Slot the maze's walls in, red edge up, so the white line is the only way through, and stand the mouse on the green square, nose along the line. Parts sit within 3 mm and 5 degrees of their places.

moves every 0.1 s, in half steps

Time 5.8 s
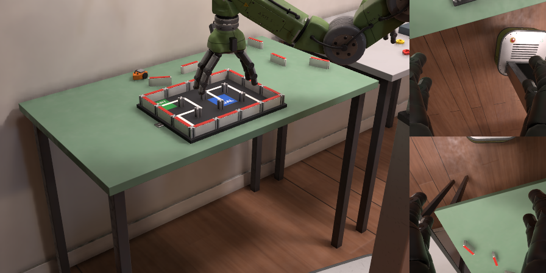C530 R624648655500600500407500463126t518426647i518574647m482574647r482426647e668613599 L508648577500600500593500537126t518574647i518426647m482426647r482574647e577613559

R502500499 L502498499
B502500501
B509502504
B518504508
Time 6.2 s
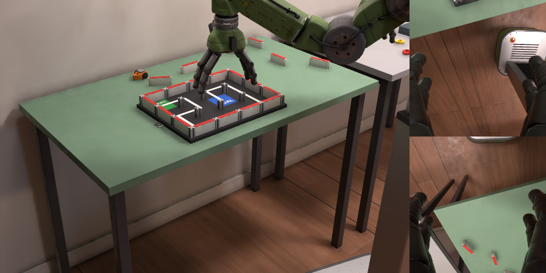C530 R623648656500600500407500463126t518426647i518574647m482574647r482426647e667613600 L508648577500600500593500537126t518574647i518426647m482426647r482574647e577613560

L497502504 B527506513
B535507517
B543509520
B550511522
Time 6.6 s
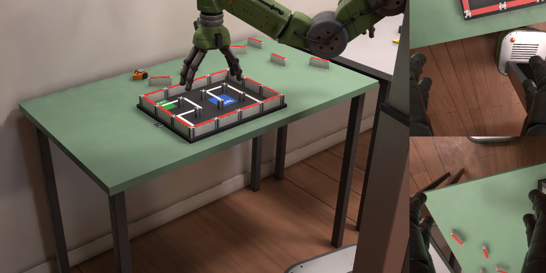C530 R608648669500600500409500458126t518426647i518574647m482574647r482426647e657613614 L497648585500600500591500542126t518574647i518426647m482426647r482574647e569613569

B554512525
B557513527
B559514528
B561514528
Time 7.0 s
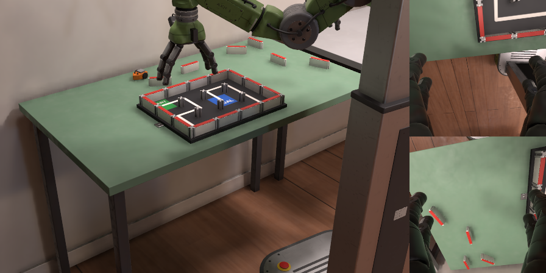C530 R585648688500600500413500451126t518426647i518574647m482574647r482426647e638613635 L481648595500600500587500549126t518574647i518426647m482426647r482574647e554613585

B560513528
B558513527
B554512525
B550511523
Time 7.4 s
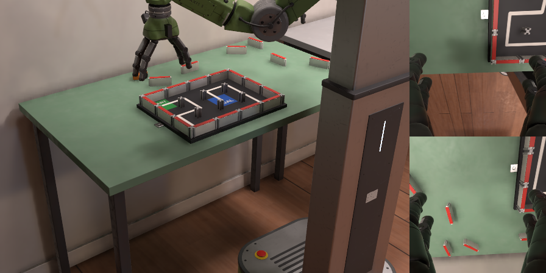C530 R560648705500600499417500444126t518426647i518574647m482574647r482426647e618613656 L464648604501600500583500556126t518574647i518426647m482426647r482574647e537613599

B544510521
B536508517
B528506513
B520504509
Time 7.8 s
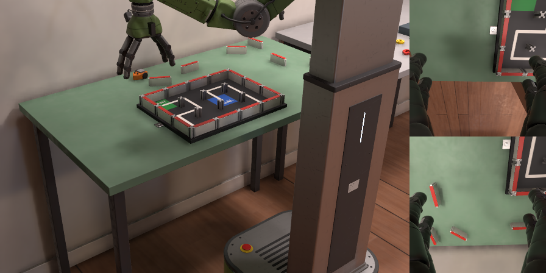C530 R546648712500600499420500441126t518426647i518574647m482574647r482426647e604613669 L454648607501600500580499559126t518574647i518426647m482426647r482574647e526613607

B511502505
hold
hold
hold
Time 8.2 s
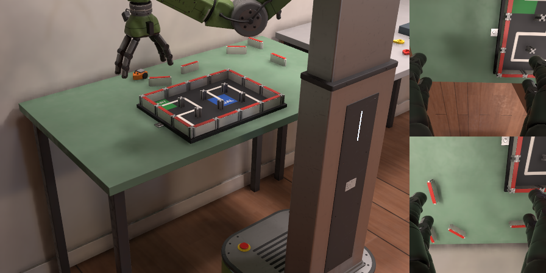C530 R544648713500600500420500440126t518426647i518574647m482574647r482426647e601613671 L453648608501600500580500560126t518574647i518426647m482426647r482574647e524613609

hold
hold
hold
hold
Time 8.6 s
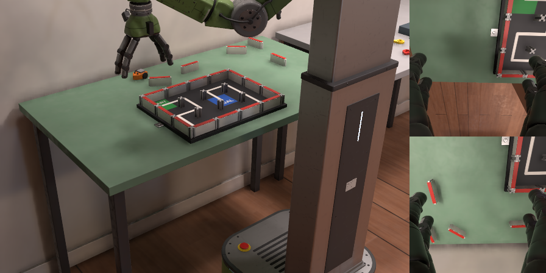C530 R543648714500600499420500440126t518426647i518574647m482574647r482426647e601613671 L452648608501600500580500560126t518574647i518426647m482426647r482574647e524613609

hold
hold
R506504503t500503500i500498500m500498500r500502500
R510512510t500508500i500492500m500492500r500508500
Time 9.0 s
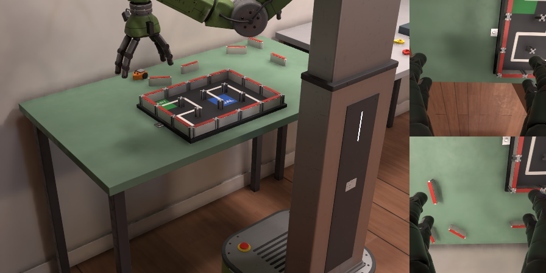C530 R544649714500600500420500440126t518428647i518572647m482572647r482428647e601614671 L453648608501600500580500560126t518574647i518426647m482426647r482574647e524613609

R515522519t500512500i500488500m500488500r500512500e505508497
R521530525t500510500i500489500m500489500r500511500
R529540532t500507500i500489500m500489500r500511500e507514496
R534548541t500505500i500489500m500489500r500511500
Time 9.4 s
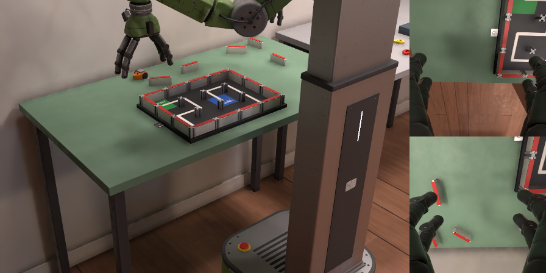C530 R549656720500600499420500440100t518441647i518557647m482557647r482443647e602616671 L453648608501600500580500560126t518574647i518426647m482426647r482574647e524613609

R538556545t500505500i500489500m500489500r500511500
R537556548t500506500i500489500m500489500r500511500
R539558547503498501500t500507500i500489500m500489500r500511500
R539558547t500508500i500489500m500489500r500511500
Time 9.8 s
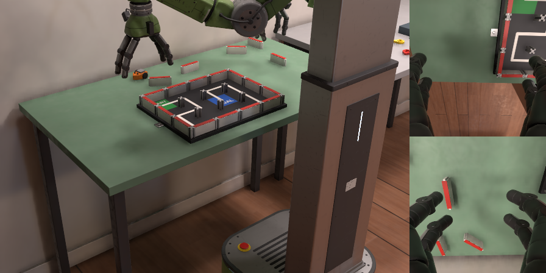C530 R555667729500600499420499439082t518448647i518545647m482545647r482455647e602622671 L453648608501600500580500560126t518574647i518426647m482426647r482574647e524613609

R539558547t500509500i500489500m500489500r500511500
R537554548t500509500i500488500m500488500r500512500
R535550543t500509500i500495500m500495500r500505500
R529542537t500509500i500494500m500494500r500506500
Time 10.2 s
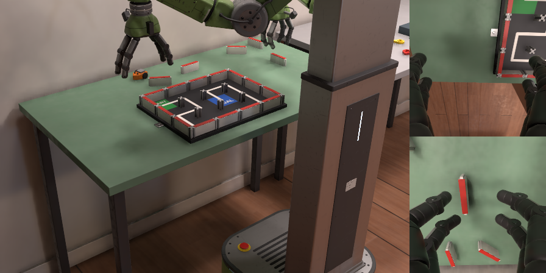C530 R564680740500600499421499439056t518460647i518533647m482533647r482467647e601626674 L453648608501600500580500560126t518574647i518426647m482426647r482574647e524613609

R525534530t500512500
R520526523t500504499i500491498m500491498r500509498
R514518513t500515496i500475492m500475492r500525492
R509510509t500502500i500499500m500499500r500501500
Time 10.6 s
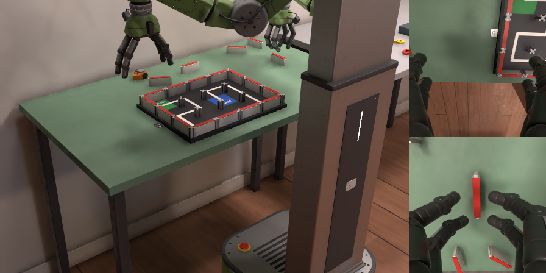C530 R567685745500600500421499439027t518474645i518516643m482516643r482484643e601628676 L453648608501600500580500560126t518574647i518426647m482426647r482574647e524613609

R505504502500498500500t500501501i500508502m500508502r500492502
hold
R502498499t500499500i500506501m500506501r500494501
hold
hold
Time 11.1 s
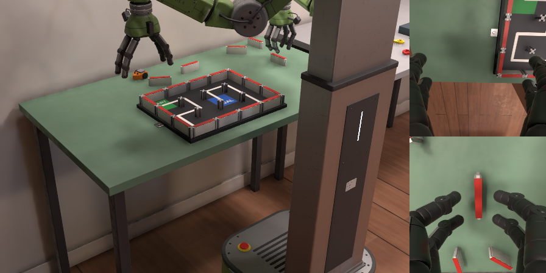C530 R568685745500600500421499439041t518471646i518529647m482529647r482471647e601628676 L453648608501600500580500560126t518574647i518426647m482426647r482574647e524613609

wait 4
R501506497t500504500i500495500m500495500r500505500
R501514497
R502526499t500504500i500495500m500495500r500505500
R500532500t500503500i500495499m500495499r500505499
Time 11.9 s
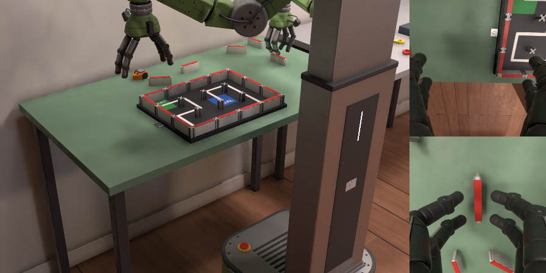C530 R568689745500600499421499438033t518475646i518524647m482524647r482476647e601628676 L453648608501600500580500560126t518574647i518426647m482426647r482574647e524613609

R500534500t500510497i500485495m500485495r500515495
R500530500t500501500i500497500m500497500r500503500
R500522500i500504501m500504501r500496501
R501514497
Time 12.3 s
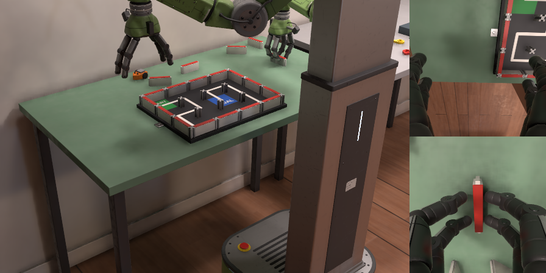C530 R567695745500600499421499438024t518479646i518518646m482518646r482482646e601630676 L453648608501600500580500560126t518574647i518426647m482426647r482574647e524613609

Ri500505501m500505501
hold
R502500499
hold
Rt500502500i500498500m500498500r500502500
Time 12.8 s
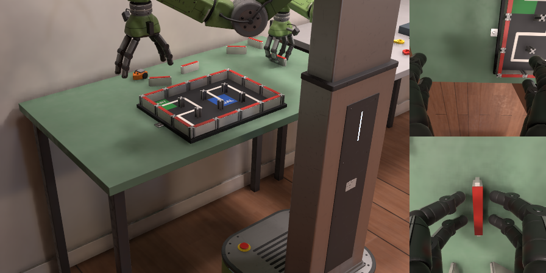C530 R567696745500600499421499439030t518477646i518523646m482523646r482478646e601630676 L453648608501600500580500560126t518574647i518426647m482426647r482574647e524613609

Rt500504500i500495500m500495500r500504500
Rt500504500
Rt500504500i500495500m500495500r500504500
Rt500504500i500495500m500495500r500504500
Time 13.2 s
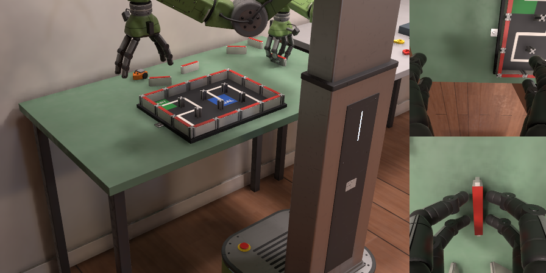C530 R567696745500600500421499439019t518482646i518517646m482517646r482482646e601630676 L453648608501600500580500560126t518574647i518426647m482426647r482574647e524613609

Rt500504500i500495500m500495500
Rt500504500i500495500m500495500r500504500
Rt500504500i500495500m500495500r500504500
Rt500504500i500495500m500495500r500504500
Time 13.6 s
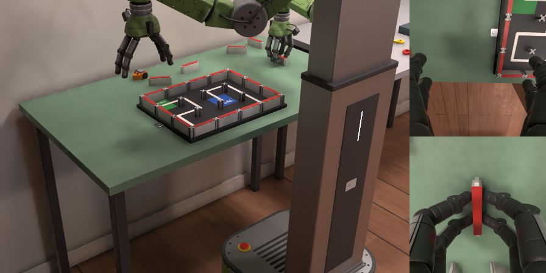C530 R567696745500600500421499439010t518486646i518513647m482513647r482486646e601630676 L453648608501600500580500560126t518574647i518426647m482426647r482574647e524613609

Rt500499500i500499500m500498500r500504500
Rt500507497i500489495m500489495r500510496
Rt500521489i500470483m500471483r500528484
Rt500532480i500457468m500457467r500542469
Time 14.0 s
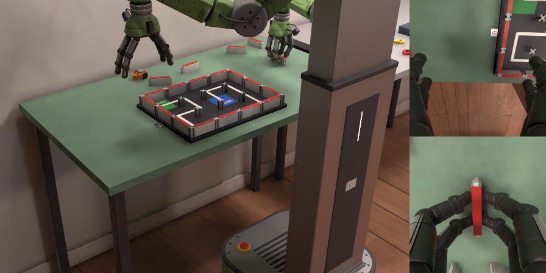C530 R567696745500600500421499439006t518488646i518510646m482510646r482488645e601630676 L453648608501600500580500560126t518574647i518426647m482426647r482574647e524613609

Rt500534477i500455463m500455463r500545465
Rt500533478i500455464m500455465r500544467
hold
hold
R502488499
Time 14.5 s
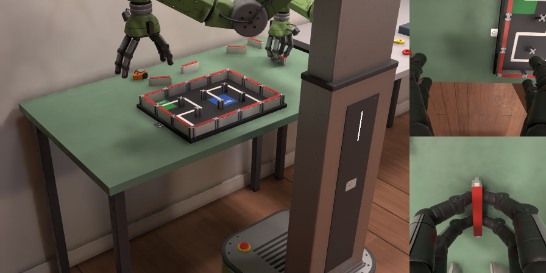C530 R567696745500600500421499439005t518489645i518510646m482510645r482489645e601630676 L453648608501600500580500560126t518574647i518426647m482426647r482574647e524613609

R502478499
R502462499
R501448497
R496434489
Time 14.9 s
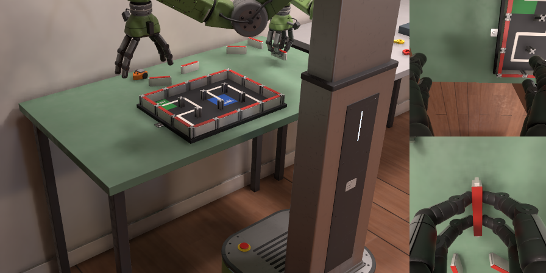C530 R567689745499600500421500439005t518489645i518510646m482510645r482489645e601629676 L453648608501600500580500560126t518574647i518426647m482426647r482574647e524613609

R488430474
R473446451
R460472431
R453490418499502498500
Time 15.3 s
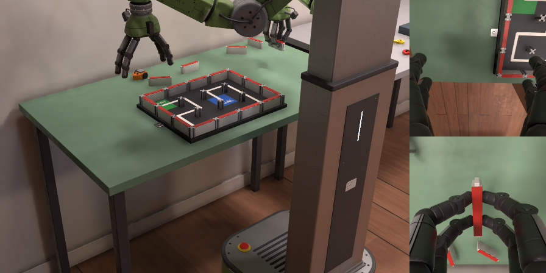C530 R563678738500600500421500439005t518489645i518510646m482510645r482489645e603626671 L453648608501600500580500560126t518574647i518426647m482426647r482574647e524613609

R451498415
R450500413
R450500416
R450500416
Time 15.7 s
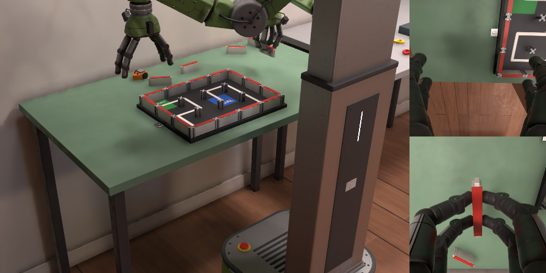C530 R551677718501600501421501439005t518489645i518510646m482510645r482489645e607627666 L453648608501600500580500560126t518574647i518426647m482426647r482574647e524613609

R451500415
R453500414
R451500415
R450500416499502503500
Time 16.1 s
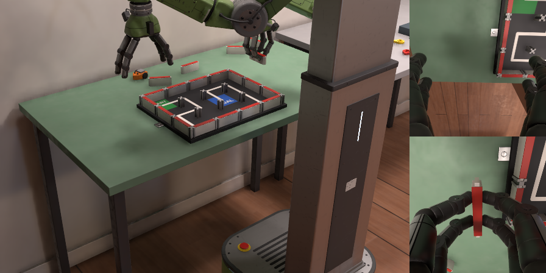C530 R542677703501600501421501439005t518489645i518510646m482510645r482489645e608628666 L453648608501600500580500560126t518574647i518426647m482426647r482574647e524613609

R450500413
R449500414
R450500416
R451500418e466498505
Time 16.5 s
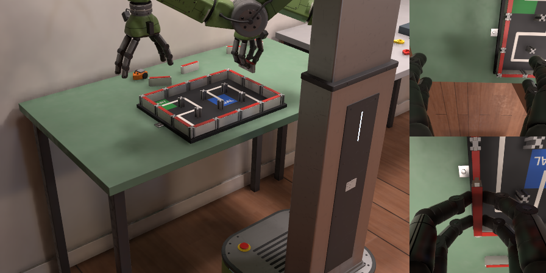C530 R532677685500600501420501440005t518489645i518510646m482510645r482489645e604629668 L453648608501600500580500560126t518574647i518426647m482426647r482574647e524613609

R454500420
R459502429
R465510439
R476518456
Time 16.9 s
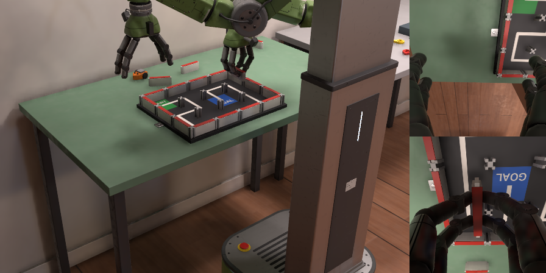C530 R521678668500600501420501440005t518489645i518510646m482510645r482489645e597629668 L453648608501600500580500560126t518574647i518426647m482426647r482574647e524613609

R487526473
R496524489
R500518496
R502508499498502501500
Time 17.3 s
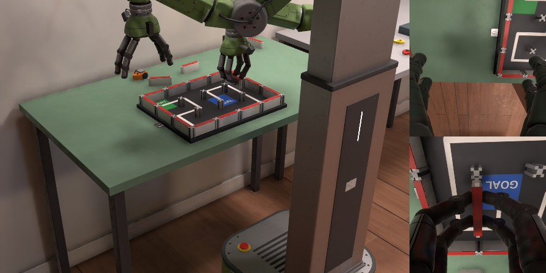C530 R519683664500600500420500440005t518489645i518510646m482510645r482489645e595631668 L453648608501600500580500560126t518574647i518426647m482426647r482574647e524613609

R503502501
hold
hold
R500500500498498501500
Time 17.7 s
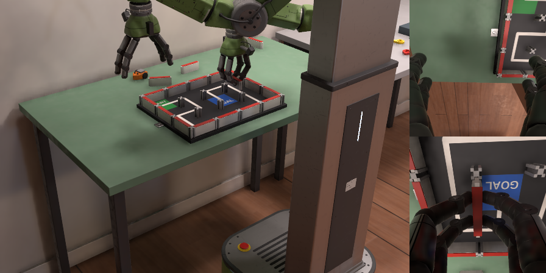C530 R519683664500600500420500441005t518489645i518510646m482510645r482489645e595631668 L453648608501600500580500560126t518574647i518426647m482426647r482574647e524613609

R501502502
R501506502498498501500
R501508502498498501500
R501506502499498503500
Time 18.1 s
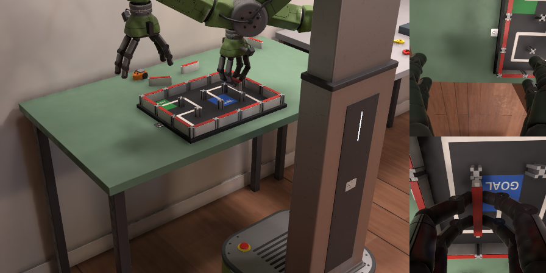C530 R519685664500600499420499440005t518489645i518510646m482510645r482489645e595631668 L453648608501600500580500560126t518574647i518426647m482426647r482574647e524613609

hold
R503502501498500501500
hold
hold
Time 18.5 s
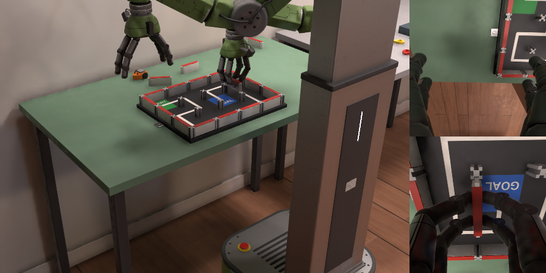C530 R519685665499600498421498439005t518489645i518510646m482510645r482489645e596631668 L453648608501600500580500560126t518574647i518426647m482426647r482574647e524613609

hold
R503500501
R503502501
R503506501
R502506499
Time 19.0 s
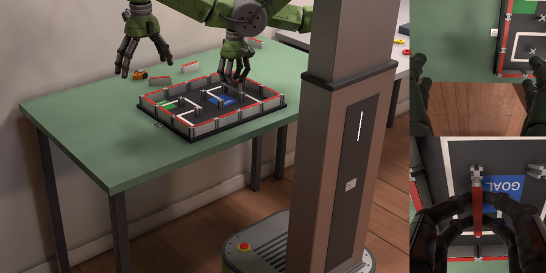C530 R519686665499600498421497439005t518489645i518510646m482510645r482489645e596632668 L453648608501600500580500560126t518574647i518426647m482426647r482574647e524613609

R500508500
R501510502
R503512501
R503514501
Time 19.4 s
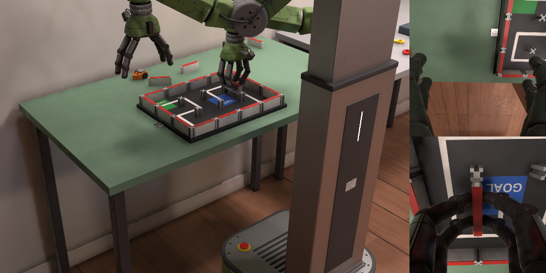C530 R519689665499600498421498439005t518489645i518510646m482510645r482489645e596632668 L453648608501600500580500560126t518574647i518426647m482426647r482574647e524613609

R503516501
R501516502
R500514500
R500512500
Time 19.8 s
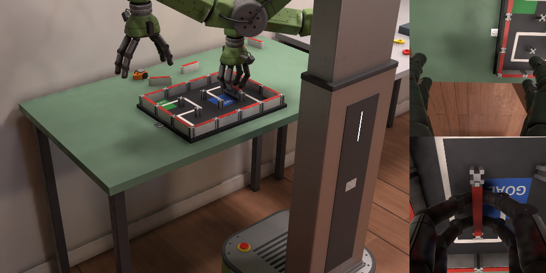C530 R519692665499600498421498439005t519489645i518510646m482510645r482489645e596633668 L453648608501600500580500560126t518574647i518426647m482426647r482574647e524613609

R501508502
R503506501
R503506501
hold
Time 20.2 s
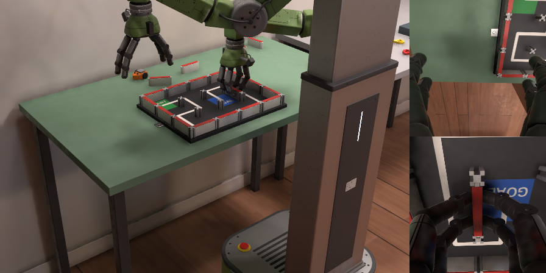C530 R519693665499600498421497439005t519489645i518510646m482510645r482489645e597633668 L453648608501600500580500560126t518574647i518426647m482426647r482574647e524613609

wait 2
Rt500517491i500473485m500474486r500525487
Rt500499500i500499500m500499500r500501500
R503498501i500501500m500501500r500499500
Rt500499500i500501500m500501500r500499500
Rt500499499i500501499m500501499r500499499
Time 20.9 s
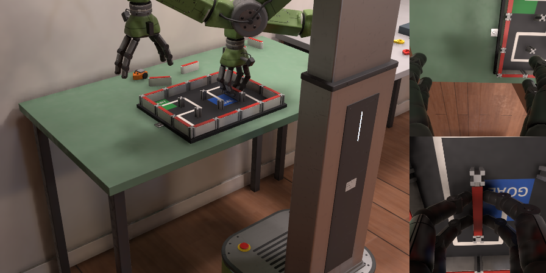C530 R519693665499600498421497439010t519487646i518513646m482512646r482486646e597633668 L453648608501600500580500560126t518574647i518426647m482426647r482574647e524613609

Rt500498499i500501499m500501499r500498499
Rt500491501i500510500m500510500r500491501
Rt500488501i500516500m500517500r500487501
Rt500490501i500512500m500512500r500490501
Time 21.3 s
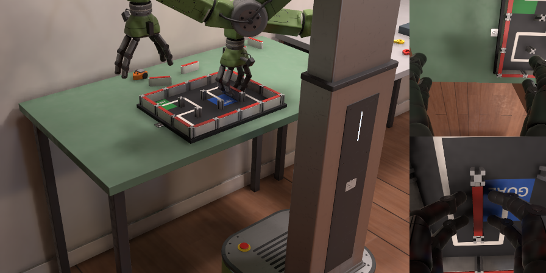C530 R519693665499600498421497439031t518477646i518524646m482524646r482477646e597633668 L453648608501600500580500560126t518574647i518426647m482426647r482574647e524613609

Rm500506501
R500498500i500501501
R500490500
R502480499502500499500r500499500
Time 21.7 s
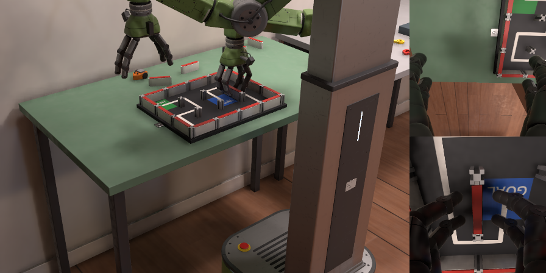C530 R519693665499600498421497439038t518474646i518527647m482527647r482474646e596633668 L453648608501600500580500560126t518574647i518426647m482426647r482574647e524613609

R502466499
R502452504502500499500
R506444519
R513446541502498499500
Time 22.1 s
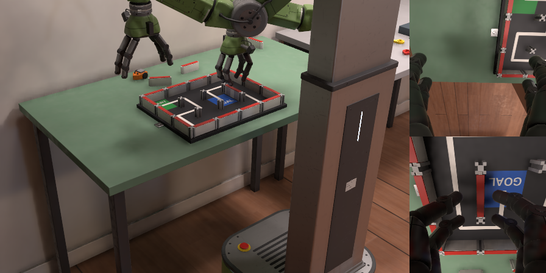C530 R520682668499600499421498439037t518474646i518527647m482527647r482473646e596631668 L453648608501600500580500560126t518574647i518426647m482426647r482574647e524613609

R518464563
R522486582
R524496590502498499500
R522498591
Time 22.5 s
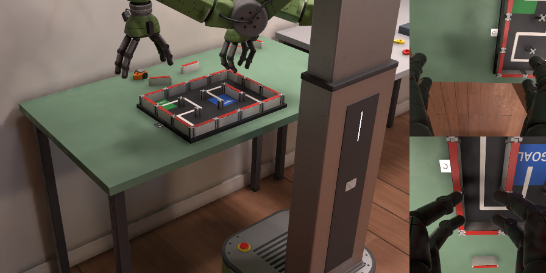C530 R524678685499600499422499438037t518474646i518527647m482527647r482473646e598630669 L453648608501600500580500560126t518574647i518426647m482426647r482574647e524613609

R522500591502498499500
R524502590
R524502590502498499500
R522502591
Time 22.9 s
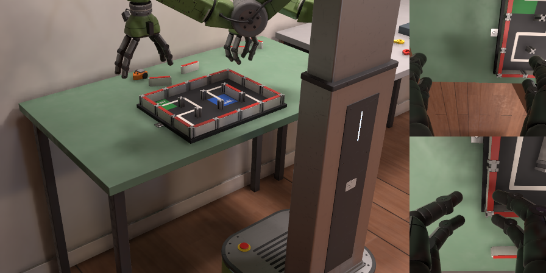C530 R528679701499600499422499437037t518474646i518527647m482527647r482473646e597629671 L453648608501600500580500560126t518574647i518426647m482426647r482574647e524613609

R522500591502498499500
R524500590
R525500591502498499500
R525500591
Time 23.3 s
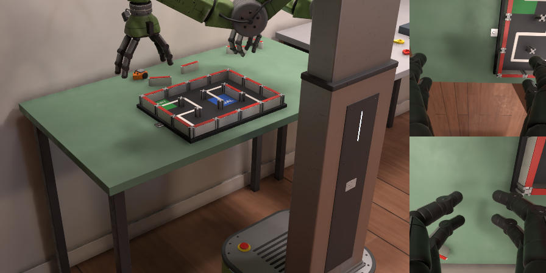C530 R532679721500600499423499436037t518474646i518527647m482527647r482473646e594628676 L453648608501600500580500560126t518574647i518426647m482426647r482574647e524613609

R524498590503498501500
R523500588
R523500588502498499500
R524498590
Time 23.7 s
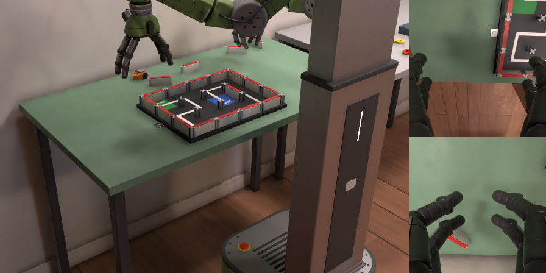C530 R537679742500600499424499435037t518474646i518527647m482527647r482473646e589626684 L453648608501600500580500560126t518574647i518426647m482426647r482574647e524613609

R524498590502498499500
R524498590
R525498587503498501500
R525496587503498501500
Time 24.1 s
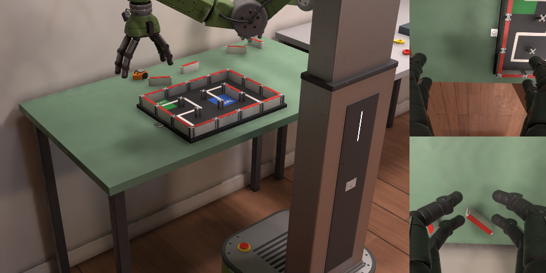C530 R542679761500600499425499434037t518474646i518527647m482527647r482473646e585623696 L453648608501600500580500560126t518574647i518426647m482426647r482574647e524613609

R525496587
R523496588502498499500
R520498587
R521500584503498501500
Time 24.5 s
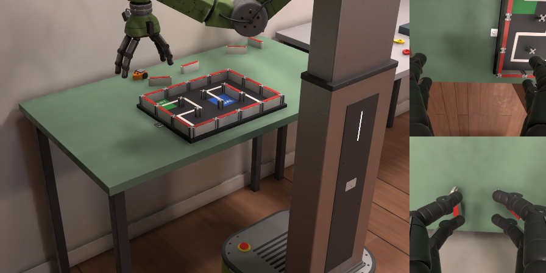C530 R546679778500600499426499433037t518474646i518527647m482527647r482473646e582617710 L453648608501600500580500560126t518574647i518426647m482426647r482574647e524613609

R520506574
R516516559
R510526535
R506530515
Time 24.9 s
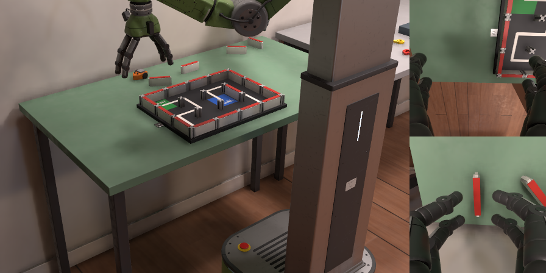C530 R550683791500600499426499432037t518474646i518527647m482527647r482473646e581611721 L453648608501600500580500560126t518574647i518426647m482426647r482574647e524613609

R501526502
R499516498
R499508498
hold
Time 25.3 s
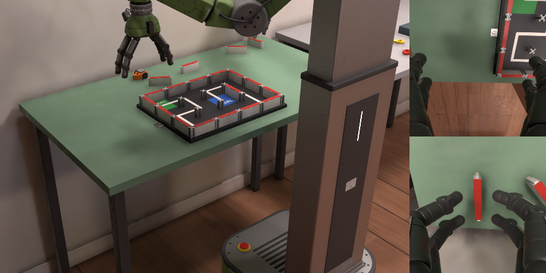C530 R549687792500600500426499432037t518474646i518527647m482527647r482473646e580612722 L453648608501600500580500560126t518574647i518426647m482426647r482574647e524613609

hold
hold
R501508497500498500500t500504501i500495500m500495500r500504501
R501518497
R499528498r500504500
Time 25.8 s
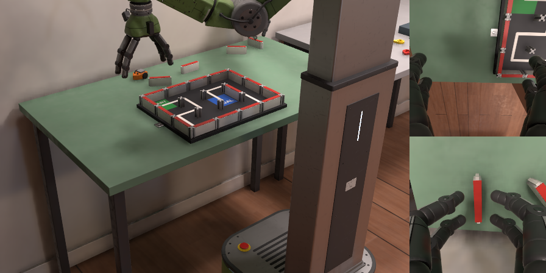C530 R549689792500600500427500432031t518477647i518524647m482524647r482476647e580612722 L453648608501600500580500560126t518574647i518426647m482426647r482574647e524613609

R500534500t500506498i500490497m500491497r500509497
R500530500t500501500i500499500m500499500r500501500
R502520499
R501508497i500504501r500497501
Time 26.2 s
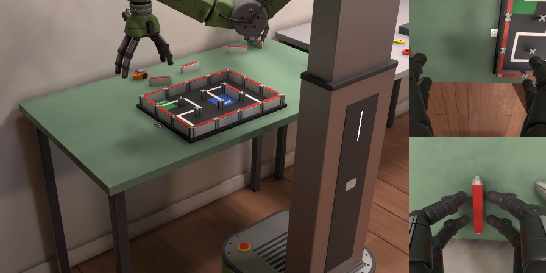C530 R549695792500600499427499432025t518479647i518520646m482520646r482479646e579611724 L453648608501600500580500560126t518574647i518426647m482426647r482574647e524613609

Rt500499500
hold
hold
R502498499500498500500t500503500i500497500m500497500r500503500
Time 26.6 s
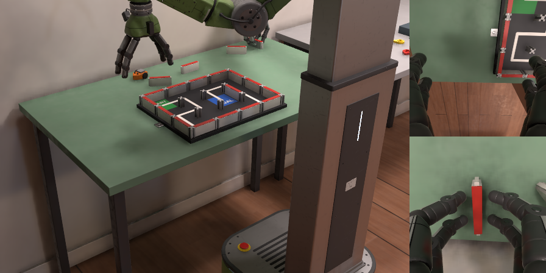C530 R549696792500600500427500432028t519478647i518522647m482521647r482478646e579611724 L453648608501600500580500560126t518574647i518426647m482426647r482574647e524613609

Rt500505500i500495500m500495500r500505500
Rt500505500i500495500m500495500
Rt500505500i500495500m500495500r500505500
Rt500505500i500495500m500495500r500505500
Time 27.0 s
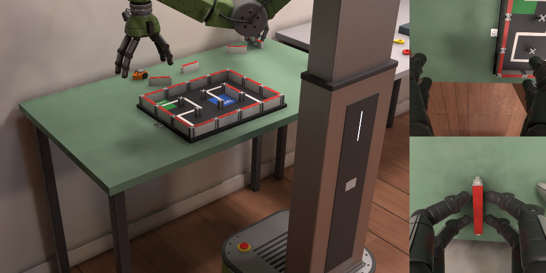C530 R549696792500600499428499431017t519484647i518517647m482516647r482483647e579611724 L453648608501600500580500560126t518574647i518426647m482426647r482574647e524613609

Rt500505500i500495500m500495500r500505500
Rt500505500i500495500m500494500r500505500
Rt500503500i500494500m500494500r500505500
Rt500507497i500490496m500490496r500509496
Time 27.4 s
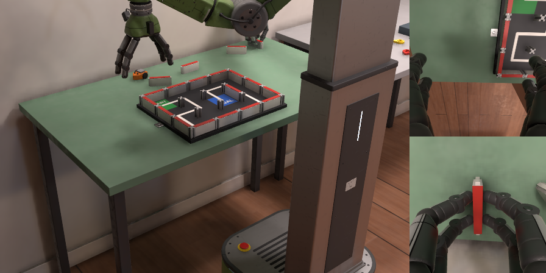C530 R549695792500600499428500431009t519488647i518513648m482512648r482487647e579611724 L453648608501600500580500560126t518574647i518426647m482426647r482574647e524613609

Rt500521489i500471483m500471483r500528484
Rt500532479i500457467m500457467r500543468
Rt500535475i500454462m500454462r500546463
Rt500534476i500455463m500455463r500545464
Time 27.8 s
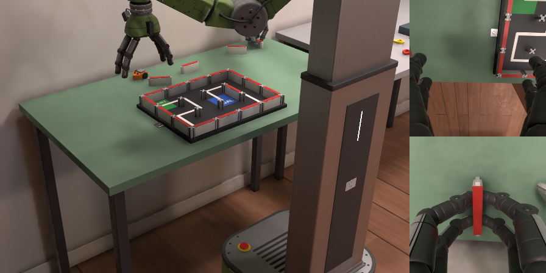C530 R549696792500600499428499431005t519490646i518511646m482510646r482489645e579611724 L453648608501600500580500560126t518574647i518426647m482426647r482574647e524613609

R501496497t500533477r500545465
R501488497
R500478500
R500462500
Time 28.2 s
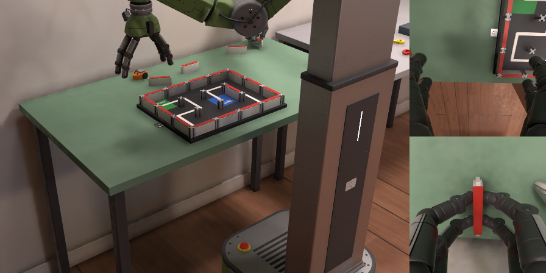C530 R549694792500600499428499431005t519490646i518511646m482510646r482489645e580611724 L453648608501600500580500560126t518574647i518426647m482426647r482574647e524613609

R500448496
R496436484
R492432468
R483450443500502500500
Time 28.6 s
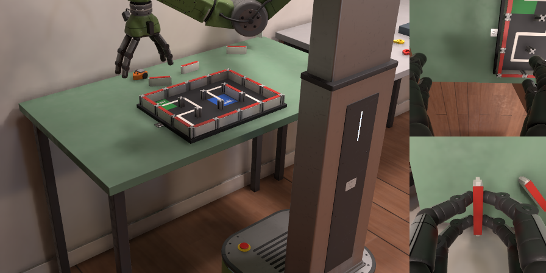C530 R548681789500600500428500431005t519490646i518511646m482510646r482489645e581613719 L453648608501600500580500560126t518574647i518426647m482426647r482574647e524613609

R475474420
R470494407497502499500
R466500405497502499500
R467502406
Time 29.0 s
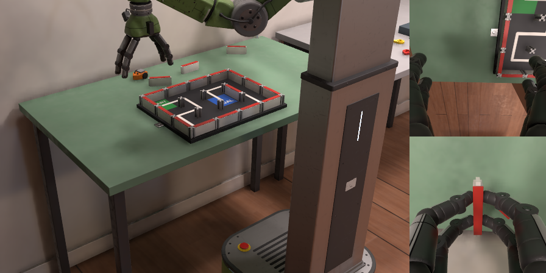C530 R543678774499600500427500432005t519490646i518511646m482510646r482489645e582620705 L453648608501600500580500560126t518574647i518426647m482426647r482574647e524613609

R470502407499502498500
R471500404
R470500403498502501500
R469500405
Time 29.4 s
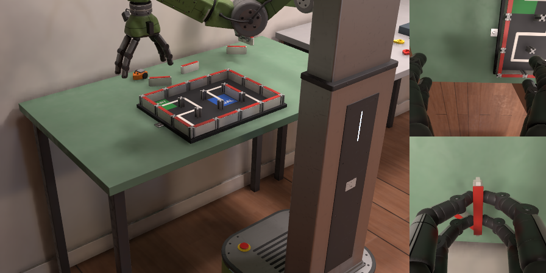C530 R536678754500600501426501433005t519490646i518511646m482510646r482489645e584624692 L453648608501600500580500560126t518574647i518426647m482426647r482574647e524613609

R469500405498502501500
R469500405
R470500407497502499500
R471500409498504501500
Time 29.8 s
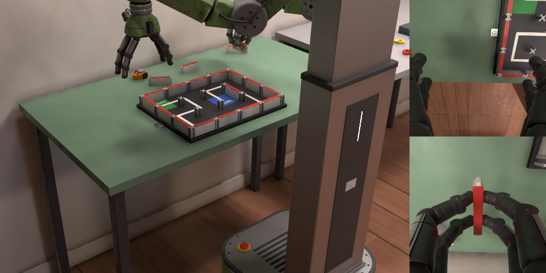C530 R528678731500600500425500434005t519490646i518511646m482510646r482489645e587627683 L453648608501600500580500560126t518574647i518426647m482426647r482574647e524613609

R471500409
R470500407
R467500406498502501500
R468500408
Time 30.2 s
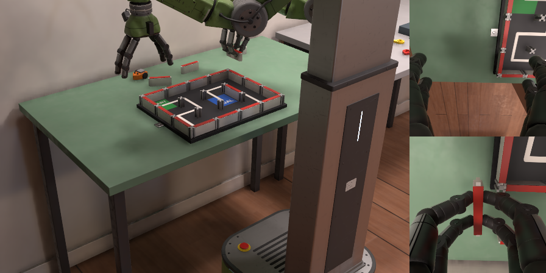C530 R522678712500600501423500436005t519490646i518511646m482510646r482489645e589628676 L453648608501600500580500560126t518574647i518426647m482426647r482574647e524613609

R470500407497502499500
R472500406
R472498406498502501500
R472498406
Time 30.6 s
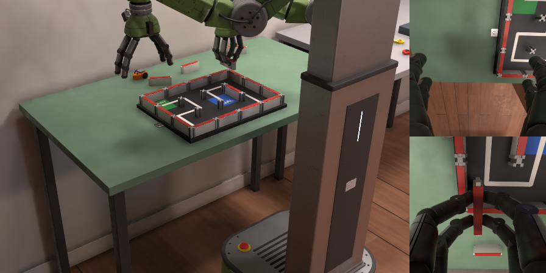C530 R515678692500600500422500437005t519490646i518511646m482510646r482489645e588629673 L453648608501600500580500560126t518574647i518426647m482426647r482574647e524613609

R472496406498502501500
R471498409498502501500
R471500409
R472500411498502501500
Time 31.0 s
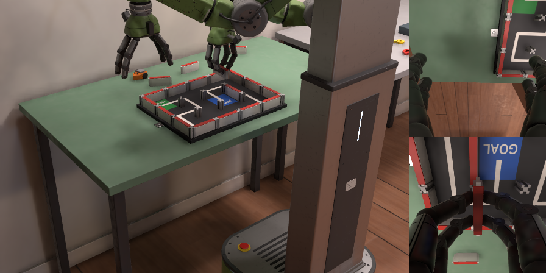C530 R509678673500600500422500438005t519490646i518511646m482510646r482489645e584629669 L453648608501600500580500560126t518574647i518426647m482426647r482574647e524613609

R473500412
R473502421498502501500
R477504433
R485512451
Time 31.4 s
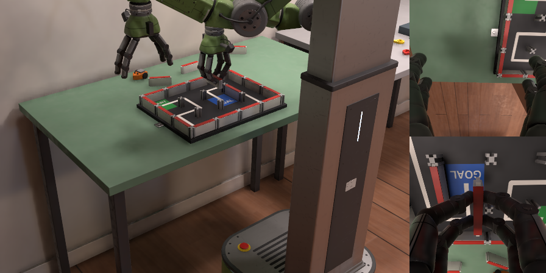C530 R503679656500600500421501439005t519490646i518511646m482510646r482489645e578629665 L452648608501600500580500560126t518574647i518426647m482426647r482574647e524613609

R492520468
R497520486
R500516496
hold
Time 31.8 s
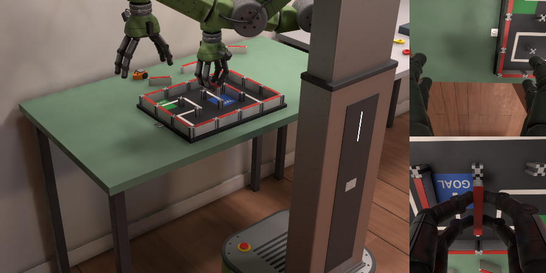C530 R501683651500600500421500439005t519490646i518511646m482510646r482489645e576629664 L453648608501600500580500560126t518574647i518426647m482426647r482574647e524613609

R503502501
hold
hold
hold
R504500498498498501500
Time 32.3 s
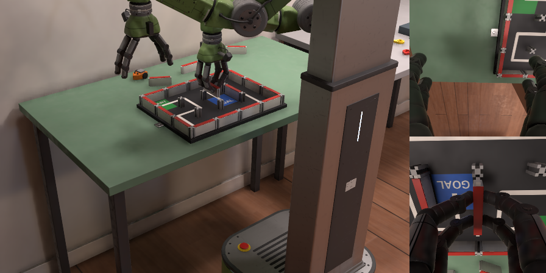C530 R501683651500600500421500439005t519490646i518511646m482510646r482489645e576629664 L453648608501600500580500560126t518574647i518426647m482426647r482574647e524613609

R504502498497498504500
R504504500497498504500t499532478i500454462r500544466
R503504501
R502502499498498501500
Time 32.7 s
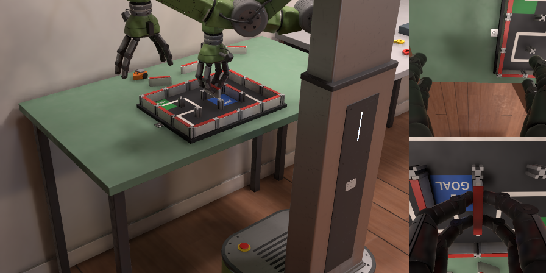C530 R501684651498600498422498438005t518490646i518511646m482510646r482489645e578630664 L453648608501600500580500560126t518574647i518426647m482426647r482574647e524613609

R502502499
R503504501
R503506501
R503508501
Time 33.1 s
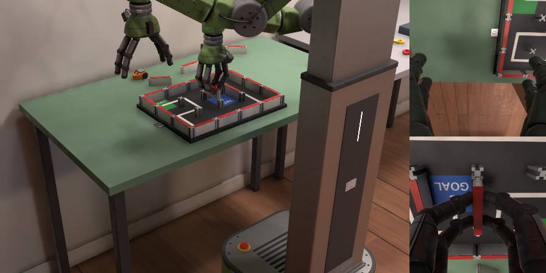C530 R501685651498600498422497437005t518490646i518511646m482510646r482489645e578630664 L452648608501600500580500560126t518574647i518426647m482426647r482574647e524613609

R502510499
R502512499
R502514499
R503516501
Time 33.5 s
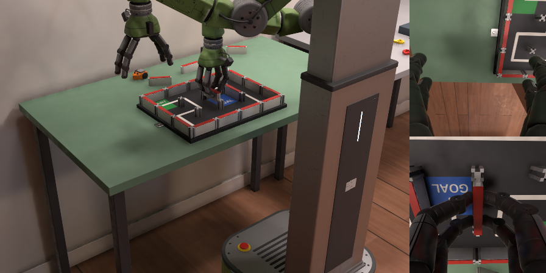C530 R501688651498600498422497437005t518490646i518511646m482510646r482489645e578631664 L453648608501600500580500560126t518574647i518426647m482426647r482574647e524613609

R503516501
R503514501
R502512499
R502510499
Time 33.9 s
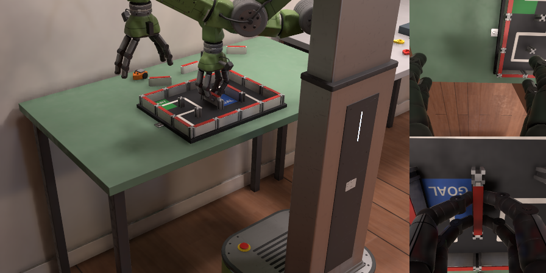C530 R501691651498600498422497437005t518490646i518511646m482510646r482489645e578631664 L453648608501600500580500560126t518574647i518426647m482426647r482574647e524613609

R502508499
R503506501
R503504501
hold
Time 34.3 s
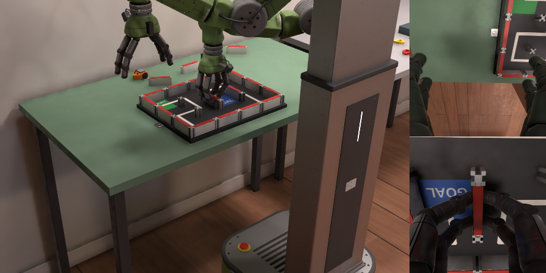C530 R501693651498600498422497437006t518490646i518511646m482510646r482489646e578631664 L453648608501600500580500560126t518574647i518426647m482426647r482574647e524613609

hold
Rt500518491i500473485m500473485r500526487
Rt501500500i500499500m500499500r500501500
Rt500499500i500501500m500501500r500499500
Rt500499500i500501500m500501500r500499500
Rt499499499i500501499m500501499r500499499
Rt500498499i500501499m500501499r500498499
Rt500491500i500509500m500510500r500491500
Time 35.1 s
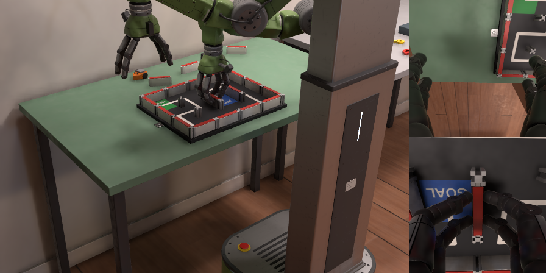C530 R501693651498600498422497437012t518486645i518514646m482513646r482485645e578631664 L452648608501600500580500560126t518574647i518426647m482426647r482574647e524613609

Rt500486501i500514500m500515500r500486501
R502500499t500490501i500511500m500512500r500490501
Ri500505500m500506500
hold
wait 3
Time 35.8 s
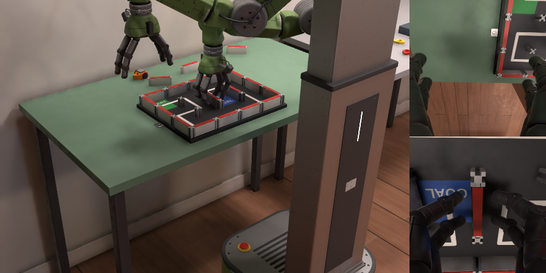C530 R501693651498600498422497437036t518474647i518526646m482526646r482474646e578632664 L453648608501600500580500560126t518574647i518426647m482426647r482574647e524613609

hold
hold
Re500508500
hold
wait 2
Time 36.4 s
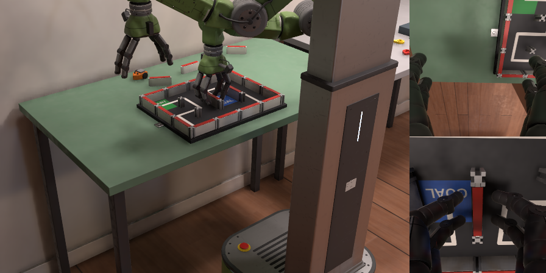C530 R501693651498600498422497437036t518474647i518526646m482526646r482474646e578633664 L452648608501600500580500560126t518574647i518426647m482426647r482574647e524613609

R503490501
R503480501502500499500
R503464501
R506452503502500499500
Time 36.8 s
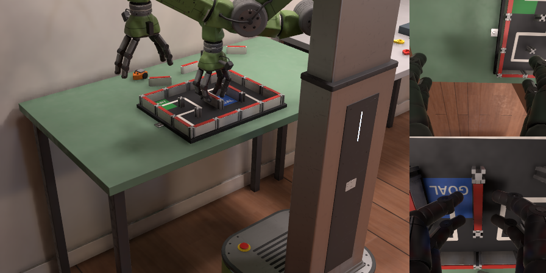C530 R501689651499600498422498437036t518474647i518526646m482526646r482474646e578632664 L453648608501600500580500560126t518574647i518426647m482426647r482574647e524613609

R522446515502500499500
R541450530503498496500
R559468545503494496500
R571486555502494499500
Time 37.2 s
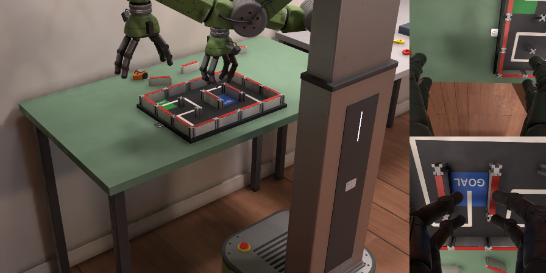C530 R509680657499600499423499436036t518474647i518526646m482526646r482474646e584631666 L452648608501600500580499560126t518574647i518426647m482426647r482574647e524613609

R576498561502494499500
R575500559501494497500
R575502559501494497500
R575502559502494499500
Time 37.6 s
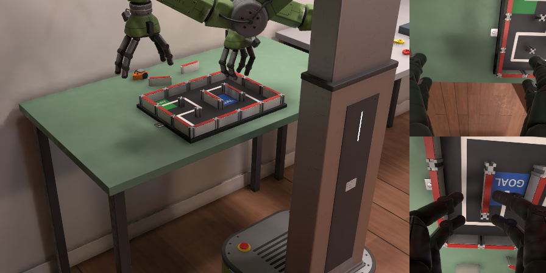C530 R522679668500600499426499433036t518474647i518526646m482526646r482474646e599633668 L453648608501600500580500560126t518574647i518426647m482426647r482574647e524613609

R576502561502494499500
R576502561502494499500
R576502561502494499500
R576502561502494499500
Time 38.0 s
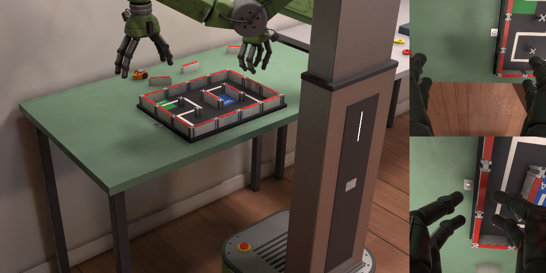C530 R540679682499600499429499429036t518474647i518526646m482526646r482474646e614632666 L453648608501600500580500560126t518574647i518426647m482426647r482574647e524613609

R575502559502494499500
R575502557501494497500
R573502558501494497500
R574500560502494499500
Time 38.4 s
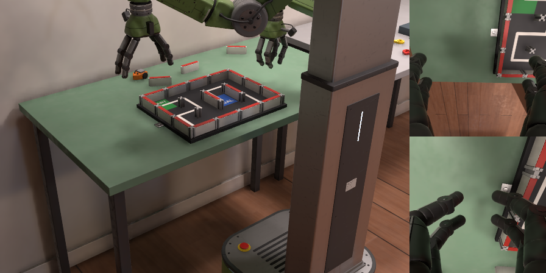C530 R555679695499600499432499426036t518474647i518526646m482526646r482474646e622629659 L453648608501600500580500560126t518574647i518426647m482426647r482574647e524613609

R576500561502494499500
R576500561504494498500
R575500559504494498500
R576500561502494499500
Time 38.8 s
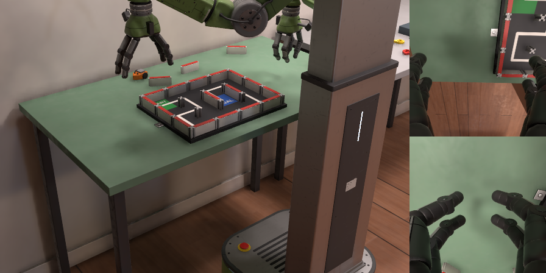C530 R571679707499600499436499424036t518474647i518526646m482526646r482474646e620627650 L453648608501600500580500560126t518574647i518426647m482426647r482574647e524613609

R500500500500500500500
hold
hold
hold
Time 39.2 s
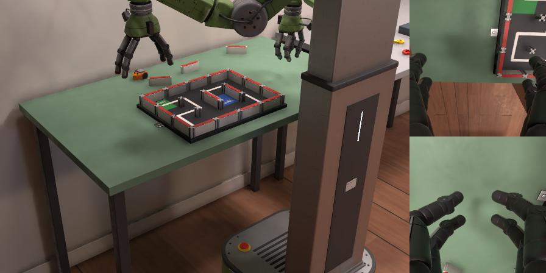C530 R570679707499600499436499424036t518474647i518526646m482526646r482474646e620627650 L453648608501600500580500560126t518574647i518426647m482426647r482574647e524613609

hold
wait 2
Re500508500
hold
R502500504
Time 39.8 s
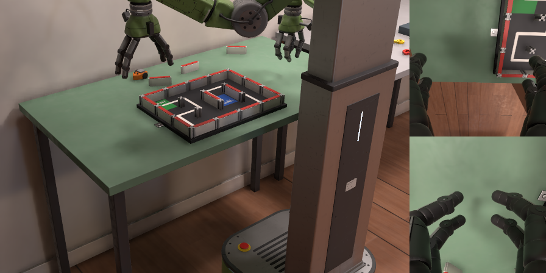C530 R570679708499600499436499423036t518474647i518526646m482526646r482474646e620628650 L453648608501600500580500560126t518574647i518426647m482426647r482574647e524613609

R504498511
R507500521500498500500
R509500534
R512500548500496500500
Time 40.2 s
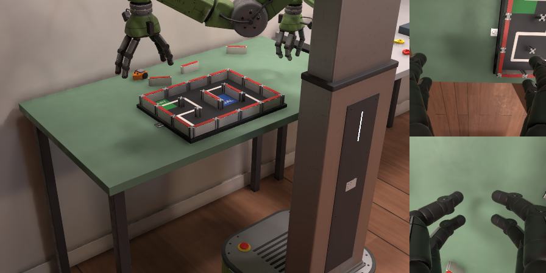C530 R571679711499600499436499423036t518474647i518526646m482526646r482474646e617629651 L453648608501600500580500560126t518574647i518426647m482426647r482574647e524613609

R517500561502496499500
R526502568501496497500
R539502568501496497500
R555502559502494499500
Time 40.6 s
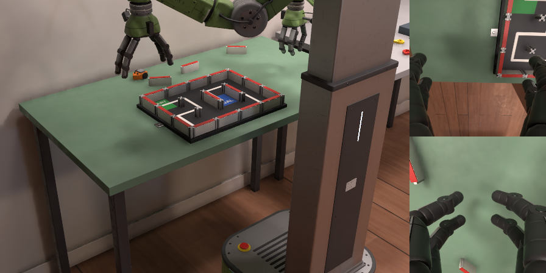C530 R577680726500600499439499421036t518474647i518526646m482526646r482474646e609630657 L453648608501600500580500560126t518574647i518426647m482426647r482574647e524613609

R569504547502494499500
R575504534502496499500
R579506523502496499500
R576508518502496499500
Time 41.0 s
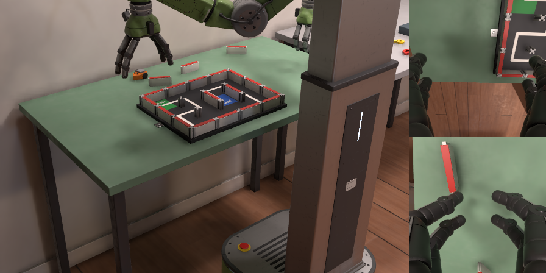C530 R592681734499600499442499419036t518474647i518526646m482526646r482474646e606629659 L453648608501600500580500560126t518574647i518426647m482426647r482574647e524613609

R567512514501496497500
R553516510
R539520504
R526522502
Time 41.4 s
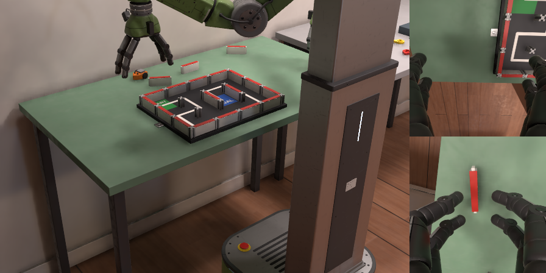C530 R603684736500600499443499418036t518474647i518526646m482526646r482474646e604630660 L453648608501600500580500560126t518574647i518426647m482426647r482574647e524613609

R513518500
R508512498
hold
hold
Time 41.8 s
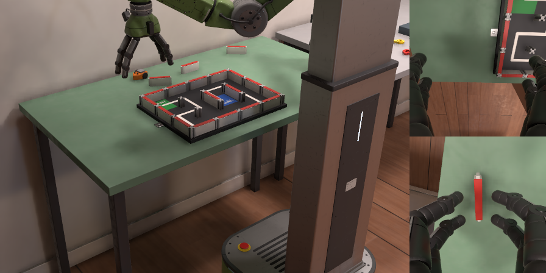C530 R606687736500600499443499418036t518474647i518526646m482526646r482474646e604631660 L453648608501600500580500560126t518574647i518426647m482426647r482574647e524613609

hold
R500508500500498500500t500504500i500496500m500496500r500504500
R500520500t500508498i500489498m500489498r500511498
R500530500t500502500i500499500m500499500r500501500
R499536498t500504499i500495499m500495499r500505499
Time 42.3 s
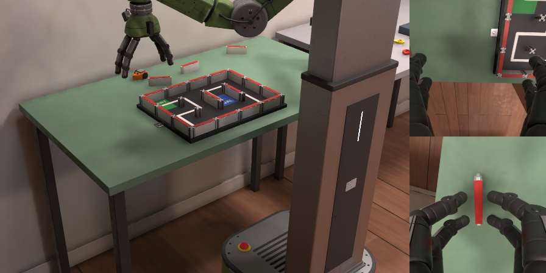C530 R605691737500600499444500417024t518480646i518520645m482520645r482480645e604631660 L453648608501600500580500560126t518574647i518426647m482426647r482574647e524613609

R498532496t500498501i500502501m500502501r500498501
R499520498
R502508499
hold
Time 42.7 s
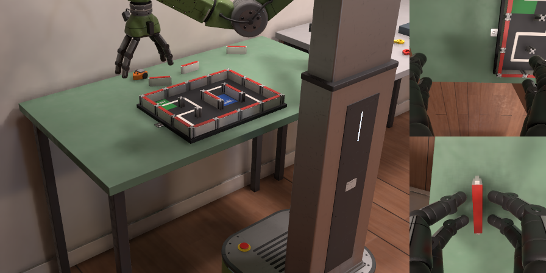C530 R605696736500600499444499417027t518478646i518521646m482521646r482479646e604632659 L453648608501600500580500560126t518574647i518426647m482426647r482574647e524613609

R502500499
Rr500499500
Rt500503500i500498500m500498500r500502500
Rt500505500i500496500m500496500r500504500
Rt500505500i500496500m500496500
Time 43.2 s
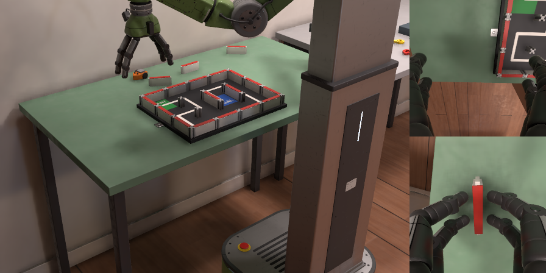C530 R605696736500600499444500417021t518482647i518519646m482519646r482481646e604632659 L453648608501600500580500560126t518574647i518426647m482426647r482574647e524613609

Rt500505500i500496500m500496500r500505500
Rt500505500i500496500m500496500r500504500
Rt500505500i500496500m500496500r500505500
Rt500505500i500496500m500496500r500505500
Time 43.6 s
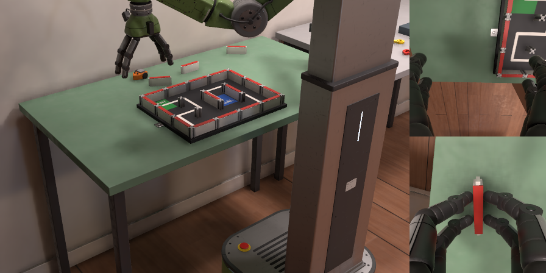C530 R605696736500600499444500417011t518488647i518515646m482515646r482486646e604632659 L453648608501600500580500560126t518574647i518426647m482426647r482574647e524613609

Rt500505500i500496500m500496500r500505500
Rt501500500i500501500m500496500r500505500
Rt500507497i500490496m500491496r500509496
Rt500521489i500470484m500472485r500528484
Rt500532479i500456469m500458469r500542468
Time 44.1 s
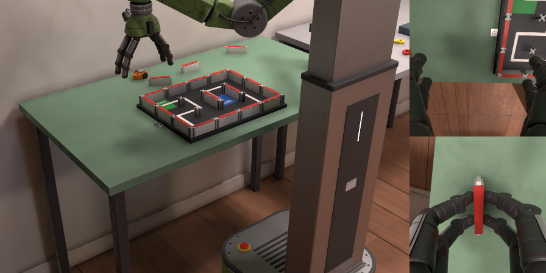C530 R605696736500600499444500417007t518490646i518513646m482512646r482490646e604632659 L453648608501600500580500560126t518574647i518426647m482426647r482574647e524613609

Rt500534476i500453464m500454464r500545464
R500498500i500454464m500455465r500544465
R500490500
R500480500
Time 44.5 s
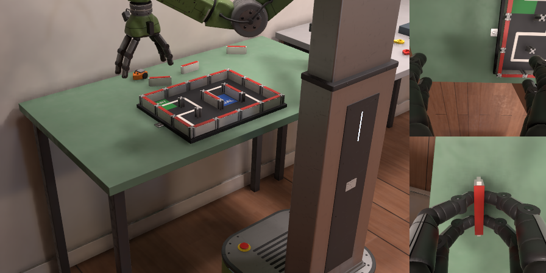C530 R605695736500600499444500417005t518492645i518512646m482512645r482491645e604632659 L453648608501600500580500560126t518574647i518426647m482426647r482574647e524613609

R502466499
R499450498
R487438498
R472434499500502500500
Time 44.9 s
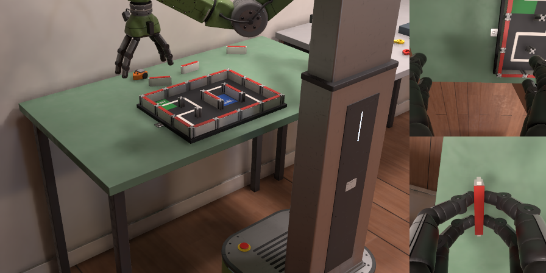C530 R604685736500600500444500417005t518492645i518512646m482512645r482491645e604630659 L453648608501600500580500560126t518574647i518426647m482426647r482574647e524613609

R446450497500504500500
R423472496498506501500
R410490494498506501500
R409498495498506501500
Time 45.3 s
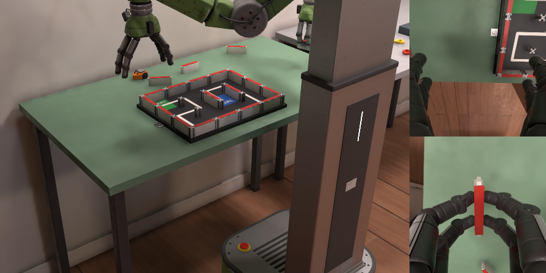C530 R592678735501600500441500419005t518492645i518512646m482512645r482491645e606629662 L453648608501600500580500560126t518574647i518426647m482426647r482574647e524613609

R408500493499506503500
R408500493501506502500
R407498492501506502500
R407498489499506503500
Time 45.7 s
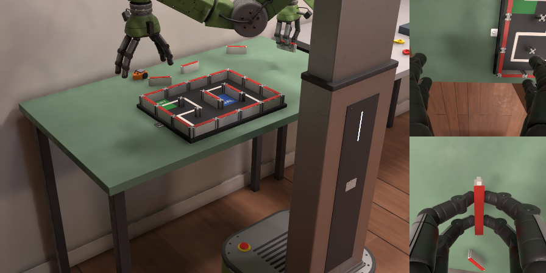C530 R570678734501600500437501422005t518492645i518512646m482512645r482491645e605631667 L453648608501600500580500560126t518574647i518426647m482426647r482574647e524613609

R411500478499506503500
R414500467499506503500
R421502452499506503500
R427500442499506503500
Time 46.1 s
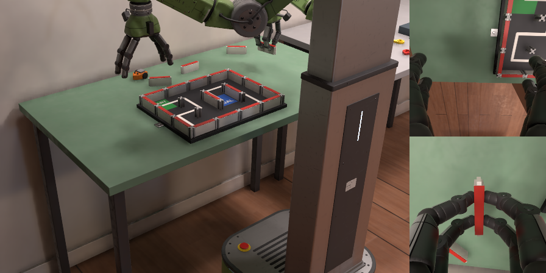C530 R552678728501600500434500425005t518492645i518512646m482512645r482491645e602632671 L453648608501600500580500560126t518574647i518426647m482426647r482574647e524613609

R431500435499506503500
R432500437499506503500
R432502437498506501500
R430500438498506501500
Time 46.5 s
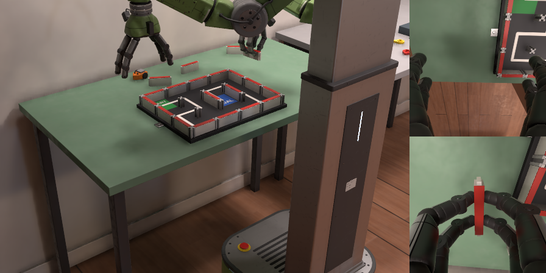C530 R537678714500600500431500428005t518492645i518512646m482512645r482491645e599633672 L453648608501600500580500560126t518574647i518426647m482426647r482574647e524613609

R431500435498506501500
R431500435499506503500
R431500435499506503500t500532478i500454463r500543466
R431498435498506501500
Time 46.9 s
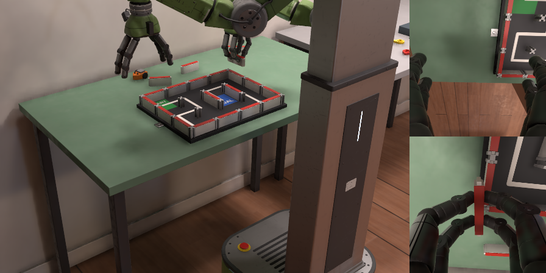C530 R522678701500600500428500431005t519492645i518512646m482512645r482491645e591633673 L453648608501600500580500560126t518574647i518426647m482426647r482574647e524613609

R431498435498506501500
R432498437499506503500
R433500436499506503500
R433500436498506501500
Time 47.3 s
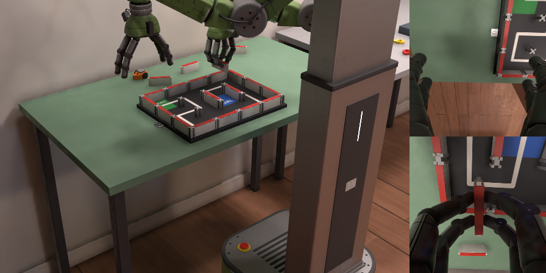C530 R509678689500600500425500434005t519492645i518512646m482512645r482491645e581632673 L453648608501600500580500560126t518574647i518426647m482426647r482574647e524613609

R433500436498506501500
R434498438499506503500
R443500445
R452504453499504503500
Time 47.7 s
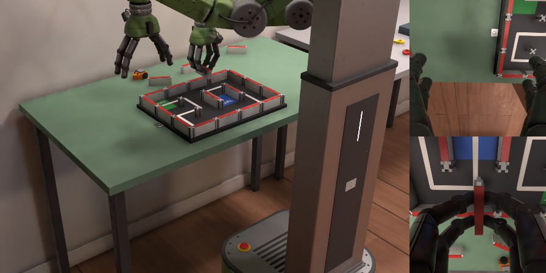C530 R494678675501600500422500437005t519492645i518512646m482512645r482491645e569629670 L452648608501600500580500560126t518574647i518426647m482426647r482574647e524613609

R466514466
R477522478
R490522490
R498516496
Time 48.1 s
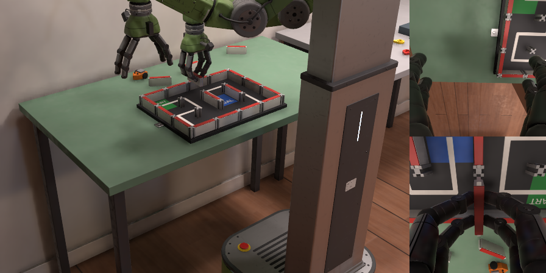C530 R488682669500600500421500438005t519492645i518512646m482512645r482491645e564628669 L452648608501600500580500560126t518574647i518426647m482426647r482574647e524613609

R502508499
R503502501
hold
R503500501500502500500
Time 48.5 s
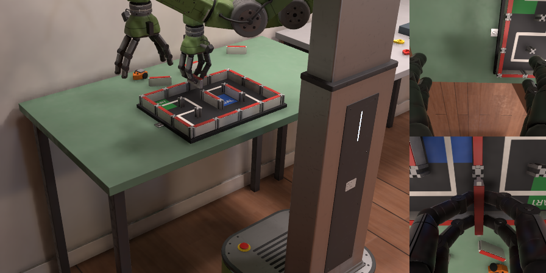C530 R488684669500600500421500438005t519492645i518512646m482512645r482491645e564628669 L453648608501600500580500560126t518574647i518426647m482426647r482574647e524613609

hold
hold
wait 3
R504498500
hold
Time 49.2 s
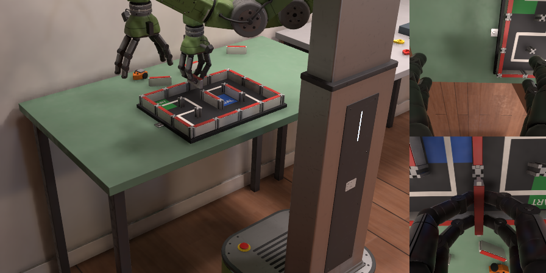C530 R488684670500600500421500439005t519492645i518512646m482512645r482491645e564628669 L453648608501600500580500560126t518574647i518426647m482426647r482574647e524613609

hold
hold
R502500499498498501500
hold
R503502501498498501500
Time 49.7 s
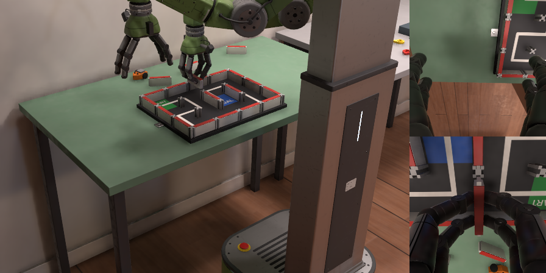C530 R488684670500600499421499438005t519492645i518512646m482512645r482491645e565628669 L452648608501600500580500560126t518574647i518426647m482426647r482574647e524613609

hold
R502502499
R502502499
R502504499
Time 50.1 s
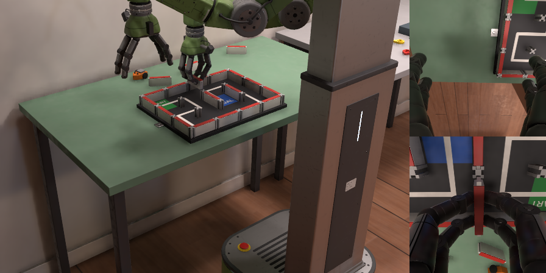C530 R488685670500600498422499438005t519492645i518512646m482512645r482491645e565628669 L453648608501600500580500560126t518574647i518426647m482426647r482574647e524613609

R502504499
R502506499
R504510498498500501500
R504514500t499532478i501454463m501455465r501543467
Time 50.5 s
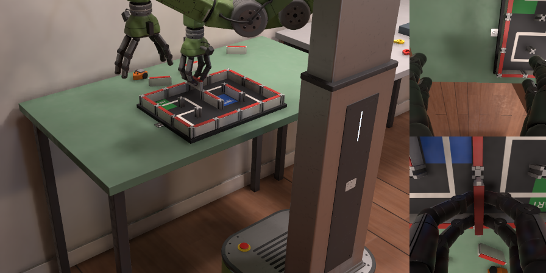C530 R488686669499600498422498438005t519492645i518512646m482511645r482491645e565629669 L453648608501600500580500560126t518574647i518426647m482426647r482574647e524613609

R503518501
R503516501
R502514499
R502512499
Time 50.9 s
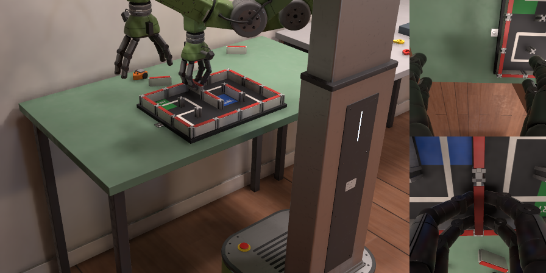C530 R488690669500600498422498438005t518492645i518512646m482511645r482491645e565629669 L452648608501600500580500560126t518574647i518426647m482426647r482574647e524613609

R503512501
R503510501
R502508499
R502506499
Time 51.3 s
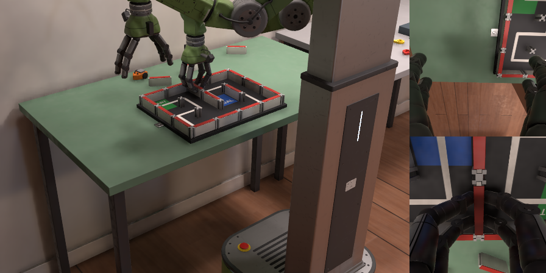C530 R488692670499600498422498438005t518492645i518512646m482511645r482491645e565629669 L453648608501600500580500560126t518574647i518426647m482426647r482574647e524613609

R502504499
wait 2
Rt500525485i501462475m501463476r501535478
Rt500509496i500485494m500486494r500513494
Rt500499500i500500501m500500501r500500501
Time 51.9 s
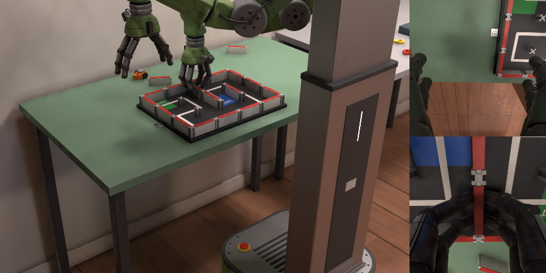C530 R488693669499600498422498438006t518491646i518512646m482512645r482490646e565629669 L453648608501600500580500560126t518574647i518426647m482426647r482574647e524613609

Rt500499500i500501500m500501500r500499500
Rt500499499i500501499m500501499r500499499
Rt500499499i500502499m500502499r500499499
Rt500494500i500505500m500505500r500495500
Rt500486501i500513501m500513501r500487501
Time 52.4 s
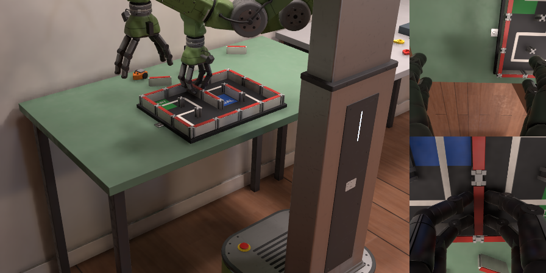C530 R488693669499600498422498438014t518487645i518516646m482515646r482486646e565629669 L452648608501600500580500560126t518574647i518426647m482426647r482574647e524613609

Ri500511501m500511501r500487501
Ri500506500r500491500
Rm500502500
Rr500499500
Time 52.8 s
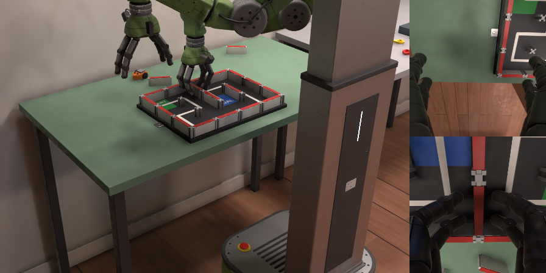C530 R488693669499600498422498438035t518474646i518526646m482526646r482474646e565629669 L453648608501600500580500560126t518574647i518426647m482426647r482574647e524613609

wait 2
R503490501
R503478501502500499500
R503462501
R505452504502498499500
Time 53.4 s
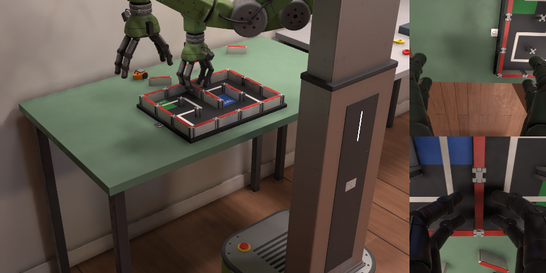C530 R488689670500600498422499438036t518474646i518526646m482526646r482474646e565629669 L452648608501600500580500560126t518574647i518426647m482426647r482574647e524613609

R514448526502494499500
R523454551502488499500
R530470572502482499500
R537488585502480499500
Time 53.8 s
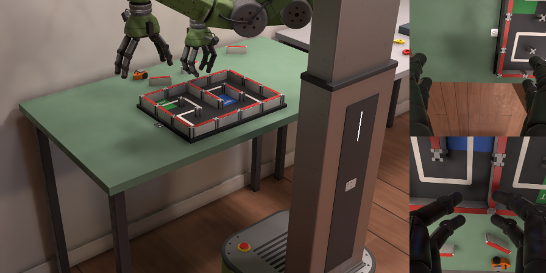C530 R491680677499600499426499433036t518474646i518526646m482526646r482474646e568629672 L452648608501600500580499560126t518574647i518426647m482426647r482574647e524613609

R540498590500480500500
R540500594500478500500
R539500593502478499500
R539500593502478499500
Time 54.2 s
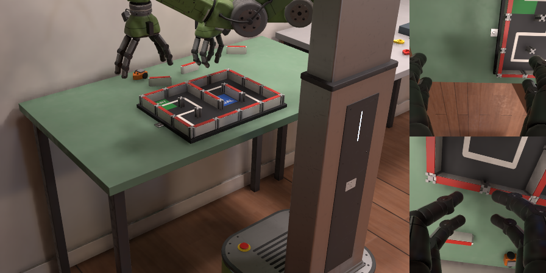C530 R499680699499600499439499421036t518474646i518526646m482526646r482474646e573630678 L453648608501600500580500560126t518574647i518426647m482426647r482574647e524613609

R539500593502478499500
R539498593502478499500
R539498593502480499500
R538498591502480499500
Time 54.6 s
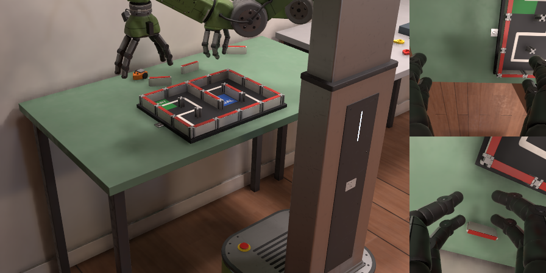C530 R507680719500600499452499412036t518474646i518526646m482526646r482474646e575629684 L453648608501600500580500560126t518574647i518426647m482426647r482574647e524613609

R536500592502478499500
R535498590502478499500
R538498591500478500500
R538498591501478502500
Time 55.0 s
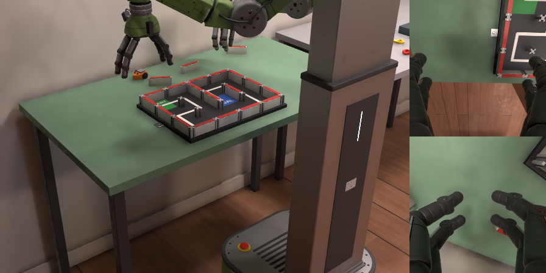C530 R515680738500600499467499406036t518474646i518526646m482526646r482474646e575626691 L453648608501600500580500560126t518574647i518426647m482426647r482574647e524613609

R540500590503480501500
R539500588502480499500
R538500586502480499500
R536500587503480501500
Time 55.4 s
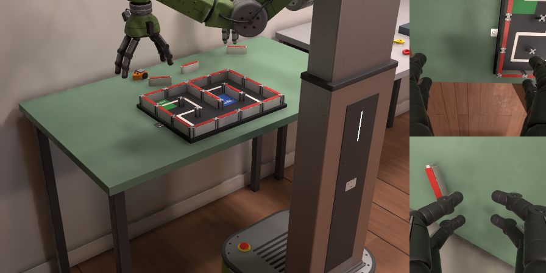C530 R522680757500600499482499402036t518474646i518526646m482526646r482474646e574623701 L453648608501600500580500560126t518574647i518426647m482426647r482574647e524613609

R533506578503482501500
R528512564502484499500
R520522541502490499500
R510526522501494502500
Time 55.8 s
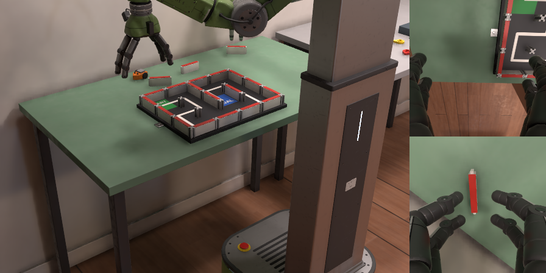C530 R528683772501600499493499400036t518474646i518526646m482526646r482474646e574619710 L453648608501600500580500560126t518574647i518426647m482426647r482574647e524613609

R504524507
R502516499
R501508497
R501502497
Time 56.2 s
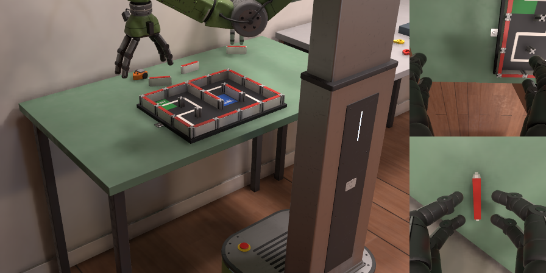C530 R528687772500600499494499400036t518474646i518526646m482526646r482474646e574620710 L453648608501600500580500560126t518574647i518426647m482426647r482574647e524613609

hold
hold
R502508499t500503500i500498500m500498500r500502500
R502518499t500503499i500495499m500495499r500505499
R503530501t500513496i500481494m500480494r500519494
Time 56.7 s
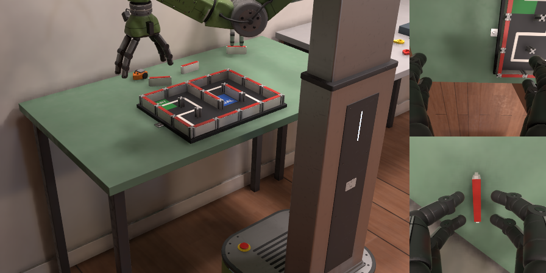C530 R528689772500600499494499400032t518476646i518524646m482524646r482476646e574620710 L453648608501600500580500560126t518574647i518426647m482426647r482574647e524613609

R503534501t500501500i500499500m500499500r500501500
R502530499t500509498i500488497m500488497r500512497
R502518499t500495502i500507503m500508503r500493503
Ri500506502
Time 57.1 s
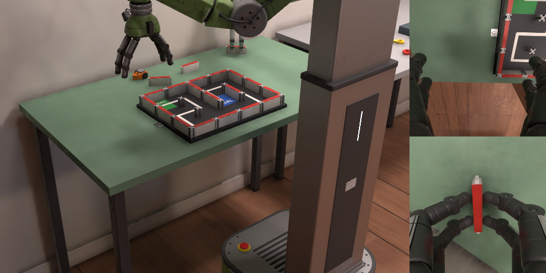C530 R528695773500600499494499400014t518484645i518514644m482514644r482486644e573620711 L453648608501600500580500560126t518574647i518426647m482426647r482574647e524613609

hold
hold
R502500499
hold
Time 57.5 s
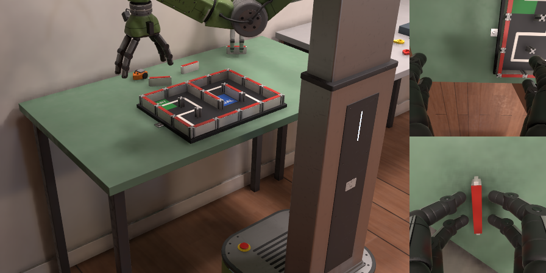C530 R528696773500600499494499400028t518478646i518522646m482522647r482479646e573620711 L453648608501600500580500560126t518574647i518426647m482426647r482574647e524613609

Rt500502500i500498500m500497500r500502500
Rt500504500i500496500m500495500r500505500
Rt500504500i500496500m500495500
Rt500504500i500496500m500495500r500505500
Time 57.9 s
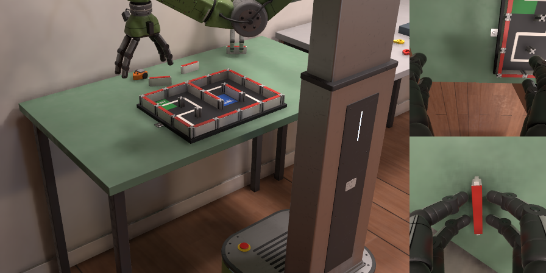C530 R528696773500600499494499400021t518481646i518519646m482518647r482482646e573620711 L453648608501600500580500560126t518574647i518426647m482426647r482574647e524613609

Rt500504500i500496500m500495500r500505500
Rt500504500i500496500m500495500r500505500
Rt500504500i500496500m500495500r500505500
Rt500504500i500496500m500495500r500505500
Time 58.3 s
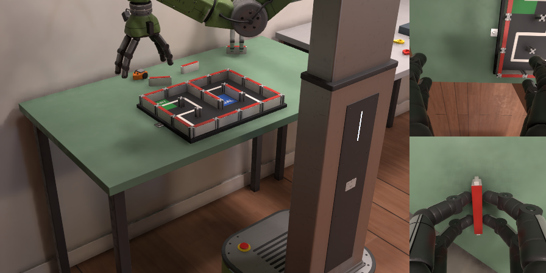C530 R528696773500600499494499400012t518486646i518514646m482513647r482487647e573620711 L453648608501600500580500560126t518574647i518426647m482426647r482574647e524613609

Rt500504500i500496500m500499500r500500499
Rt501500500i500499500m500497499r500502499
Rt500513494i500480491m500478489r500522490
Rt500526484i500463476m500461474r500539475
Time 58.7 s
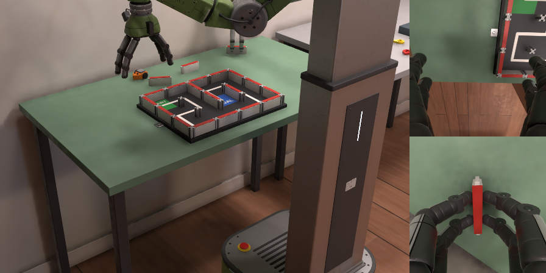C530 R528696773500600499494499400008t519488646i518512646m482511647r482488646e573620711 L453648608501600500580500560126t518574647i518426647m482426647r482574647e524613609

Rt500534477i500454464m500453462r500548462
Rr500546463
Ri500456465
Rr500545464
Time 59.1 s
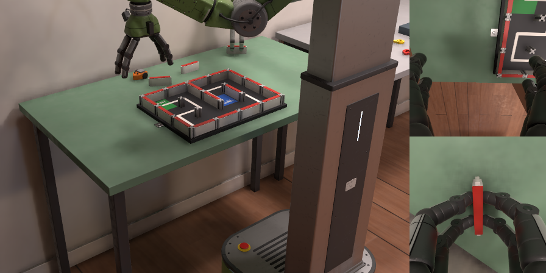C530 R528696773500600499494499400005t518490645i518511646m482511646r482490646e573620711 L453648608501600500580500560126t518574647i518426647m482426647r482574647e524613609

Rt500531479
R501496497
R502488499
R502478499
R504464498
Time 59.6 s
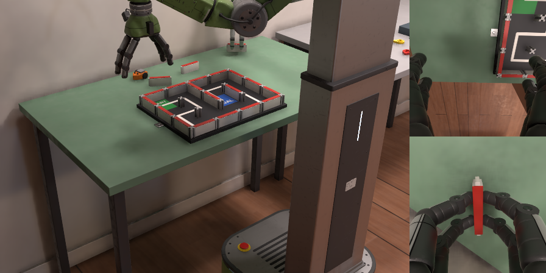C530 R528693773500600499494499400005t518490645i518511646m482511646r482490646e573620711 L453648608501600500580500560126t518574647i518426647m482426647r482574647e524613609

R503450496
R501438486500498500500
R500432470500496500500
R496450443499490498500
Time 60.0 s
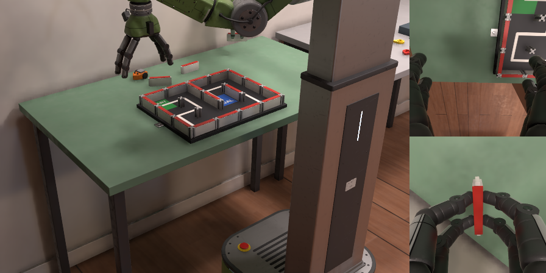C530 R528680769499600500496500400005t518490645i518511646m482511646r482490646e575621707 L453648608501600500580500560126t518574647i518426647m482426647r482574647e524613609

R492474418499486498500
R491492405499484498500
R492498402499484498500
R492500402497484499500
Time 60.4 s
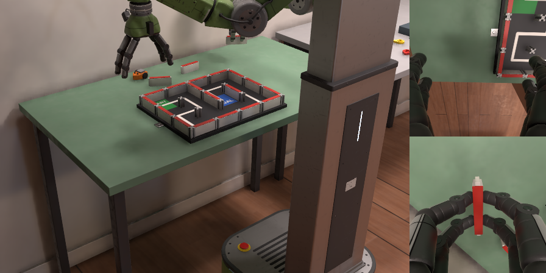C530 R526678749500600501508501400005t518490645i518511646m482511646r482490646e579626695 L453648608501600500580500560126t518574647i518426647m482426647r482574647e524613609

R490500403497484499500
R491502405497484499500
R493502404499484498500
R493502404498484501500
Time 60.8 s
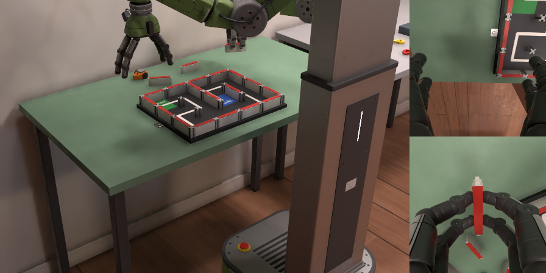C530 R524678729501600501519500402005t518490645i518511646m482511646r482490646e584629684 L453648608501600500580500560126t518574647i518426647m482426647r482574647e524613609

R493502404498484501500
R493502404498484501500
R494500405497484499500
R495498407497484499500
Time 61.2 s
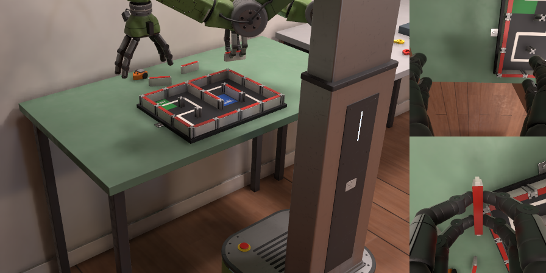C530 R523678709500600500530500405005t518490645i518511646m482511646r482490646e590631676 L453648608501600500580500560126t518574647i518426647m482426647r482574647e524613609

R492498406498484501500
R492500406500484500500i500455464
R494502405500484500500
R494500405498484501500
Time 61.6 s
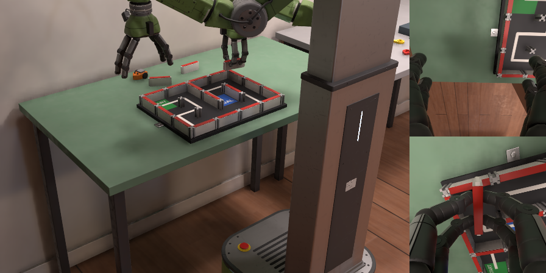C530 R521678689500600501541501409005t518490645i518511646m482511646r482490646e594632671 L453648608501600500580500560126t518574647i518426647m482426647r482574647e524613609

R494500405497484499500
R490498407497484499500
R490500407498484501500
R492500406498484501500
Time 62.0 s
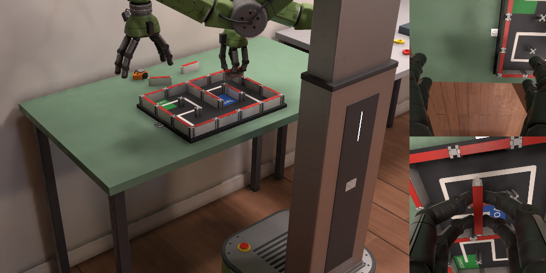C530 R519678669501600501552501415005t518490645i518511646m482511646r482490646e594632669 L453648608501600500580500560126t518574647i518426647m482426647r482574647e524613609

R493498408498484501500
R494502419498486501500
R496506429498488501500
R497514449497492499500
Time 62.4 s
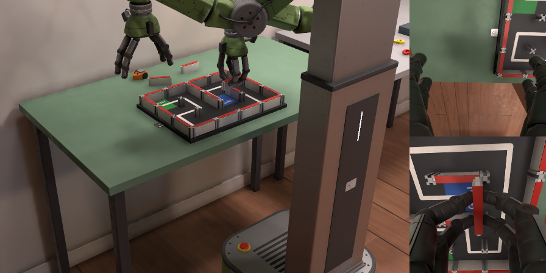C530 R517679653500600501560500420005t518490645i518511646m482511646r482490646e592632666 L453648608501600500580500560126t518574647i518426647m482426647r482574647e524613609

R498520467497494499500
R499520485
R500516496
hold
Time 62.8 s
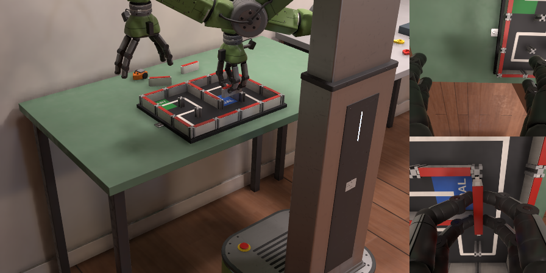C530 R517683650501600500562499421005t518490645i518511646m482511646r482490646e591633665 L453648608501600500580500560126t518574647i518426647m482426647r482574647e524613609

hold
hold
hold
R503502501498502501500
R501502502496502502500
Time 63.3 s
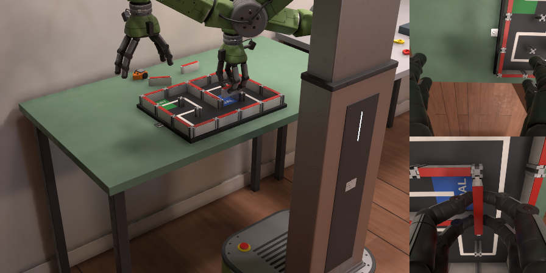C530 R517684650501600499561499421005t518490645i518511646m482511646r482490646e591633665 L453648608501600500580500560126t518574647i518426647m482426647r482574647e524613609

R501504502496502500500
R501504502
R503504501
R503504501
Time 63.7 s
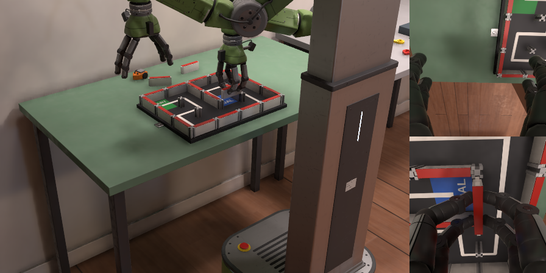C530 R516684650501600497560497420005t518490645i518511646m482511646r482490646e591634666 L453648608501600500580500560126t518574647i518426647m482426647r482574647e524613609

R502504499
R502506499
R502508499
R503510501
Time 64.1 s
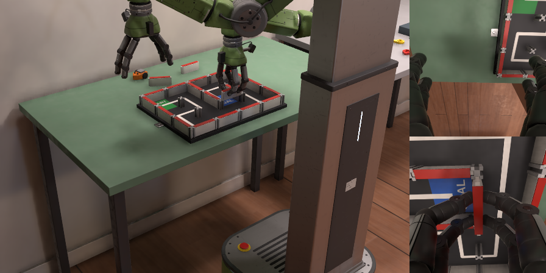C530 R516686650501600498560498420005t518490645i518511646m482511646r482490646e591634666 L453648608501600500580500560126t518574647i518426647m482426647r482574647e524613609

R503512501
R502514499
R502514499
R502514499
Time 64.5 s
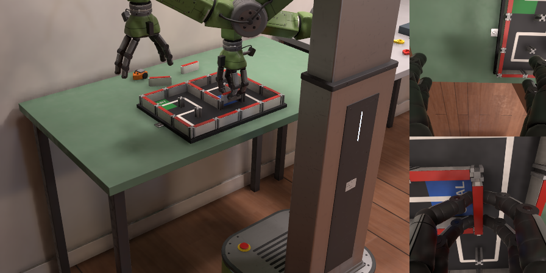C530 R516689650501600498560498420005t518490645i518511646m482511646r482490646e591635666 L453648608501600500580500560126t518574647i518426647m482426647r482574647e524613609

R503514501
R503514501
R503512501t499531480i501455463m501453462r501545465
R502508499
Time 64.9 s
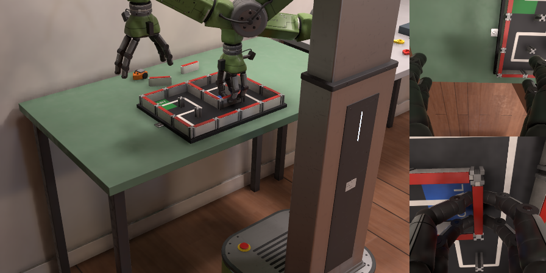C530 R516692650501600498560498420005t518490645i518511645m482511646r482490646e592635666 L453648608501600500580500560126t518574647i518426647m482426647r482574647e524613609

R502506499
R503506501
hold
R503502501
hold
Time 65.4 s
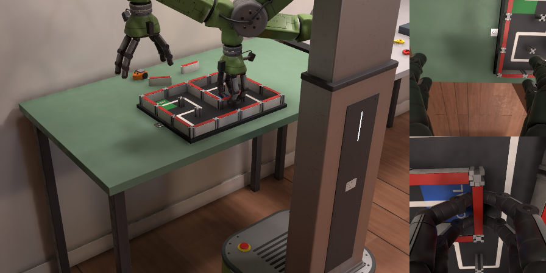C530 R516693650501600497560498420005t518490645i518511645m482511646r482490646e592635666 L453648608501600500580500560126t518574647i518426647m482426647r482574647e524613609

hold
Rt500517492i501473485m501472485r501526486
Rt500499500i500499500m500499500r500501500
Ri500501500m500501500r500499500
Rt500499500i500501500m500501500r500499500
Rt500499500i500501500m500501500r500499500
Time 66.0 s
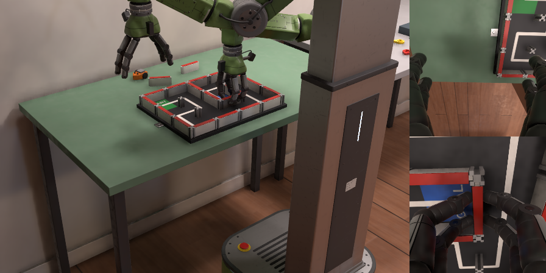C530 R516693650501600497560498420010t518487646i518513646m482513647r482487646e592635666 L453648608501600500580500560126t518574647i518426647m482426647r482574647e524613609

Rt500498500i500502500m500502500r500498500
Rt500490500i500509500m500510499r500490500
Rt500486501i500512500m500513500r500487500
Rt500490501m500510500
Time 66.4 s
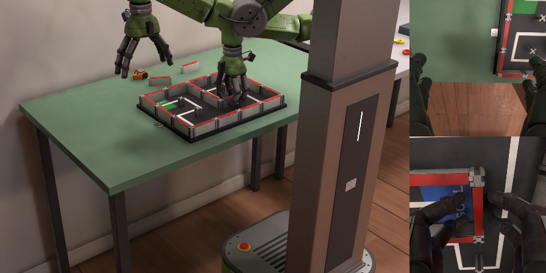C530 R517693650501600498560498420026t518478646i518520646m482521646r482480646e592635666 L453648608501600500580500560126t518574647i518426647m482426647r482574647e524613609

hold
Rr500498500
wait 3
R502490499
R503480501
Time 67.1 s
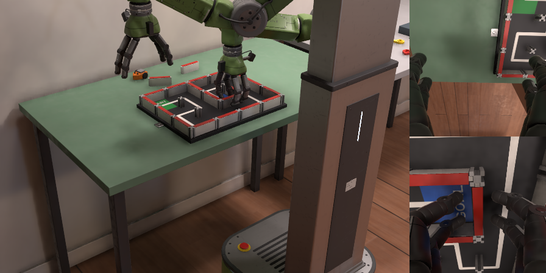C530 R517693650501600498560498420036t518474647i518526646m482526647r482474647e592635666 L453648608501600500580500560126t518574647i518426647m482426647r482574647e524613609

R501466502
R500454504503500501500
R492448523
R483450544504500500500
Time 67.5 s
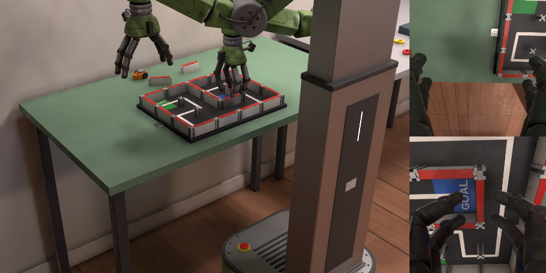C530 R516685651500600499560499420036t518474647i518526646m482526647r482474647e591634666 L453648608501600500580500560126t518574647i518426647m482426647r482574647e524613609

R474468564
R467488577
R464498584
R462498585500498500500
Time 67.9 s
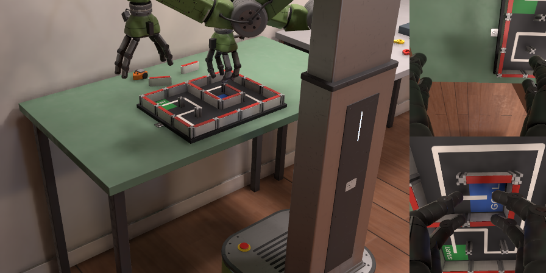C530 R510680665500600500560499420036t518474647i518526646m482526647r482474647e585631668 L453648608501600500580500560126t518574647i518426647m482426647r482574647e524613609

R465498585
R466498584
R466498584
R465496583
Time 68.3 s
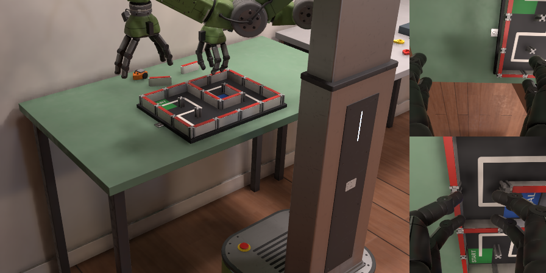C530 R501680685501600499561498421036t518474647i518526646m482526647r482474647e576629673 L453648608501600500580500560126t518574647i518426647m482426647r482574647e524613609

R465496583
R465498583503498501500
R465498583
R465498583
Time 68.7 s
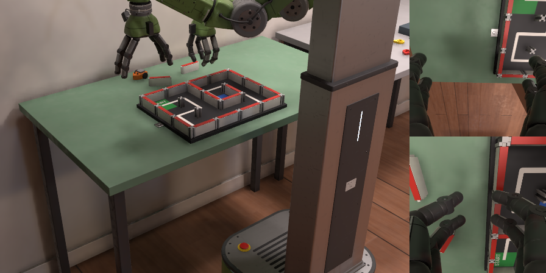C530 R493680703501600499562499421036t518474647i518526646m482526647r482474647e566625680 L452648608501600500580500560126t518574647i518426647m482426647r482574647e524613609

R466498580
R468496579
R471498573
R474502562501498502500
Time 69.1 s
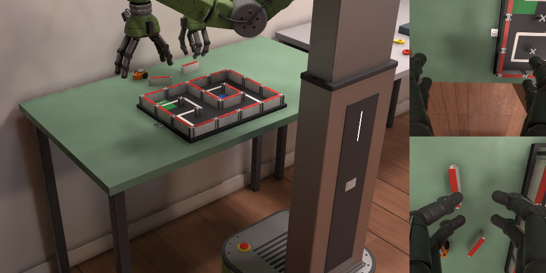C530 R486680718501600499562499421036t518474647i518526646m482526647r482474647e556618689 L452648608501600500580500560126t518574647i518426647m482426647r482574647e524613609

R482506546
R488510532
R493514517
R498512505
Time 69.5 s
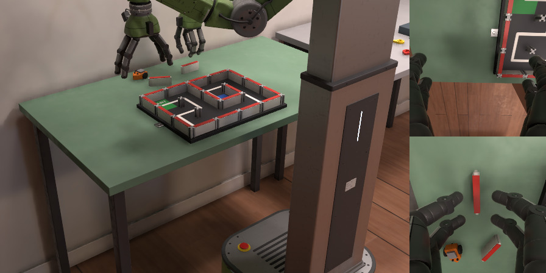C530 R482682727501600499563499422036t518474647i518526646m482526647r482474647e551614694 L452648608501600500580500560126t518574647i518426647m482426647r482574647e524613609

R502506499
hold
hold
hold
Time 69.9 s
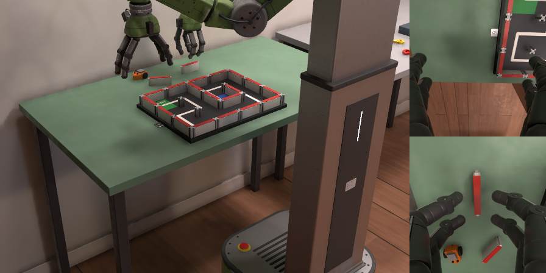C530 R482683727501600500563499422036t518474647i518526646m482526647r482474647e551614694 L453648608501600500580500560126t518574647i518426647m482426647r482574647e524613609

R503500501
R506500503 B500501501
R513498507500502500500 B500502503
R517498511 B501503506
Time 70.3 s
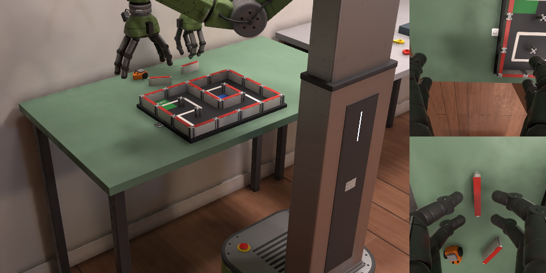C530 R482683728501600500562499422036t518474647i518526646m482526647r482474647e551614694 L452648607501600500580500561126t518574647i518426647m482426647r482574647e524613609

R523498513501504502500 B501504508
R527498517500504500500 B501506510
R532498521500504500500 B501507512
R537498526500506500500 B502508514
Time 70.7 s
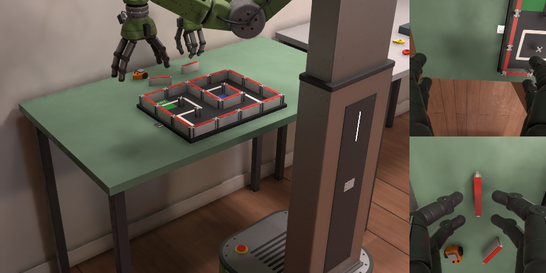C530 R482683728500600500563500422036t518474647i518526646m482526647r482474647e551617693 L450648602501600500578500563126t518574647i518426647m482426647r482574647e522613606

R544500526500508500500 B502510516
R549500531500508500500 B502511517
R549498532500508500500 B502511519
R554498537500508500500 B502512520
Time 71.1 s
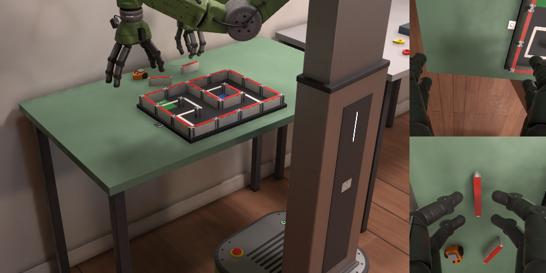C530 R482683728500600500562500422036t518474647i518526646m482526647r482474647e551620691 L448648593501600500574500567126t518574647i518426647m482426647r482574647e519613601

R558498539500508500500 B502513522
R560500540499508498500 B502513523
R563500541501510497500 B502514524
R564500542502510499500 B502514524
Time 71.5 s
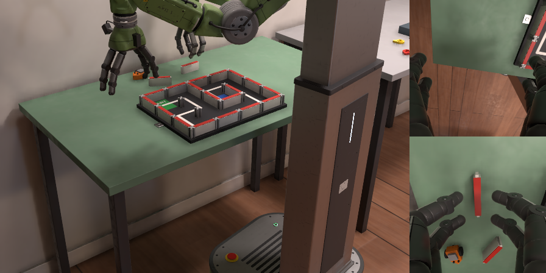C530 R482683728500600500562500422036t518474647i518526646m482526647r482474647e549623688 L445648583501600500570500571126t518574647i518426647m482426647r482574647e516613595

R564500542500510500500 B503514524
R564498542500510500500 B503514524
R567500543499510498500 B503515524
R563500541499508498500 B502515524
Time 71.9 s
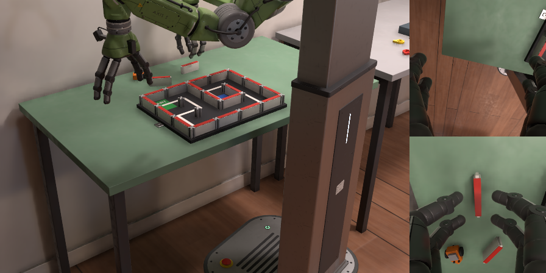C530 R482683728500600499562499422036t518474647i518526646m482526647r482474647e546626684 L443648570501600500564500577126t518574647i518426647m482426647r482574647e513613588

R562498539502508499500 B502514524
R560498540502510499500 B502513523
R558500539500510500500e525498504 B502513522
R555500538500508500500 B502513521
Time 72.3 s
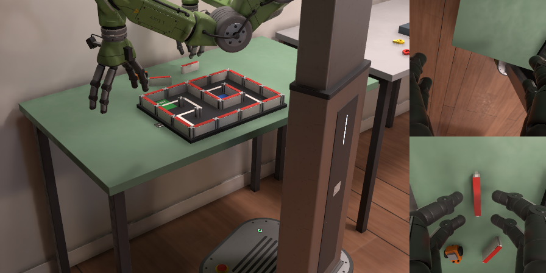C530 R482683728500600499562500422036t518474647i518526646m482526647r482474647e544627681 L441648558501600500559500581126t518574647i518426647m482426647r482574647e510613581

R551498536502508499500 B502512519
R549500531501508497500 B502510518
R542500527500506500500 B502509516
R538500525500506500500 B502508515
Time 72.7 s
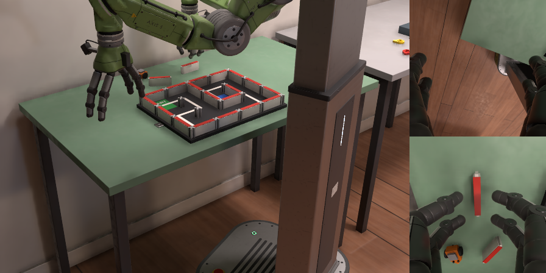C530 R482683728500600500562500422036t518474647i518526646m482526647r482474647e541627677 L441648549501600500555500584126t518574647i518426647m482426647r482574647e508613575

R533498523 B501508512
R528498519500504500500 B501506510
R523500513 B501505508
R516500509500502500500 B501504507
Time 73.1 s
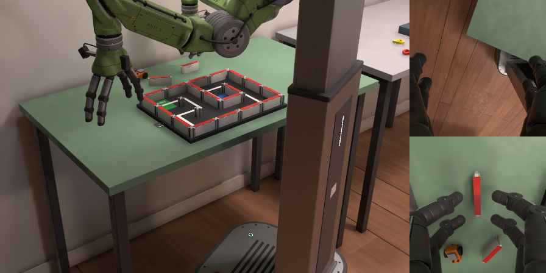C530 R482683728500600500562500422036t518474647i518526646m482526647r482474647e539628675 L441648544501600500552500585126t518574647i518426647m482426647r482574647e507613572

R511500508
hold
hold
hold
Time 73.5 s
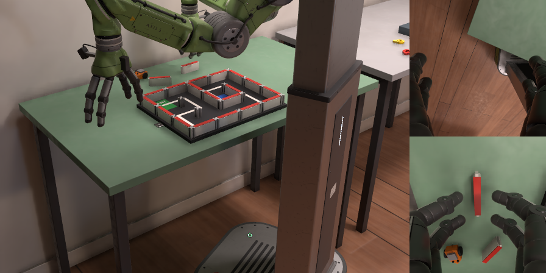C530 R482683728500600500563500422036t518474647i518526646m482526647r482474647e539628675 L441648543501600500552500585126t518574647i518426647m482426647r482574647e507613571

R502506499t500504500i500496500m500496500r500504500
R502516499t500508498i500489497m500488497r500511497
R501530497t500502500i500499500m500498500r500502500
R500540500t500505499i500494499m500494499r500506499
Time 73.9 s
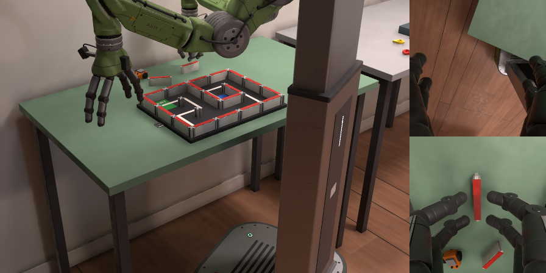C530 R482688728500600500563499422026t518479646i518521645m482520646r482480646e539629675 L441648543501600500552500585126t518574647i518426647m482426647r482574647e507613571

R500542500t500498501i500502502m500503501r500497501
R502534499m500502501r500498501
R502524499i500503501
R501516497
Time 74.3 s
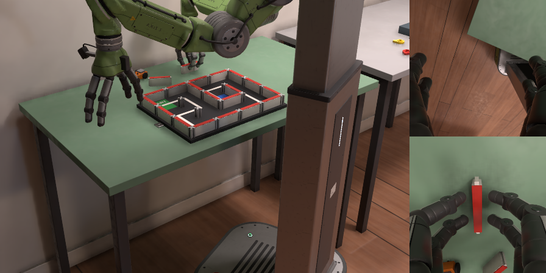C530 R482695728500600500563499422028t518478647i518521647m482521647r482478646e539630675 L441648544501600500552500585126t518574647i518426647m482426647r482574647e507613571

R502508499
R502502499
hold
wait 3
R501498497
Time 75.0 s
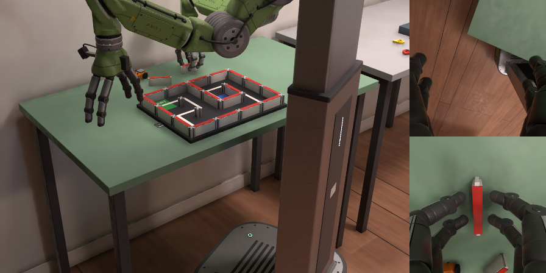C530 R482696728500600500563500422028t518478647i518522647m482521647r482478647e539630675 L441648543501600500552500585126t518574647i518426647m482426647r482574647e507613571

hold
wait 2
Rt500505500i500495500m500495500r500505500
hold
Rt500505500i500495500m500495500r500505500
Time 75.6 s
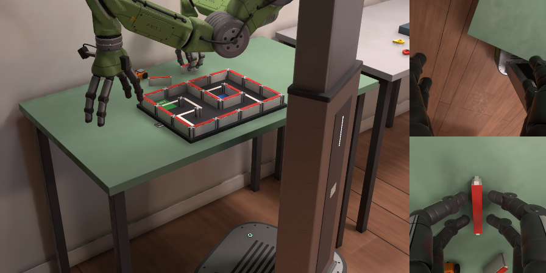C530 R482696727500600500563500422024t518480647i518520647m482519647r482480647e539630675 L441648543501600500552500585126t518574647i518426647m482426647r482574647e507613571

Rt500505500i500495500m500495500r500505500
Rt500505500i500495500m500495500r500505500
Rt500505500i500495500m500495500r500505500
Rt501505500i500495500m500495500r500505500
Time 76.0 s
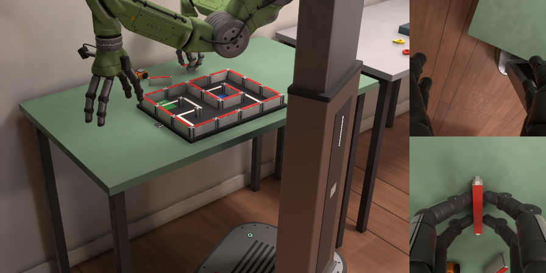C530 R482696727500600500563500422011t518487647i518514647m482513647r482487647e539630675 L441648543501600500552500585126t518574647i518426647m482426647r482574647e507613571

Rt501500500i500499500m500499500r500501500
Rt500513493i500480490m500480490r500520490
Rt500526484i500463476m500463475r500537476
Rt500534476i500454463m500453462r500546462
Rt500533478m500454464r500545464
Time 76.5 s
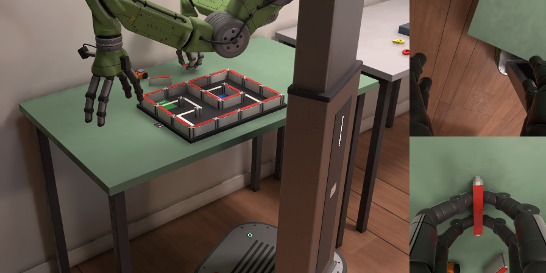C530 R482696727500600500563500422005t519491645i518511646m482511646r482490645e539630675 L441648543501600500552500585126t518574647i518426647m482426647r482574647e507613571

Rm500455464
Rr500544466
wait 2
R502490499
R502480499
R500464500
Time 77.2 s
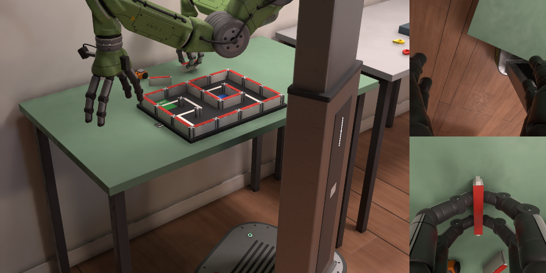C530 R482694727500600500563500422005t519491645i518511646m482511646r482490645e539630675 L441648543501600500552500585126t518574647i518426647m482426647r482574647e507613571

R501450497
R502436487
R507434471
R511450444
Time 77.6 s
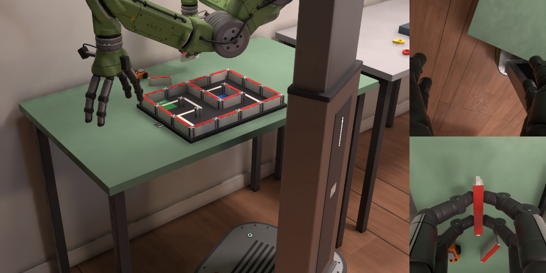C530 R482682725500600500563500422005t519491645i518511646m482511646r482490645e540628673 L441648544501600500552500585126t518574647i518426647m482426647r482574647e507613571

R516474421
R518490408499502498500
R517496406
R516500405
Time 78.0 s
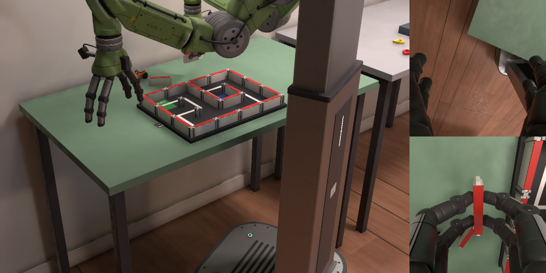C530 R485678709500600501562501421005t519491645i518511646m482511646r482490645e548630663 L441648543501600500552500585126t518574647i518426647m482426647r482574647e507613571

R518502404
R519500405
R519500405
R519502405
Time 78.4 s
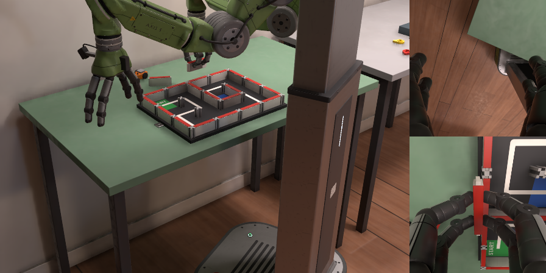C530 R489678687500600501562501421005t519491645i518511646m482511646r482490645e558631656 L441648543501600500552500585126t518574647i518426647m482426647r482574647e507613571

R520502407
R520502407498502501500
R520502407
R519500405
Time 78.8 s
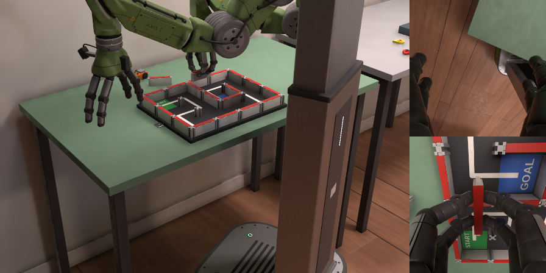C530 R493678667500600501561501421005t519491645i518511646m482511646r482490645e568631654 L441648543501600500552500585126t518574647i518426647m482426647r482574647e507613571

R519500405
R518500408
R517502411
R515504419
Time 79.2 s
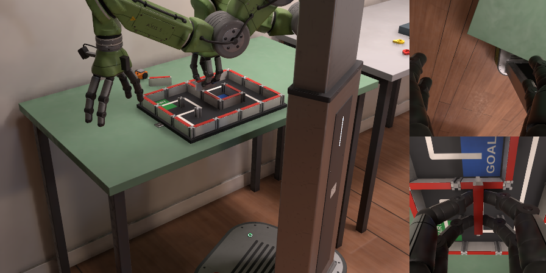C530 R496678648500600501561501421005t519491645i518511646m482511646r482490645e571632657 L441648543501600500552500585126t518574647i518426647m482426647r482574647e507613571

R515508431
R509516450
R505522468
R505522484497502499500
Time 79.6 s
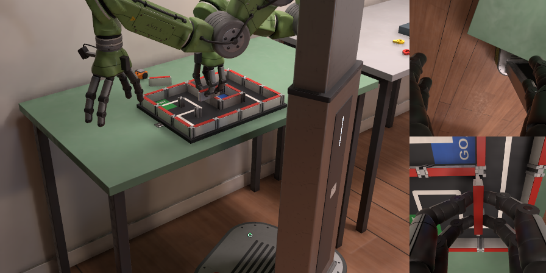C530 R498681637500600501561501421005t519491645i518511646m482511646r482490645e571633659 L441648543501600500552500585126t518574647i518426647m482426647r482574647e507613571

R502516495
R500508500
Rt499531480i501454464m501455464
hold
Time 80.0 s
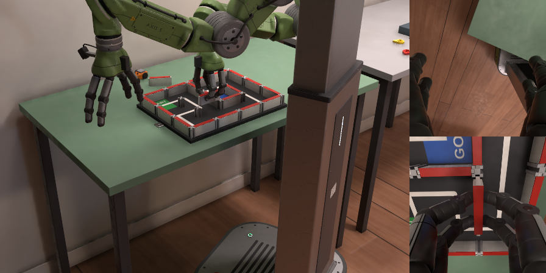C530 R498683636500600500560500420005t518490645i518511646m482511646r482490645e571634659 L441648543501600500552500585126t518574647i518426647m482426647r482574647e507613571

hold
R503502501497498499500
R501504502496498497500
R501504502496498497500
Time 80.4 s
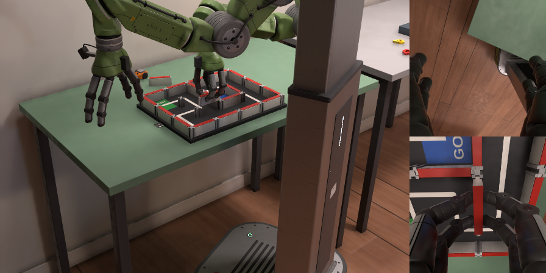C530 R498684636501600498561498421005t518490645i518511646m482511646r482490645e571634659 L441648543501600500552500585126t518574647i518426647m482426647r482574647e507613571

R500504500
R502504499
R502504499
R502504499
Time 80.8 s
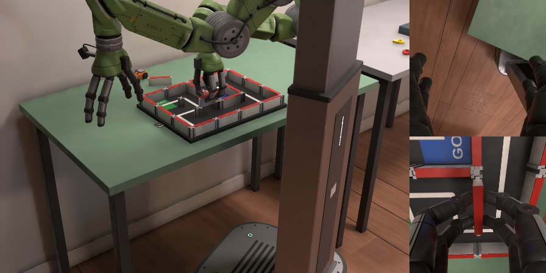C530 R499685636502600498562497421005t518490645i518511646m482511646r482490645e571634659 L441648543501600500552500585126t518574647i518426647m482426647r482574647e507613571

R500506500
R501508502
R501510502
R502516499
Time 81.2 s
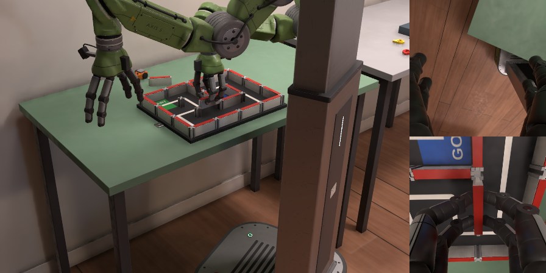C530 R498687636502600498562497421005t518490645i518511646m482511646r482490645e571634659 L441648543501600500552500585126t518574647i518426647m482426647r482574647e507613571

R500516500
R502516499
R502514499
R502514499
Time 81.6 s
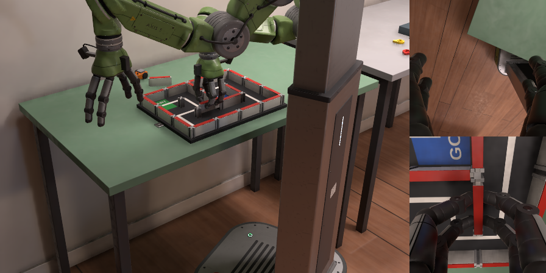C530 R498690636502600498561497421005t518490645i518511646m482511645r482490645e571635659 L441648543501600500552500585126t518574647i518426647m482426647r482574647e507613571

R502514499
R502512499
R502508499
R502506499
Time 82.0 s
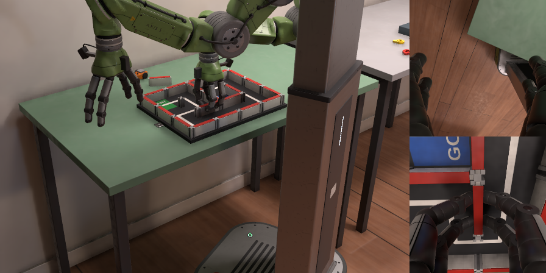C530 R498693636502600498561497421005t518490645i518511646m482511645r482490645e571635659 L441648543501600500552500585126t518574647i518426647m482426647r482574647e507613571

R500506500
hold
Ri501454463r501544467
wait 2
Rt500517491i501473485m501473485r501525486
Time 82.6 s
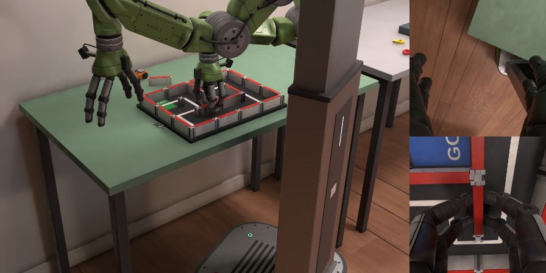C530 R498693636502600498561497421007t518489645i518512646m482511646r482489646e571635659 L441648543501600500552500585126t518574647i518426647m482426647r482574647e507613571

Rt500499500i500499500m500499500r500501500
Ri500501500m500501500r500499500
Rt500499500i500501500m500501500r500499500
Rt500499500i500501500m500501500r500499500
Rt500498500i500502500m500502500r500499500
Rt500490500i500509500m500510500r500491500
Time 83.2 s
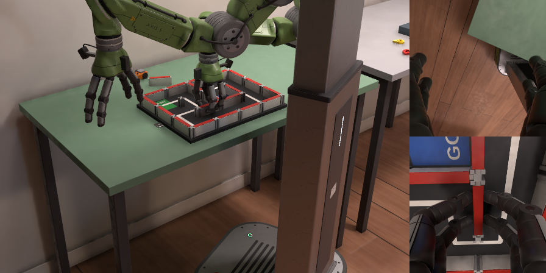C530 R498693636502600498562497421012t518487646i518514646m482514646r482486646e571635659 L441648543501600500552500585126t518574647i518426647m482426647r482574647e507613571

R503500501t500487500i500513500m500513500r500487500
Rt500490500i500510500m500510500
Rt500495501r500494501
hold
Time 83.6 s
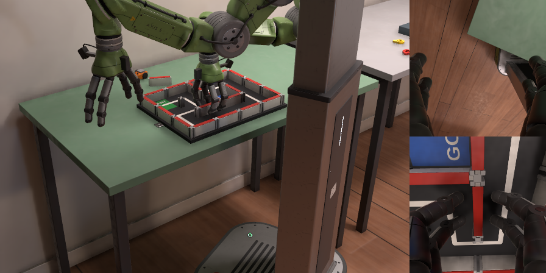C530 R498694636502600498562497421036t518474646i518526646m482526646r482474647e571635659 L441648543501600500552500585126t518574647i518426647m482426647r482574647e507613571

hold
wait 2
R500490500
R502480499
R501464502503500501500
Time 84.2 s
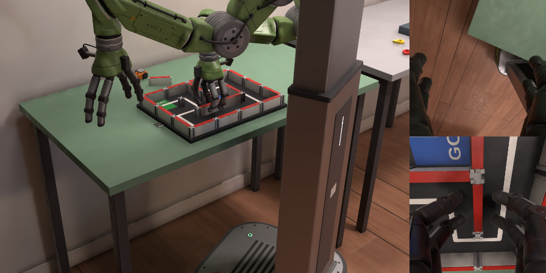C530 R498691636501600498562497421037t518474647i518526646m482526646r482474647e571635659 L441648543501600500552500585126t518574647i518426647m482426647r482574647e507613571

R497452504
R487448518503504501500
R474450537501510502500
R461468558501516502500
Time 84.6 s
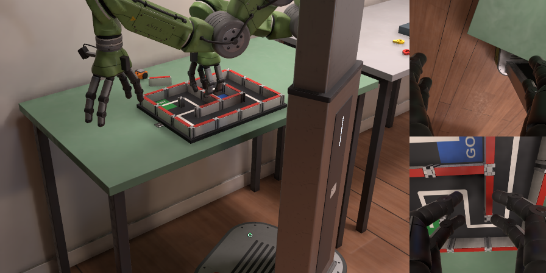C530 R494680642500600499558499418037t518474647i518526646m482526646r482474647e569633658 L441648543501600500552500585126t518574647i518426647m482426647r482574647e507613571

R451486570503518501500
R448496576502520499500
R447500579502520499500
R447502579502520499500
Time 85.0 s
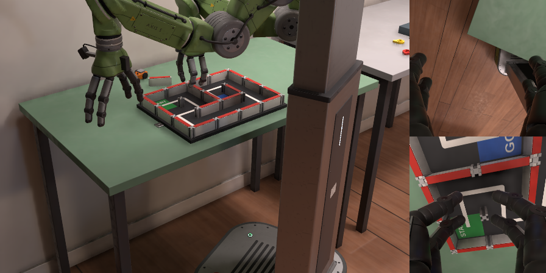C530 R485679656500600499547499412037t518474647i518526646m482526646r482474647e560633656 L441648543501600500552500585126t518574647i518426647m482426647r482574647e507613571

R447500579503520501500
R449498578501520502500
R448500576501520502500
R448500576503520501500
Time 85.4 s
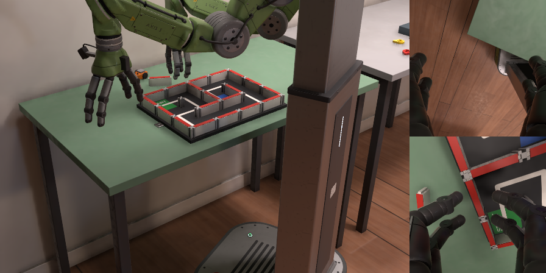C530 R472680674500600499532499405037t518474647i518526646m482526646r482474647e547633658 L441648543501600500552500585126t518574647i518426647m482426647r482574647e507613571

R448500576503520501500
R452500574501518502500
R452500571501518502500
R459504563503516501500
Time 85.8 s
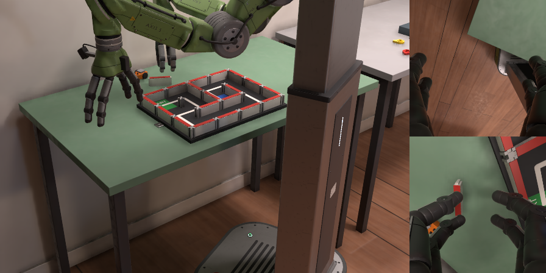C530 R462680688501600499520499402037t518474647i518526646m482526646r482474647e534630664 L441648543501600500552500585126t518574647i518426647m482426647r482574647e507613571

R465512553503514501500
R478522535501510502500
R489528517
R498526505501502502500
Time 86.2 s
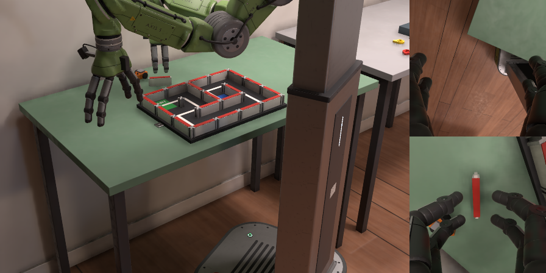C530 R457685696501600499513499401037t518474647i518526646m482526646r482474647e528629668 L441648543501600500552500585126t518574647i518426647m482426647r482574647e507613571

R503518501
R502508499
hold
hold
hold
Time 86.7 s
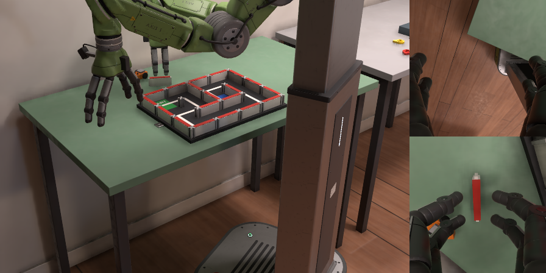C530 R457687696500600500513500401037t518474647i518526646m482526646r482474647e528629668 L441648543501600500552500585126t518574647i518426647m482426647r482574647e507613571

R503504501t500504500i500496500m500496500r500504500
R503512501t500508497i500489497m500489497r500513496
R500520500t500502500i500499500m500499500r500502500
R499526498t500503499i500496499m500496499r500505498
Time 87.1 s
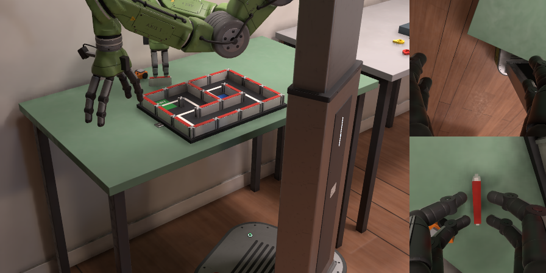C530 R456690696500600500513500401026t518479646i518521645m482520645r482480646e528630668 L441648543501600500552500585126t518574647i518426647m482426647r482574647e507613571

R500528500t500512497i500484495m500484495r500516495
R500526500t500501500i500498500m500498500r500502500
R500518500t500495502i500506503m500506503r500493503
R502514499i500511504m500511504r500488504
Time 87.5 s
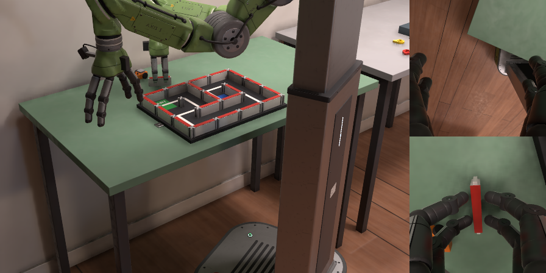C530 R456695696500600500513499401023t518480646i518519646m482519646r482482646e528630668 L441648543501600500552500585126t518574647i518426647m482426647r482574647e507613571

Ri500506502m500506502r500493502
Ri500502500m500502500r500498500
R503498501
hold
Rt500503500i500497500m500497500r500503500
Rt500505500i500495500m500495500r500505500
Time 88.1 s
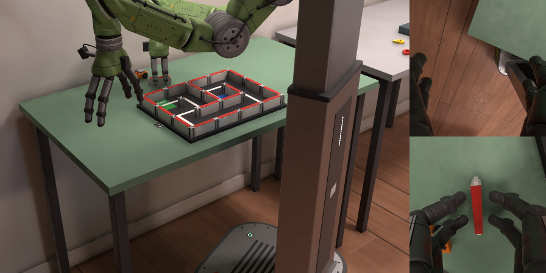C530 R456696696500600500513500401028t518478647i518522646m482522647r482479647e528630668 L441648543501600500552500585126t518574647i518426647m482426647r482574647e507613571

Rt500505500m500495500
Rt500505500i500495500m500495500r500505500
Rt500505500i500495500m500495500r500505500
Rt500505500i500495500m500495500r500505500
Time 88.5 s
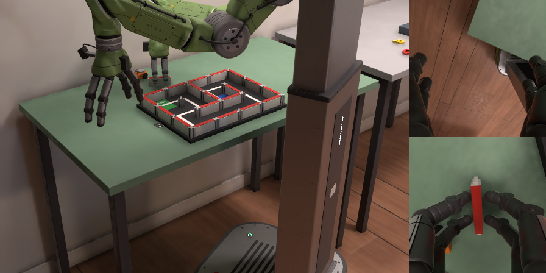C530 R456696696500600500513500401015t518485647i518516647m482516647r482485647e528630668 L441648543501600500552500585126t518574647i518426647m482426647r482574647e507613571

Rt500505500i500495500m500495500r500505500
Rt500505500i500495500m500495500r500505500
Rt500501499i500498499m500498499r500502499
Rt500514493i500479490m500479490r500521490
Rt500527484i500462475m500462475r500537475
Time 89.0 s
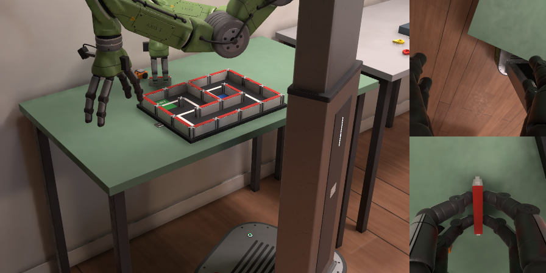C530 R456696696500600500513500401007t518489646i518512646m482511646r482489646e528630668 L441648543501600500552500585126t518574647i518426647m482426647r482574647e507613571

Rt500535476i500454463m500453462r500546463
Rm500454464
Rt500533477i500455464m500455464r500544465
R503492501
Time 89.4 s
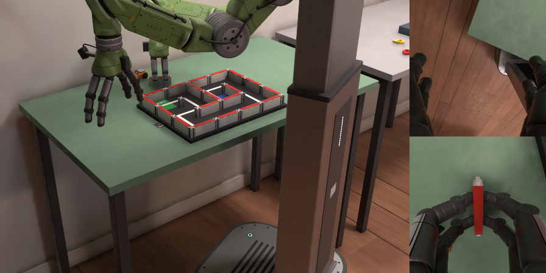C530 R456696696500600500513500401005t518491645i518511646m482511646r482490645e528630668 L441648543501600500552500585126t518574647i518426647m482426647r482574647e507613571

R503480501
R503466501
R502454499
R502440492500498500500
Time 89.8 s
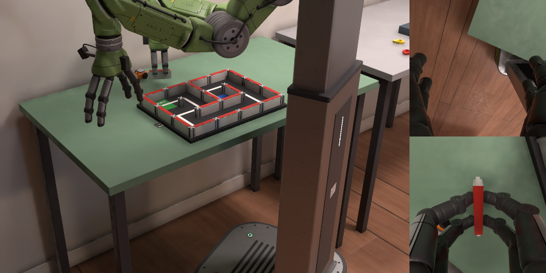C530 R456688696500600500513500401005t518491645i518511646m482511646r482490645e528630668 L441648543501600500552500585126t518574647i518426647m482426647r482574647e507613571

R505434479500494500500
R509450454500488500500
R514470429500482500500
R518486415499478498500
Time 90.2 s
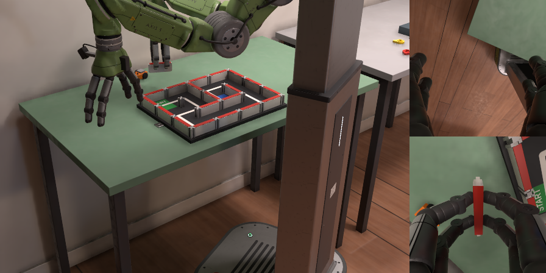C530 R458679685499600500522500403005t518491645i518511646m482511646r482490645e531629664 L441648543501600500552500585126t518574647i518426647m482426647r482574647e507613571

R519494414499476498500
R520498412499476498500
R519500414499476498500
R518500415500476500500
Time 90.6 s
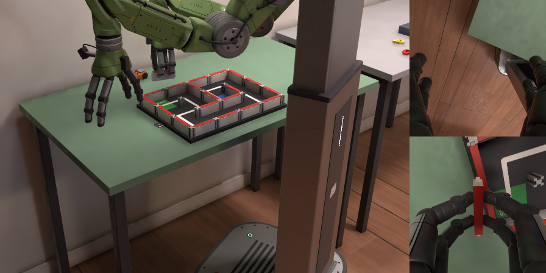C530 R461678669500600500537500407005t518491645i518511646m482511646r482490645e536631659 L441648543501600500552500585126t518574647i518426647m482426647r482574647e507613571

R518500415498476501500
R518500415498476501500
R517500418497478499500
R517502427497480499500
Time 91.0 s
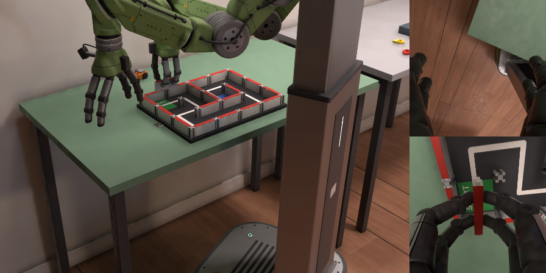C530 R465678649500600500554500416005t518491645i518511646m482511646r482490645e540632655 L441648543501600500552500585126t518574647i518426647m482426647r482574647e507613571

R515506440499484498500
R513514457500488500500
R508520473498492501500
R506520485
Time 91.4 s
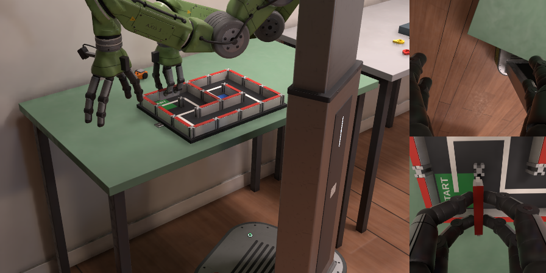C530 R467681641500600500561500420005t518491645i518511646m482511646r482490645e542632653 L441648543501600500552500585126t518574647i518426647m482426647r482574647e507613571

R503514496
R503508501
Rt501532479r500544466
hold
hold
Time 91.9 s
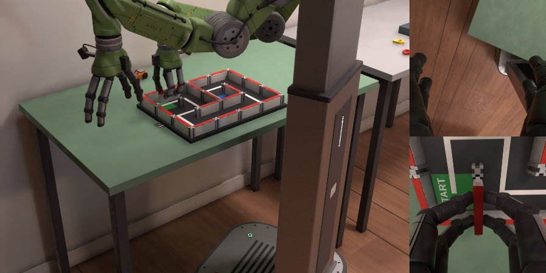C530 R467684641500600500561500421005t518491645i518511646m482511646r482490645e542633653 L441648543501600500552500585126t518574647i518426647m482426647r482574647e507613571

hold
R503500501499498498500
R504502503
R501504502497500499500
R503504501
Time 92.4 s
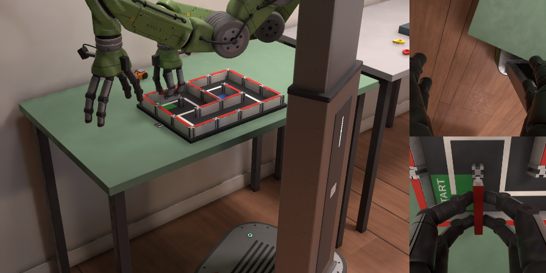C530 R467684641501600499561499421005t519491645i518511646m482511646r482490645e542633653 L441648543501600500552500585126t518574647i518426647m482426647r482574647e507613571

R503504501
R503504501
R502506499
R504508498
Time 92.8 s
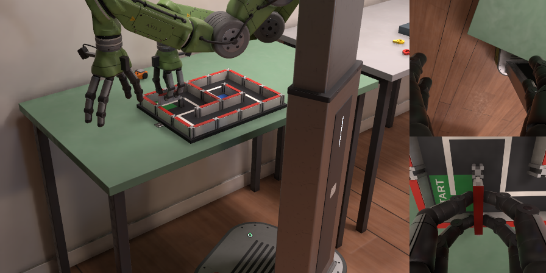C530 R467685641501600498561498421005t519491645i518511646m482511646r482490645e542633653 L441648543501600500552500585126t518574647i518426647m482426647r482574647e507613571

R504510500
R503512501
R503514501
R502516499
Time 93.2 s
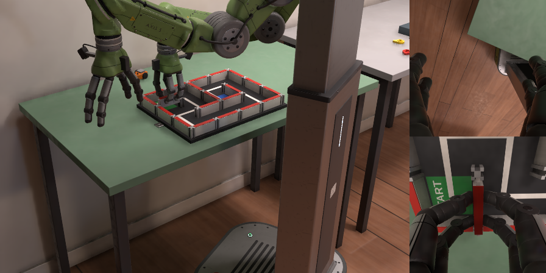C530 R467688641501600498561498421005t519491645i518511646m482511646r482490645e542634653 L441648543501600500552500585126t518574647i518426647m482426647r482574647e507613571

R502516499
R503514501
R503512501
R503510501
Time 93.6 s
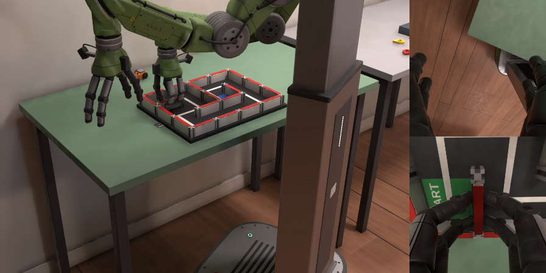C530 R467692641501600498561498421005t519491645i518511646m482511646r482490645e543634653 L441648543501600500552500585126t518574647i518426647m482426647r482574647e507613571

R502508499
R503506501
R503504501
R503502501
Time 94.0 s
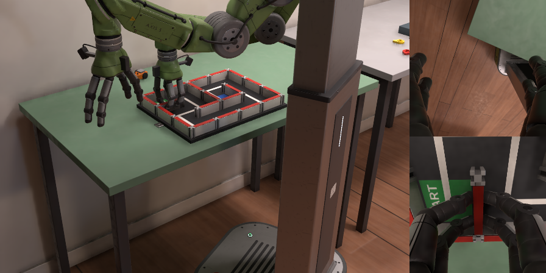C530 R467693641501600498561498421005t519491645i518511646m482511646r482490645e543635653 L441648543501600500552500585126t518574647i518426647m482426647r482574647e507613571

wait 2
Rt500517491i500473485m500473485r500526486
Rt500501500i500499500m500499500r500501500
Rt500499500i500501500m500501500r500499500
Rt500499500i500501500m500501500r500499500
Rt500499499i500501499m500501499r500499499
Rt500498500i500502500m500502500r500498500
Rt500491500i500508500m500509500r500491500
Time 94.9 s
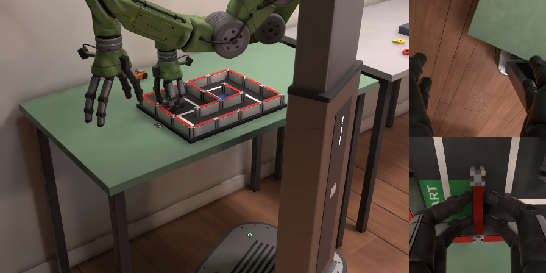C530 R467693641501600498561498421011t519487646i518515646m482514646r482487646e543635653 L441648543501600500552500585126t518574647i518426647m482426647r482574647e507613571

Rt500486500i500512500m500512500r500486500
Rt500489500i500510500m500510500r500489500
Rt500495501r500494501
hold
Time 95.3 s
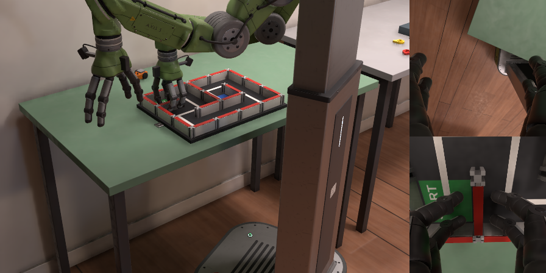C530 R467693641501600498561498421036t519474646i518526646m482526646r482474646e543635653 L441648543501600500552500585126t518574647i518426647m482426647r482574647e507613571

hold
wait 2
R503490501t500494500i500505501m500506501r500495500
R503478501t500489500i500511501m500511501r500489500
R500462500i500510500m500510500
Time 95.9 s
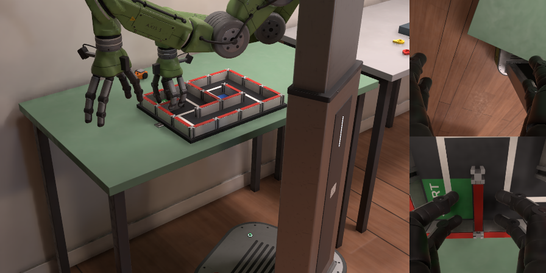C530 R467690641501600498561498421051t519466647i518533647m482533647r482467647e543634653 L441648543501600500552500585126t518574647i518426647m482426647r482574647e507613571

R501450502500502500500
R498438513502508499500
R496436527502518499500
R490452540501526502500
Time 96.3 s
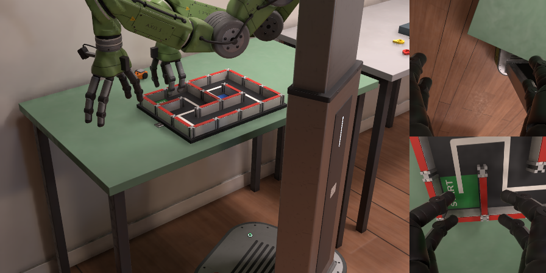C530 R466678644500600499554499416058t519464647i518537646m482537646r482463647e541632653 L441648543501600500552500585126t518574647i518426647m482426647r482574647e507613571

R486472549501532502500
R484484554503534501500
R484486554503534501500
R486488553504534503500
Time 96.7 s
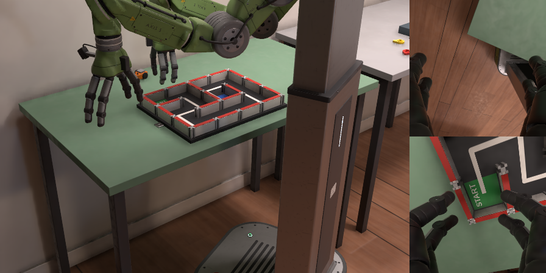C530 R462674656499600500532500405058t519464647i518537646m482537646r482463647e538631655 L441648543501600500552500585126t518574647i518426647m482426647r482574647e507613571

R485488552502534504500
R485488552502534504500
R483486553502534504500
R486486553502534504500
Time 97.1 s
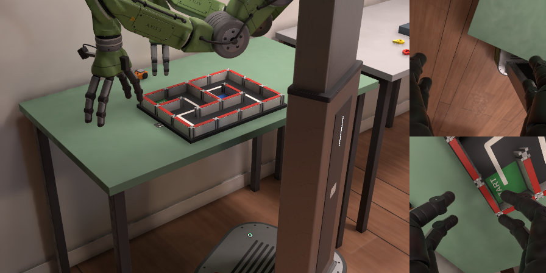C530 R458672667497600501507501400058t519464647i518537646m482537646r482463647e535630658 L441648543501600500552500585126t518574647i518426647m482426647r482574647e507613571

R484486554502534504500
R486488553502536504500
R486488553502536504500
R488488552502534504500
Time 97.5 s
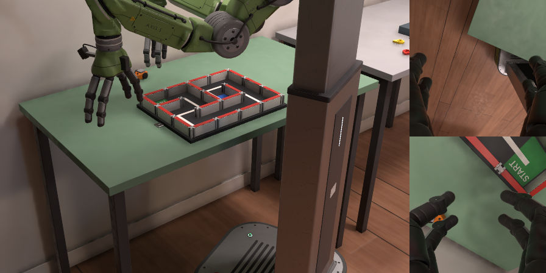C530 R455670678495600503481502402058t519464647i518537646m482537646r482463647e531629661 L441648543501600500552500585126t518574647i518426647m482426647r482574647e507613571

R487486551502534504500
R487486551500534504500
R485488552500534504500
R486488553501534506500
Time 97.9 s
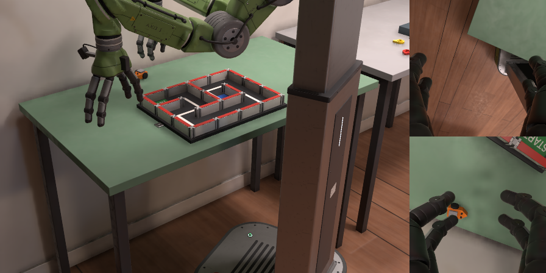C530 R451667689494600504457501410058t519464647i518537646m482537646r482463647e526628665 L441648543501600500552500585126t518574647i518426647m482426647r482574647e507613571

R482488555501534506500
R474488562500530504500
R467490568499526503500
R461492567501516502500
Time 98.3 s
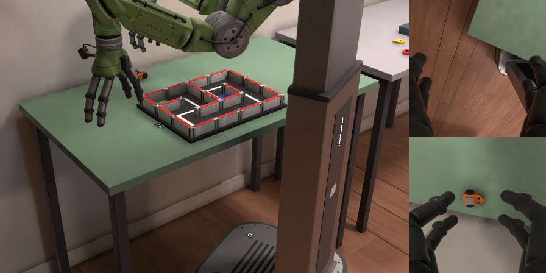C530 R446665701492600505440500420058t519464647i518537646m482537646r482463647e520624671 L441648543501600500552500585126t518574647i518426647m482426647r482574647e507613571

R464494559501508502500
R469496547
R476496536
R485496522
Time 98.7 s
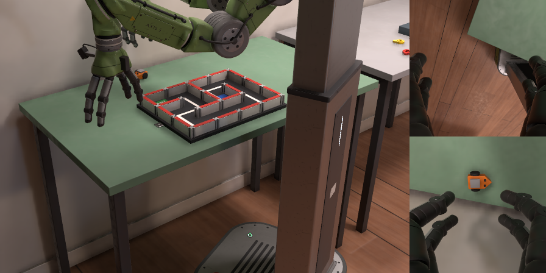C530 R438665712492600506437500422058t519464647i518537646m482537646r482463647e512619677 L441648543501600500552500585126t518574647i518426647m482426647r482574647e507613571

R492498514
R497498506
hold
hold
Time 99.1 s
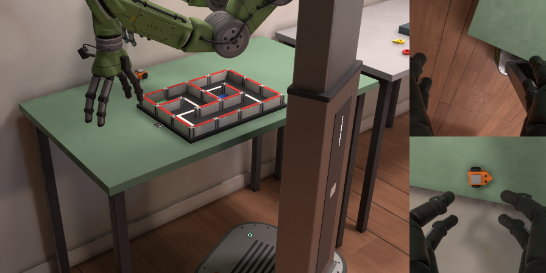C530 R437665713492599506438500422058t519464647i518537646m482537646r482463647e511618678 L441648543501600500552500585126t518574647i518426647m482426647r482574647e507613571

R502504499 L502502499
R502514499e500516500 L502514499e499516498
R503530501e500532500 L503530501e500532500
R503544501e500542500 L503546501e500546500
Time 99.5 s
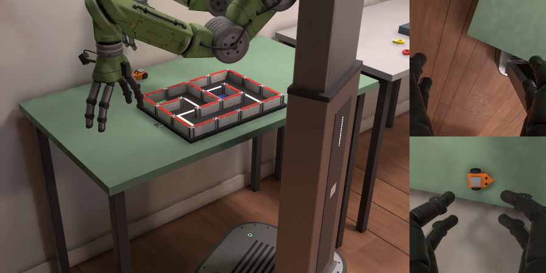C530 R437670713492599506438500422058t519464647i518537646m482537646r482463647e511621678 L441653543501600500552500585126t518574647i518426647m482426647r482574647e507617571

R503552501e502544499 L503552501e500552500
R502548499e502546499 L502548499e500550500
R502544499e500546500 L502544499e497546499
R502544499e500546500 L502544499e497546499
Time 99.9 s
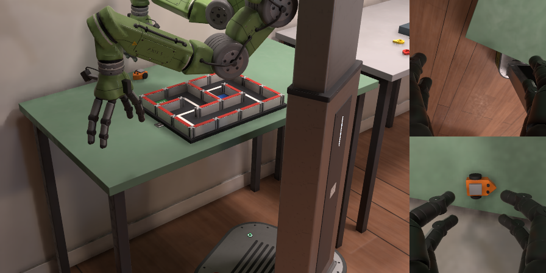C530 R437680713492599506438500422058t519464647i518537646m482537646r482463647e511631678 L441664543501600500552500585126t518574647i518426647m482426647r482574647e507627571

R502544499e500546500 L503544501e500546500
R502538499e498544501 L503538501e500540500
R502524499e498536501 L502526499e497528499
L502510499
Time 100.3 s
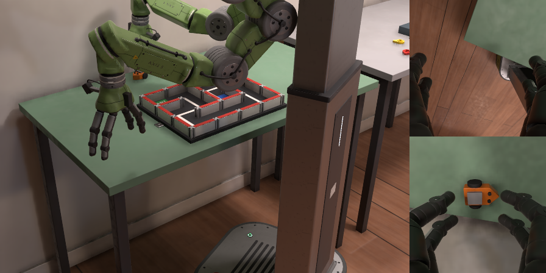C530 R437687713492599506438500422058t519464647i518537646m482537646r482463647e511640678 L441671543501600500552500585126t518574647i518426647m482426647r482574647e507635571

R503500501
hold
hold
hold
R500506500
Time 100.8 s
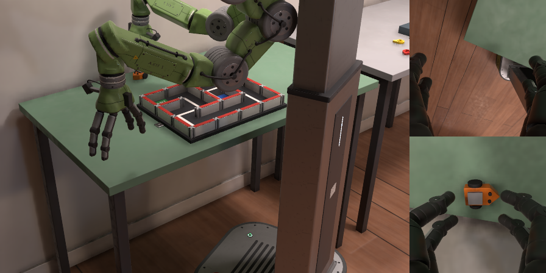C530 R437687713492599506438500422058t519464647i518537646m482537646r482463647e511641678 L441670543501600500552500585126t518574647i518426647m482426647r482574647e507636571

R500514500
R503524501
R504530498
R504532498501502502500
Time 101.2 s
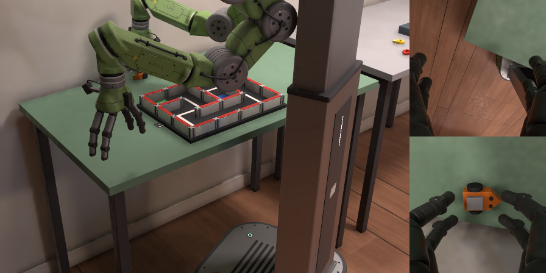C530 R437692713492600506438500422058t519464647i518537646m482537646r482463647e511642677 L441671543501600500552500585126t518574647i518426647m482426647r482574647e507636571

R502528499
R503522501
R503512501
R503506501
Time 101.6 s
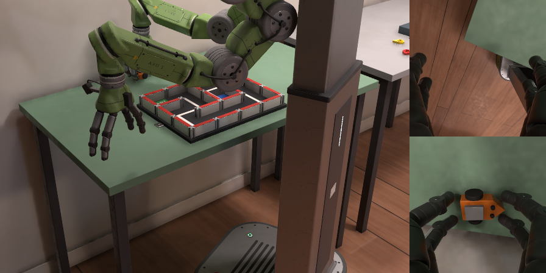C530 R437697713492599506437500422058t519464647i518537646m482537646r482463647e512643677 L441671543501600500552500585126t518574647i518426647m482426647r482574647e507636571

hold
R502500499
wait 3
Rt500506500i500495500m500494500r500506500
Rt500511500i500489500m500489500r500511500
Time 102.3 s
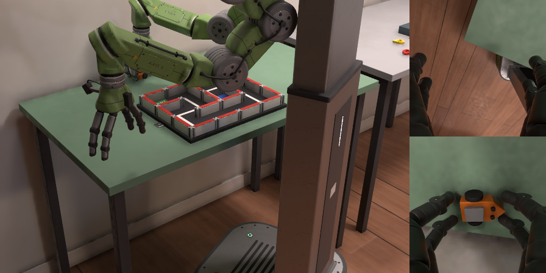C530 R437697713492599507437500422056t519465647i518536646m482536646r482464647e512643677 L441671543501600500552500585126t518574647i518426647m482426647r482574647e507636571

Rt500512500i500488500m500488500r500512500
Rt500506500i500490500m500495500r500506500
Rt500499500i500499500m500500499r500500499
Rt500508497i500492497m500489497r500510497
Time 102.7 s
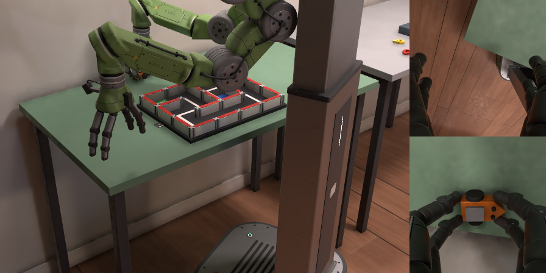C530 R437697713491599507437500422040t519472647i518528647m482530647r482471647e512643677 L441671543501600500552500585126t518574647i518426647m482426647r482574647e507636571

Rt500515495i500483494m500480494r500520494
Ri500483495
hold
Rm500484496
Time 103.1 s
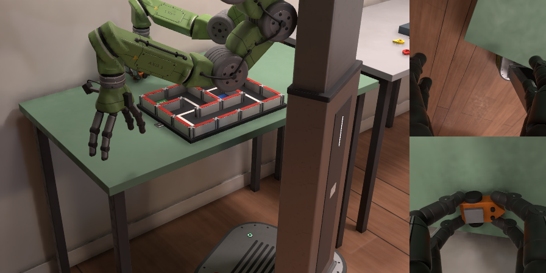C530 R437697713492599507437500422031t519477645i518524645m482525645r482476646e512643677 L441671543501600500552500585126t518574647i518426647m482426647r482574647e507636571

Rm500486496r500514496
Ri500485496
hold
R502494499
R502486499
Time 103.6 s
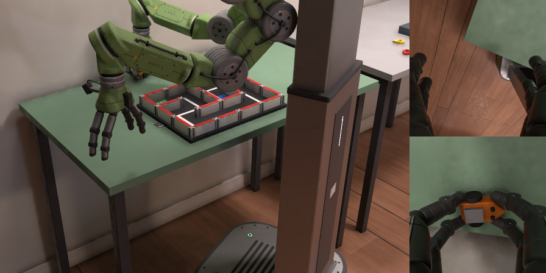C530 R437697713492599506437500422031t519477645i518524646m482525646r482476646e512643677 L441671543501600500552500585126t518574647i518426647m482426647r482574647e507636571

R503476501
R503466501
R505454493500498500500
R511446478499494498500
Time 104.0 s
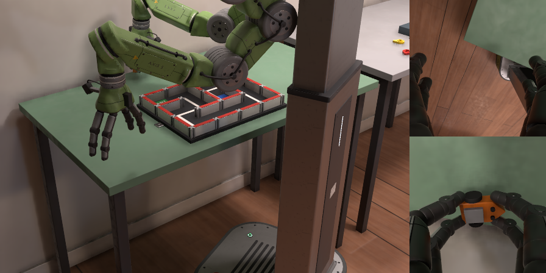C530 R438689712491599507438500422031t519477645i518524646m482525646r482476646e512642677 L441671543501600500552500585126t518574647i518426647m482426647r482574647e507636571

R520450457500486496500t500511497i500484495m500485496r500515496
R529462436499478494500t500512496i500482494m500482495r500517495
R535474426499472494500t500514495i500479492m500480493r500520493
R534482429497468495500t499515495i500478492m500479493r500521493
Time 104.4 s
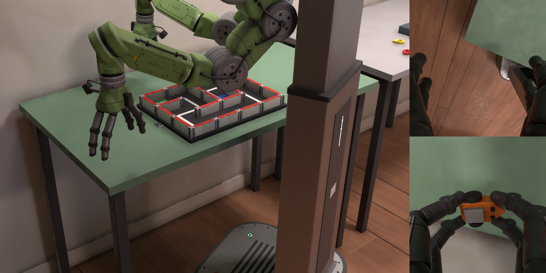C530 R443682701493600505449501414030t519478646i518524646m482525646r482476646e516643672 L441671543501600500552500585126t518574647i518426647m482426647r482574647e507636571

R528488444497466495500
R519494464499466494500
R513500477499466494500
R510502481498464496500t500511496i500482494m500483494r500516494
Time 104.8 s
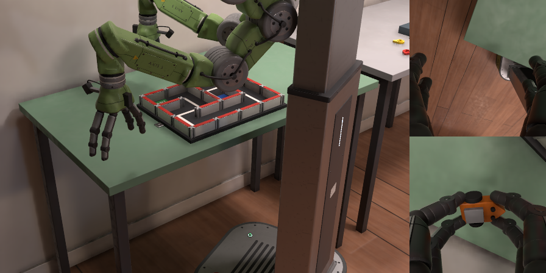C530 R447681692495600503472502404030t518478646i518524645m482525646r482477646e519644668 L441671543501600500552500585126t518574647i518426647m482426647r482574647e507636571

R510500481499464498500t500508497i500486496m500487496r500512496
R512500480499466498500
R512498480501466497500t500509497m500486496r500513496
R512498480500466496500t500510497
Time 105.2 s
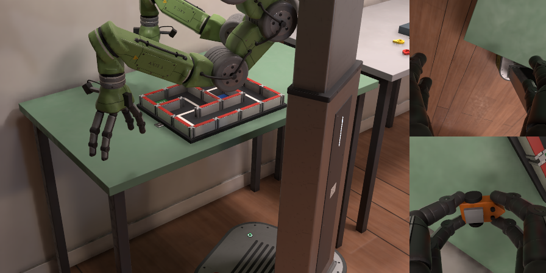C530 R449681688497600502501502400030t519477646i518524646m482525646r482476646e521644667 L441671543501600500552500585126t518574647i518426647m482426647r482574647e507636571

R510498481499466498500
R510500481497466499500
R510498481499466498500
R510498481499466498500
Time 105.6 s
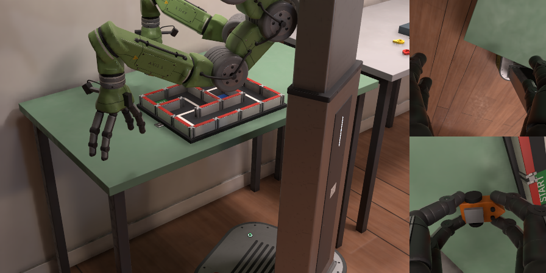C530 R451681683498600500526501403030t519478646i518524646m482525646r482476646e523643665 L441671543501600500552500585126t518574647i518426647m482426647r482574647e507636571

R510498481499464498500
R510500481499464498500
R510500481499466498500i500484495m500485496r500515496
R511500483497466499500i500485495m500486496r500513496
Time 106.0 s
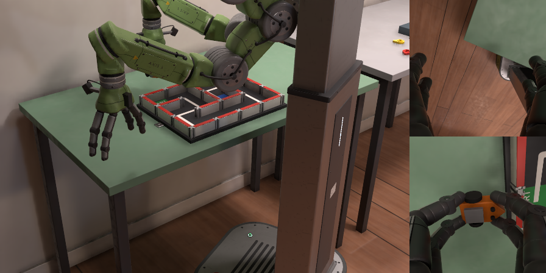C530 R452681679499600499549500413030t519478646i518524646m482525646r482476646e525642664 L441671543501600500552500585126t518574647i518426647m482426647r482574647e507636571

R511498483498466501500
R510498481500466500500
R510496481499466498500 L503498501
R512498480497466499500
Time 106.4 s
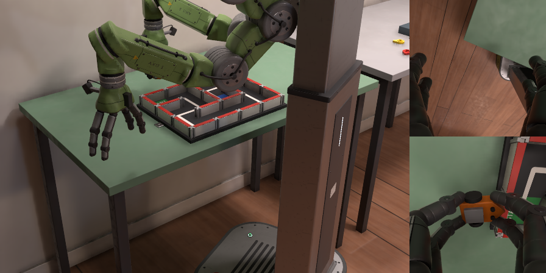C530 R454681675500600498570499428030t519478646i518524646m482525646r482476646e526642662 L441671543501600500552500585126t518574647i518426647m482426647r482574647e507636571

R511500483497466499500
R511500483498466501500
R510498481498466501500
R510498481497464499500
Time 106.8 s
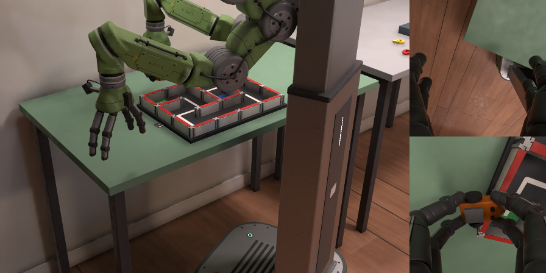C530 R456681672500600497584498446030t519478646i518524646m482525646r482476646e529641661 L441671543501600500552500585126t518574647i518426647m482426647r482574647e507636571

R510500481497464499500
R510500481497466499500i500484495m500485496r500515496
R510498481498466501500i500485495m500486496r500513496
R511500483498466501500
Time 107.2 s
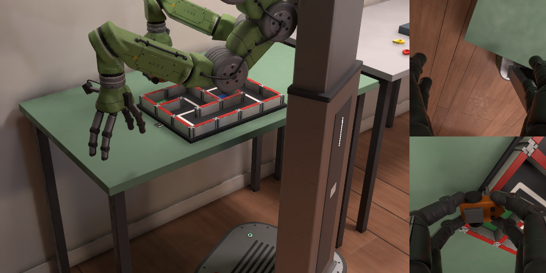C530 R457681667501600496596497472030t519477646i518524646m482525646r482476646e530640660 L441671543501600500552500585126t518574647i518426647m482426647r482574647e507636571

R513500482498466501500
R512498480497466499500
R510498481497466499500
R510498481498466501500
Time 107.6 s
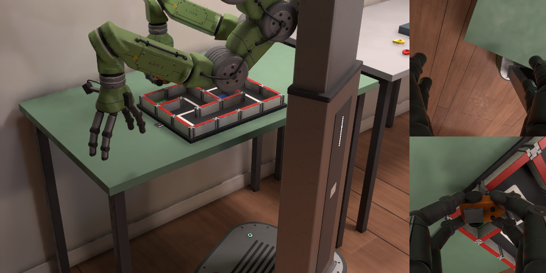C530 R459681664503600495600497494030t519477646i518523646m482525646r482476646e532639659 L441671543501600500552500585126t518574647i518426647m482426647r482574647e507636571

R511498483496466502500
R511498483496466502500
R511500483498466501500
R510500481498466501500
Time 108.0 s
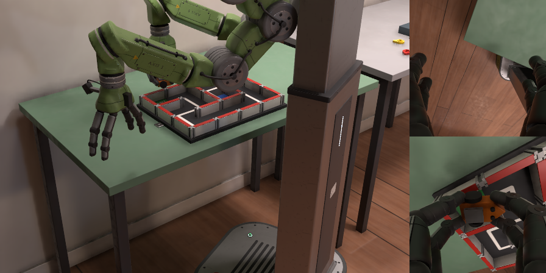C530 R461681659503600494597498523030t519477646i518523645m482525646r482476646e534638658 L441671543501600500552500585126t518574647i518426647m482426647r482574647e507636571

R510498481496466502500
R510498481496466500500
R511500483496468502500t500511497i500484495m500485496r500515496
R509502484498472501500t500510497i500485495m500486496r500513496
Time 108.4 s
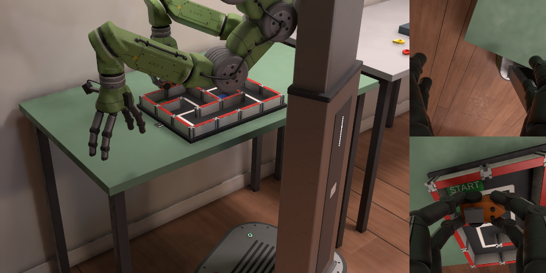C530 R463681655504600492589500545030t519478646i518523646m482525646r482476646e536637657 L441671543501600500552500585126t518574647i518426647m482426647r482574647e507636571

R508512486498476501500
R506526490498482501500i500486495
R506538494498490501500
R504536498498496501500t500509497m500487496
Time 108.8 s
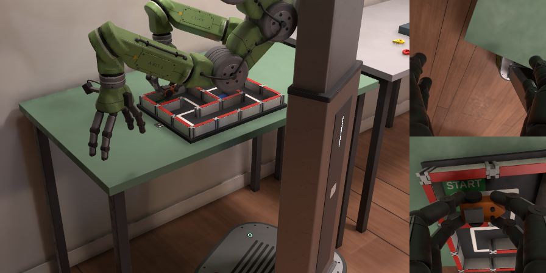C530 R464687653505600492583500555030t519478646i518523645m482525646r482476646e537639656 L441671543501600500552500585126t518574647i518426647m482426647r482574647e507636571

R504528498
R503520501
R503510501
hold
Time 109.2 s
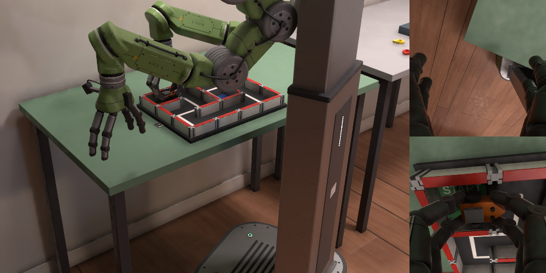C530 R464691653505600491583500555030t519478646i518523645m482525646r482476646e537641656 L441671543501600500552500585126t518574647i518426647m482426647r482574647e507636571

hold
R502500499
R500504500
R501508502
R504510503
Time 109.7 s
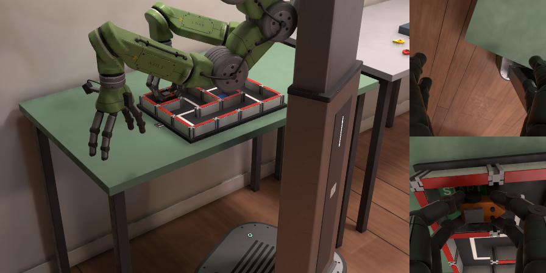C530 R464692653505600491583501555030t519478646i518523645m482525646r482476646e537642656 L441671543501600500552500585126t518574647i518426647m482426647r482574647e507636571

R503510501
R503508501
R501506502501498502500
R503504501
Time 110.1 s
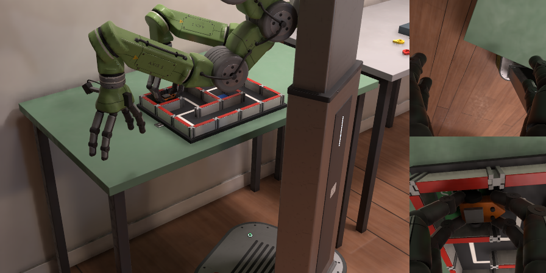C530 R464694653505600492583501556030t519478646i518523645m482525646r482476646e538643656 L441671543501600500552500585126t518574647i518426647m482426647r482574647e507636571

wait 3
Rt500505498i500493498m500493498r500507498
Rt500501500i500499500m500499500r500501500
Rt500499500i500501500m500501500r500499500
Rt500498500i500501500m500502500r500499500
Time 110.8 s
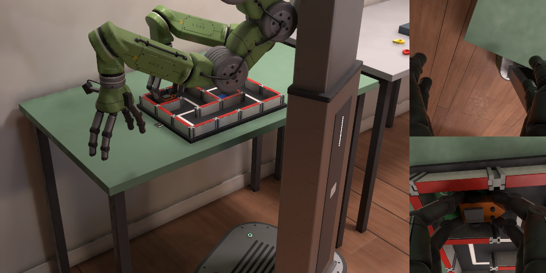C530 R464694653504600492583501556033t519476646i518525646m482526646r482474646e538643656 L441671543501600500552500585126t518574647i518426647m482426647r482574647e507636571

Rt500498500i500502500m500502500r500498500
Rt500497500i500503500m500502500r500497500
Rt500493500i500507500m500506500r500495500
hold
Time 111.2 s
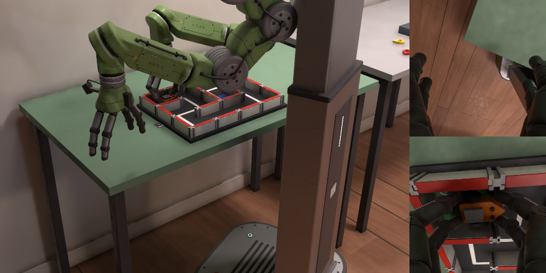C530 R464694653504600492583501556040t519472646i518528646m482529646r482471647e538643656 L441671543501600500552500585126t518574647i518426647m482426647r482574647e507636571

Ri500503500m500503500r500497500
hold
Rt500500501i500500501r500499500
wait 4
R504496500497498511500
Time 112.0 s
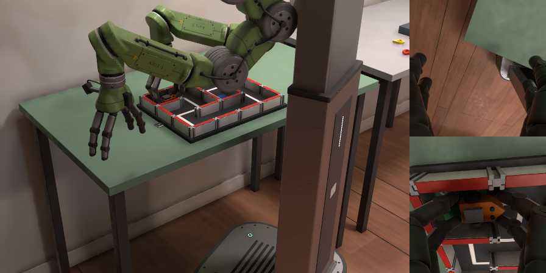C530 R464694653504600492583501556048t519468647i518532647m482532646r482468647e538643656 L441671543501600500552500585126t518574647i518426647m482426647r482574647e507636571

R507494501494494522500
R508492502488494529500
R508490502486494533500
R508492502484496534500
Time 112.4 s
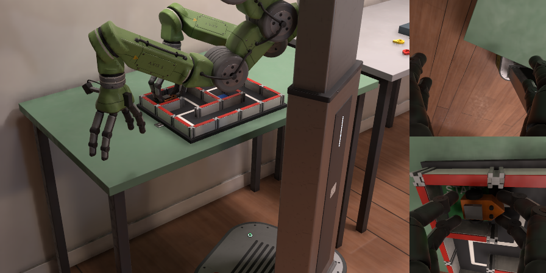C530 R464693653489598486580517558047t519468647i518532647m482532646r482468647e549647657 L441671543501600500552500585126t518574647i518426647m482426647r482574647e507636571

R508492502483496532500
R505492502486498528500
R503494501487498523500e540522494 Le500498500
R502496499490500515500
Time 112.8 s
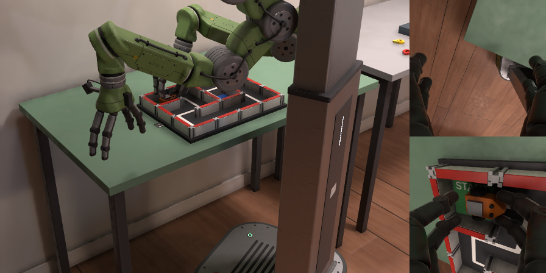C530 R465691653467591474571542557047t519468647i518532647m482532646r482468647e560651656 L441670543501600500552500586126t518574647i518426647m482426647r482574647e507635571

R499498498493500508500
R494498494
R491500491
R488500491500502500500
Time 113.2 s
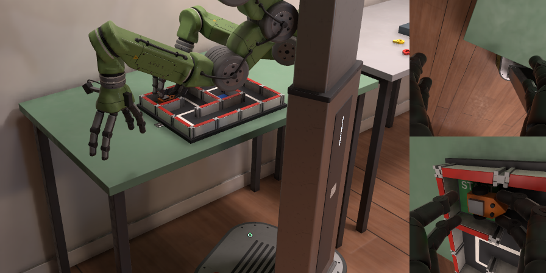C530 R464691652464589471569546555048t519468647i518532647m482532646r482468647e560653656 L441670543501600500552500586126t518574647i518426647m482426647r482574647e507635571

R488500491
R491498491500502500500
R492498493500502500500
R492498493
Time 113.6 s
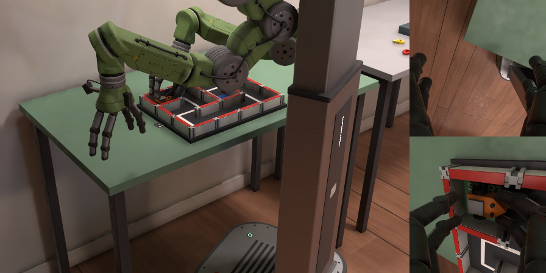C530 R461691650464589472570546554048t519468647i518532647m482532646r482468647e558653656 L441670543501600500552500585126t518574647i518426647m482426647r482574647e507635571

R492498493500502500500
R494498494
R495500496
hold
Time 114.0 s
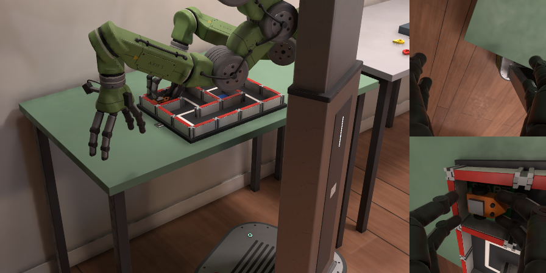C530 R459691649464589472571546553048t519468647i518532647m482532646r482468647e557653656 L441670543501600500552500585126t518574647i518426647m482426647r482574647e507635571

R499498498
hold
hold
hold
R505500502
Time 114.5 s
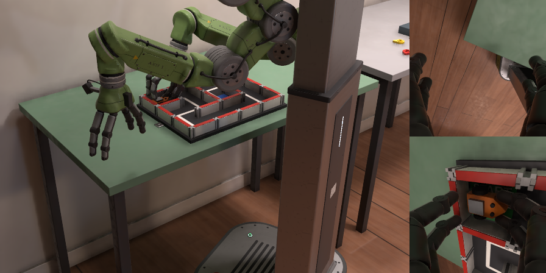C530 R459691649463589472571546553048t519468647i518532647m482532646r482468647e556653656 L441670543501600500552500585126t518574647i518426647m482426647r482574647e507635571

R506498503
R507494505
R509486504
R509476504503500496500
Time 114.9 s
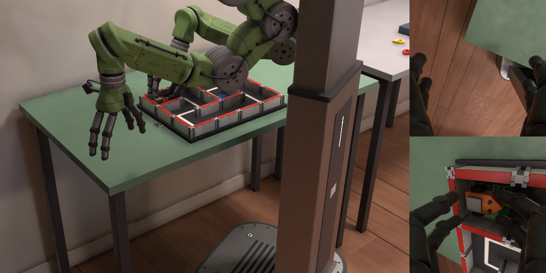C530 R460689650464589472571546554048t519468647i518532647m482532646r482468647e557653656 L441670543501600500552500585126t518574647i518426647m482426647r482574647e507635571

R507466505507500492500
R506456506512500484500
R506448503515500481500
R509446504516500480500
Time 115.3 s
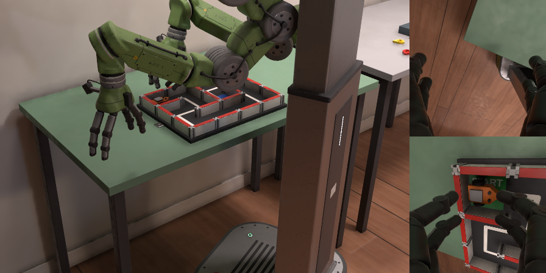C530 R462679651473594480575533557047t519468647i518532647m482532646r482468647e552649657 L441670543501600500552500585126t518574647i518426647m482426647r482574647e507635571

R513452507515500481500
R510470506508500486500
R505488502503500494500
hold
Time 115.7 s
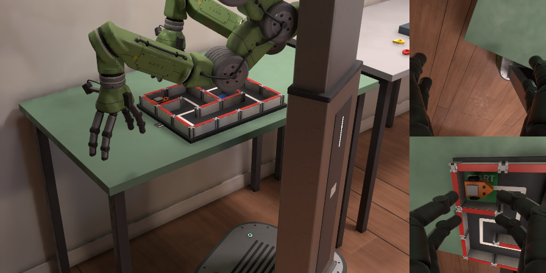C530 R463674652481597485578524558047t519468647i518532647m482532646r482468647e547644657 L441671543501600500552500585126t518574647i518426647m482426647r482574647e507635571

hold
R507498512502500499500t499497500i500503500m500502500r500497500
R513494527503500496500t499492500i500508500m500508500r500492500
R522492545503500494500t500487500i500513500m500513500r500487500
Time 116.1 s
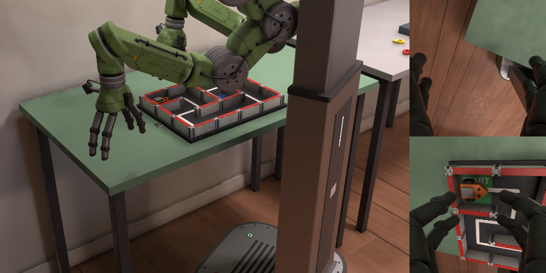C530 R465674656483598487578522559058t518463647i518536647m482537646r482464647e547643657 L441671543501600500552500585126t518574647i518426647m482426647r482574647e507635571

R531488561505500493500t500484500i500517500m500517500r500483500
R536486574507500492500t500483500i500518500m500518500r500482500
R540484581508500489500t500483500i500518500m500518500r500482500
R541484584509500488500t500482500i500518500m500518500r500482500
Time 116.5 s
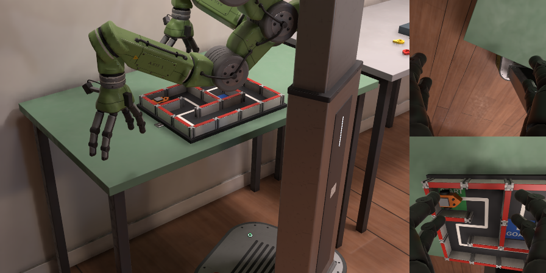C530 R472671672489599491579514559102t518441647i518559647m482559647r482441647e549638658 L441670543501600500552500585126t518574647i518426647m482426647r482574647e507635571

R540484585509500488500t500483500i500518500m500518500r500482500
R541484587509500488500t500490500i500512499
R541484584509500488500t500495499i500506499
R536486574509500491500e493484513
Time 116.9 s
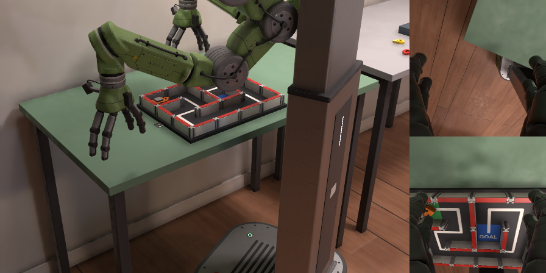C530 R481668690497600497580505560126t518427647i518573647m482574647r482426647e549631660 L441670543501600500552500585126t518574647i518426647m482426647r482574647e507635571

R528490560507500492500
R518494542506500494500t500499500
R512494526
R507496512504500498500
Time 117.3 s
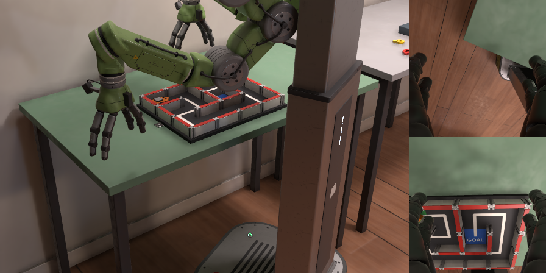C530 R484667698500600499580501560126t518426647i518574647m482574647r482426647e548629662 L441670543501600500552500585126t518574647i518426647m482426647r482574647e507635571

hold
hold
hold
hold
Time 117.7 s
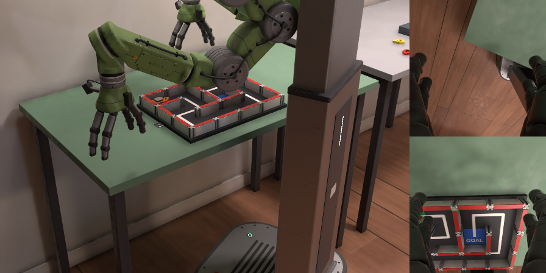C530 R484666698500600500580500560126t518426647i518574647m482574647r482426647e548629662 L441670543501600500552500585126t518574647i518426647m482426647r482574647e507635571

hold
hold
hold
hold
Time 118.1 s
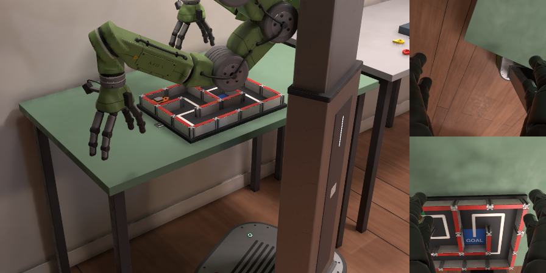C530 R484666698500600500580500560126t518426647i518574647m482574647r482426647e548629662 L441670543501600500552500585126t518574647i518426647m482426647r482574647e507635571

done
